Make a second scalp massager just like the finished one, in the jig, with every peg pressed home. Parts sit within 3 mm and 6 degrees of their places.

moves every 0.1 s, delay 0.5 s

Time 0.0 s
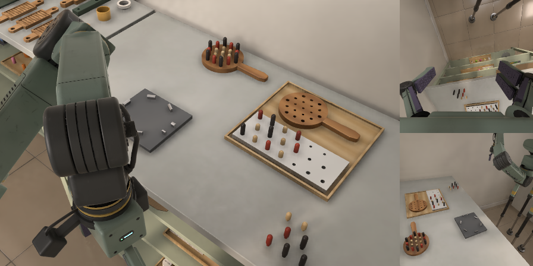C546 R472632315500600500439500579120e445601396

hold
B502498501
B508493504
B516486509
B524479514
B531473518
B537467521
B542463524
B545461525
B546460526
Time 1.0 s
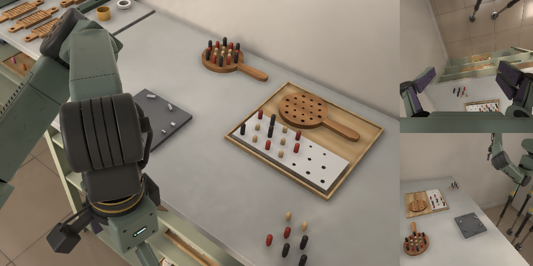C546 R478632317500600500437500578120e448601397

B547460527
B545461526
B542464524
B538467522
B532472518
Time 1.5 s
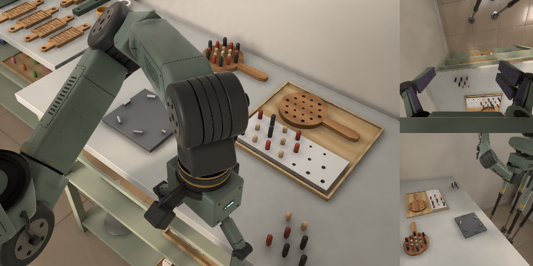C546 R503632326500600500431500572120e466601403

B525478514
B518484510
B510492506
hold
hold
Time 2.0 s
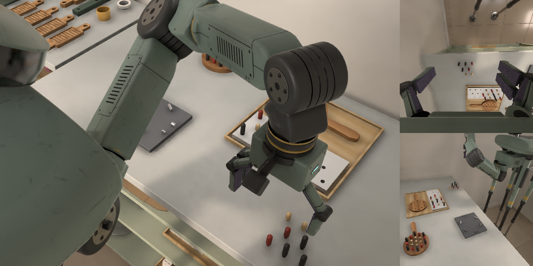C546 R528632338500600500425500567120e486601413

hold
hold
hold
hold
hold
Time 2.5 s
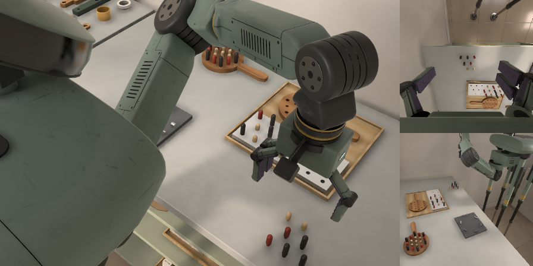C546 R537632343500600500423500564120e494601416

R506505513500495500460
R513511527500489500460
R519517540500484500460
R522520546500481500500
R523520548500480500500
R524520548501479500500
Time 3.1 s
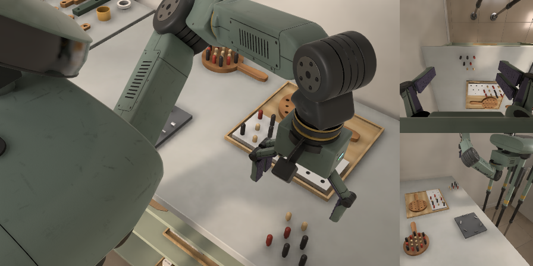C546 R537632343500600500423500564120e493601416

R524520548501480499460
R524521548501479499460
R524521547501479499460
R523520546501480499467
R523519547501480499500
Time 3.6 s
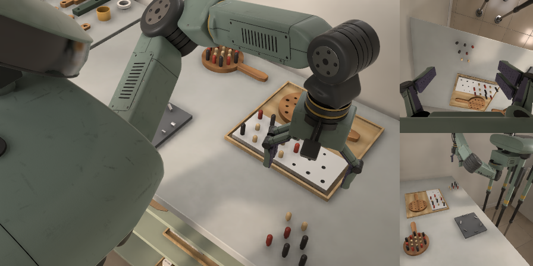C546 R547640363499600499408500540116e486607423

R523518547501480499500
R523518548501479500500
R522517547501480500500
R523517547501480499500
R524518548501480499500
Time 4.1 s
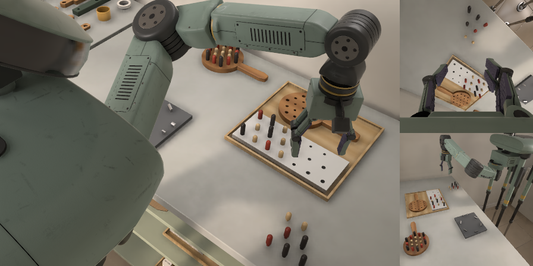C546 R559651387499600500400499504074e481613427

R525521548501479499500
R525522545501480499500
R525522546501480499500
R524522545501480499500
R521527540501482499500
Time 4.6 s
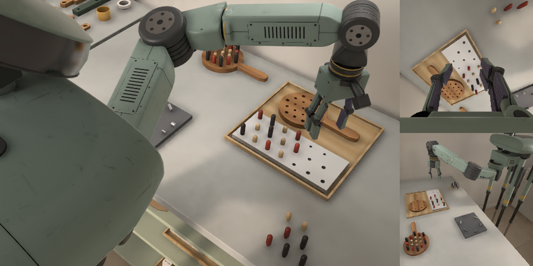C546 R570660412499600500405499469060e484617428

R518532532501486499500
R514535526
R510533518501498499500
R506526512
R505517506
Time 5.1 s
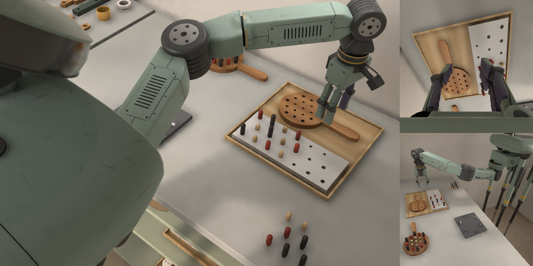C546 R583672436499600499423499437060e495623426

R503508503
hold
hold
hold
hold
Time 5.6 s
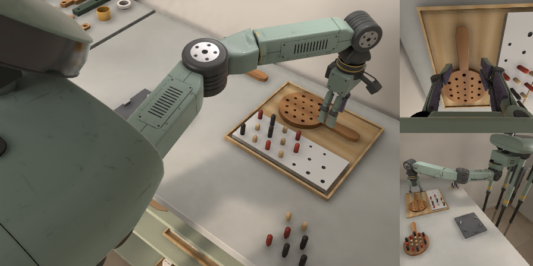C546 R589688449499600499431499427060e503632423

R501508500500500500494
R501515500
R501517500
R501512500
R501506500
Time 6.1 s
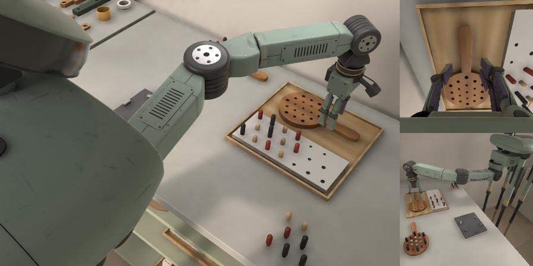C546 R589690450500600500431500427060e503633423

hold
hold
R500500500
hold
hold
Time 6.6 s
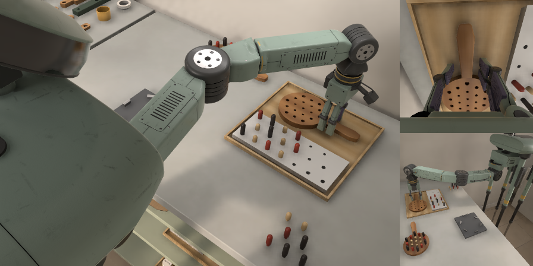C546 R590696450500600500431500427054e503636423

R500500500500500500460
R500500500500500500460
R500500500500500500460
R500500500500500500460
R500500500500500500460
R500500500500500500466
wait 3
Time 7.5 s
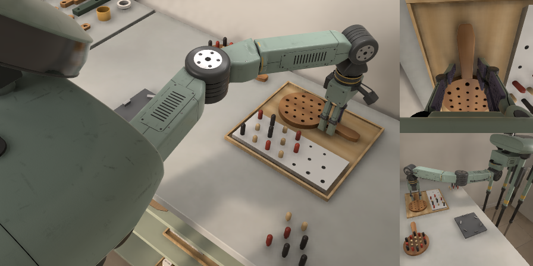C546 R590696450500600500431500427042e504637423

hold
R500493500
R500486499
R500478499
R499474500
R499470501
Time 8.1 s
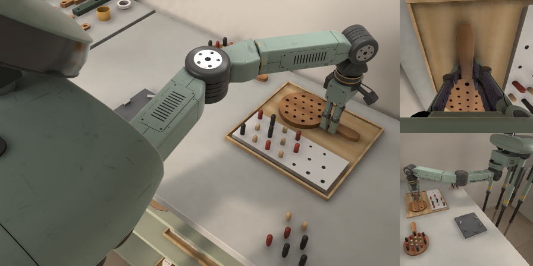C546 R590696450500600500431500427026e504637423

R500468501
R501466500
R501467499
R500473500
R500480500
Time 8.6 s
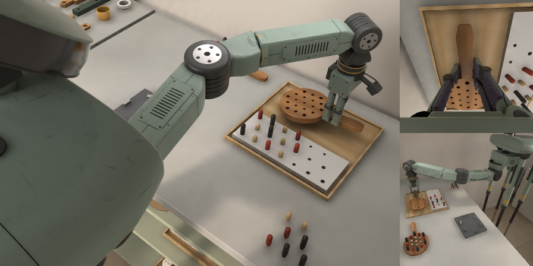C546 R590687450500600500431500427027e503633423

R500489500
hold
hold
hold
hold
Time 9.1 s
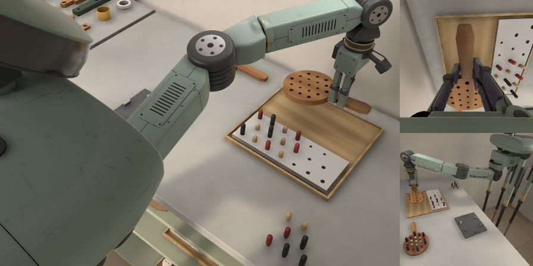C546 R590672450500600500431500427027e506625420

R487500499
R473500498
R459499498
R451499497
R447499499500500501500
R445498500
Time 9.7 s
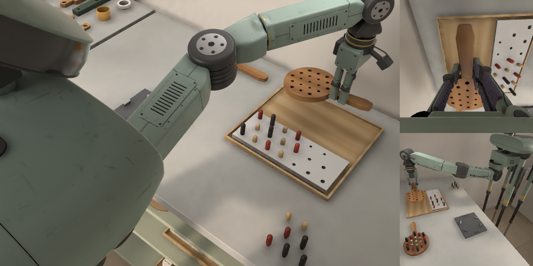C546 R590670450500600500431500427027e506624419

R444498499
R444499498
R445499497499499501500
R444497498
R443499498
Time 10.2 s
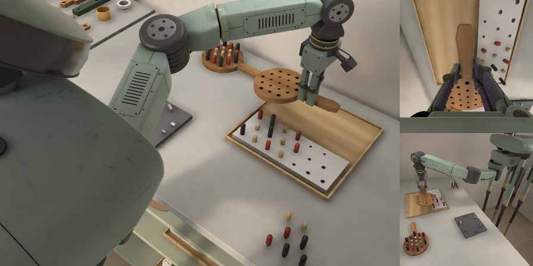C546 R567670449500600501431501427027e482622430

R445501499
R446502499
R446500498
R447500496500499501500
R447500495
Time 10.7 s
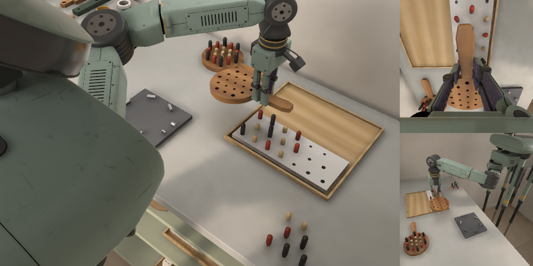C546 R541670448500600501432501427027e452621433

R447500495
R446502496
R450506497
R458511498
R469514499
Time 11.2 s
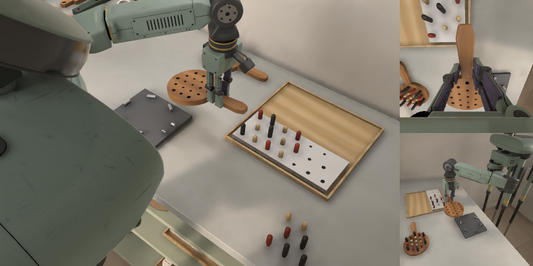C546 R510670447501600501433501426027e425622427

R478516500
R487514500
R492511500
R497505500
R499501500
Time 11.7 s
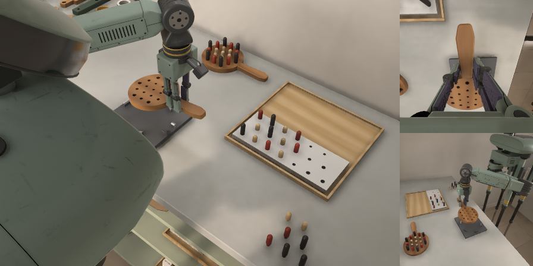C546 R485674445500600500433501426027e403626415

hold
hold
hold
R499508499
R498517498500499500500
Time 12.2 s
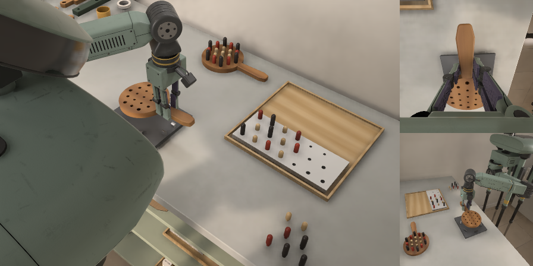C546 R480679445500600500433500426027e397630411

R499522498
R500520499
R499516499
R499513499
R499511500
R500508501
R500505501
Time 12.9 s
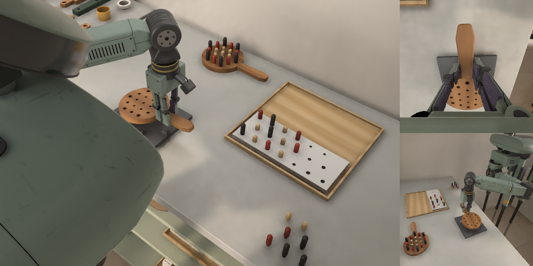C546 R480685444500600500433500425027e396633411

R500502500
hold
hold
hold
R500500500500500500500
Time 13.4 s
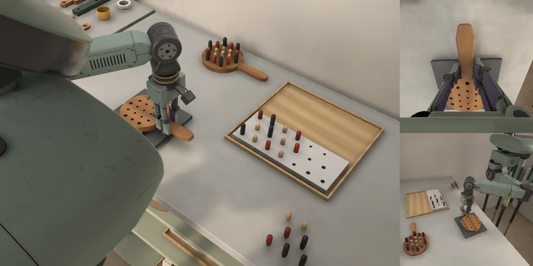C546 R480692444500600500433500425027e396636411

hold
hold
hold
R500500500500500500515
R500500500500500500514
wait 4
R500495500
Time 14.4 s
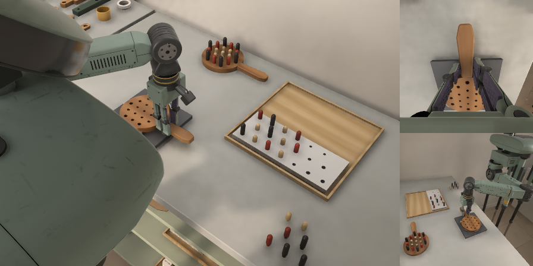C546 R480692444500600500433500425031e396636411

R501484500
R507474499500498500500
R521471497500494500500
R535477495500490500483
R546487491500488500500
R551496489500486500500
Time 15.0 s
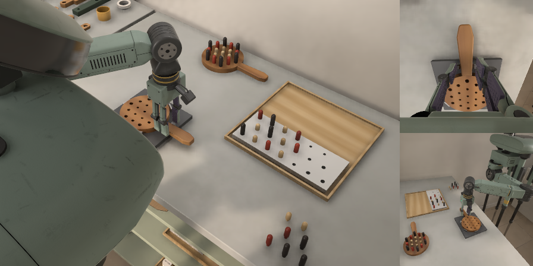C546 R480691444500600500433500425041e396636411

R553498488500485500500
R555497489500485499500
R555496491500485499500
R552497493500485499500
R550498492500485499500
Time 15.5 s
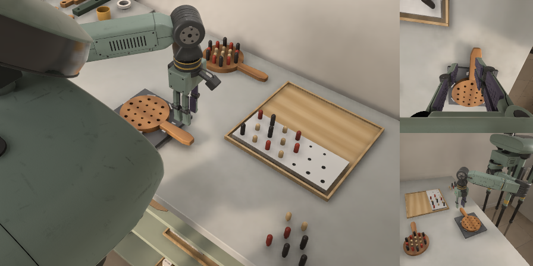C546 R495680441499600500445500417033e406628418

R543502492500487499500
R534507493500490500500
R524511496500493500500
R512513498501496499500
R503512500
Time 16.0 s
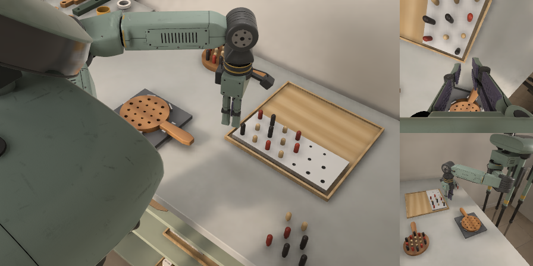C546 R523679437499600500470500405024e431622429

hold
hold
R500500500
hold
hold
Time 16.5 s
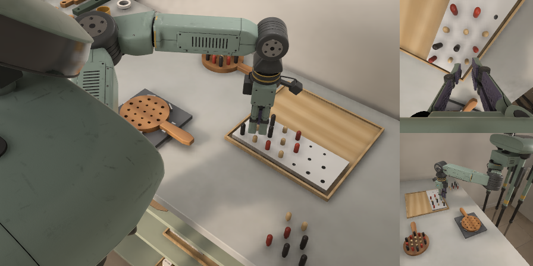C546 R536683434499600500484500401024e446622432

R500512499
R499522499499500500500
R499523499
R499517500
R500509500
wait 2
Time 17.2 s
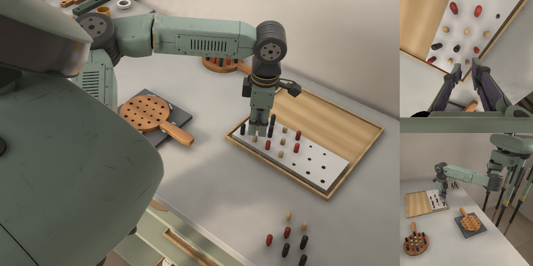C546 R536686434500600501484501401024e446623433

R500500500500500500476
hold
hold
hold
hold
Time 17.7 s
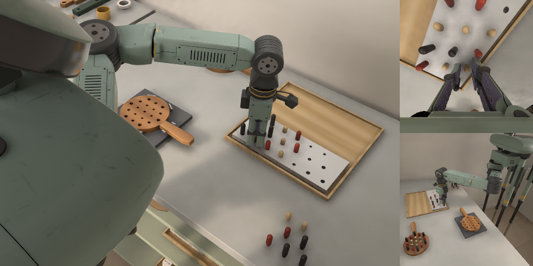C546 R536693434500600500484500401024e446627433

hold
hold
hold
R499485499
R496470499
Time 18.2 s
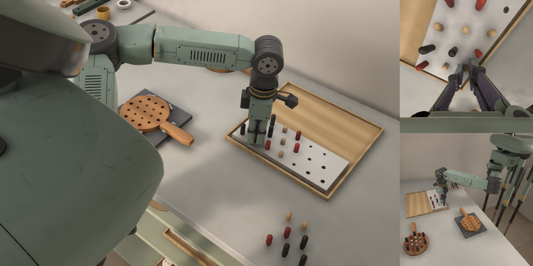C546 R536693434500600500484500401011e446627433

R482464503
R467470508
R454483512
R447493515
R446499515
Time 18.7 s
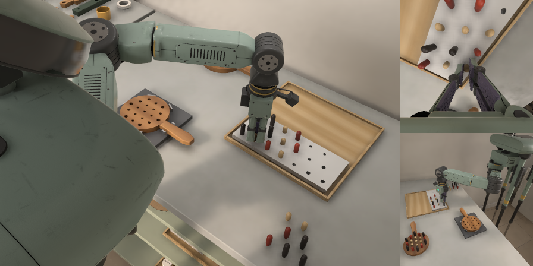C546 R536690434500600500484500401010e446626433

R446499515
R445498514
R443498512
R444498512
R444498514
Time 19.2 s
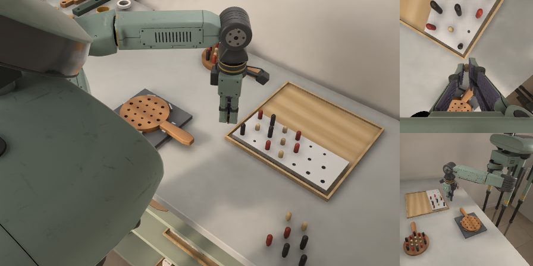C546 R515679439501600500484500401009e428621428

R444497515e465510472
R447498514e470508473
R454500512e476506476
R461502510
R476508506
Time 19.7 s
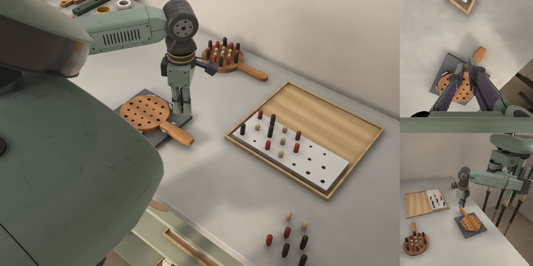C546 R486678446501600500484500401009e404624415

R490512503
R499510500
hold
R500500500
hold
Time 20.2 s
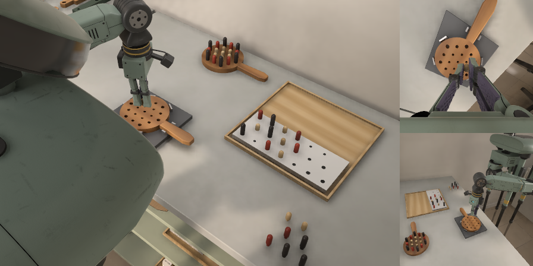C546 R462678452500600500484500401009e389628402

hold
hold
R501507499
R501514499
R500515499
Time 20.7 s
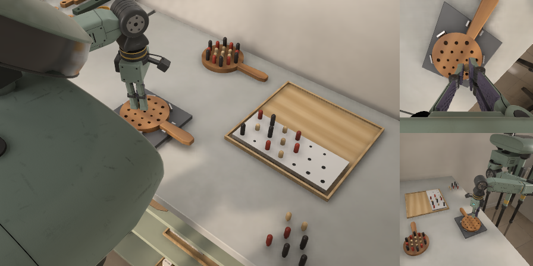C546 R461681453500600500484500401009e388629400

R500512500
R500510500
R501510500
R501509500
R500510500
R500511500
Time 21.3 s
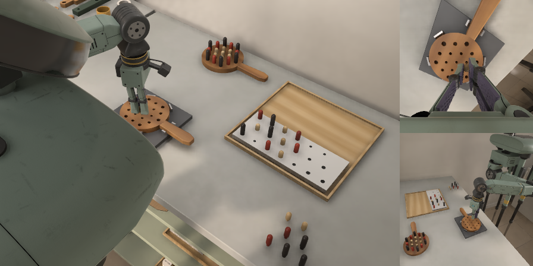C546 R461685452500600499484499401009e388631401

R500512500500500500500
R500510500
hold
hold
hold
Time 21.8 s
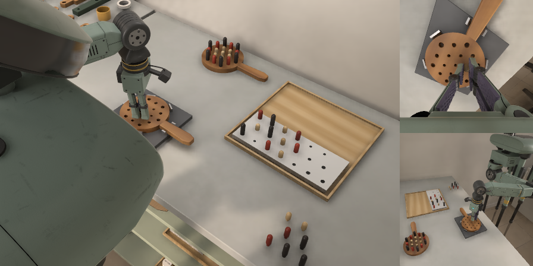C546 R461689452500600500484500401009e387633401

R501504499
R501501499
hold
R501501499500500500514
R500501499500500500504
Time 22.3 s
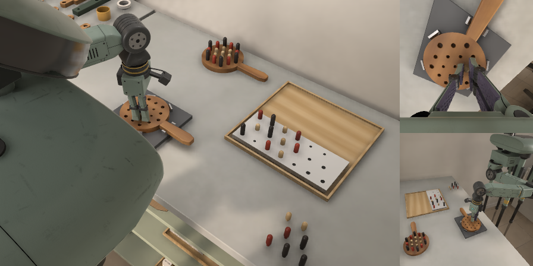C546 R461691452500600500484500401010e387634401

hold
R500500500
R501497500
R505487499
R511476498500500500510
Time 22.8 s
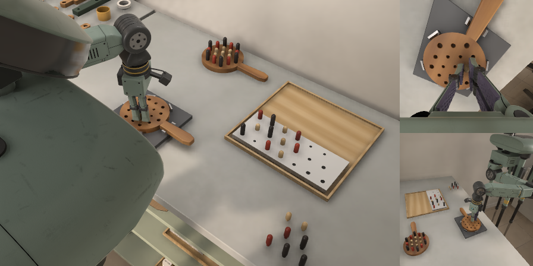C546 R461691452500600500484500401011e387634401

R527476495
R543484493
R553492494
R553496497
R555497497
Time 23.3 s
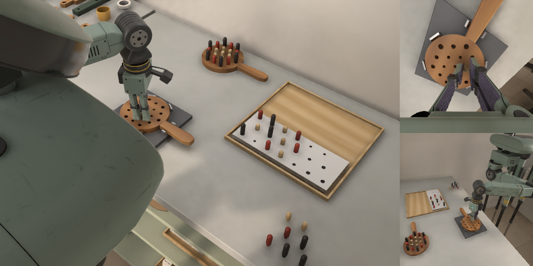C546 R463688452500600500484500401014e388633401

R556497496
R557497494
R556497494
R555497495
R555498495
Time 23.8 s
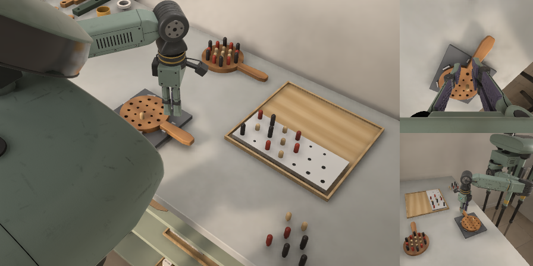C546 R486681449499600500484500401024e401627413

R554497496
R552497497
R544500497
R533507497
R519512498
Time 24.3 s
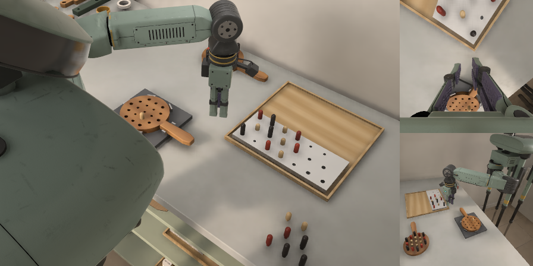C546 R515680446499600500484500401024e425623427

R508513500
R502509500
hold
R500500500
hold
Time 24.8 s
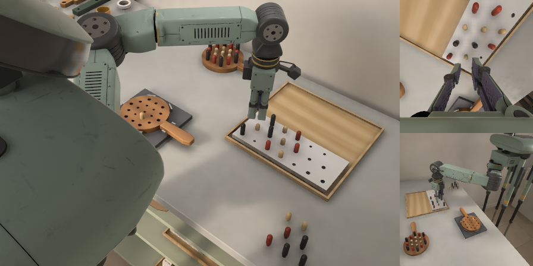C546 R538681444499600500484500401024e448623433

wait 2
R499512500
R498522500
R497525500
R498518500
R499510499
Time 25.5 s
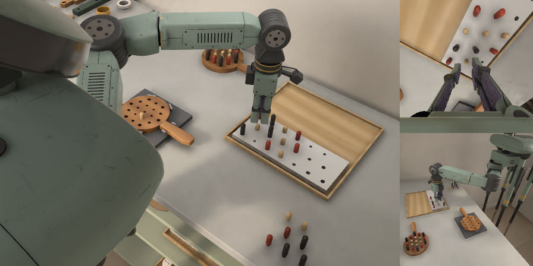C546 R539684444500600500484500401024e449625433

hold
R500500500
R500500500500500500476
hold
hold
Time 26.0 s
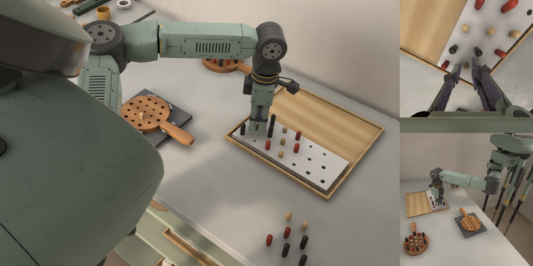C546 R538692444500600500484500401024e449629434

hold
hold
hold
hold
hold
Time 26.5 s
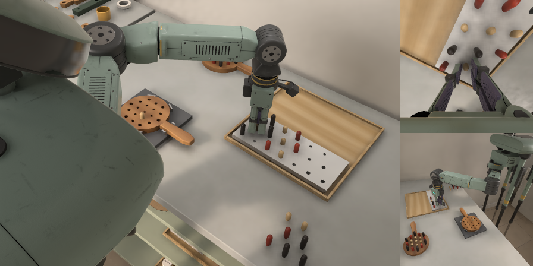C546 R538693444500600500484500401017e449629434

R500486501
R500470502
R497456501
R491452501e493482495
R476460505e479485493
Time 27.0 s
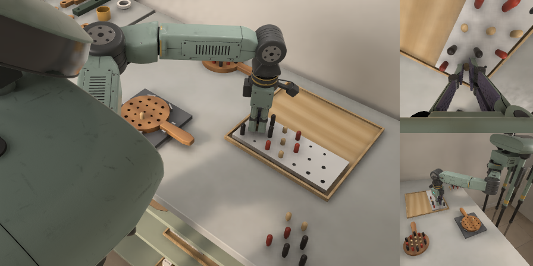C546 R538693444500600500484500401011e449629434

R461474509e465490491
R451491510e456500490
R446502510e453505488
R446508510
R445508510
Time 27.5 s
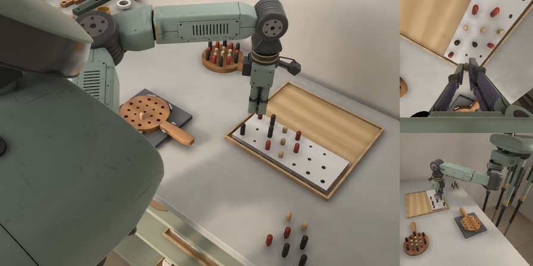C546 R537677445500600500484500401010e447622432

R446506510
R443506510
R444507510
R446507510
R447507511
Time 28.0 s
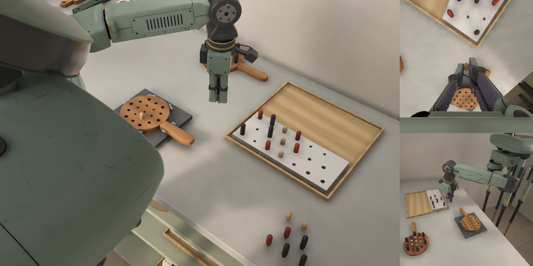C546 R509672450500600500484500401011e425621426

R450506511
R457507508
R466509505
R479512502
R490512500
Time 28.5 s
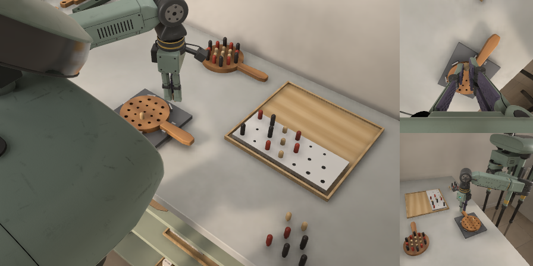C546 R480676456500600500484500401011e403626415

R498508499
R500503500
hold
hold
hold
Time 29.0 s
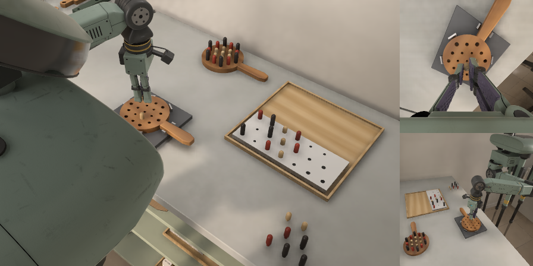C546 R463681459500600500484500401011e391630405

R499505500
R498510500
R498513500
R499512500
R499510501
R500509500
R500509500
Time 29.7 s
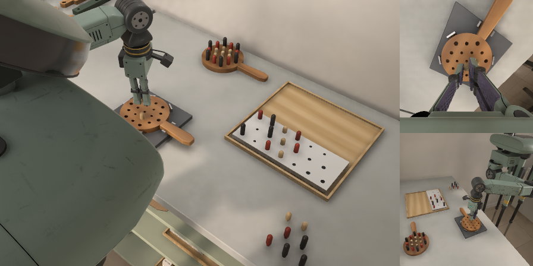C546 R462683459500600500484500401011e391631404

R499510500
R499511500
R499512499
R499510499
hold
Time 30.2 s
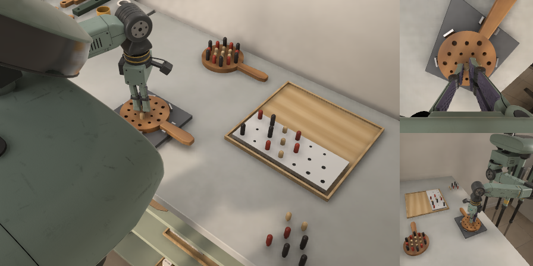C546 R462688459500600500484500401011e390634404

R498506500499500500500
hold
hold
R499504499
R499502498
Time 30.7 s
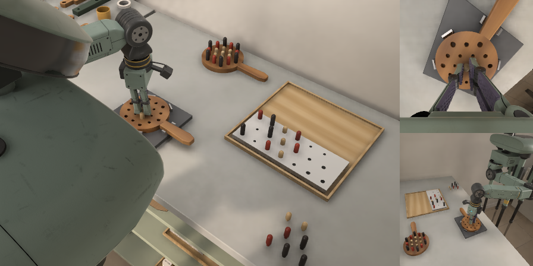C546 R462691459500600501483501401011e390636404

R499501498
R499501498499500501514
R499501498499500501505
R500498499
R501487499500500500500
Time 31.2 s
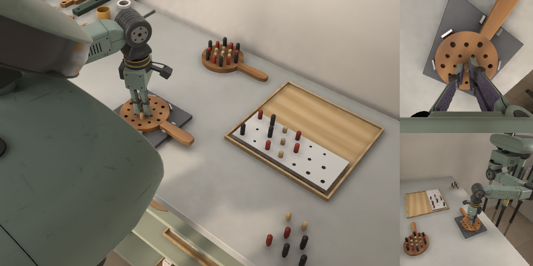C546 R462691459501600501483501401010e390636404

R505474499
R519469495
R535473490500500500508
R547483485
R552492483
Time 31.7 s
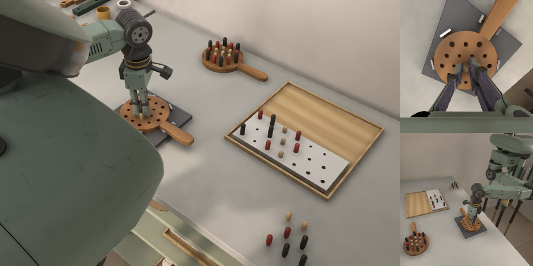C546 R462691458500600500483500401015e390635404

R553498483
R554500485
R555501486
R554501488
R554500487
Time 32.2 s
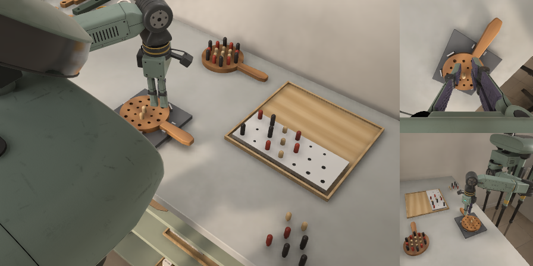C546 R477678453500600500483500401023e396628410

R553500486
R552500486
R552499486
R552498485
R551499484
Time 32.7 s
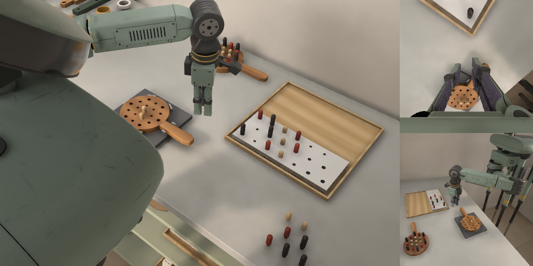C546 R505678446499600500483500401023e416624423

R549500484
R547500485
R541505487
R530510491
R517513495
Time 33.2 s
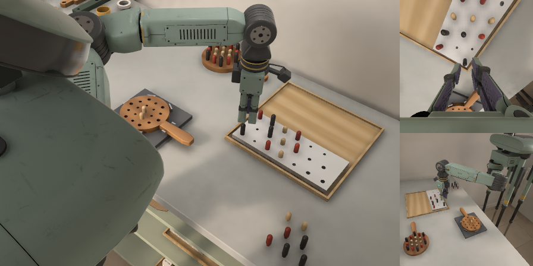C546 R533678438499600500484500401023e440622431

R506514498
R501509500
hold
hold
hold
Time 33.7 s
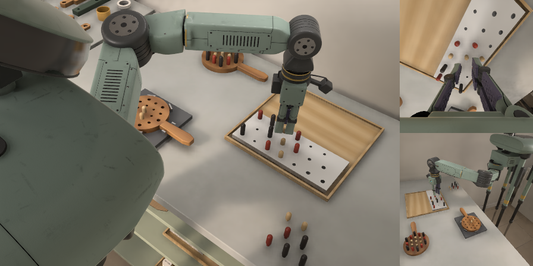C546 R553680431499600500483500401023e462622433

hold
R499512501e499509502
R499522502e499514503
R500525502
R501518502
R500510501
hold
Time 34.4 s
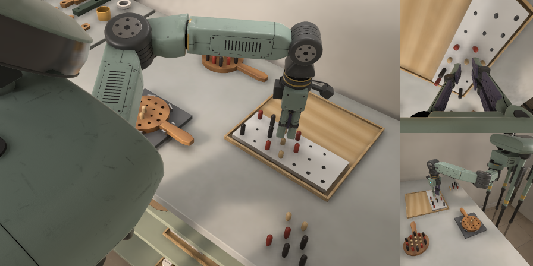C546 R554683431500600500483500401023e463623433

R500500500
hold
R500500500500500500476
R500500500
hold
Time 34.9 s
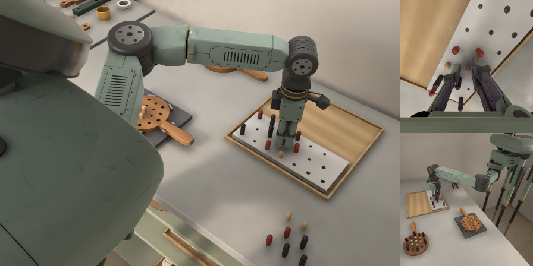C546 R554693432500600500483500401023e464629434

hold
hold
hold
hold
hold
R500486499
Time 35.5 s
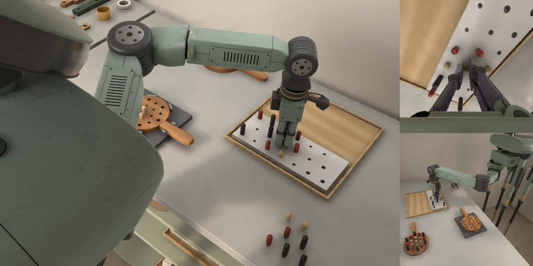C546 R554693432500600500483500401011e463629434

R498473499
R486465505
R471468513
R457479518
R452492519
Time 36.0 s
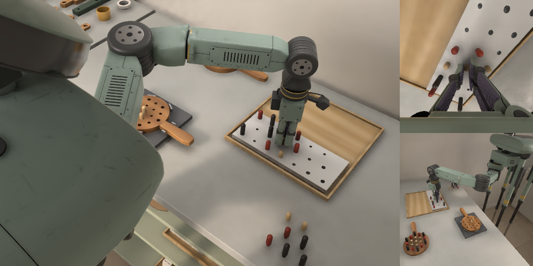C546 R554693432500600500483500401009e463629434

R450498520
R449499520
R449499520
R447499520
R446500519
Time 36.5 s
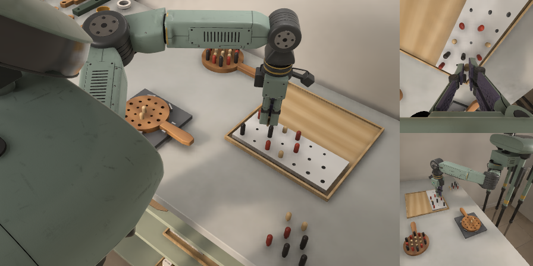C546 R541678437501600500483500401009e453622433

R447500518
R448500518
R449500518
R448501519
R449500520
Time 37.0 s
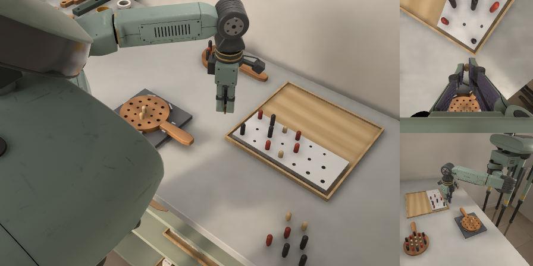C546 R514678448500600500483500401009e428623428

R449501520
R452501519e477509483
R458503516
R468504512
R481508507
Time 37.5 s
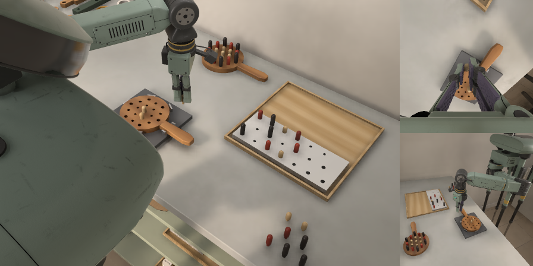C546 R486678457500600500483500401009e408625418

R492511503
R498508501
hold
hold
hold
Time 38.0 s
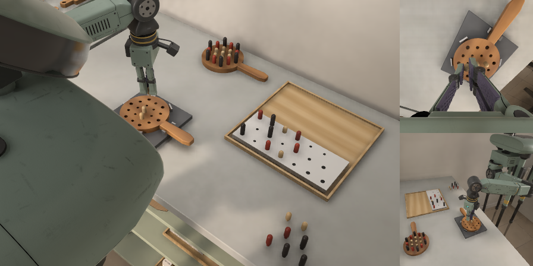C546 R466679465500600500483500401009e396629409

hold
R499505497
R497509495
R497511496
R499511499
R500511500
R500510499
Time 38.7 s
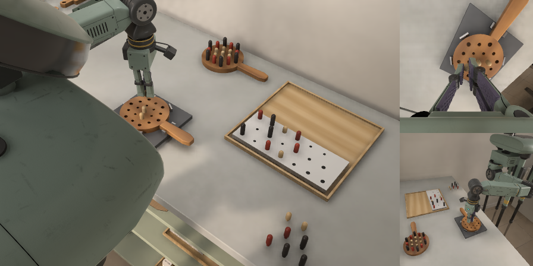C546 R464682466500600500483500401009e395631409

R500509499
R500510499
R500514499
R500517499
hold
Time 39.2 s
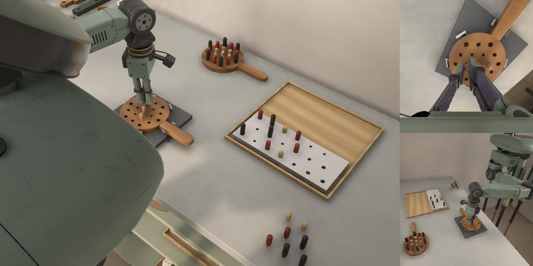C546 R463688465500600500483500401009e393633408

R500509498
hold
hold
hold
R500501498
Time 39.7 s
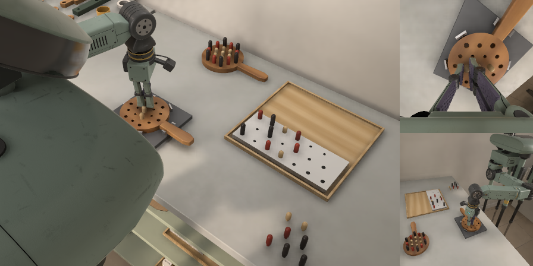C546 R463691465500600501484501401010e393635408

R500499498
hold
R500498498499500500515
R500499498499500500504
R501497499
R502485499
R506471499500501500500
R514467498500505500500
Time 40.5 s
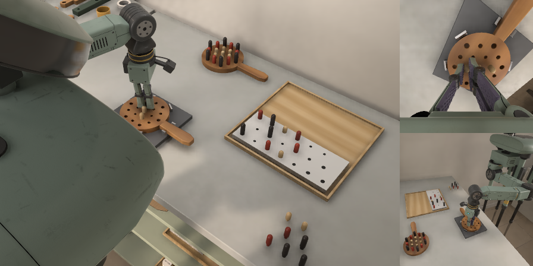C546 R463691465500600501484501401009e393635408

R524474498500509500510
R536484497500514500500
R544493496500518500500
R549498494500520500500
R548500494500520500500
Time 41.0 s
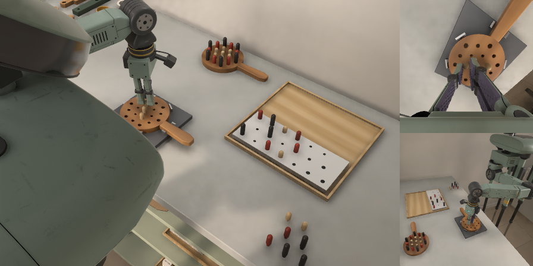C546 R464685464500600500483500401013e394632408

R550501494500520500500
R551501495500520500500
R552501495500520500500
R554502494500520499500
R552503494500520499500
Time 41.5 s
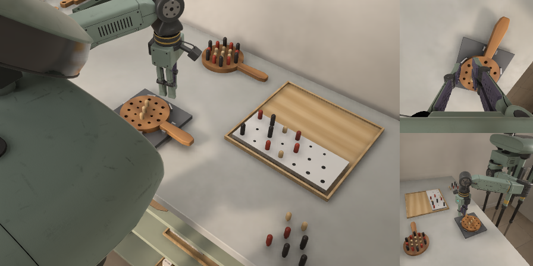C546 R483677462500600500459500409023e405628417

R552503494500520499500
R551501495501520500500
R550500496501519500500
R544503496501517499500
R536509495500514499500
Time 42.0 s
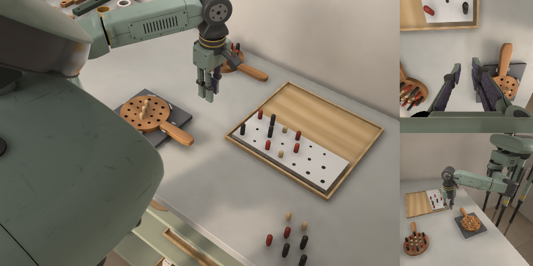C546 R510678459500600500429499430023e426628428

R521514497500508499500
R509514499
R503510500
hold
hold
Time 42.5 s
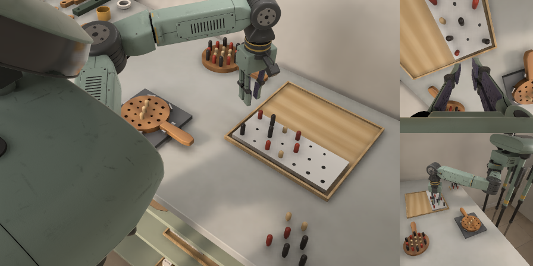C546 R536679457500600500409500458023e449629434

hold
hold
R499508499
R499515498
R499517498
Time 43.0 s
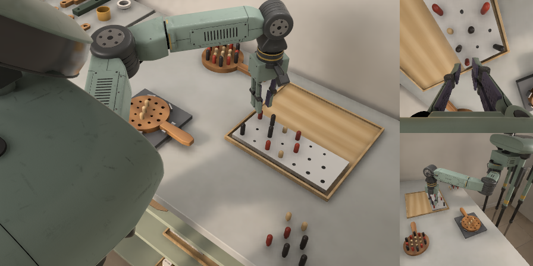C546 R542684456500600500406500465023e454631435

R500512499
R500506500
hold
hold
R500500500500500500476
hold
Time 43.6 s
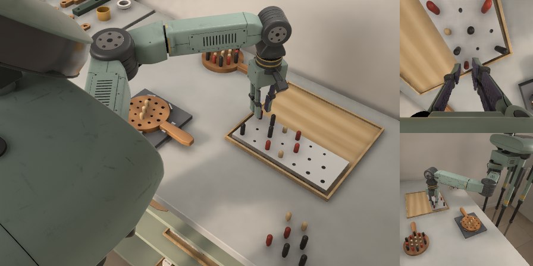C546 R542689455500600500406500465023e453634435

hold
hold
hold
hold
hold
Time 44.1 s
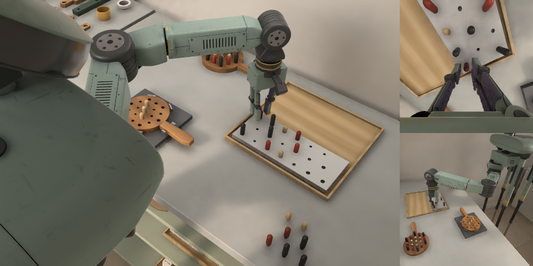C546 R542690455500600500406500465020e453634435

hold
R499486500
R495473500
R480469503
R465476506
R453485510
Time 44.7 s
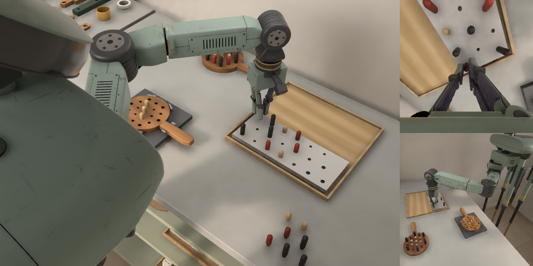C546 R542690455500600500406500465010e453634435

R447492511
R447496510
R447496509
R446497509e458504485
R445497509e459506483
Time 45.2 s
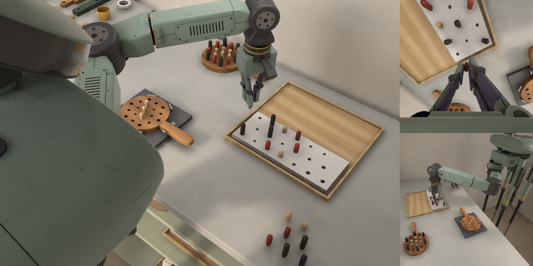C546 R531679457501600500406501465010e447629434

R447498508
R447497508
R448496508e467486476
R447496509e468484474
R447496509500500501500
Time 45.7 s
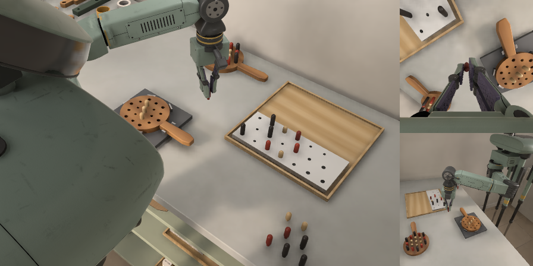C546 R503676462501600500406501465010e423629427

R450499507
R457502507
R469504506
R482508504
R493511501
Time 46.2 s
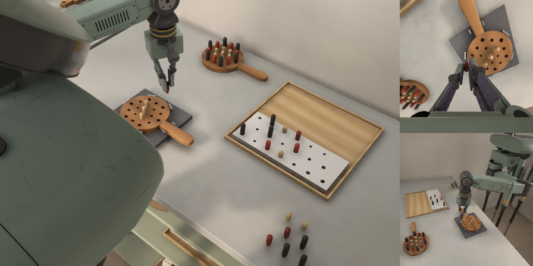C546 R476674466501600500406501465010e404627416

R499508500
hold
hold
hold
hold
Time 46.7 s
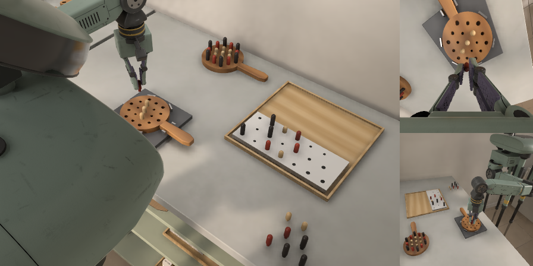C546 R459677469500600500406500465010e394629408

R500507499
R501514498
R500516498
R500513498
R500510499
R500509499
R500509499
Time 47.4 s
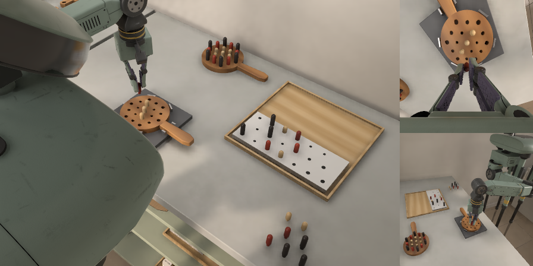C546 R459679469500600500406500465010e394630407

R500510499
R501511499
R501513500
hold
R501508499
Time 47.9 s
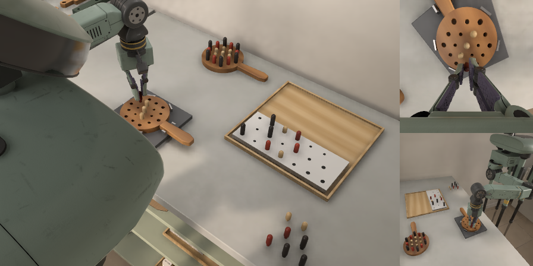C546 R459685468500600500406500465010e393633407

hold
hold
R500504499
R499501500
R499500500
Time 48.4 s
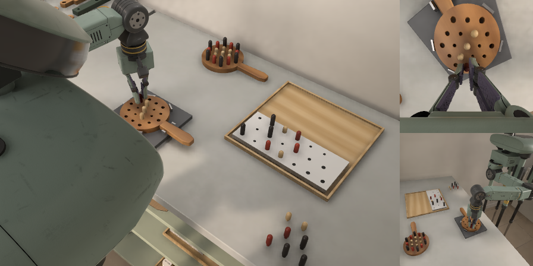C546 R459688469500600501406500465010e393635407

R499500500500500500515
R500500500500500500504
hold
R500500500
R500498500
R501485499
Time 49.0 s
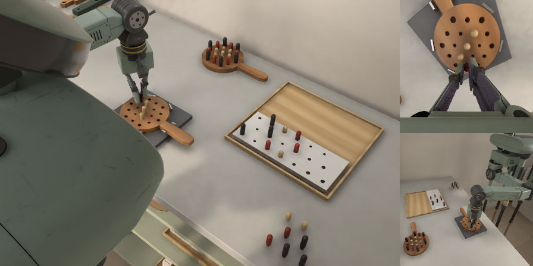C546 R459688469500600500406500465009e393635407

R505472498
R518466495
R533469492500500500510
R546482488
R553495486
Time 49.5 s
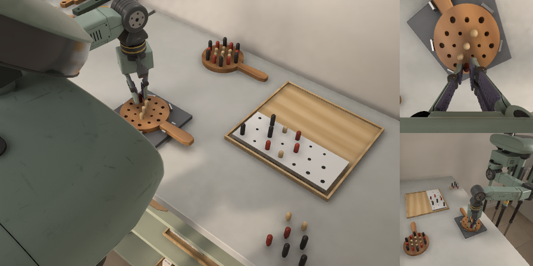C546 R459688469500600500406500465013e393635407

R557501485
R557502484
R557504483
R554506484
R554505484
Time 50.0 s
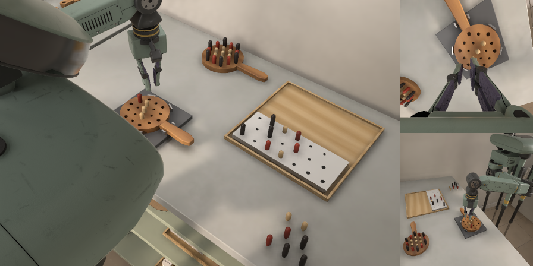C546 R471674465500600500406500465018e399627412

R555503484
R555503485
R555504487
R557505488
R556505488
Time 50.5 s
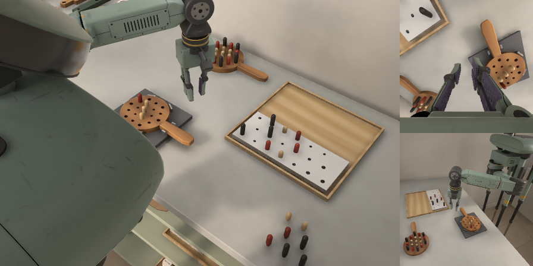C546 R500676457500600500406500465023e417625423

R555504487
R554504487
R547506489
R537509492
R523512495
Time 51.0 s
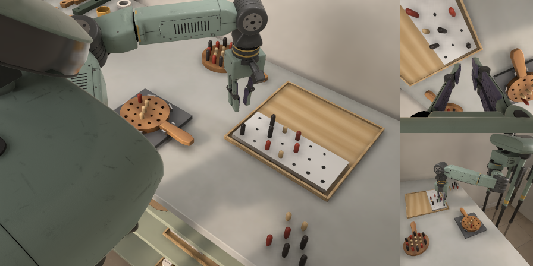C546 R529678449500600500406500465023e441624432

R509513498
R501509499
hold
hold
hold
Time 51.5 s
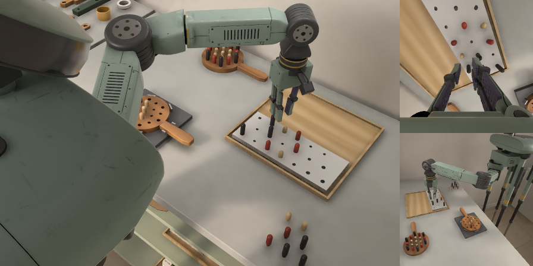C546 R554681443500600500406499465023e465625434

hold
R499510500
R498520500
R499523499
R500517498
R500509499
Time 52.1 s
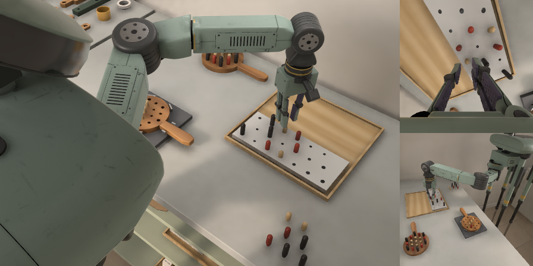C546 R557684443500600500406500465023e467627434

R500503500
hold
R500500500500500500476
hold
hold
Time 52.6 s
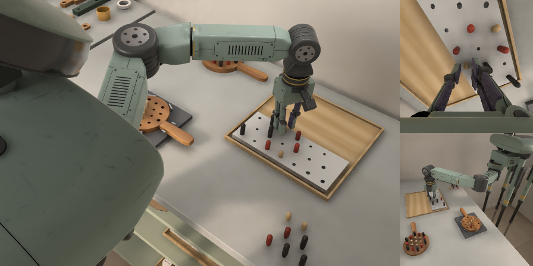C546 R556692442500600500406500465023e466630434

hold
hold
hold
hold
hold
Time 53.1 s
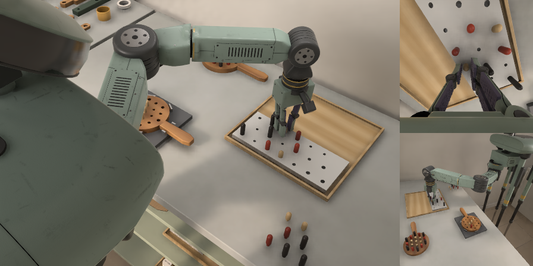C546 R556693442500600500406500465015e466631435

R500484500
R499467500
R498453501
R493450503
R479459506
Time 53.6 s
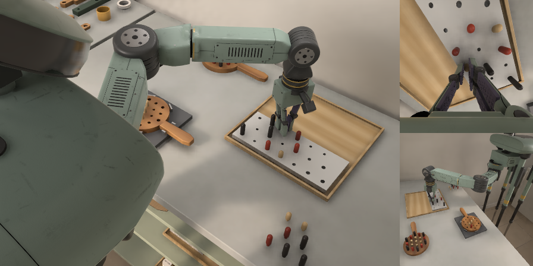C546 R556693442500600500406500465009e466631435

R463472509
R450487510
R445497511
R444503509
R443505509
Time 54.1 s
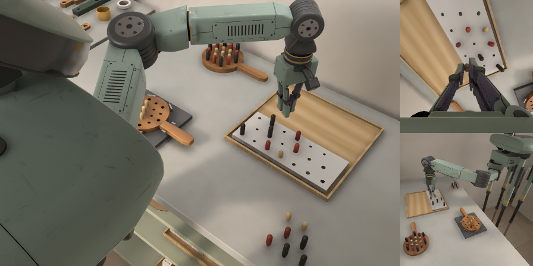C546 R554674443501600500406501465009e465623433

R441506509
R441507511
R444507511
R447506511
R447506511
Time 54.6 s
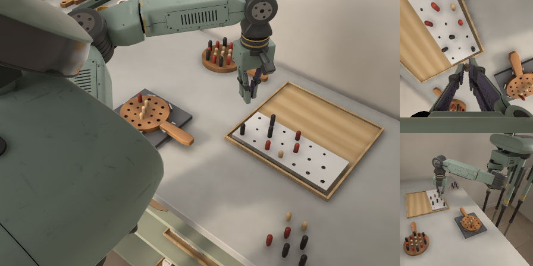C546 R528669448501600501406501465009e442620431

R447506511
R445507512
R445507512
R446506511
R449505510
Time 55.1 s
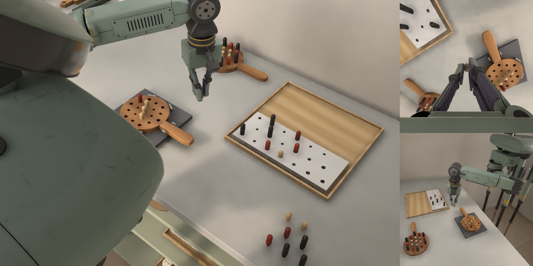C546 R498672454501600500406501465009e416623423

R455506509500500501500
R466508508
R479511506
R491513503
R498509501
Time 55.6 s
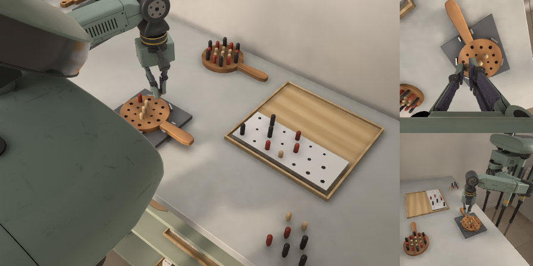C546 R470676460501600500406501465009e398628411

hold
hold
hold
hold
R500506500
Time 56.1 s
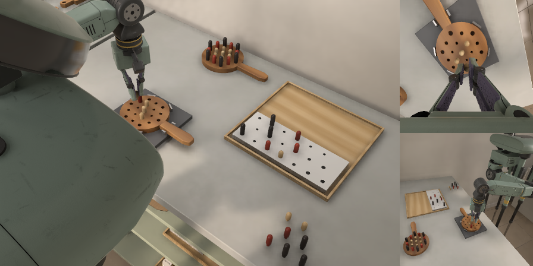C546 R458681463500600500406500465009e390632404

R500512500
R500514500
R500511500
R500510499
R500509500
R501508501
R501508501
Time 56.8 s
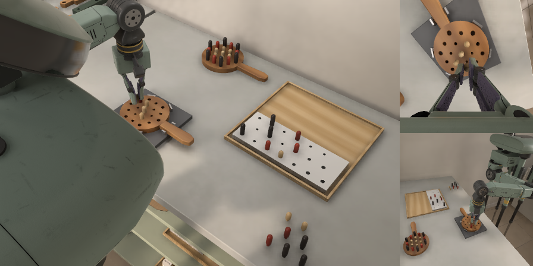C546 R458684463500600500406500465009e390633404

R500510500
R499510500
R499509500
hold
hold
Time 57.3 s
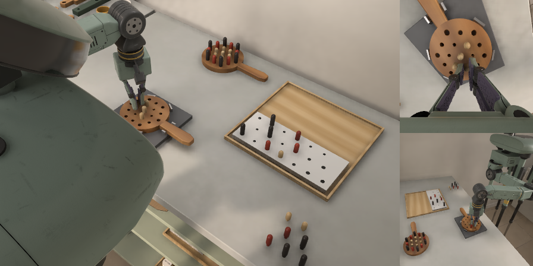C546 R458689463500600500406500465009e389636404

R500503500
R500500501500500500514
R500500501500500500504
hold
hold
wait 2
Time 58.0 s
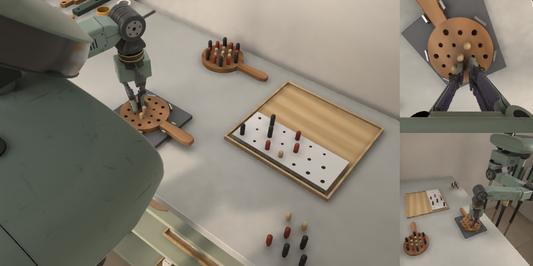C546 R458690463500600500406500465009e389637404

R500497500
R500486500
R502473499
R510463495
R521462491500500500510
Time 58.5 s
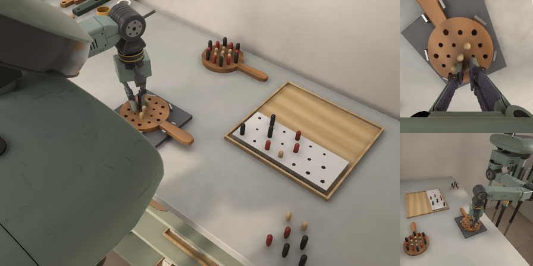C546 R458690463500600500406500465013e389637404

R534474486
R543490481
R549499478
R549501478
R553502477
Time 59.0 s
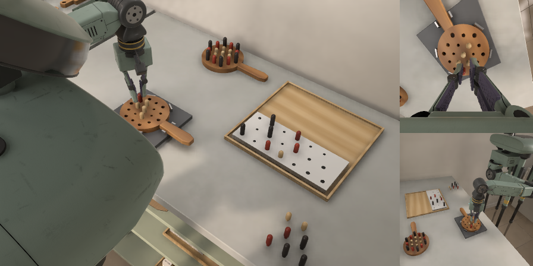C546 R460678462500600501406500465013e390632404

R553503477
R552504477
R552504476
R550504476
R551503476
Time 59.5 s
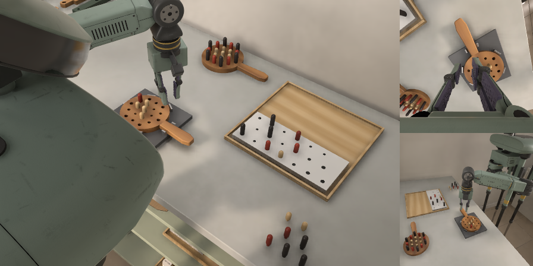C546 R483674451500600501406500465023e401626413

R551503479
R552503481
R552504480
R551504478
R548504478
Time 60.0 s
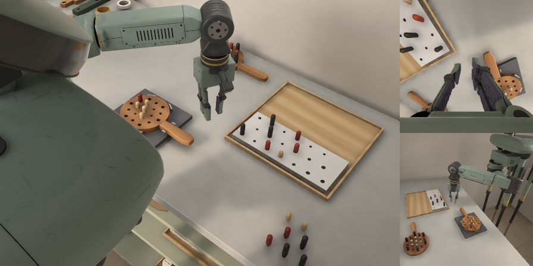C546 R510676439500600501406500465023e419623424

R544504480
R537507483
R529510487
R516513493
R506513497
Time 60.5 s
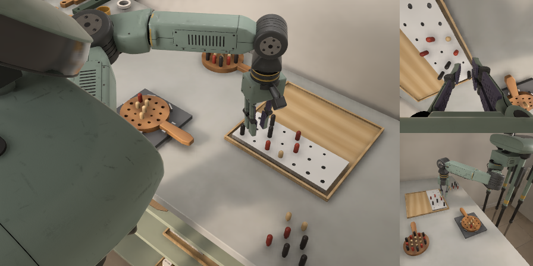C546 R537678428499600500406500465023e445621432

R500508500
hold
hold
hold
hold
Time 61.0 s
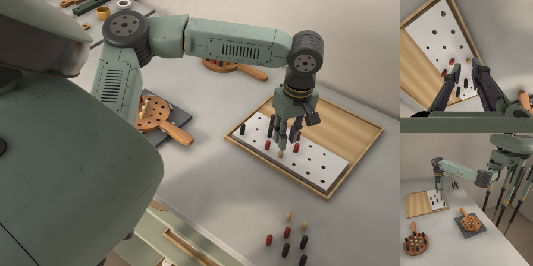C546 R552683421500600500406500465023e463622433

R497510499
R495520498
R496523498
R498518499
R500510499
hold
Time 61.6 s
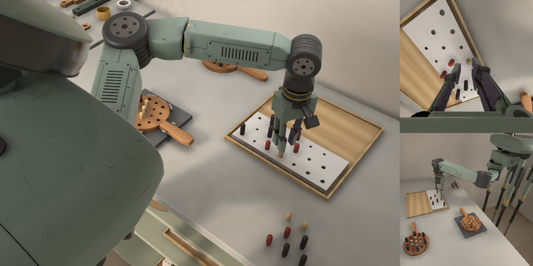C546 R552684421500600500406500465023e462623433

hold
R500500500499500500476
hold
hold
hold
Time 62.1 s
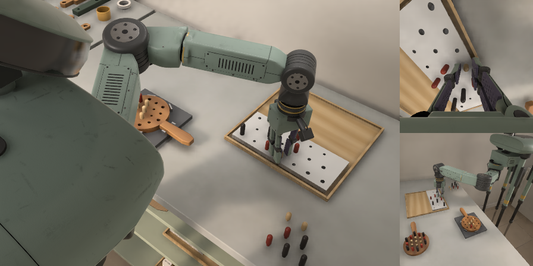C546 R551693420500600500406500465023e461627434

hold
hold
hold
hold
R500486500
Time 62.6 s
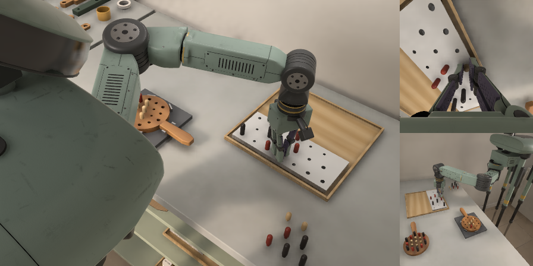C546 R551693420500600500406500465011e461627434

R499471501
R494457503
R486454507
R472464512
R458479516500500501500
R451494517
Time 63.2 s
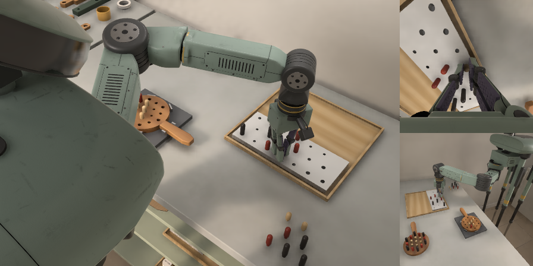C546 R551691420500600500406500465010e461626434

R452502518
R451505519
R449505520
R447504519
R448503517
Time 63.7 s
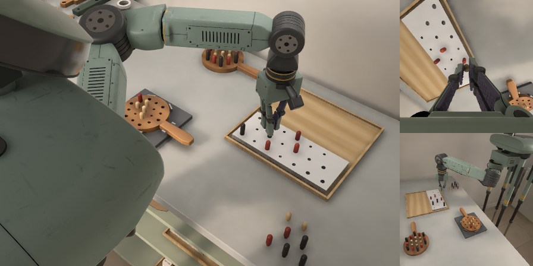C546 R540672425500600500406500465010e450618432

R448502518
R447502519
R446502520
R447503520
R448504520
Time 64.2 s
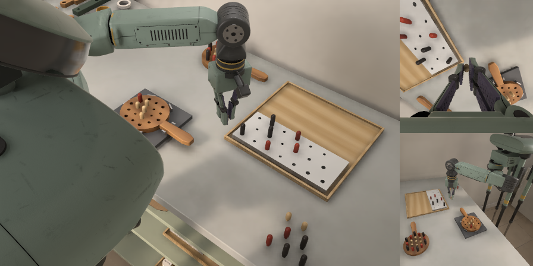C546 R514674434500600500406500465010e424622426

R447504520
R450503520
R454503519
R461504516
R470506511
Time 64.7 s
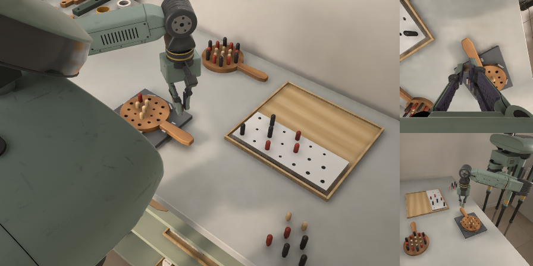C546 R486675444500600500406500465010e402627414

R482509507
R493512504
R499509502
hold
hold
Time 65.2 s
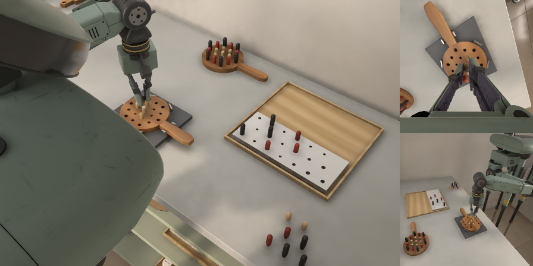C546 R461677454500600500406500465010e389631402

hold
R500500500
hold
hold
R500506499
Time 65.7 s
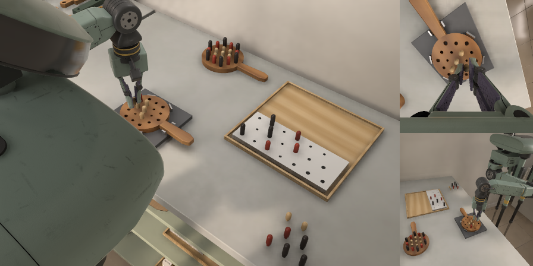C546 R456681456500600500406500465010e387633400

R500513499
R500514499
R499512500
R499510500
R499509500
R500509501
R500510501
R500511500
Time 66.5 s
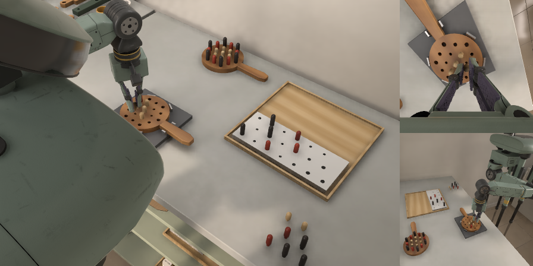C546 R456685456500600500406500465010e387635400

R500512499
R500509498
hold
hold
R501504498
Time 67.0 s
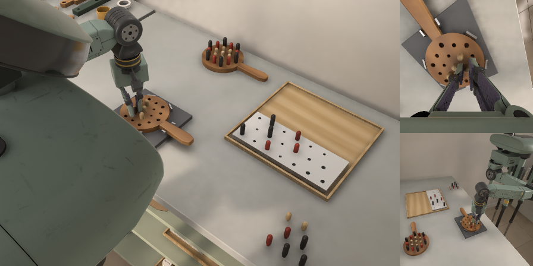C546 R456689456500600500406500465010e386638400

R501502498
R501501498
R500501499499500500514
R500501499499500500504
R500498499
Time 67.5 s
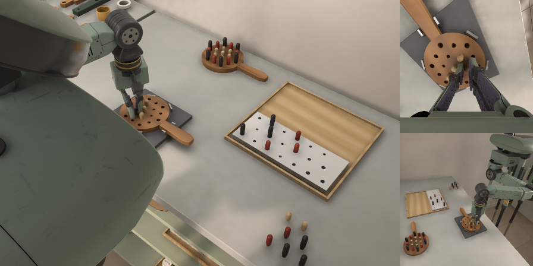C546 R456690456500600501406500465009e386638400

R500486500
R502472501
R511464498
R522462492500500500510e511473508
R536475486e515477513
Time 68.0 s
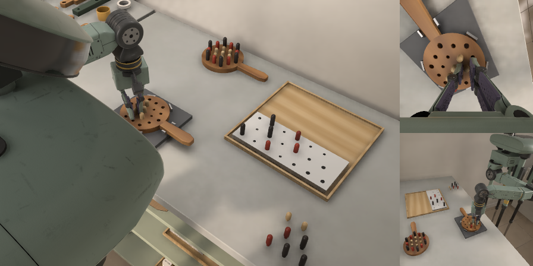C546 R457691456500600500406499465014e386638400

R545490483e521483519
R551499483e525491524
R551501484
R551502485
R552502484
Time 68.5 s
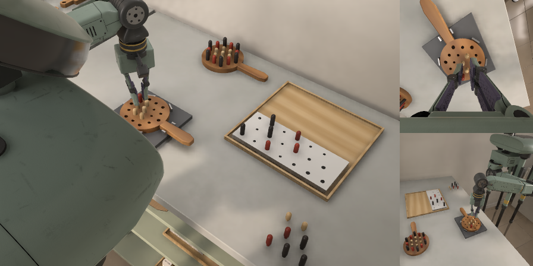C546 R463675454500600500406500465017e389630402

R551503484
R549504483
R549505483
R551505483
R553504482
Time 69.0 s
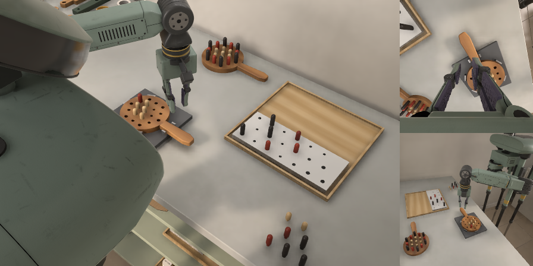C546 R489675445499600500406499465023e403624414

R552503482
R551503482
R547504482
R539508485
R530511489
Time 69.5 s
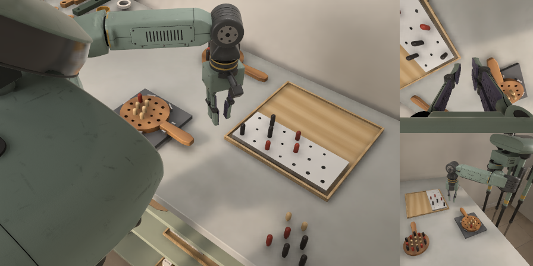C546 R515677436499600500406499465023e424621426

R517513495
R508513499
R502509500
hold
hold
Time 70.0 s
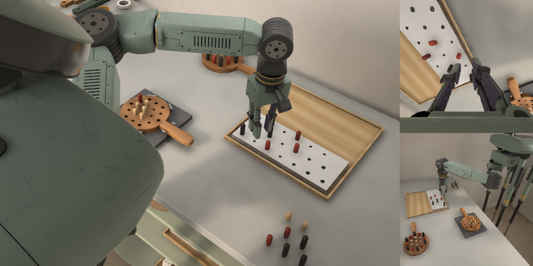C546 R539680427499600500406499465023e448620432

hold
hold
R502508501
R504515502
R504517502
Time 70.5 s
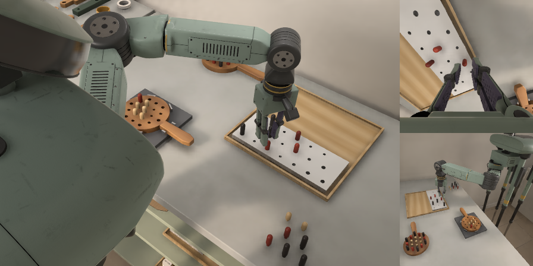C546 R542684427500600500406499465023e452623433

R502513501
R500508500
hold
hold
R500500500500500499476
hold
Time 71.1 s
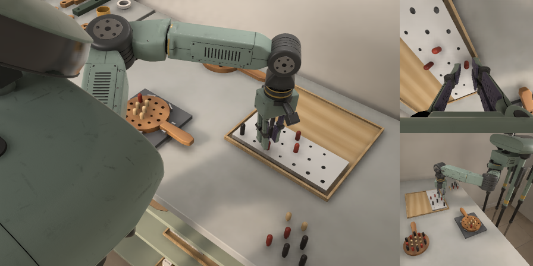C546 R544689427500600500406499465023e454625434

hold
hold
hold
hold
hold
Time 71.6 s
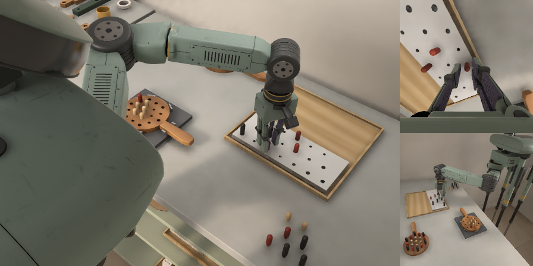C546 R544691427500600500406500465022e453626434

hold
R500486501
R496474502
R482471507
R465477512
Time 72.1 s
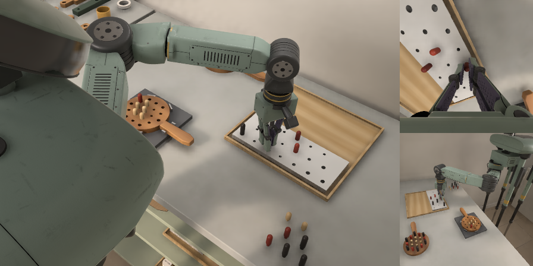C546 R544691427500600500406500465009e453626434

R454487516
R449494518500500501500
R448497518
R448497518
R448497519
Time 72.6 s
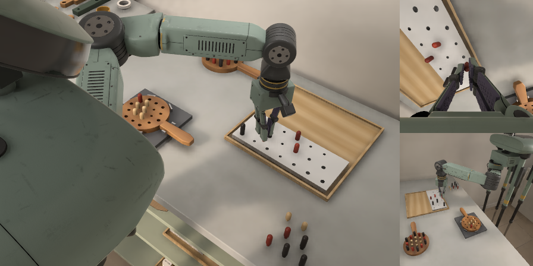C546 R539681429501600500406501465009e450622433

R447498520
R448497520
R450496519
R451497518
R450498518
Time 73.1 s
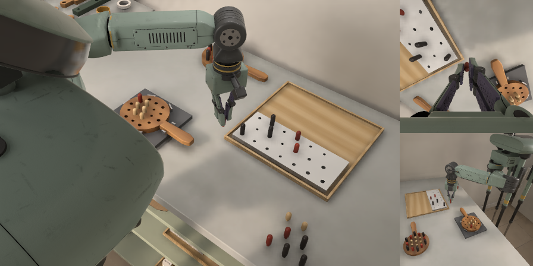C546 R513678438501600500406501465009e425622427

R450497519
R449496520
R449496519
R449497518
R455500515
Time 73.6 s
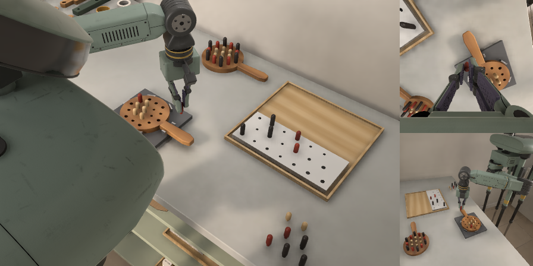C546 R486677448500600500406500465009e404625415

R466503510
R481508505
R492512502
R498509501
hold
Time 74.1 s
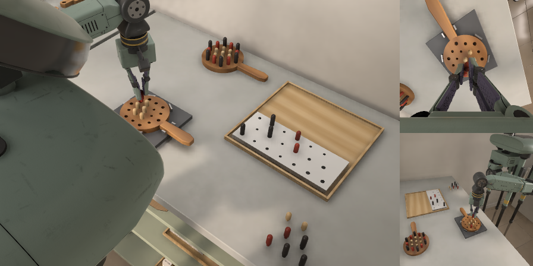C546 R459675458500600500406500465009e390627403

hold
hold
hold
R499507500
R498513500
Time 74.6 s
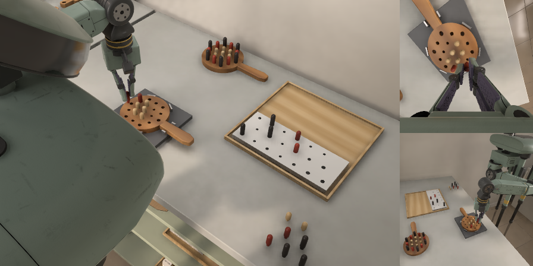C546 R452679460500600500406500465009e387630399

R498515500
R499513500
R500510500
R500509501
R500509501
R501509501
R501510501
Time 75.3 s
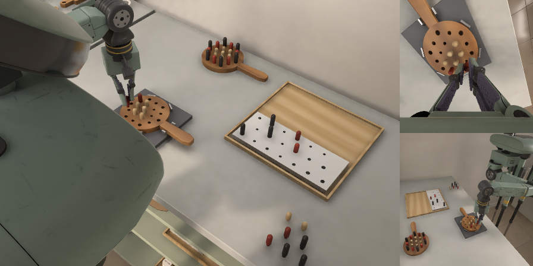C546 R451683460500600500406500465009e386632399

R501512501
R500510501
R500508501
hold
hold
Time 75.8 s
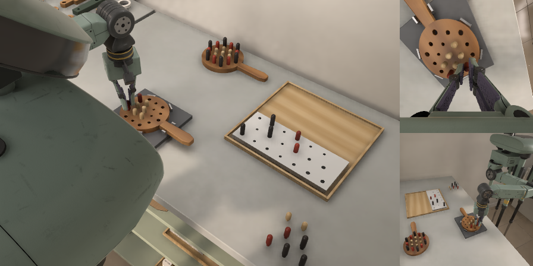C546 R452687461500600500406500465009e386634399

R501504501
R501502501
R501501500
R500501500500500500515
R500501500500500500504
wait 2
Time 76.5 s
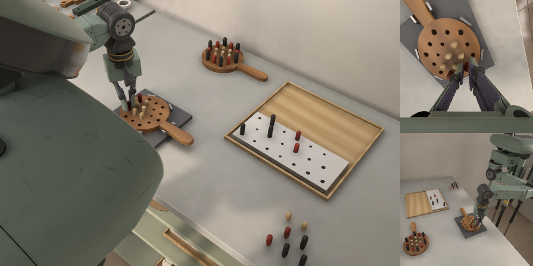C546 R452688461500600500406500465009e386635399

R500498500
R500486500
R502472500
R512463498
R525464495500500500510
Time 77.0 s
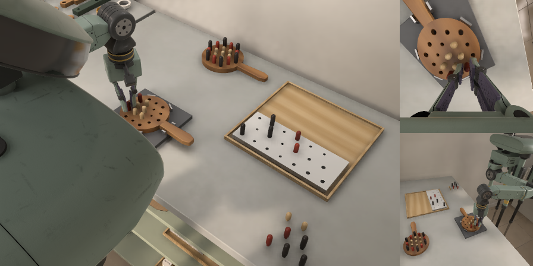C546 R452688461500600500406500465013e386635399

R540477492
R550492490
R555501488
R556502487
R556502487
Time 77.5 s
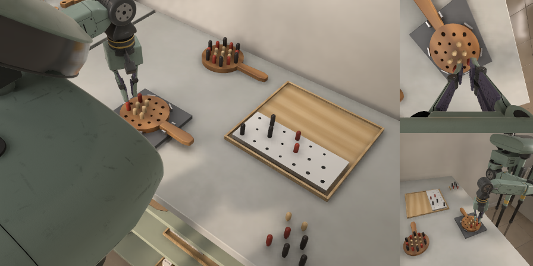C546 R455677460500600500406500465013e387630400

R555502489
R555503490
R553504489
R550505488
R551506487
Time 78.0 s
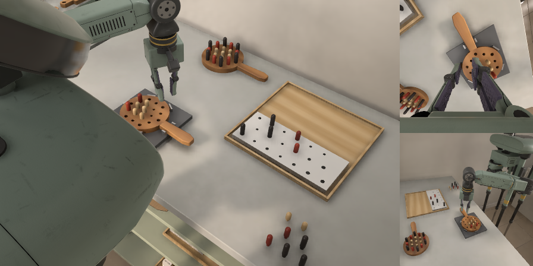C546 R478673455499600500406499465023e400624412

R552506488
R552506489
R554506489
R553505488
R556503487
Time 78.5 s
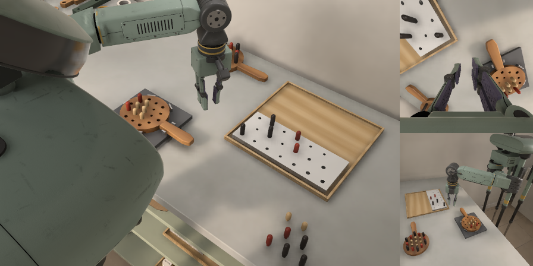C546 R509675448499600500406499465023e420622424

R556502487
R553502489
R549503491
R540507493
R532510494
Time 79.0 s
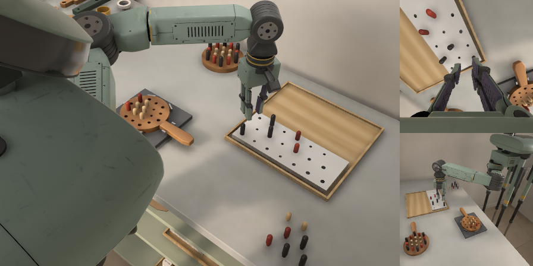C546 R536678442499600500406499465023e445622432

R519512496
R507512498
R500509499
hold
hold
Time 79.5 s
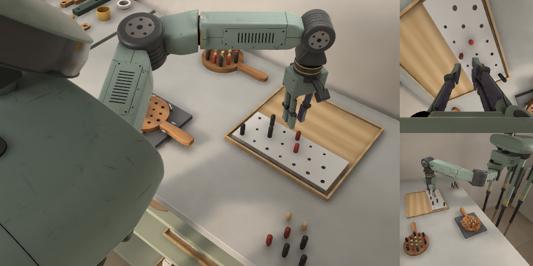C546 R561680437499600500406499465023e470623432

hold
hold
R498508500
R497516500
R498517501
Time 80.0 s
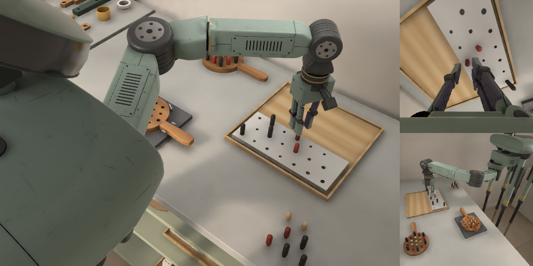C546 R565684436500600500406500465023e475625432

R499513501
R500507501
hold
R500500500
R500500500500500500476
hold
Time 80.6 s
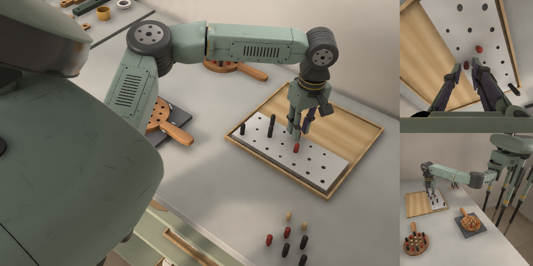C546 R564690436500600500406500465023e474627433

hold
hold
hold
hold
hold
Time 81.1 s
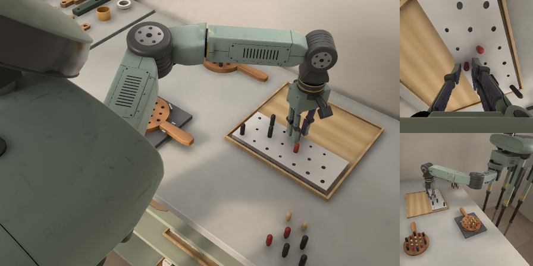C546 R564691436500600500406500465021e474628433

hold
R499485500
R496470501
R483463503
R468468505
R454479507
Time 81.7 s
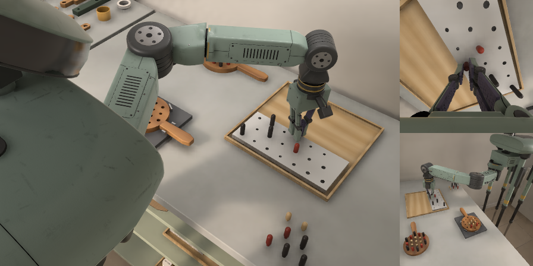C546 R564691436500600500406500465010e474628433

R447491507
R444498507
R444499507
R446498507
R447498507
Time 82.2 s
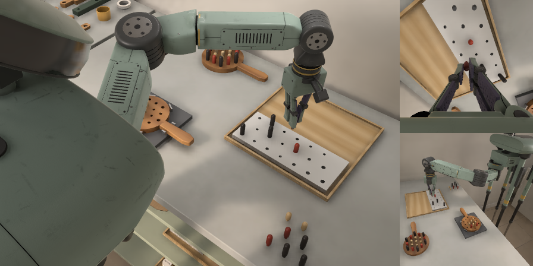C546 R557678437500600501406500465010e467622433

R447499507
R444501507
R444502507
R444502508
R444502507
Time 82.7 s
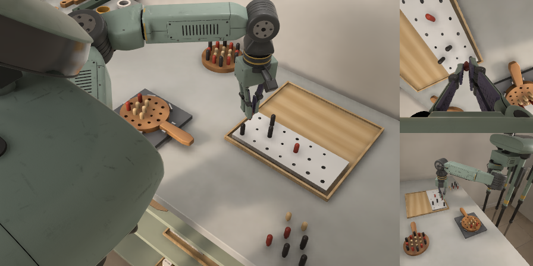C546 R529675441500600501406501465010e439620431

R445502506
R446501505
R445499505
R446498506
R449498507
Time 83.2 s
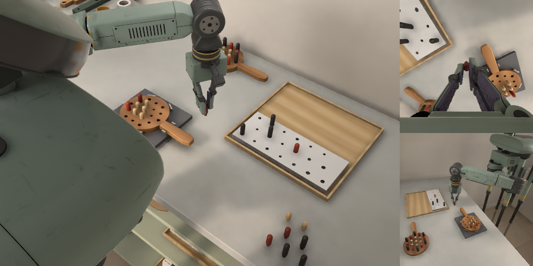C546 R501675445500600500406500465010e414623421

R455501508
R463504506
R478509504
R490511502500500500500
R499508500
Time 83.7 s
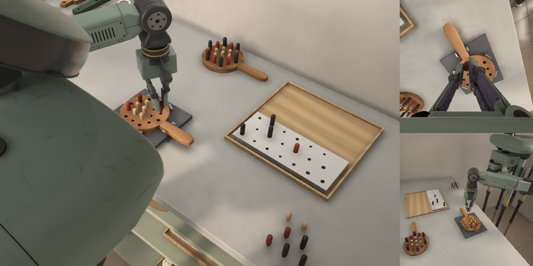C546 R472675448500600500406500465010e393627406

hold
hold
hold
hold
R497507500
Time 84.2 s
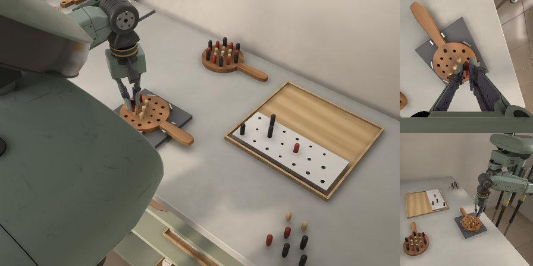C546 R456678450500600500406500465010e385630397

R495513500
R496514500
R498511501
R499509501
R500508500
R500508499
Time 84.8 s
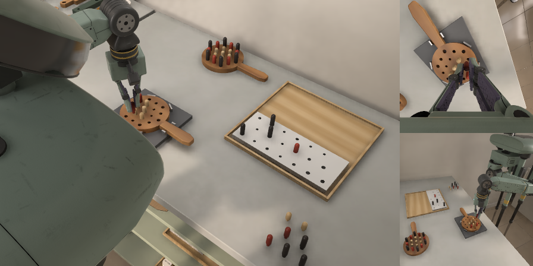C546 R456680450500600500406500465010e384631396

R500509499
R500510499
R500511499
R500510500
R500506500
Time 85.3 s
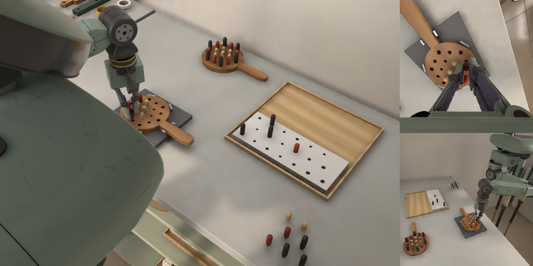C546 R455686450500600500406500465010e383634396

hold
R500505500
hold
hold
R500502500
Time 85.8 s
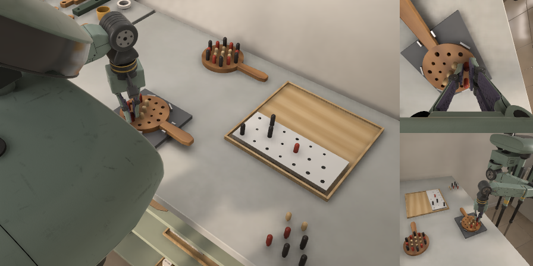C546 R455688450501600500406501465010e383636395

R500499500
hold
R500499500500500500514
R500499500500500500504
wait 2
R500498499
R501487498
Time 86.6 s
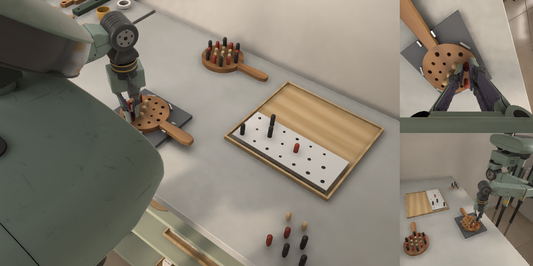C546 R455688450500600500406500465010e383636396

R505475498
R519467497
R534469497500500500509
R545482497
R551494496
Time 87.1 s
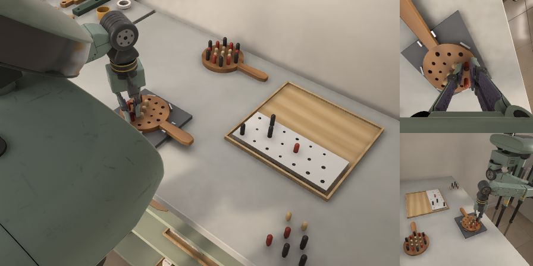C546 R455688450500600500406500465014e383635396

R556502494
R556504492
R555503490
R553501489
R555501491
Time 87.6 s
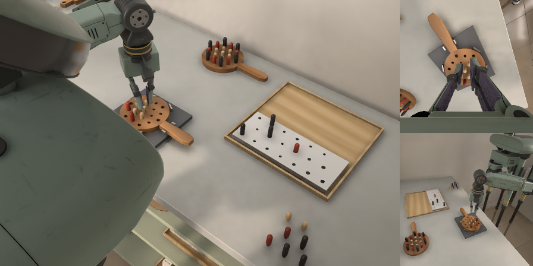C546 R467675449500600500406500465018e390627403

R556501493
R555503494
R552504494
R542507495
R533511496
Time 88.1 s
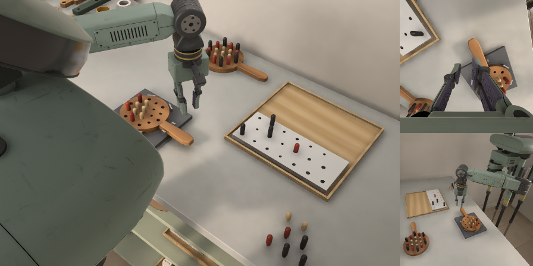C546 R496676444500600500406500465023e410623419

R519513498
R508513499
R501509500
hold
hold
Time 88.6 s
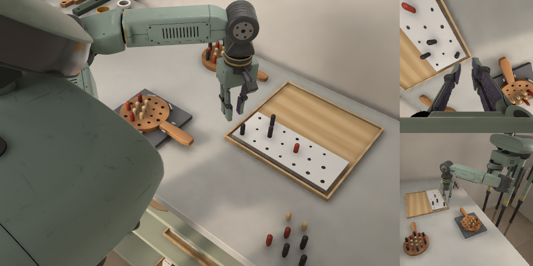C546 R523677441500600500406499465023e434622430

hold
hold
R501508500
R501515500
R500517500
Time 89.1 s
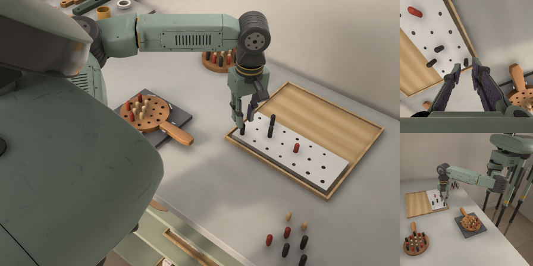C546 R528683440500600500406500465023e438624431

R499513500
R499507500
hold
hold
R500500500500500500476
hold
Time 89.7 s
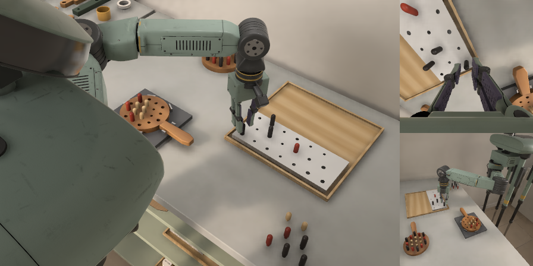C546 R528687440500600500406500465023e438626432

hold
hold
hold
hold
hold
hold
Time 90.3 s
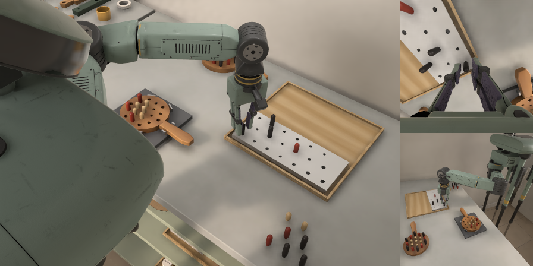C546 R528689440500600500406500465020e438627432

hold
hold
R500484501
R496470502
R481466504
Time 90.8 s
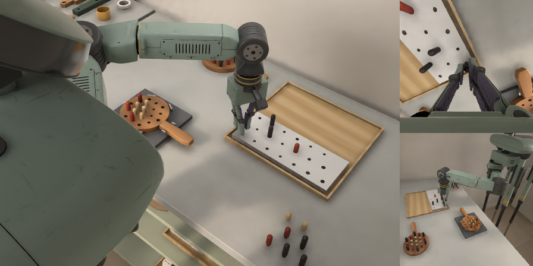C546 R528689440500600500406500465009e438627432

R463473506
R450484508
R443492510
R441497510
R441498511
R443498510
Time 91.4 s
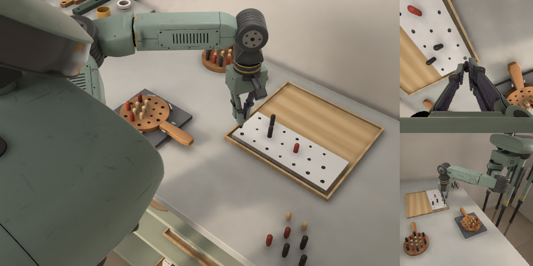C546 R525680441500600500406500465009e435623430

R443498510
R444498509
R443497509
R444494509
R445493509
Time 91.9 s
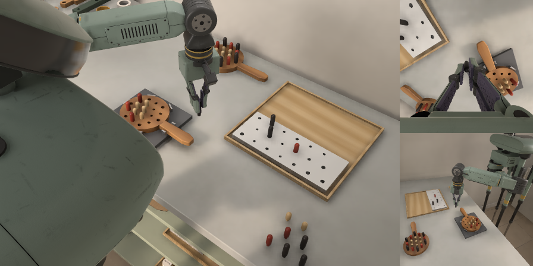C546 R497675446501600500406501465009e410623419

R452496508
R463502506
R477508505
R491512503e497502496
R499509501
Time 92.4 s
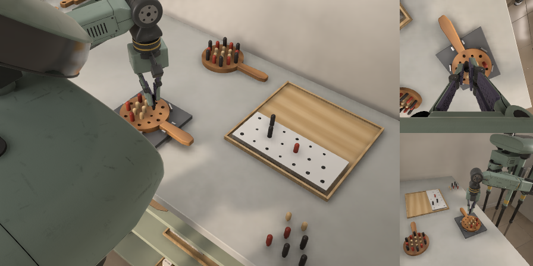C546 R467673451501600500406501465009e391627403

hold
hold
hold
hold
R499509501
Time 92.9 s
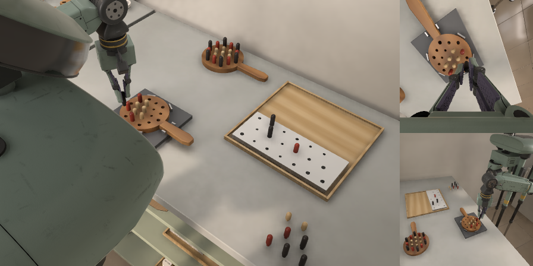C546 R450675454501600500406500465009e384629395

R498518501
R499520501
R500514500
R500509500
R500508500
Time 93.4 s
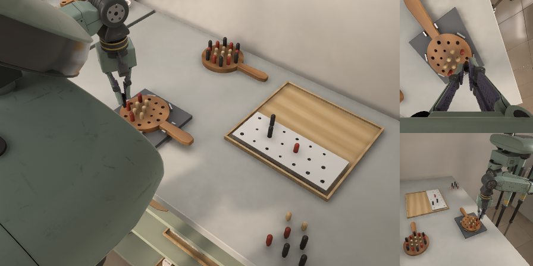C546 R450676454500600500406500465009e384629395

R500509500
R500509500
R500510500
R500511500
R500510500
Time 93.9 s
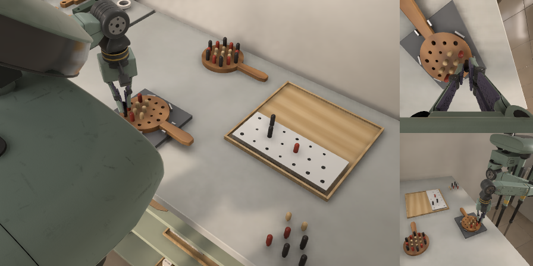C546 R450684454500600500406500465009e383633395

hold
hold
R500504500
R501501499
hold
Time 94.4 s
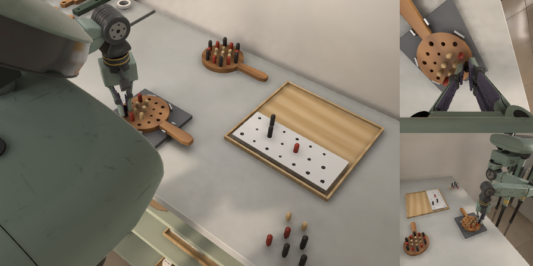C546 R450686454500600500406500465009e383635394

R501501499500500500514
R501501500500500500504
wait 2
R500497500
R500486500
R502474499
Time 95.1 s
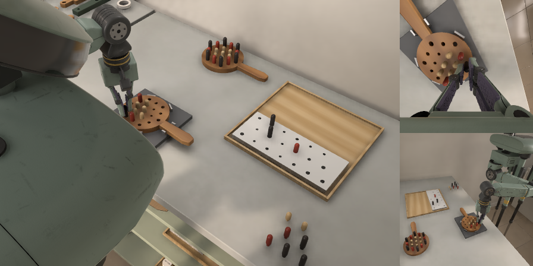C546 R450686454500600500406500465010e383635395

R507469498500499500500
R513472497499497500510
R518479495499491500500
R522487494500484500500
R527494493500481500500
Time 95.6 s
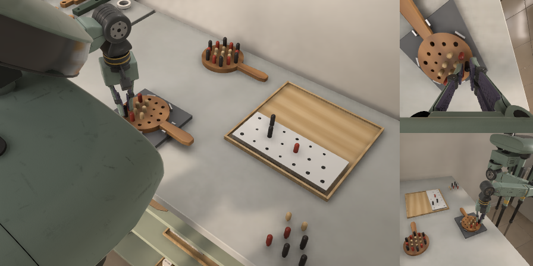C546 R451684454500600500406500465013e383634395

R532498492500481500500
R536502492500481500500
R538503492500480500500
R537503492500481500500
R536502492500481500500
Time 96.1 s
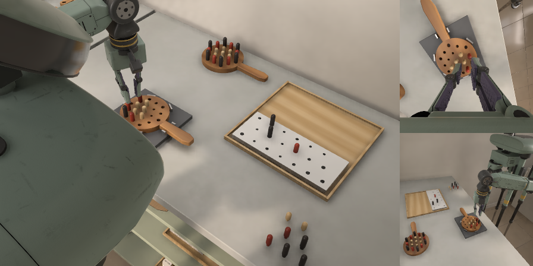C546 R458672452500600500412500453023e387625398

R536502490500480499500
R534502490500481499500
R534501490500481499500
R534501491500481500500
R536502491500480500500e526494516
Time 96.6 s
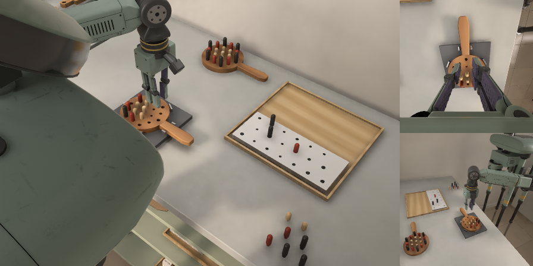C546 R476672448499600500433499426023e396620407

R535502490500481500500e526505519
R536502490500481499500e527505518
R536502490500480499500e529498515
R536503490500480500500e530493512
R535504490501481500500e530501514
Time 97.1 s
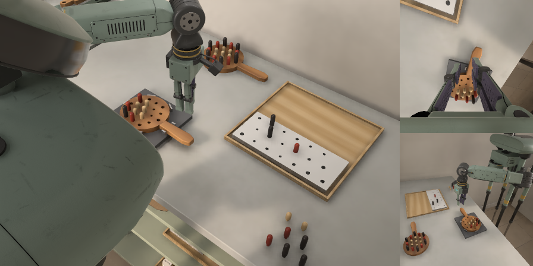C546 R494673443499600500463500407023e409614415

R535503491501481499500e531509515
R535502492500481499500e532506513
R536502492500480500500
R535502491500480500500
R535502491500481499500
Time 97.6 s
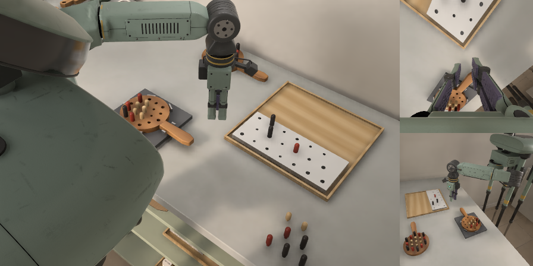C546 R513674438499600499497499400023e424613423

R536501491500481499500e534504506
R537502490500481499500e535512508
R535503490501481500500e534509505
R533503490501481500500
R533504490500481500500
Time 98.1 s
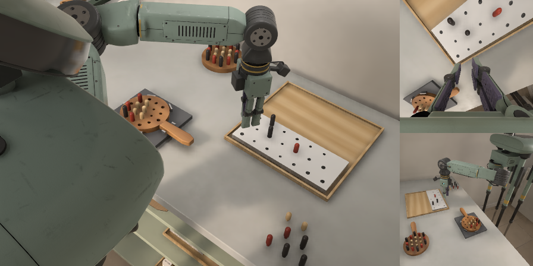C546 R531676433499600500532500405023e441614429

R530507491500483499500
R525510493500486499500
R516513496500491499500
R507514499
hold
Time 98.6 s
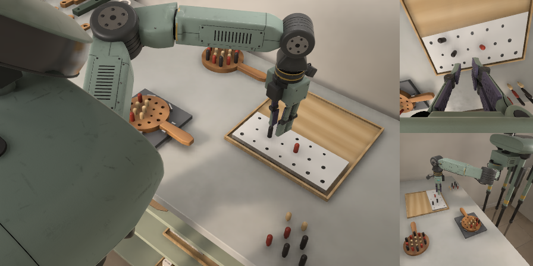C546 R549677428499600500562500422023e460616431

R500503500
hold
hold
hold
R500509501
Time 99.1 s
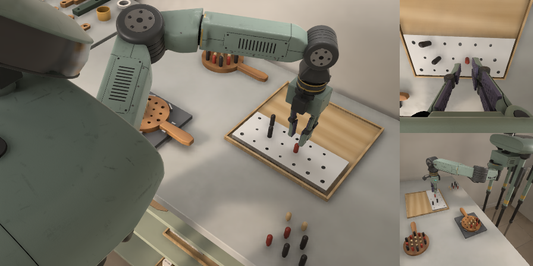C546 R560683425500600499577500437023e470618431

R501517501
R501519501
R501513501
R500507500
hold
R500501500
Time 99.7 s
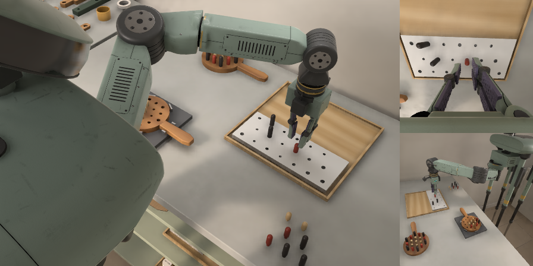C546 R560684425500600500577499436023e470618431

R500500500501500500476
hold
hold
hold
hold
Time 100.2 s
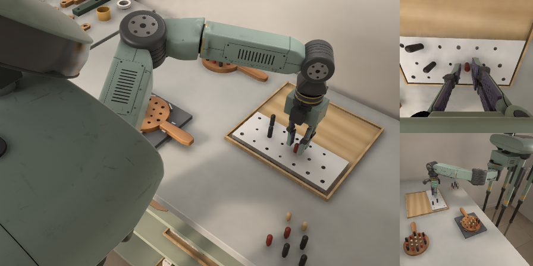C546 R561690425500600500577499436023e471621432

hold
hold
hold
R500487501
R496474503
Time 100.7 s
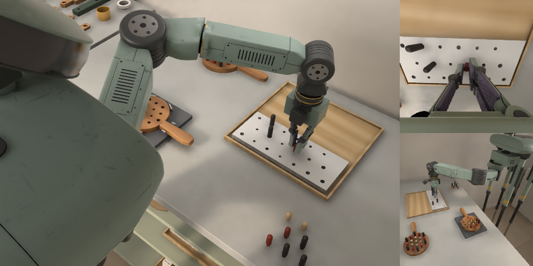C546 R561690425500600500577500436010e471621432

R481470510
R464478516
R453486521
R448491524499500501500
R448495525
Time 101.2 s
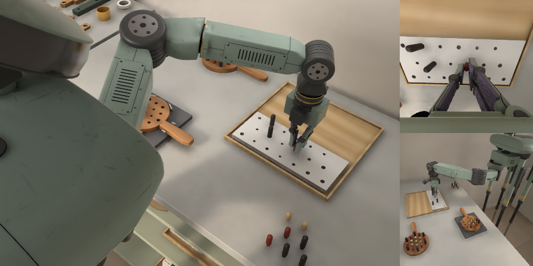C546 R561689425500600500577500436010e471620432

R451498524
R450499524
R449498524
R446497524
R447496523
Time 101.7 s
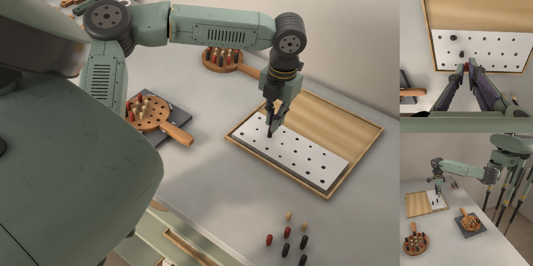C546 R543678434501600500577500436009e452615431

R447497523
R449498523
R447498525
R448497526
R448499524e471508483
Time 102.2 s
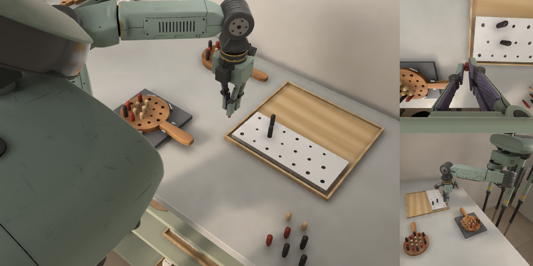C546 R516677446501600500577500436009e428615426

R450501521
R459503517
R468504514
R481508508
R493510503
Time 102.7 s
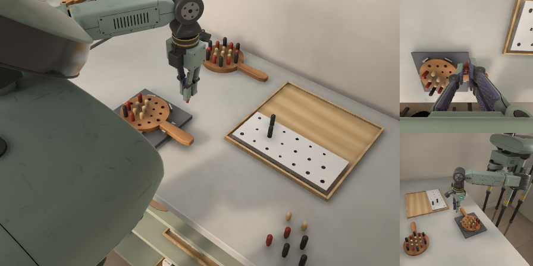C546 R489675459500600500577499436009e409617417

R499508500
hold
hold
hold
hold
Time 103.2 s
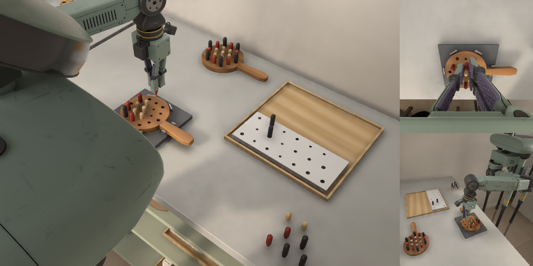C546 R469677467500600500577500436009e400621410

R501505500
R502511500
R502513500
R501511500
R500510499
R499509499
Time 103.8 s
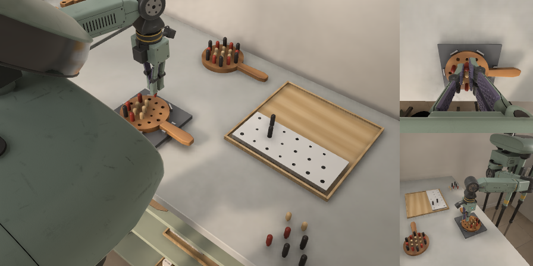C546 R469679467500600500577500436009e399622410

R499508500
R500508500
R501509500
R501511500
hold
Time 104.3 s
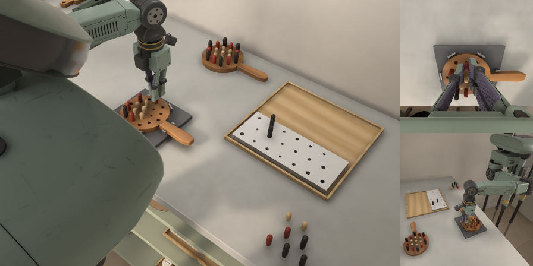C546 R470685467500600500577500436009e399624411

hold
hold
R501503500
R501500500500500500514
R501499500500500500504
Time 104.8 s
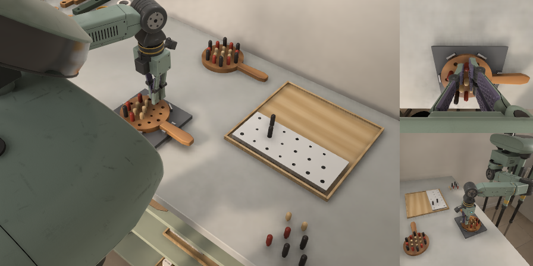C546 R470688467500600500577500436009e399626411

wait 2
R500497500
R501485500
R503470499
R511461490
R519463478500500500510
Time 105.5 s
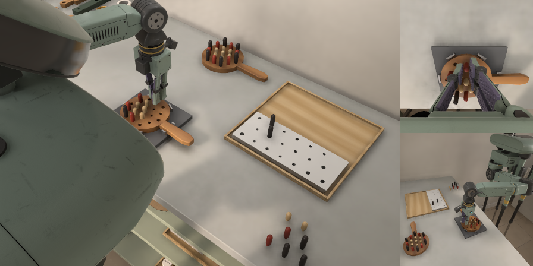C546 R470688467500600500577500436014e399626411

R529478467
R535493460
R539502457
R538504458
R539505459
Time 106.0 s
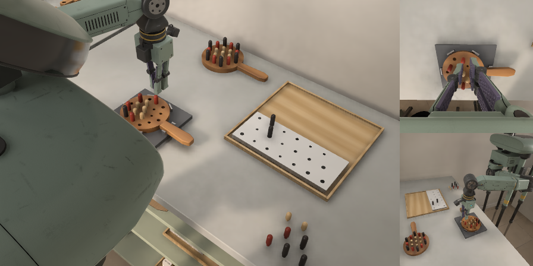C546 R472677466500600500577500436014e400620411

R540506458
R541506457e526506520
R540505458e529515524
R540505457
R540505456
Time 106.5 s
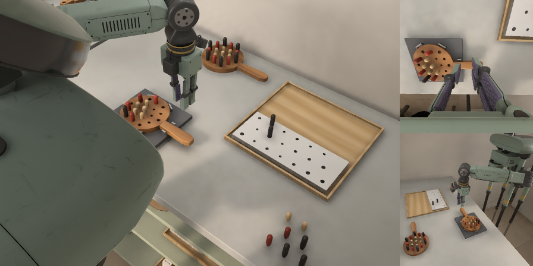C546 R491672444500600501577501436024e405614412

R539505455e542494516
R537505457e545508519
R537505458e548510517
R538505458e551501511
R539505457e554494506
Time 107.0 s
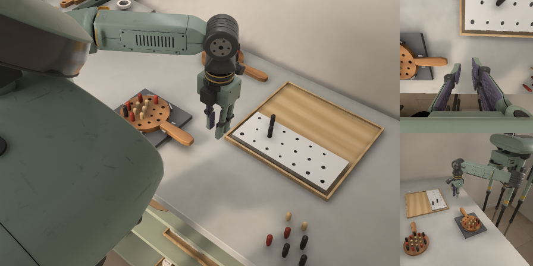C546 R512675422500600501577501436024e420615422

R538505457
R538506458e558505502
R538507459e559515502
R529515468e546516500
R518521479
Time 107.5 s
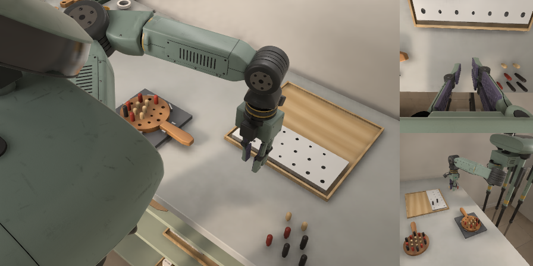C546 R532678399499600501577501436024e445615430

R508521488
R503517495
R500510499
hold
R499500500
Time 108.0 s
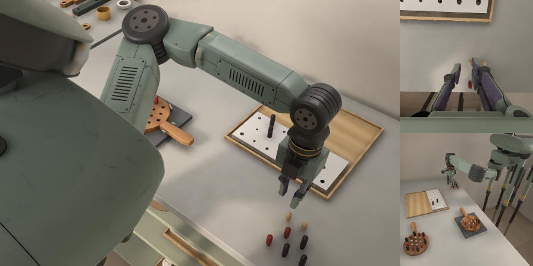C546 R549683379499600501577501436024e474617430

hold
R500500500
hold
hold
R496508499
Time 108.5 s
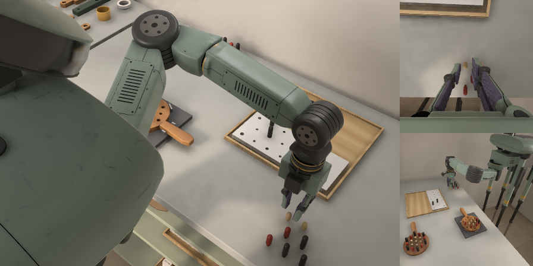C546 R551689377500600500577500436024e478620430

R493515499
R494517499
R497513499
R499507499
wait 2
R500500500500500500476
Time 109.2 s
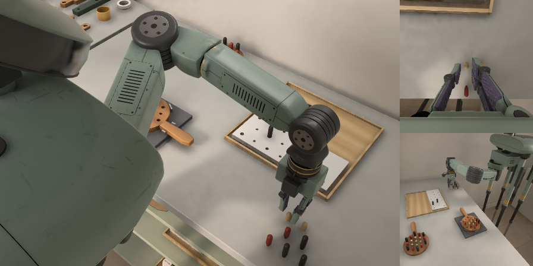C546 R549692377500600500577500436024e478621431

hold
hold
hold
hold
hold
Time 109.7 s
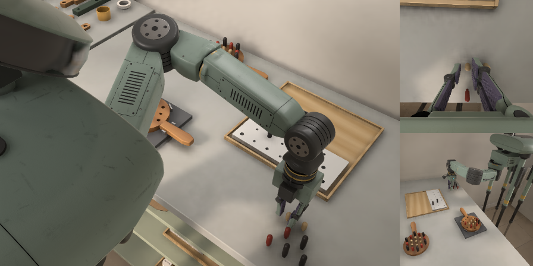C546 R548695376500600500577500436024e478623431

hold
hold
R501487501
R499473503
R488467511
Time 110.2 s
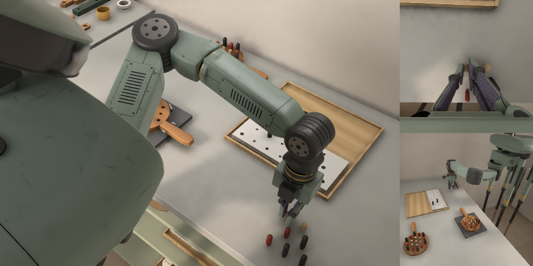C546 R548695376500600500577500436010e478623431

R477471521
R469481532
R467493537e448508505
R464498538
R463498536
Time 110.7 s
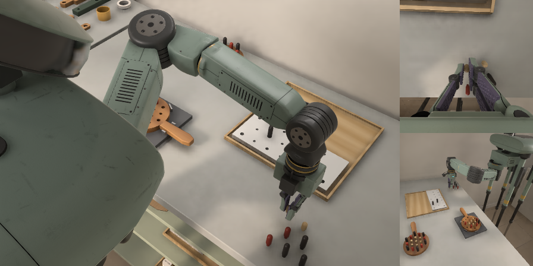C546 R548688377500600500577500436009e476620431

R461496538
R462495540
R462496543
R461499543
R460499542
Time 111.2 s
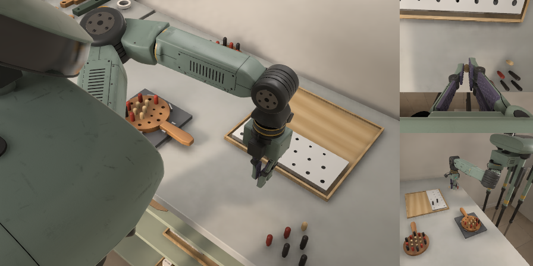C546 R532681394501600500577500436009e452620432

R459498540e458512482
R461498538
R462499539
R462499539
R461499539
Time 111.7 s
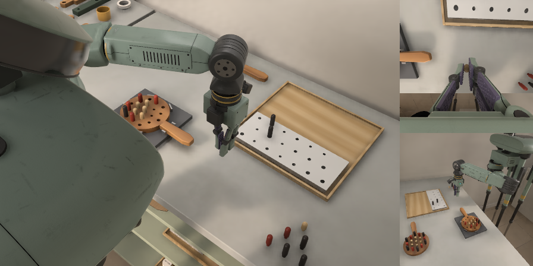C546 R511680416500600500577500436009e424624427

R463498538
R464497538
R465496538
R466497537e491495490
R472501531e493490491
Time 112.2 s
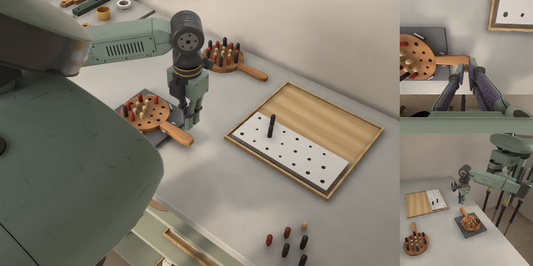C546 R491679436500600500577500436009e405629417

R479505524e496492494
R487509515
R495512506
R500508501
hold
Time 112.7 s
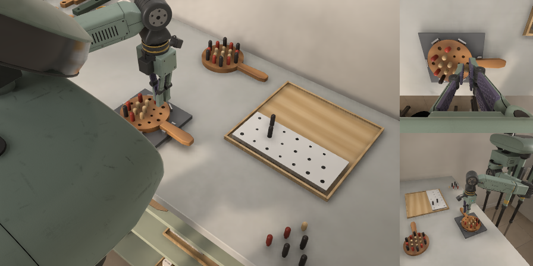C546 R473677455500600500577500436009e396631410

R500500500
hold
hold
R501506500
R502512499
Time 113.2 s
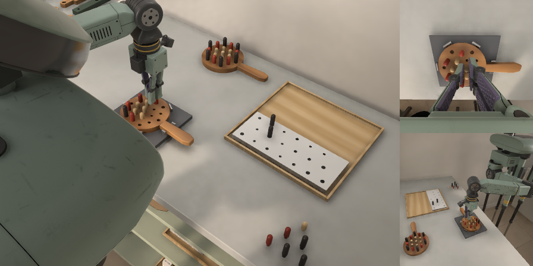C546 R468682461500600500577500436009e395630409

R502515499
R502512500
R501510501
R501509500
R500508500
R500508500
R500511500
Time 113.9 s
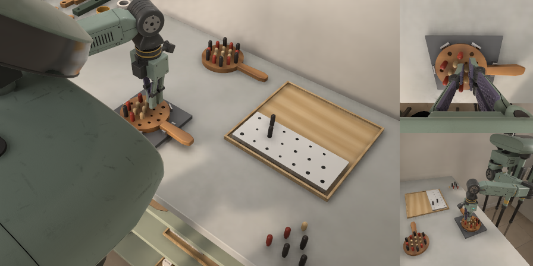C546 R469686461500600500577500436009e395632409

R500511499
R500510499
hold
hold
R501503499
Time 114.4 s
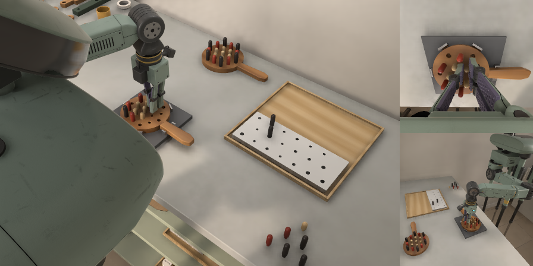C546 R469690461500600501577501436009e395634409

R501500499499500500515
R501499499499500500504
hold
hold
R500497500
R500485500
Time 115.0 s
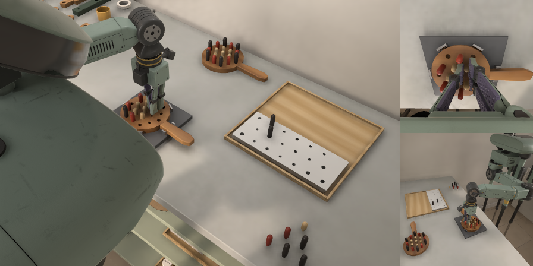C546 R469691461500600501577501436009e394634409

R501471499
R507459493
R515456485500500500510
R526469474
R534487466
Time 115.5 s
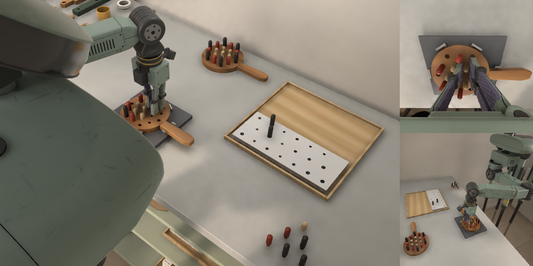C546 R469691460500600500577500436014e395634409

R539500462499500500500
R540504460
R541507458
R539508459e523498517
R539507461
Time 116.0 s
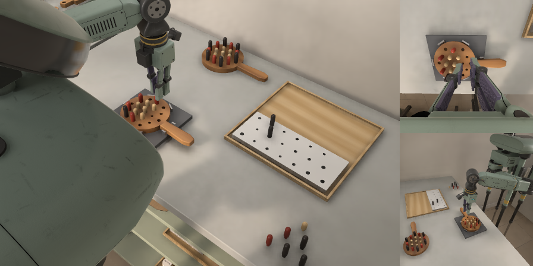C546 R475673454500600501577500436019e397624409

R539505462
R539505460
R538505459
R539504460
R539503461
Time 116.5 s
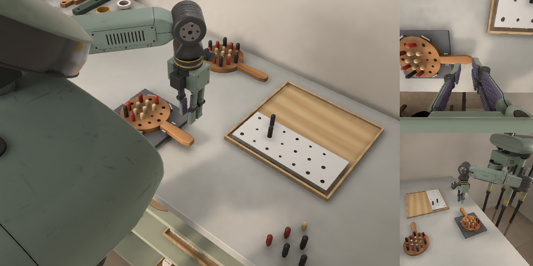C546 R495674433500600501577501436023e407621416

R540504461
R540506459e554497512
R539505459e558511513
R541505458e560511510
R541504460e560502502
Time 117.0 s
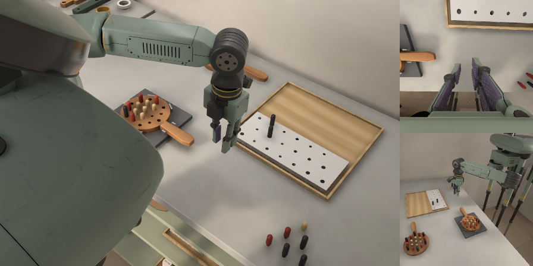C546 R515677413500600500577501436023e426616425

R541504459e560497496
R538503460
R535504462
R527509471
R518515481
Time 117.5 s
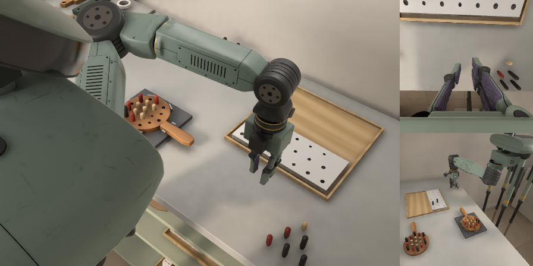C546 R536679392499600500577501436023e455616431

R509517492
R504515498
R501509500
hold
R500501500
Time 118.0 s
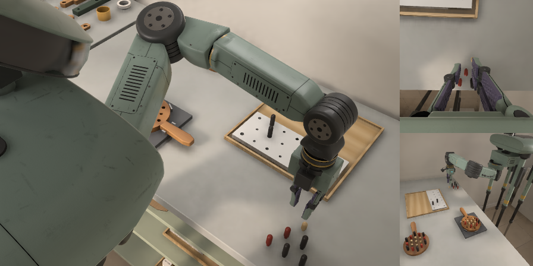C546 R555682372499600500577501436024e484614427

hold
hold
hold
R500507501
R499515502
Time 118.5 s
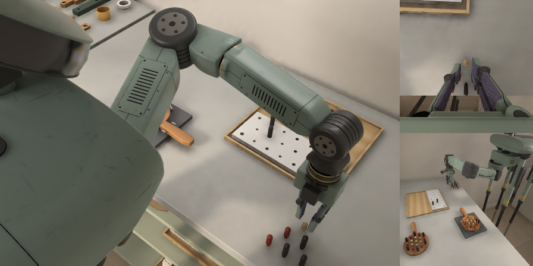C546 R557688370500600500577500436023e487616426

R499517501
R500512501
R500506500
R500502500
hold
R500500500500500500476
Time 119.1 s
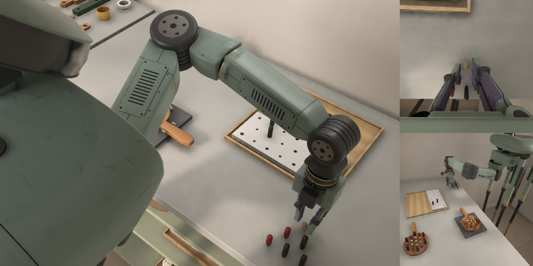C546 R557692370500600500577500436023e488618427

hold
hold
hold
hold
hold
hold
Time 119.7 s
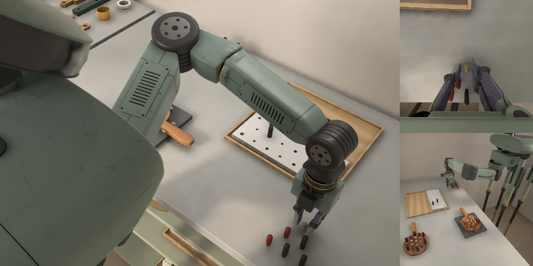C546 R557695370500600500577500436022e488619427

hold
R499486501
R496473503
R486470514
R474478525e461495509
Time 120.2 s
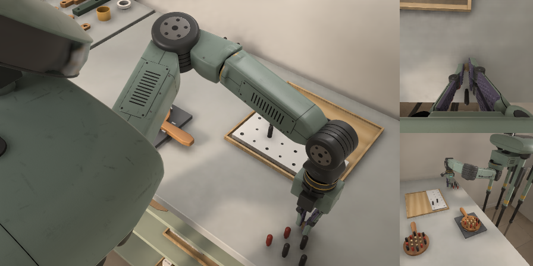C546 R557695370500600500577500436009e488619427

R465487532
R461493535
R459495539
R459496541
R459497540
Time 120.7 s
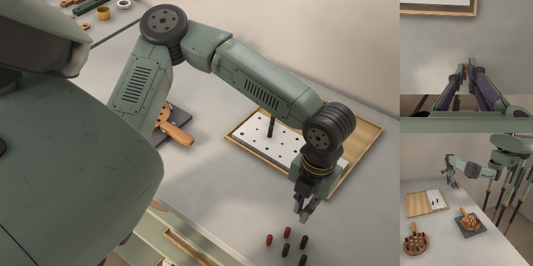C546 R553685374501600500577500436009e483615427

R458498539
R458497540e444511491
R459497542e447512488
R459497541e450511485
R458498540e453510482
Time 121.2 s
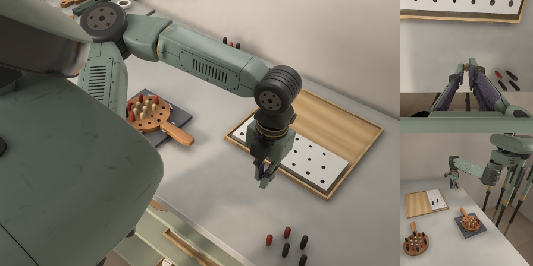C546 R533681394501600500577499436009e453616431

R458498539e458511481
R459499538e461510480
R459499538
R457498538
R457497538
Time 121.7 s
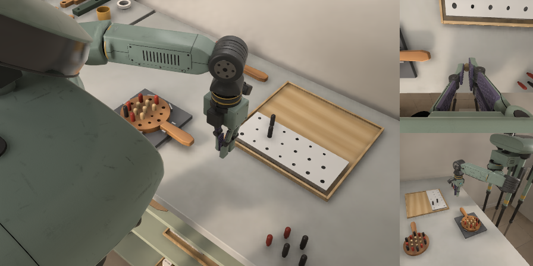C546 R511680414501600499577499436009e424622426

R458497537
R460497537
R463497535
R469499531
R475504525
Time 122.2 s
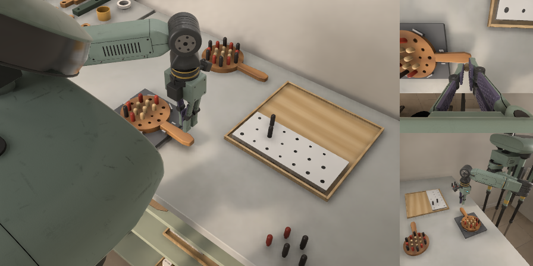C546 R489679434501600499577499436009e403627415

R485509515
R494512507
R500509501
hold
R500500500
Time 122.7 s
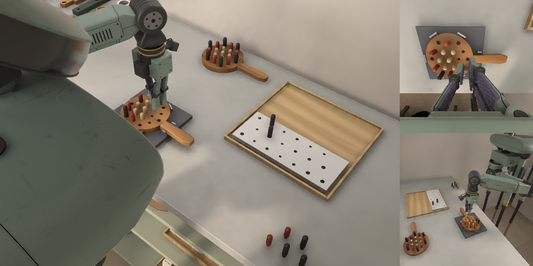C546 R471678452501600499577499436009e394630407

hold
hold
hold
R499505498
R498510497
R498512497
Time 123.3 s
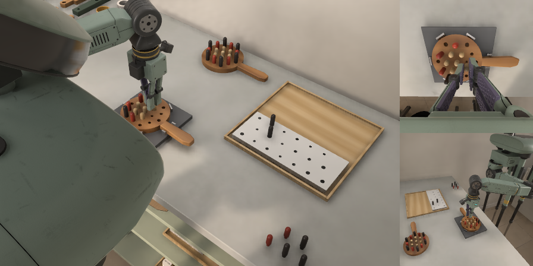C546 R468682455500600500577500436009e392632407

R499510499
R500509500
R500509500
R500509499
R499509499
R499510499
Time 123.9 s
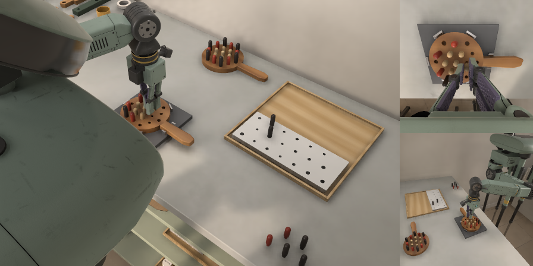C546 R467685454500600500577500436009e392634406

R499511499
R499510499
Re499507500
hold
hold
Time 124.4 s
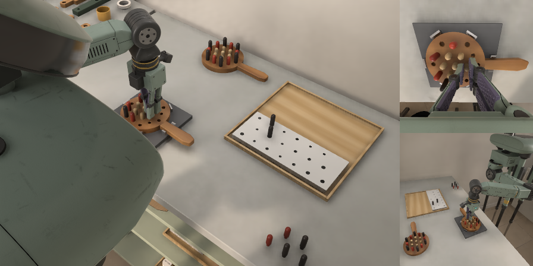C546 R467689454500600501577500436009e391636406

hold
R499505500
R499502500
R500502500
R500502499499500501515
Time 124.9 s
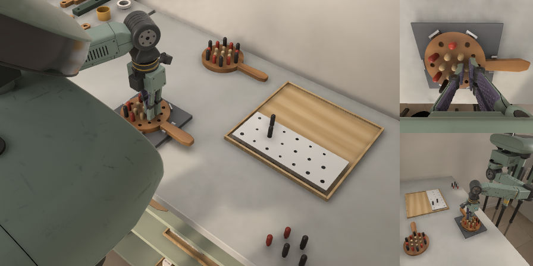C546 R467690454501600501577500436009e391637406

R500501499500500500504
R500498500
R500485500
R501471499
R507461491
R516462481500500500511
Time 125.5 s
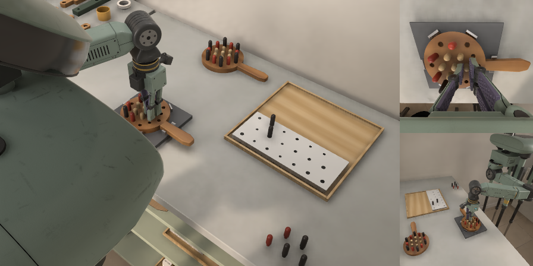C546 R467690454500600500577500436014e391637406

R526476469
R533492460
R535502458
R534505458499500500500
R536505457
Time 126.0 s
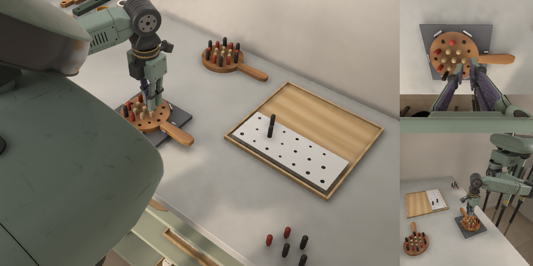C546 R469678451500600501577500436013e392632406

R537504456
R538503455
R537503457e533491521
R535504458e537493521
R534505458
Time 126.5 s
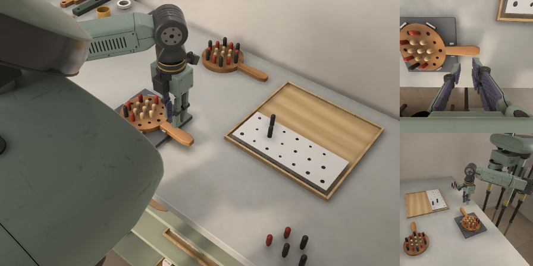C546 R486675431500600501577501436024e398625410

R533506458
R533506457
R534506455
R534505455e558497516
R531504454e561507515
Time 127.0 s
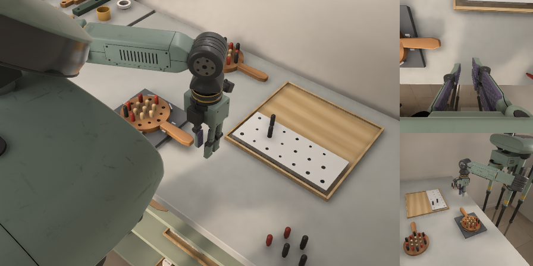C546 R505677408499600501577501436024e414619420

R528504453e560503509
R526504453e560496501
R526504455e562506500
R521506462e553511499
R515510470e540508497
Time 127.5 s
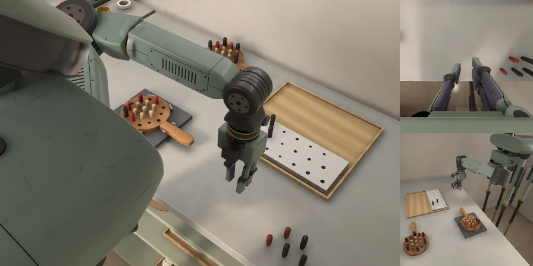C546 R522679386500600501577501436024e440613429

R508513483
R504513493
R501509499
R501503500
hold
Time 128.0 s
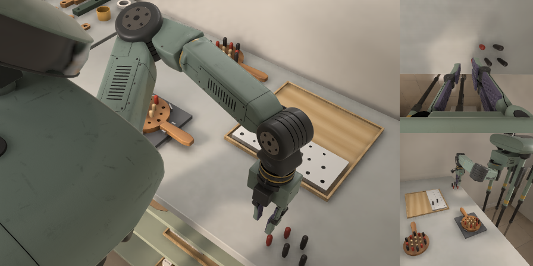C546 R534682363500600500577501436024e472615430

hold
hold
R501507503
R503514504
R503515504
R502512502
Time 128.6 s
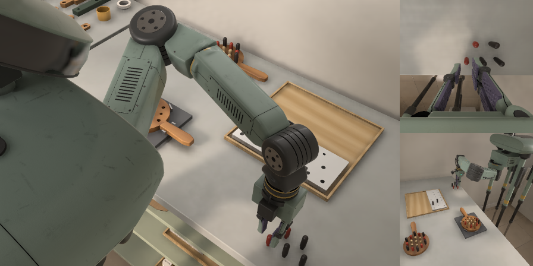C546 R536687360500600500577500436024e478617429

R500507500
hold
hold
hold
R500500500500500500475
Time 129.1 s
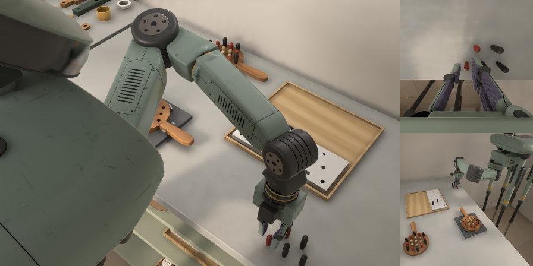C546 R537691362500600500577500436024e479619430

hold
hold
hold
hold
hold
hold
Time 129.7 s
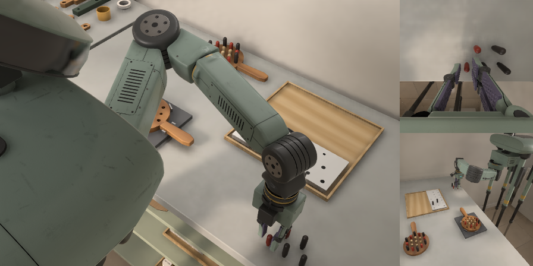C546 R537693361500600500577500436023e479620430

hold
R500485501
R499470504
R490466517
R480471532
R474480543e442507507
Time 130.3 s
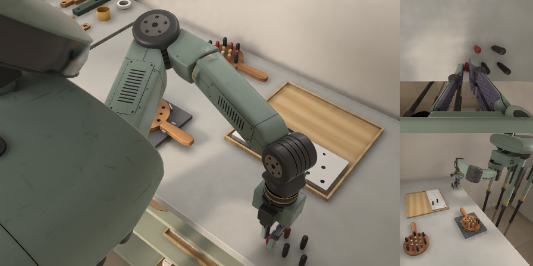C546 R537693361500600500577500436010e479620430

R472490546e441514505
R471496549e439516501
R469498550e440515496
R468499548e443516492
R467499548e445515488
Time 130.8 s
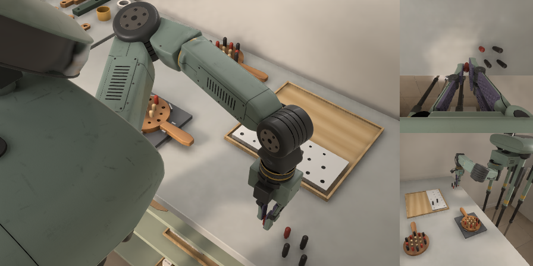C546 R533680368501600500577499436010e467616431

R466498548e448515485
R465496549e452515483
R464496550e455504478
R464496551e459494475
R465498551e466496477
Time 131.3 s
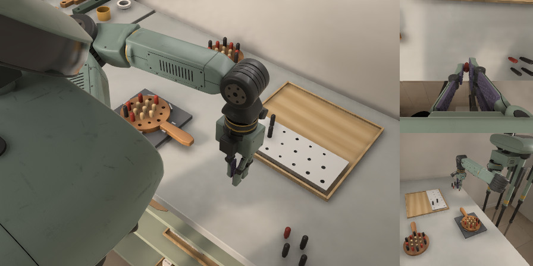C546 R518677393501600499577499436010e436624431

R466501550e473502481
R466503549e476493480
R467501547e481490482
R468499546
R471499544
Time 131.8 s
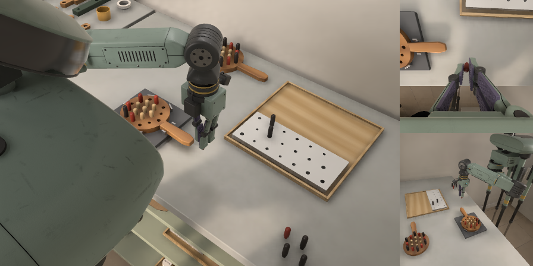C546 R500675418500600499577499436010e410628421

R474500539
R477502531
R486508520
R494513510
R499510503
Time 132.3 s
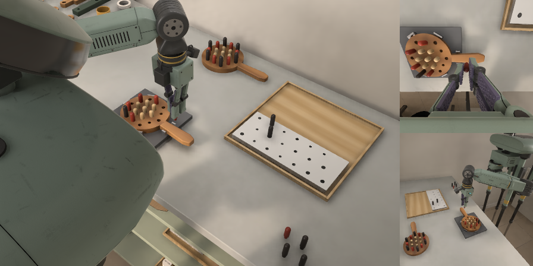C546 R483675443500600499577499436010e399627412

R500504500
hold
hold
hold
R502505499
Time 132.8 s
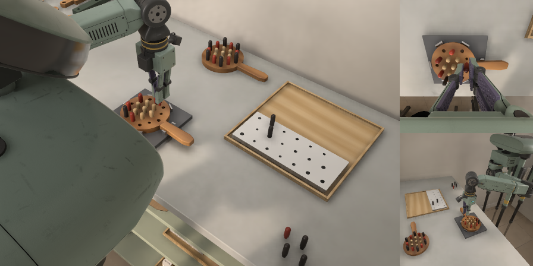C546 R473678457500600500577500436010e397630411

R503511498
R502513499
R500512500
R500509500
R500509500
R500508500
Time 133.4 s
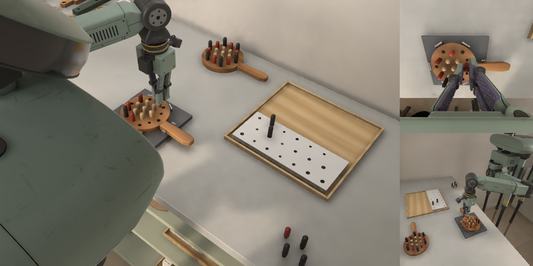C546 R474680457500600500577500436010e397630411

R499509499
R500510499
R500512500
R501510500
hold
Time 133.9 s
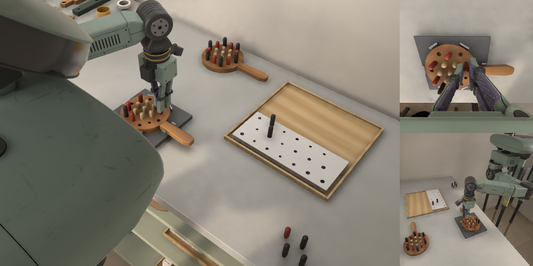C546 R474686456500600500577500436010e397633411

hold
R501503501
R501500502
R501499502
R501499501500500500514
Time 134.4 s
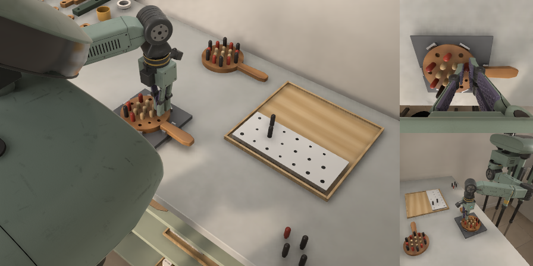C546 R474688456500600500577500436009e396634411

R501499500500500500504
R501497500
R500487501
R501473500
R507464492
R516462482500500500510
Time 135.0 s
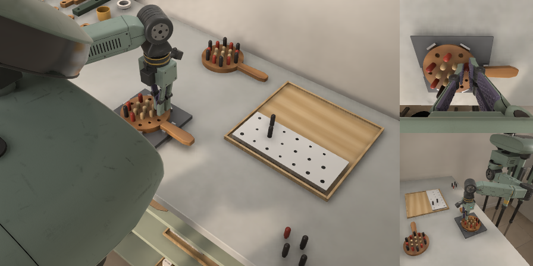C546 R474688457500600499577500436011e397634411

R526474471
R532489463
R536501458e514496511
R535505458
R535506456
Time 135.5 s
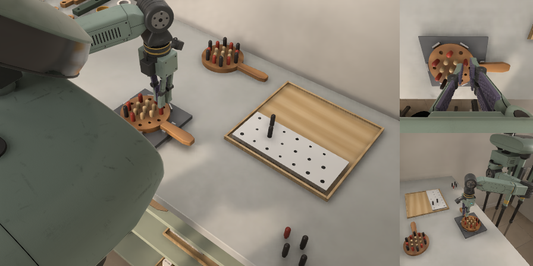C546 R475679456500600500577500436013e398629411

R534506456
R535505455
R536505455
R535505454
R534505455
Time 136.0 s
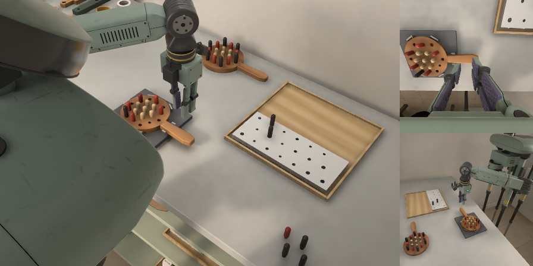C546 R491673437499600500577500436023e405623415

R536504457
R538503459e550491514
R540502458e555494513
R539502457e559506514
R536502458e558508510
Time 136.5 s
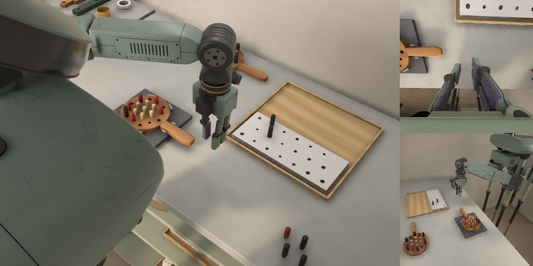C546 R509675414499600500577501436023e420618423

R535504456e560501503
R534506457e558494496
R532507458e555494492
R526512467e545499492
R519518476
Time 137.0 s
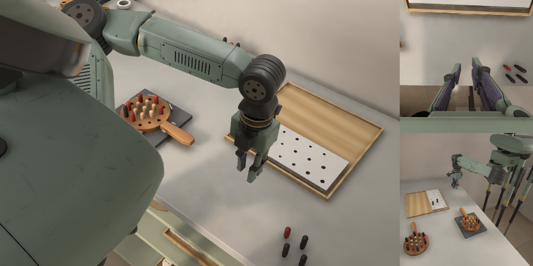C546 R528677391499600500577501436023e447614430

R509519488
R503516496
R500509499
hold
R500500500
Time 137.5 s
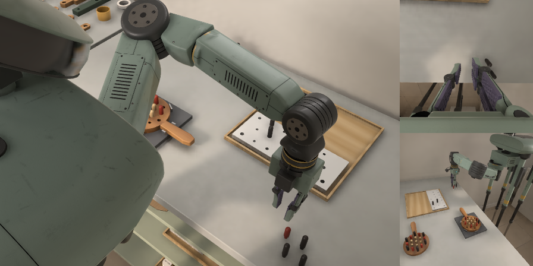C546 R545681370499600500577501436023e477613428

hold
hold
hold
R498507499
R497513498
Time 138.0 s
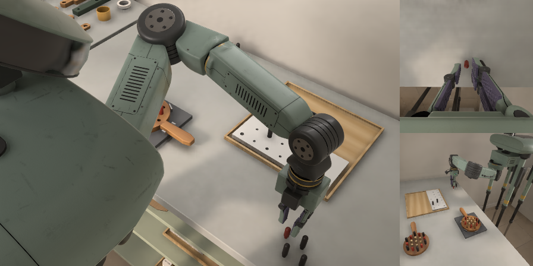C546 R547687366499600500577500436023e482615428

R498514499
R499511500
hold
R500502500
hold
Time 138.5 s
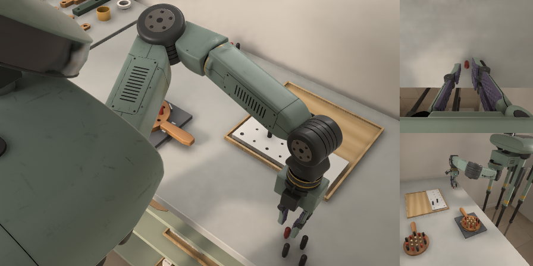C546 R547689366500600499577500436023e482615428

R500500500500500500476
hold
hold
hold
hold
hold
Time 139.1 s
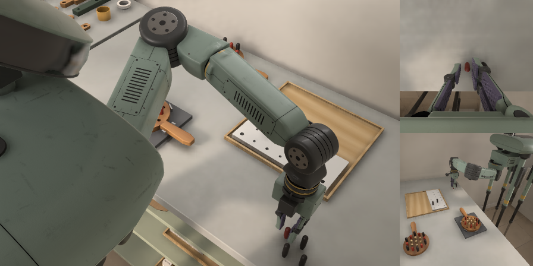C546 R547693366500600499577500436023e482617428

hold
hold
R500486501
R497472503
R486466513
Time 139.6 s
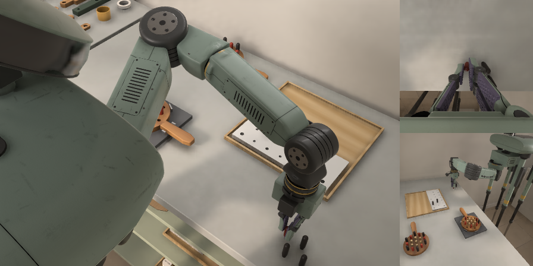C546 R547692366500600499577500436010e482617428

R473470524
R464480536500500500500e442501508
R461490542e437510507
R459494544e433512503
R457494543e433512497
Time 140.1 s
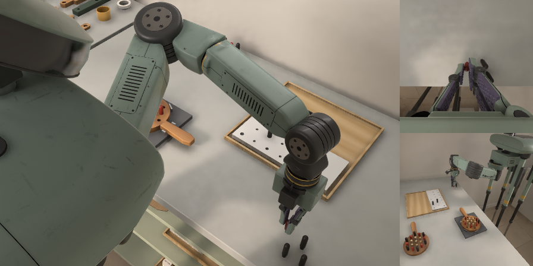C546 R546685367500600500577500436010e480614428

R457496542e435514493
R457499543e438515488
R459501543e443516485
R461501541e449517483
R459500541e451516479
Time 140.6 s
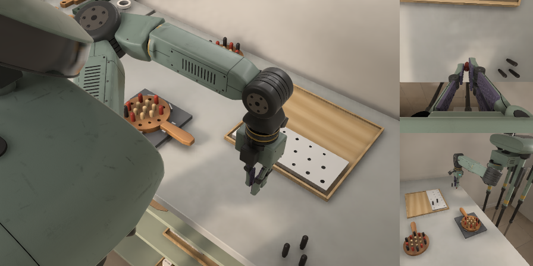C546 R527677386501600499577499436009e451615431

R457499541e454515476
R457498542e458514475
R457498543e462503472
R457498543e467492470
R458498543
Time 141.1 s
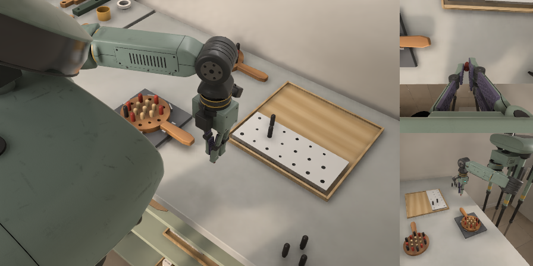C546 R506676408501600499577499436009e419624425

R459498542
R463498538e484497482
R468500532e488487483
R474503526e492490488
R484508516e495500494
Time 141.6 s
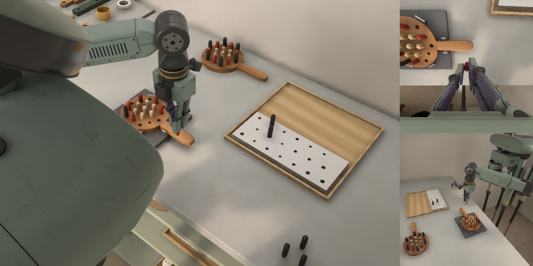C546 R484675430500600499577499436009e398628411

R493512507
R498509502
hold
hold
hold
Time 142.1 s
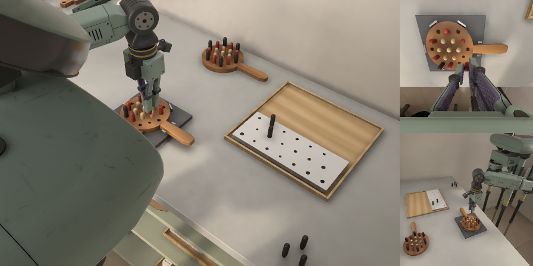C546 R467675447500600499577499436009e390626402

hold
R502507500
R503514501
R503515501
R501512500
R500510500
R500509501
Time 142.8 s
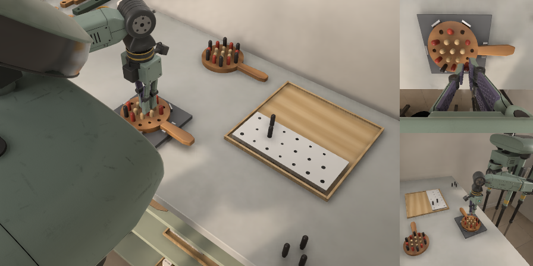C546 R466678448500600500577500436009e389627401

R500509501
R501510501
R501511501
R501512500
R500509500
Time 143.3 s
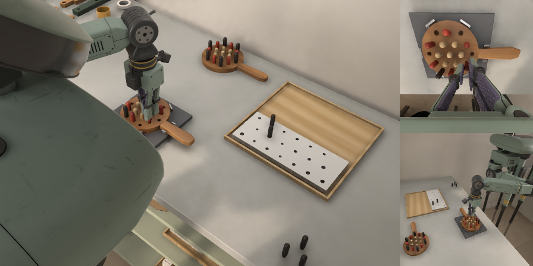C546 R467685448500600500577500436009e389630402

hold
hold
hold
hold
hold
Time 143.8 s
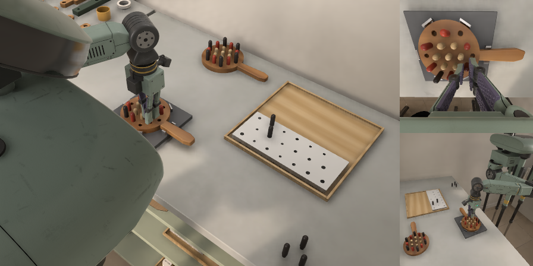C546 R467688448500600500577500436010e389632403

hold
R500503501
R499501501
R499500500
R500500500500499500514
R500500500500499500504
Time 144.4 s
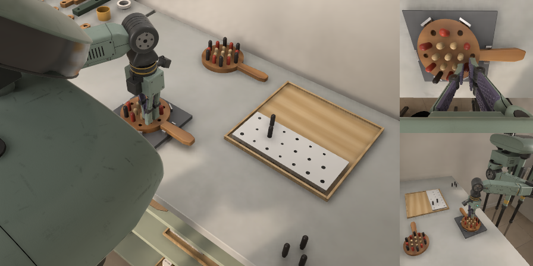C546 R467688448500600500577500436009e389632402

hold
hold
R500497500
R501485500
R503472500
R512464499
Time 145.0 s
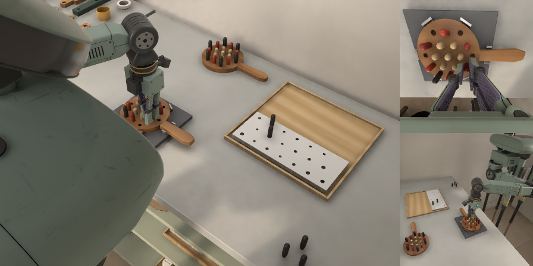C546 R466688448500600500578500437013e389632402

R524463497500500500510
R538476496
R548489495
R554500495
R553505494
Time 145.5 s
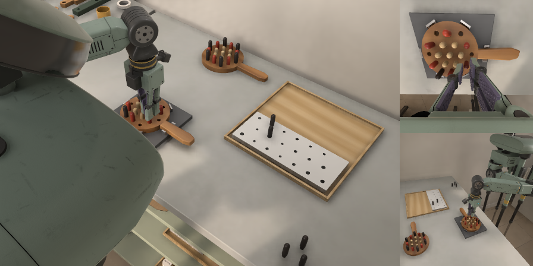C546 R467682448500600500578500437014e389629402

R554506492
R555506490
R554505492
R555504493e547501522
R554503494
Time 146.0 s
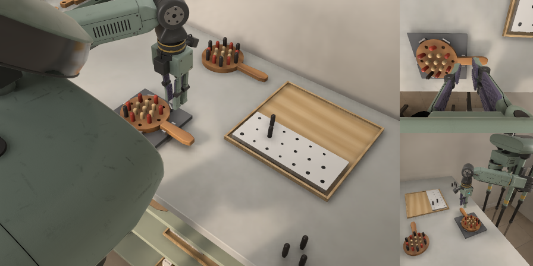C546 R487672446500600500578500437024e403621413

R554503493
R552503494
R549505494
R541508495
R532512496
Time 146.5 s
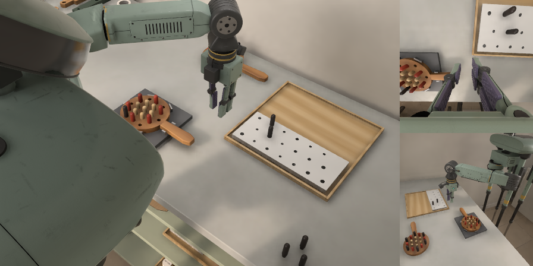C546 R515675442500600500578500437024e426619426

R518513498
R507513500
R501508500
hold
hold
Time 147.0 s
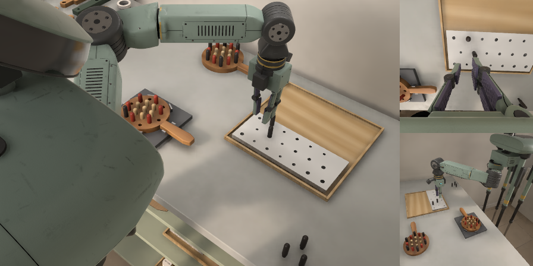C546 R541677438500600499578500437024e451619432

hold
hold
R500508501
R500516502
R500518501
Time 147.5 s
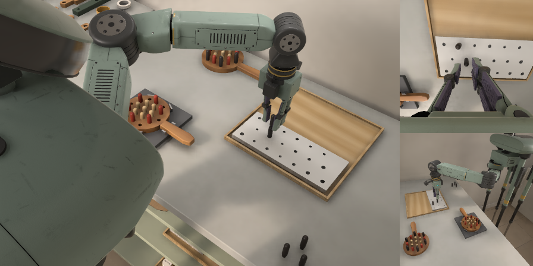C546 R546682438500600500578500437024e456621433

R501512501
hold
R500502500
hold
R500500500500500500476
hold
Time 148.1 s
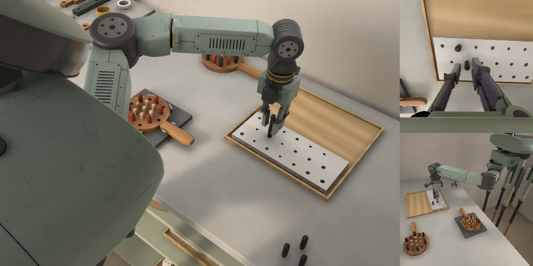C546 R546687438500600500578500437024e456624434

hold
hold
hold
hold
hold
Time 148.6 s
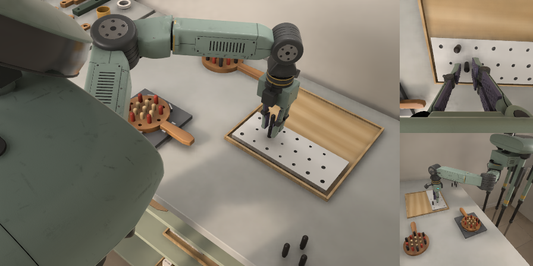C546 R546688438500600500578500437022e456625434

hold
R500485499
R497472498
R480469501
R462477505
R450485509
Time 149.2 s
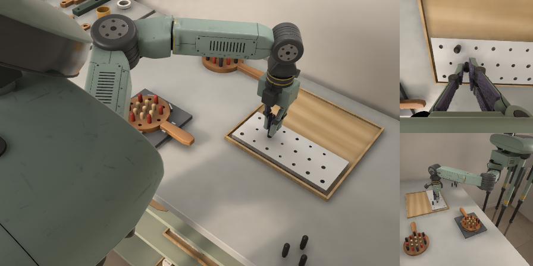C546 R546688438500600500578500437011e456625434

R448492509
R446497509
R446499508e452505486
R444499507e452506483
R446496507
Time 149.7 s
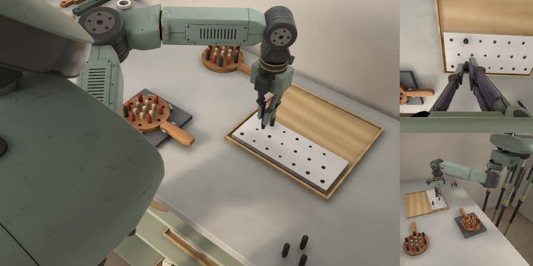C546 R538678439501600500578500437011e448619432

R445494508
R445493508500501501500
R447495507
R450496507
R457499507
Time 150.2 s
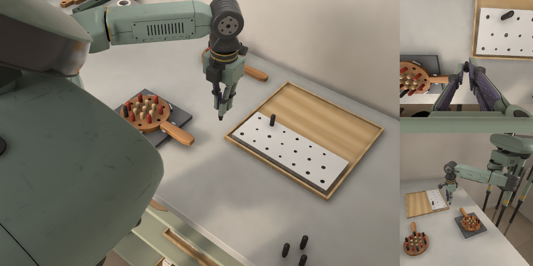C546 R511675443501600500578499437011e422620425

R465502507
R479508504
R490512502
R498510501
hold
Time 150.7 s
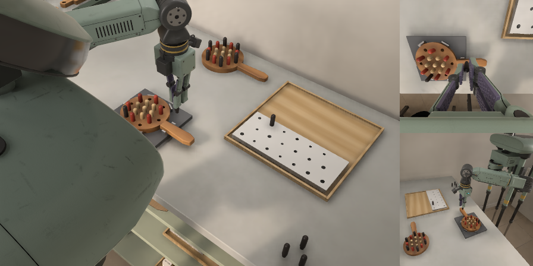C546 R483672447500600500577500436011e400621411

hold
hold
hold
R500507503
R500513506
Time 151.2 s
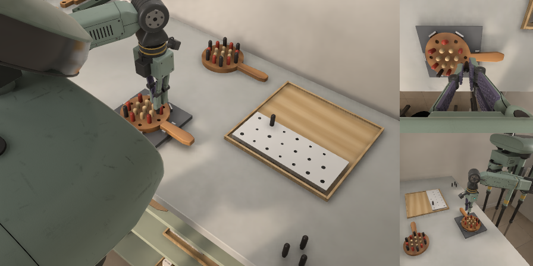C546 R473676449500600500577500436011e394624406

R500515506
R500512503
R500510501
R499509500
R499509500
R499509500
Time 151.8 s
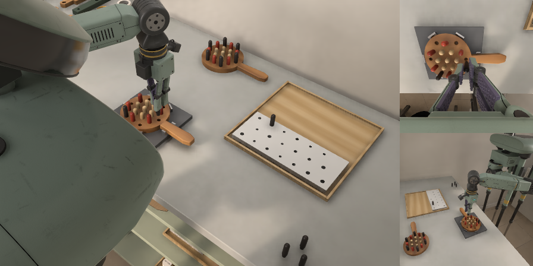C546 R473679450500600500577500436011e394626407

R500513501
R501514502
R501512501
hold
hold
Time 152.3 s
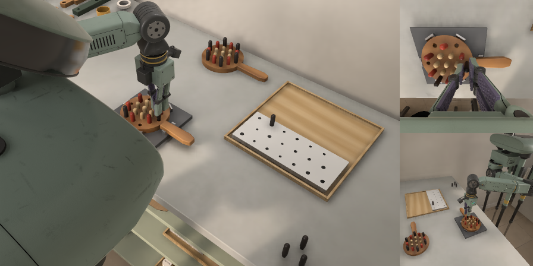C546 R473683451500600500577500436011e394628407

hold
hold
R500499501
R500489500
R499482499
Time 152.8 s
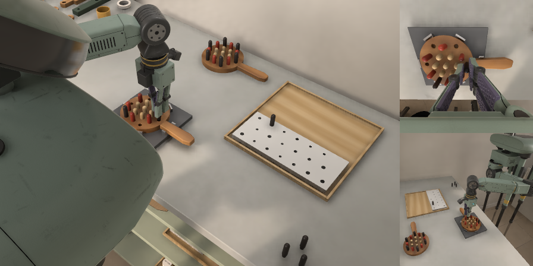C546 R473685451500600500577500436010e394629408

R498480498
R499489499
R500496500
hold
hold
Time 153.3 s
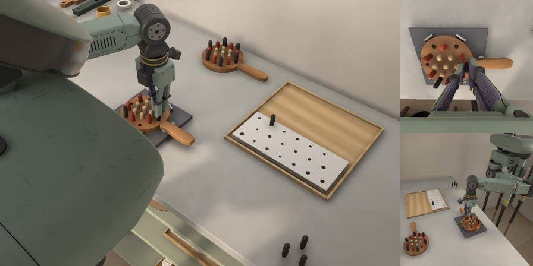C546 R473684452500600500577500436009e394628407

hold
R500507498
R500513497
R500513497
R500511499
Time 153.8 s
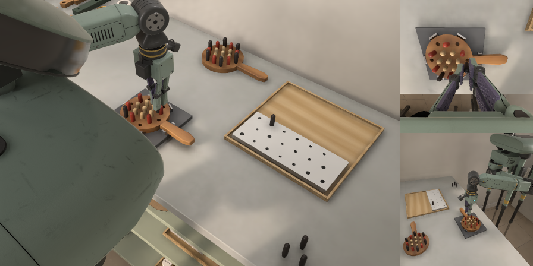C546 R472678451500600500577500436009e394625407

R499509500e498508500
R499508500
R500508500
R500508501
R500511501
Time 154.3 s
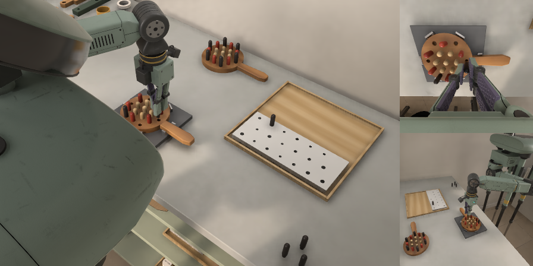C546 R472683450500600500577500436009e394627407

R500514501
R500515500
hold
hold
R499508499
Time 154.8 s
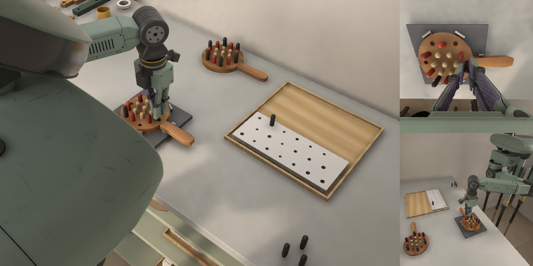C546 R472685450500600500577500436009e393629407

hold
hold
R499506499
R499508499
R499508499
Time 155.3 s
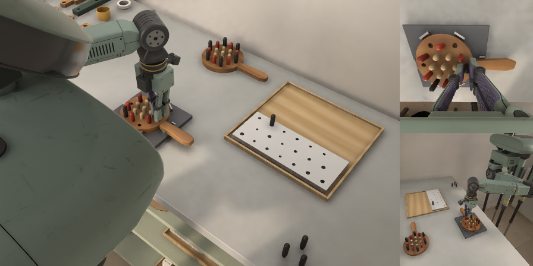C546 R472688451500600501577500436010e393631407

hold
hold
hold
hold
R499502499
R499499499499500501515
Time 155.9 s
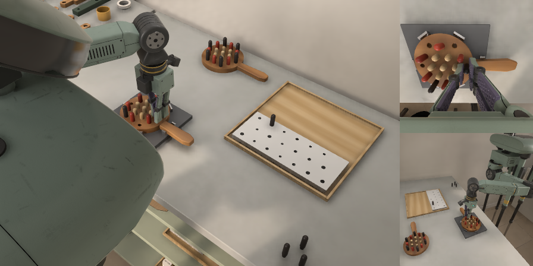C546 R472689450500600501577500436010e393631407

R499499499499500501505
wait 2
R500497500
R500484500
R502469501
R504456502
R509452501
R525461501
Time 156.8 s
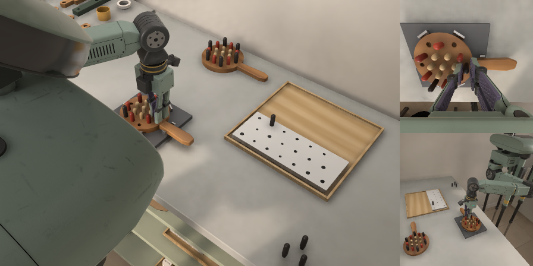C546 R472689450500600500577500436015e393631407

R542477500500500500509
R554495501
R556505501
R558507500
R559505499
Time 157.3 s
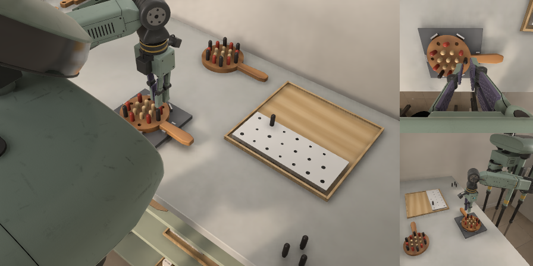C546 R474672451500600500577500436015e396622407

R558505499
R557507500
R557509500
R558510499
R557510499
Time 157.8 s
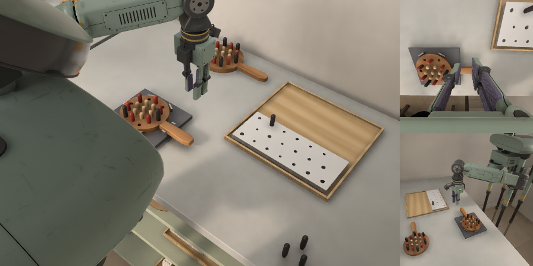C546 R500668451499600500577500436024e416617420

R553510500
R543516500
R529522500
R514523500
R504518499
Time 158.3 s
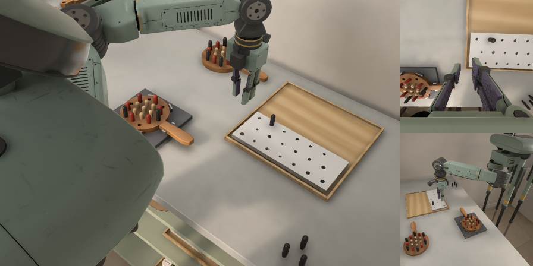C546 R530672450499600500577500436024e443617430

R500510499
hold
hold
hold
hold
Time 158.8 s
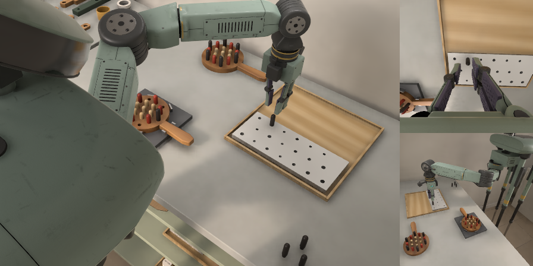C546 R549680450499600500577501436024e461621433

R500507498
R500513497e498509502
R500515497
R500511498
R500506499
hold
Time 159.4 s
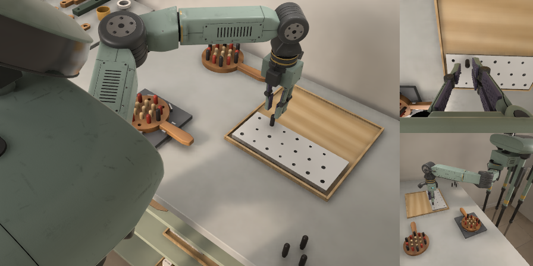C546 R549683450500600500577500436024e460622433

hold
R500500500500500500476
hold
hold
hold
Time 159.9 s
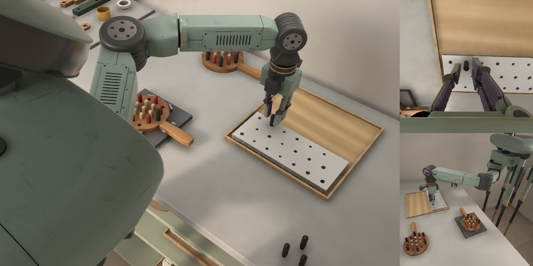C546 R549688448500600500577500436024e460626434

hold
hold
hold
hold
R499485501
R495471502
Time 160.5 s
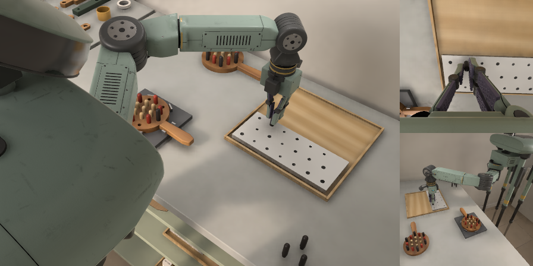C546 R549688449500600500577500436010e460626434

R480468505
R463475509
R452485513
R449493515
R446497517
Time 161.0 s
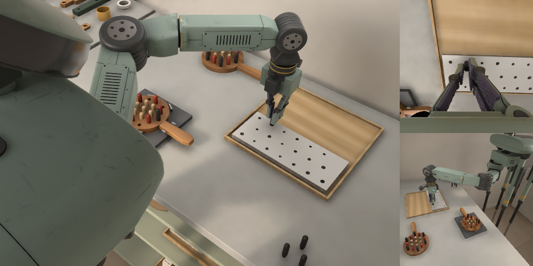C546 R549686449500600500577500436009e460625434

R445496518
R446496516
R445497514
R445497513
R445496512
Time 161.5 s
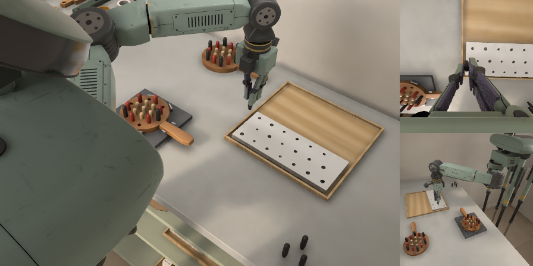C546 R531675454500600501577500436009e443619431

R444495513e463505481
R444495513
R446495514
R450496512
R456499510
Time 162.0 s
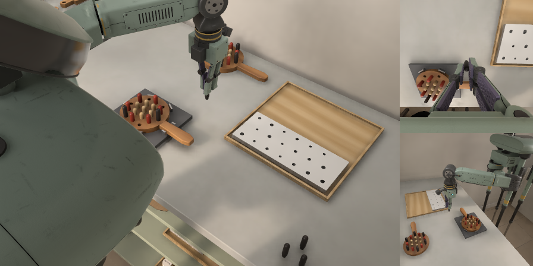C546 R502673462500600500577500436009e420619424

R466504507
R480510505
R492514504
R499510502
hold
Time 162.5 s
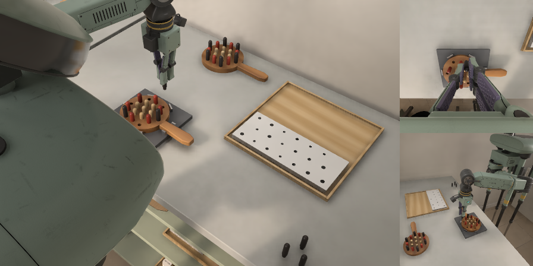C546 R474671469500600500577500436009e403621413

R500500500
hold
hold
hold
R501508500
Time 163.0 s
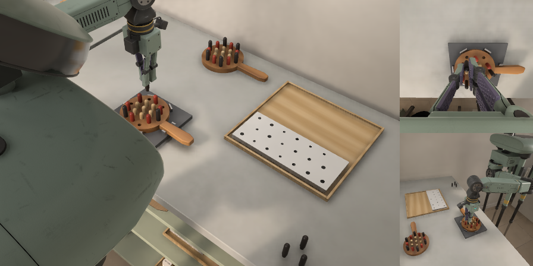C546 R464675471500600500577500436009e398624410

R501517500
R501517500
R500512501
R500510500
R500510499
R500509500
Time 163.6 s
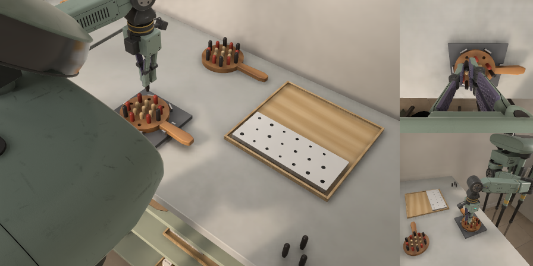C546 R464676471500600500577500436009e398625410

R499508500
R499510500
R500512500
R500511500499499500500
hold
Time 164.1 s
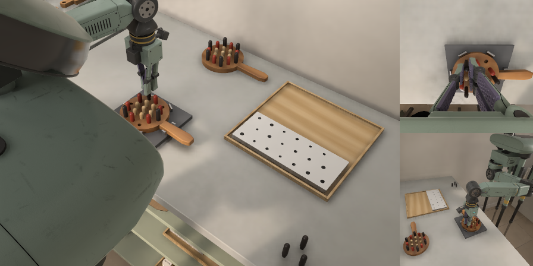C546 R464683471500600500577500436009e398628411

hold
R501504500
R501501499
R502500499
R502500499500500500514
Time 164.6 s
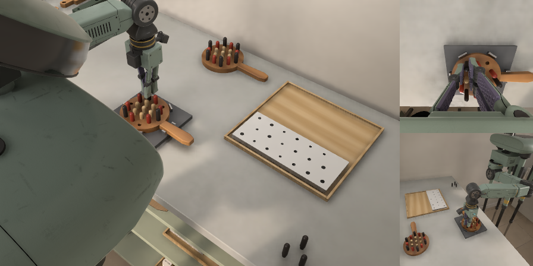C546 R464686471500600501577500436009e397629411

R501500499500500499504
R500498500
R499485501
R501471500500501500500
R507459492500502501500
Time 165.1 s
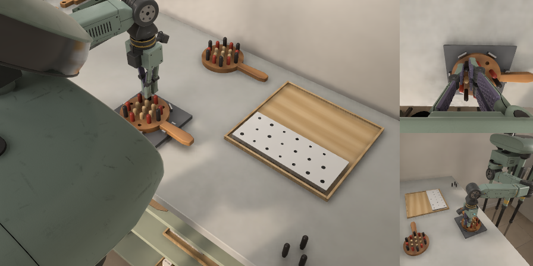C546 R465686471500600500578500437009e397629411

R515458481500504501510
R524470468500508500500
R530488458499511500500
R532501453499512500500
R531506452499513500500
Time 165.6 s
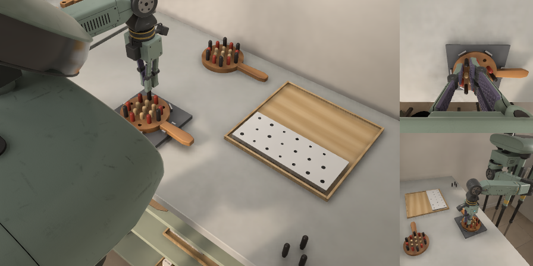C546 R465678471501600500577500436013e398626410

R531506453499513500500
R531504456499512499500
R531504457500512499500
R532504455500512500500e516500513
R534504453499512500500
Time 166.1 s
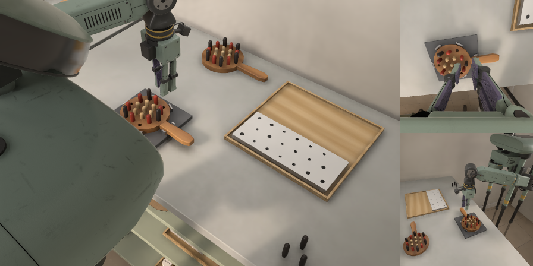C546 R479668452500600500565501424023e399619409

R534505452499512500500
R534505451499513500500
R533506452499512499500
R533506453499512499500
R533505455499512499500
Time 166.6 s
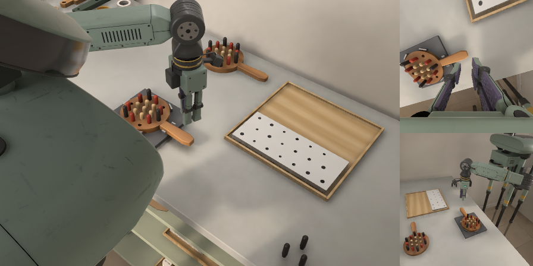C546 R495670428500600501547501412023e405617413

R532504454499512500500e549495517
R532504453499512500500e556507520
R532505452499512500500e560508517
R533505452499512499500e563501509
R534505454500512499500e563494502
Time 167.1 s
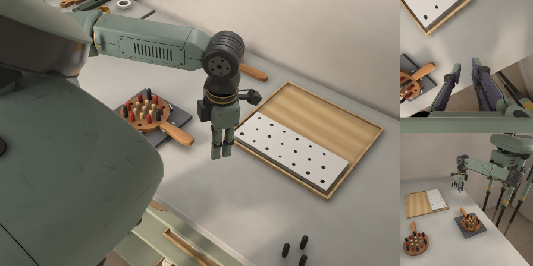C546 R512673403500600501527501404023e422614422

R534506455500513499500e567505501
R534506456499512499500e569514497
R533507457499511499500e564511492
R526511465500509500500e550506490
R518516474500507499500e536505490
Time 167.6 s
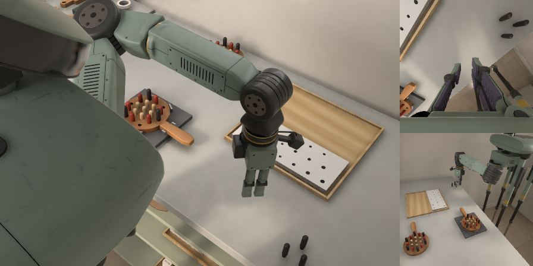C546 R529675379500600500505500400023e451613430

R508518487
R502515496
R500508500
hold
hold
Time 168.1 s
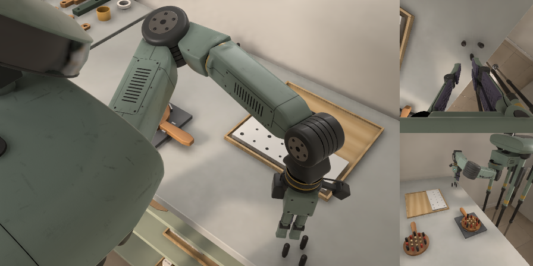C546 R544680358499600501486500401023e485616427

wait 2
R497507499
R495513498500500501500
R496514498
R499511499
R500506500
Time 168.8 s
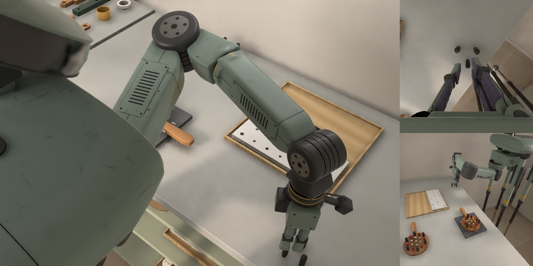C546 R545685355501600500484500401023e489618426

hold
hold
R500500500500500500476
hold
hold
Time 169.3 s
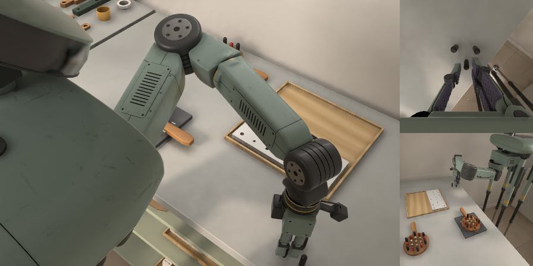C546 R544690355500600500484500401023e490620427

hold
hold
hold
hold
hold
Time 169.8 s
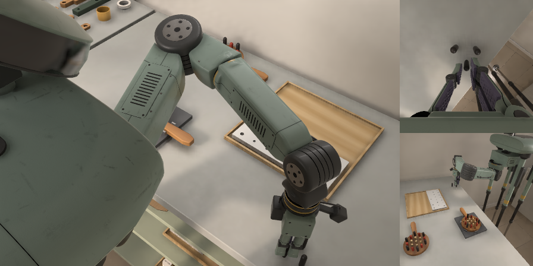C546 R544690355500600500484500401018e490620427

R499486500
R497473503
R487470517
R477477532
R469487542
R467495543
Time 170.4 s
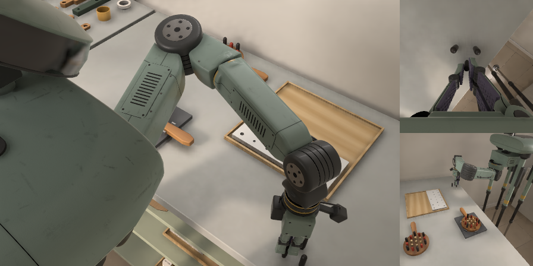C546 R544690355500600500484500401010e490620427

R467497545e437516510
R469497545
R468498544
R467499541
R465498542
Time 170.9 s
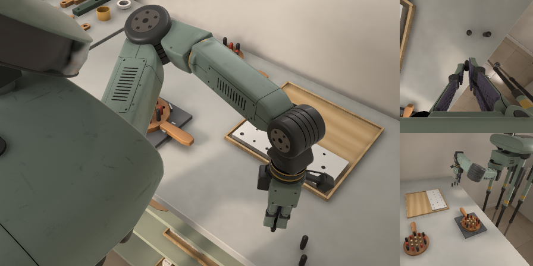C546 R536679366500600500484500401010e473617431

R465497544
R466497545e445505481
R466497545e449498477
R464496546e452496474
R462496546e456491471
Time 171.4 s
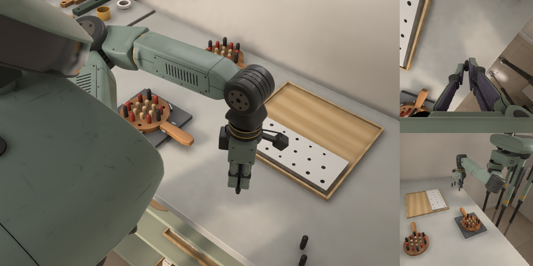C546 R519677389500600500484500401010e440626432

R461495544e461492471
R461494541e467498474
R462496539e472491473
R463497539e477491476
R463497541e481498481
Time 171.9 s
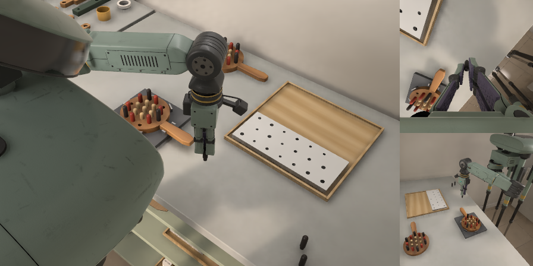C546 R501675412500600500484500401010e412629422

R463497544
R464497544
R464497544e493490489
R466497540e497484491
R468496537501500500500
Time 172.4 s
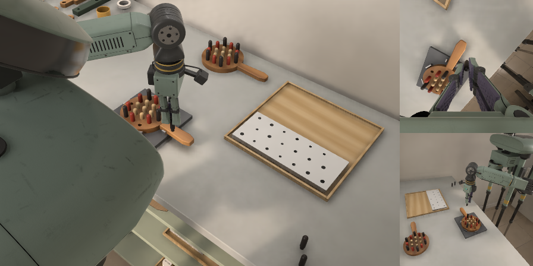C546 R481673433500600500484500401010e396625408

R473499531
R478504525
R488510515
R495513508
R499510503
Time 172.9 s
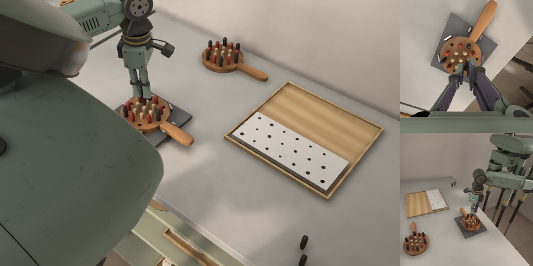C546 R462672456500600499484499401010e391623402

hold
hold
hold
hold
R500508500
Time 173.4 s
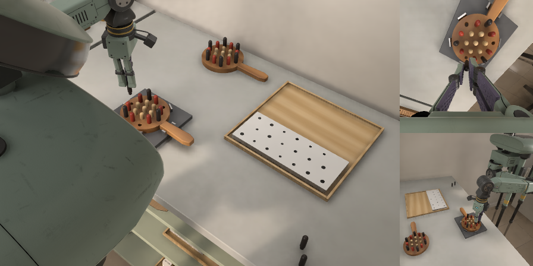C546 R453674467500600500484500401010e390626402

R500515500
R500516500
R500512500
R500510500
R500510500
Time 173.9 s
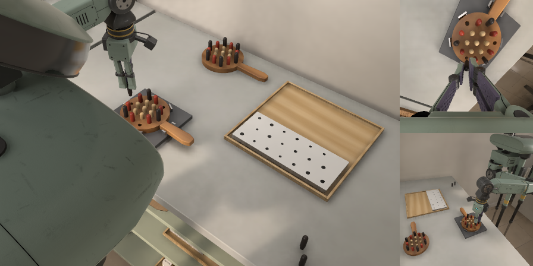C546 R453675467500600500484500401010e390626402

R500509500
R500509500
R500510500
R500512500
hold
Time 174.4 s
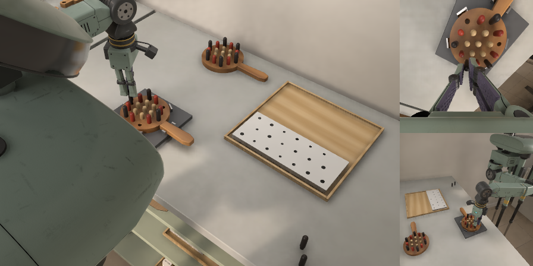C546 R452682467500600500484500401010e390629403

R500507500
hold
hold
R499503501
R499500501499500500514
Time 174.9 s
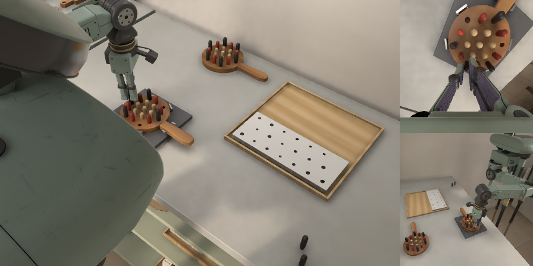C546 R453686467500600500484500401010e389631403

R499500501500500500504
R500497500
R501485499
R503472498
R511464489
R521465478500500500510
R531476468
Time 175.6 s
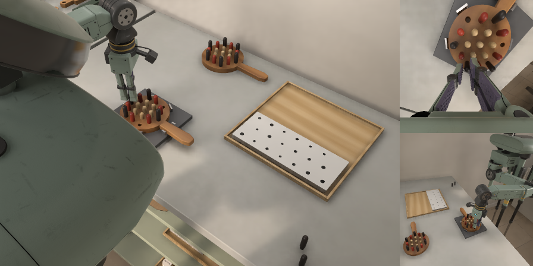C546 R452686467500600500484500401014e389631403

R537491463
R540500459
R542501456499500500500
R541503457
R542504457
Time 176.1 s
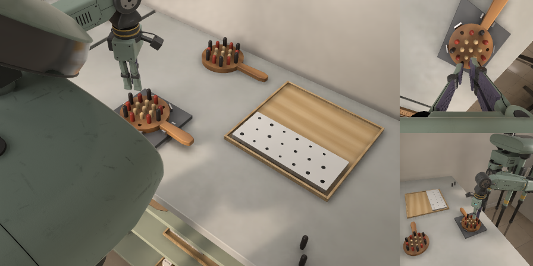C546 R459671461500600501484501401015e390624402

R542505457
R541504458
R541505457
R541505457
R539504458e536498524
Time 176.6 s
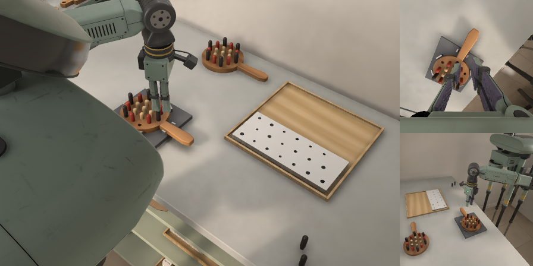C546 R479671439500600501484501401024e395619405

R540503457e542505528
R539504458e545502525
R538505459e550502523
R537505459e553506522
R537505458e556502517
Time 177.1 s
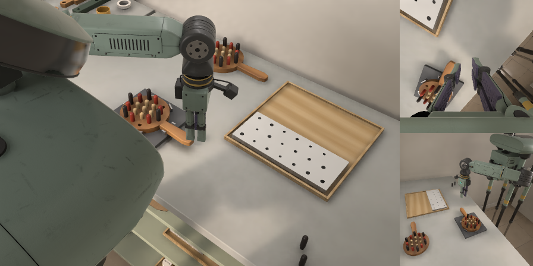C546 R500673417499600501484501401024e408613414

R537504458e559497511
R539503457e566504510
R542504456e570505505
R543505457e568499497
R541505459
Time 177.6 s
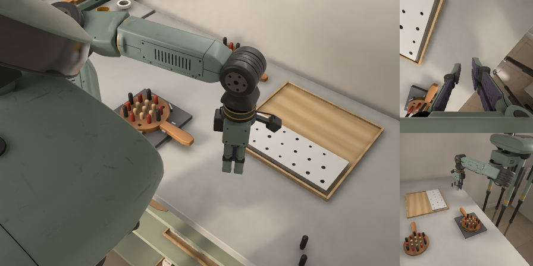C546 R520675395500600500484500401024e434614427

R538504462e559505489
R532507469e551516491
R525512476e539517493
R515515487
R506516494
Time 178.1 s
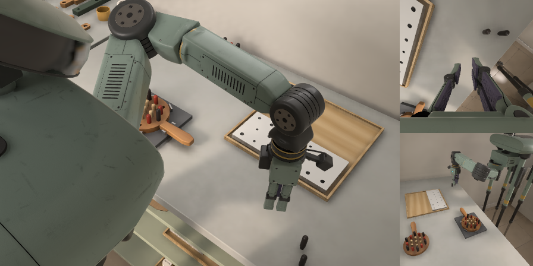C546 R539677374499600500484500401024e468614430

R501510499
hold
hold
hold
hold
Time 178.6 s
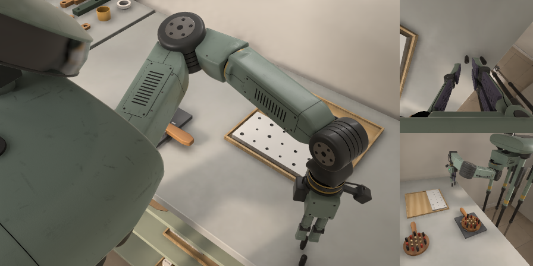C546 R554683359500600500484500401024e492618425

R502507501
R503514502
R502515501
R501511500
R500506499
hold
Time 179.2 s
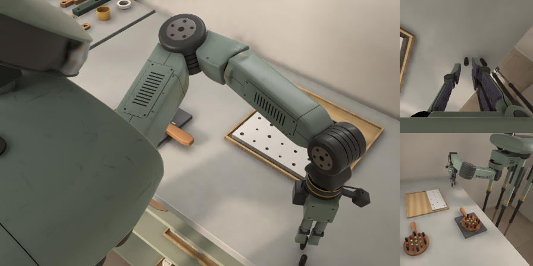C546 R554685359500600500484500401024e493619425

hold
R500500500500500500476
hold
hold
hold
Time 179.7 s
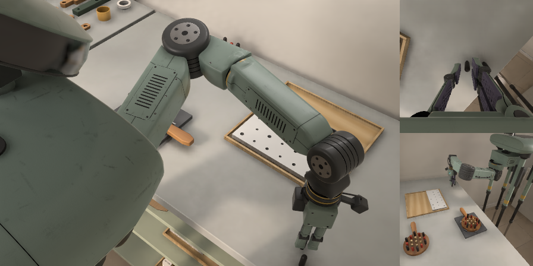C546 R555690359500600500484500401024e494622426

hold
hold
hold
hold
R501486501
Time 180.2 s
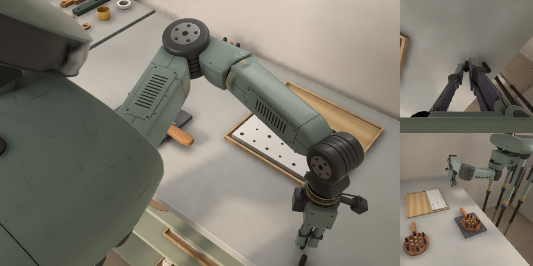C546 R555690359500600500484500401011e494622426

R499472503
R489469515
R478477528
R469486538
R465492543
R465495544e443511512
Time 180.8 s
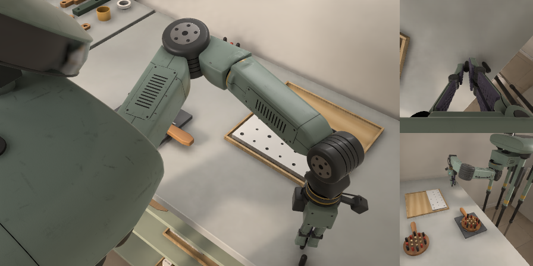C546 R555689360500600500484500401010e493621425

R467496544e444512508
R467497543
R466498543
R466497544
R467498544
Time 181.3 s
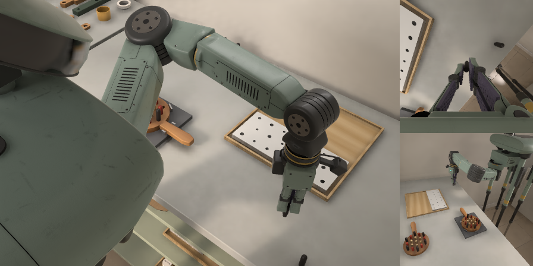C546 R544678374501600500484500401010e473618431

R467499545
R466499545
R466499545
R466499542e461496482
R467497541e466491481
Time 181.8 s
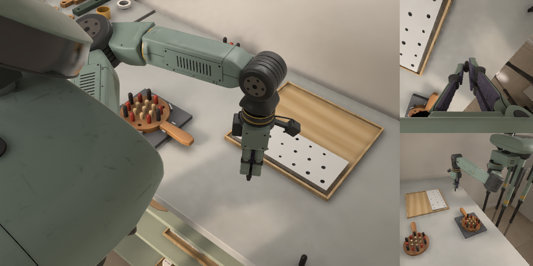C546 R526676397501600500484500401010e443624432

R466495543e469496482
R467495543e474500484
R468496544e479488483
R468496543e482487484
R468497542
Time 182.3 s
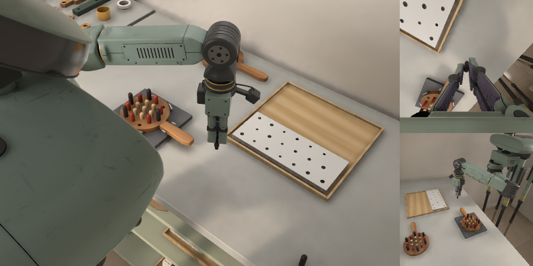C546 R509675420500600499484499401010e420629426

R468497542
R470498540
R475500534
R480503527
R488507517
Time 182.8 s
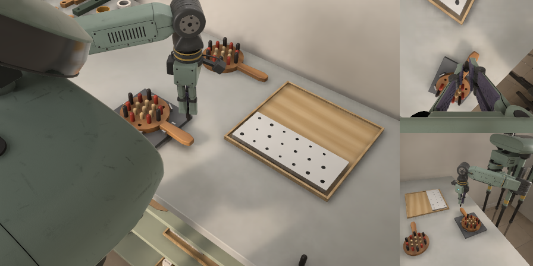C546 R492673442500600499484499401010e406625417

R494510507
R499508502
hold
hold
hold
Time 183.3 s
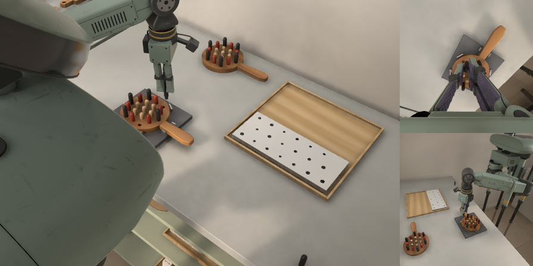C546 R477672461500600499484499401010e402627414

hold
R499508500
R498517500
R498518499
R499514499
R499510499
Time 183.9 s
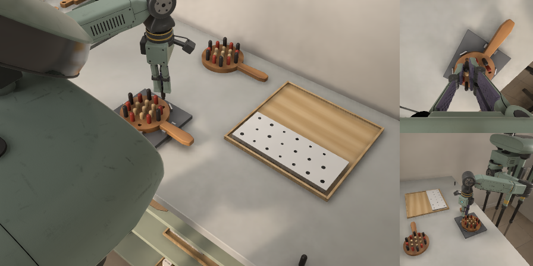C546 R476675463500600500484500401010e401628414

R499509499
R499509500
R499509501
R499511501
R499512501
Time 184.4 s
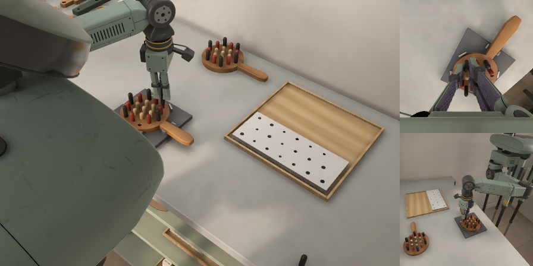C546 R475682463500600500484500401010e400631414

R499510500
hold
hold
R500505501
R501502501
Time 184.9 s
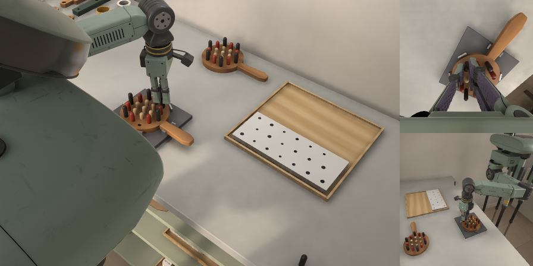C546 R475685463500600500484500401010e400633414

R501501501
R500501500500500500514
R499501499500500500504
R500499499
R500485499
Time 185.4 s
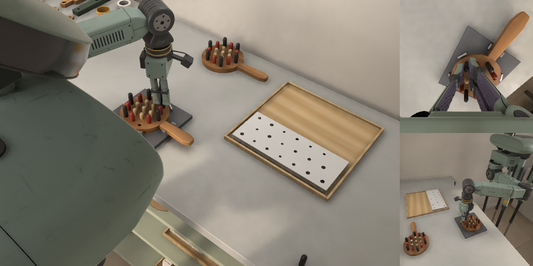C546 R475686463500600500484500401009e400634414

R502471497
R509463485
R519466472500500500510
R528477462
R532491458
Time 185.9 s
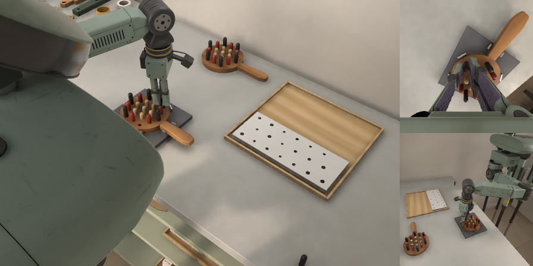C546 R475686463500600500484500401013e400634414

R533500454
R533504453
R533505450
R532505451
R531505452
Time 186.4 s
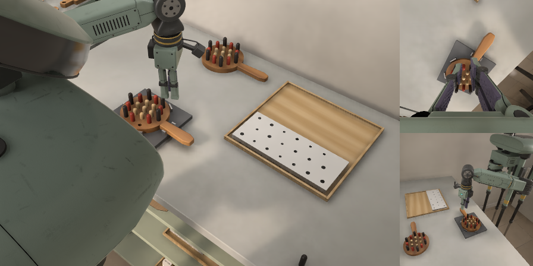C546 R483670450500600500484500401021e402625413

R532505453
R534505451
R536505450
R535505449
R533505450e549492515
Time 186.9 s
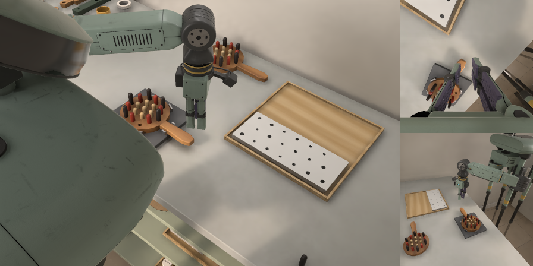C546 R500672426499600501484501401023e409620418

R531504450e554505517
R531503450e557505514
R531504450e560500508
R531505450e566506505
R531506450e566506501
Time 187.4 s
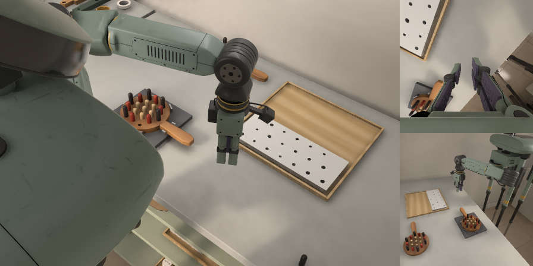C546 R517675400499600501484500401023e429613425

R532506451e565498492
R532505454e560493486
R531505457e558503485
R525507464e550515488
R519510472e539517490
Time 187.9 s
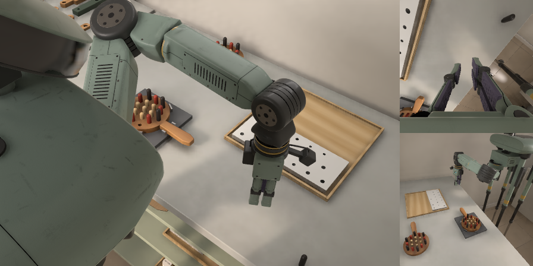C546 R533677374499600500484500401023e460614431

R511513484e522510493
R506514493
R502509499
hold
R500500501
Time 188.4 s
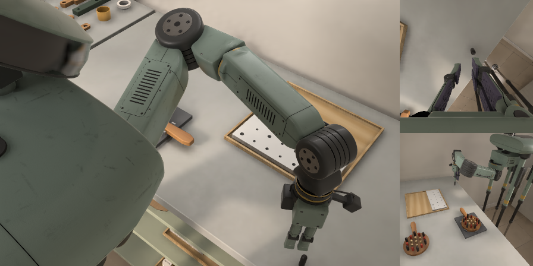C546 R548680352499600500484500401023e492616424

hold
hold
R503508499
R505516498
R505517498
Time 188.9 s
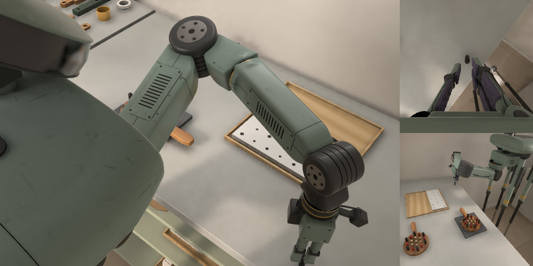C546 R550685349500600500484500401023e498619423

R502514499
R500507499
hold
hold
R500500500500500499476
hold
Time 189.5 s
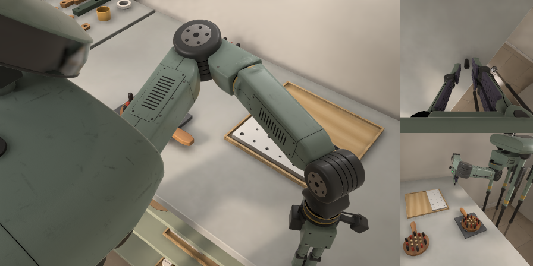C546 R552690349500600500484500401023e500621422

hold
hold
hold
hold
hold
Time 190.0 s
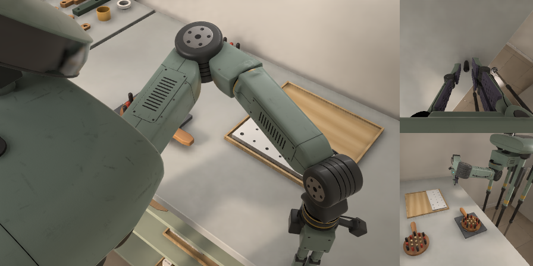C546 R552692348501600500484500401023e500622422

hold
hold
hold
R501486501
R500473504
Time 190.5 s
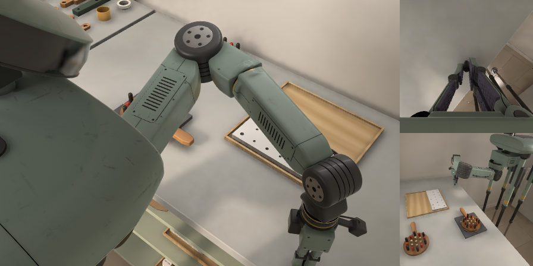C546 R552692348501600500484500401011e500622422

R490470516
R477476530
R470485539
R468491543500500501500
R468496545e442512517
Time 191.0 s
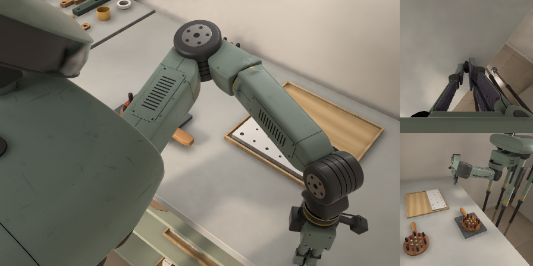C546 R552688349501600500484500401009e500621422

R467498546
R466498545
R465497543
R464496543
R463495543
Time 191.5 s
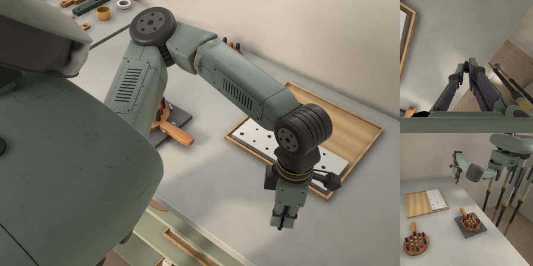C546 R539678366501600499484500401009e479618430

R462496543
R463496541e442507484
R463496540e445497478
R460496540e447500475
R457497540e448497470
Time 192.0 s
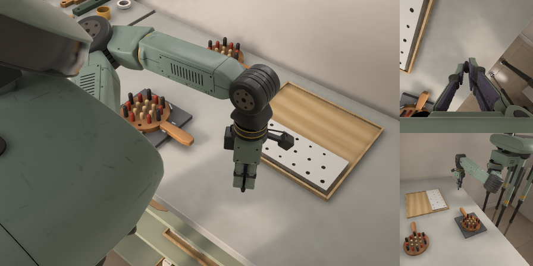C546 R522677389501600499484500401009e446625433

R458498538e453495468
R459497538e460495469
R459497538e466492469
R458497539e470493470
R459497538
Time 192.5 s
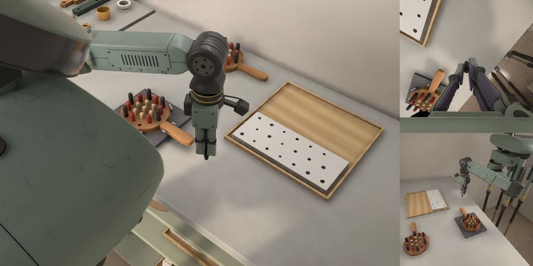C546 R501675410501600499484499401009e416628424

R459496537e480496476
R463497534e485488478
R467500529e489491483
R473505523e491504490
R484511514e494507495
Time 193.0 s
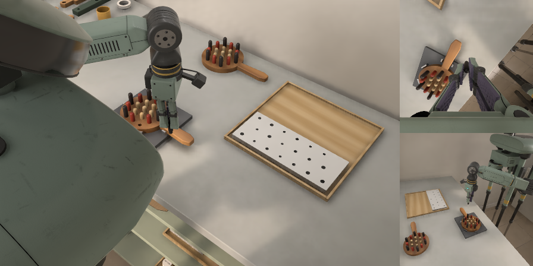C546 R480673430501600499484499401009e395626408

R493513506e497506498
R499509501e499504500
hold
R501500500500501500500
hold
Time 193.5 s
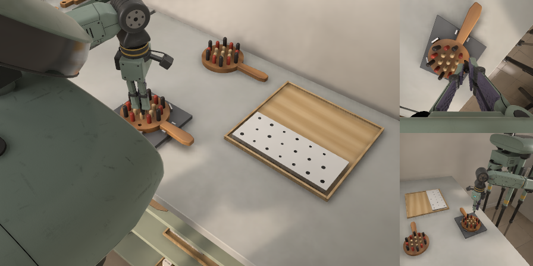C546 R463674445501600499484500401009e387625398

hold
hold
R497508500500499500500
R495515499
R496516499
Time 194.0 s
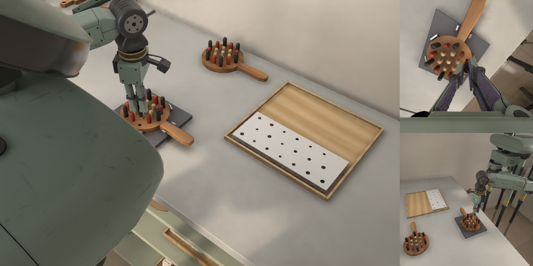C546 R462677446500600500483500401009e386627398

R498512500501500500500
R499510500
R500510500
R501509499
R501509499
R501510499
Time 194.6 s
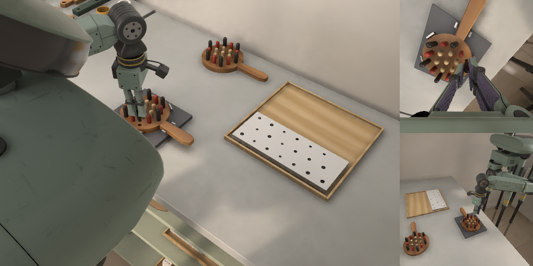C546 R461681446500600500484500401009e385629397

R501511500
R501510500
hold
hold
R501507499
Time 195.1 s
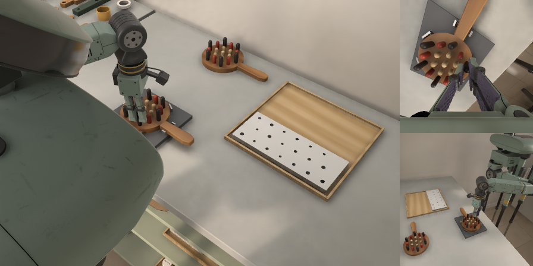C546 R460686446500600501484501401009e385631397

R501505499
R501502499
R501500499
hold
R500500500499500500514
R500500500499500500504
hold
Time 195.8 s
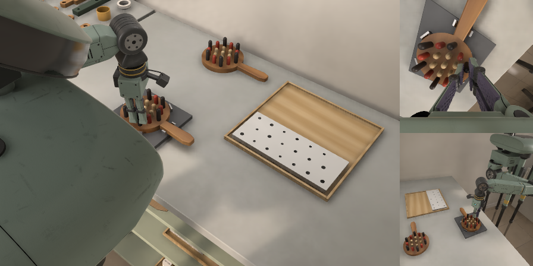C546 R461687446500600501484501401009e385632397

hold
R500492500
R500477500
R498463497
R493455492
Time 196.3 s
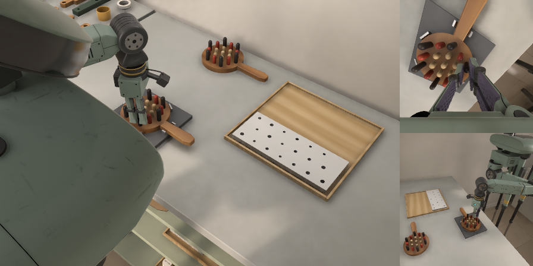C546 R461687446500600500484500401013e385632397

R487458486500500500540
R484469481500500500540
R484480481500500500540e490481473
R487488485499500500540e493479475
R492493490499500500540
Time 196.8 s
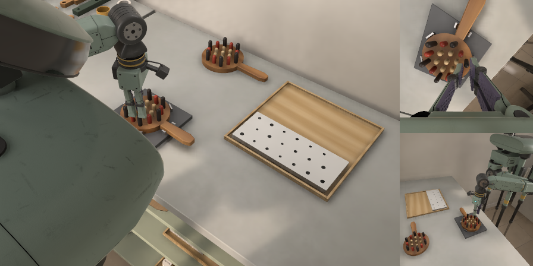C546 R461678445500600500484500401014e385628396

R497498496500500500540
R499500499500500500540
R500500500500500500540
R500500500499500500540
R500500500500500500536
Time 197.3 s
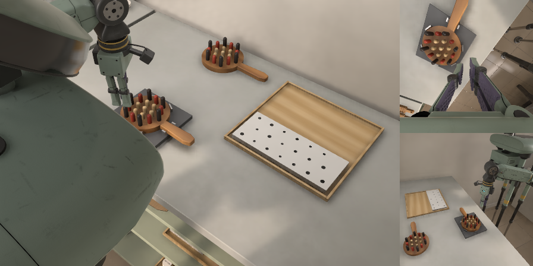C546 R453663437500600501484501401014e381618385

hold
hold
hold
hold
hold
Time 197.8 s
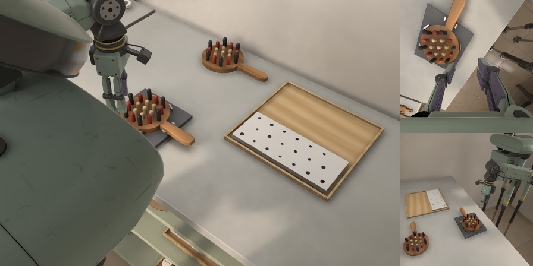C546 R453663436500600500484500401052e380617383

hold
hold
hold
hold
hold
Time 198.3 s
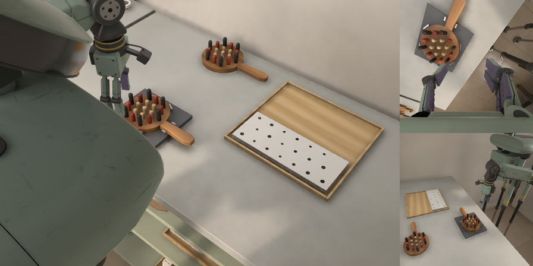C546 R453663436500600501484501401079e380617383

hold
hold
hold
hold
hold
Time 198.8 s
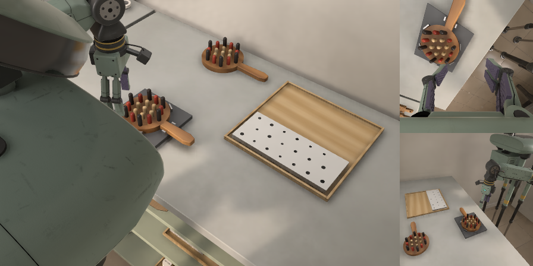C546 R453663436500600501484501401079e380617383

hold
hold
hold
hold
hold
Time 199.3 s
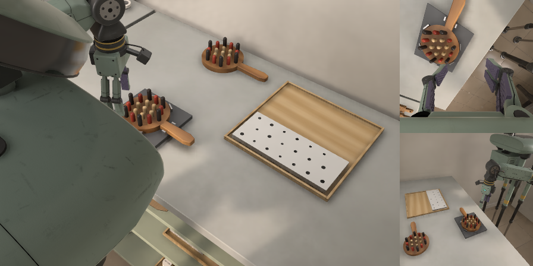C546 R453663436500600501484501401079e380617383

done
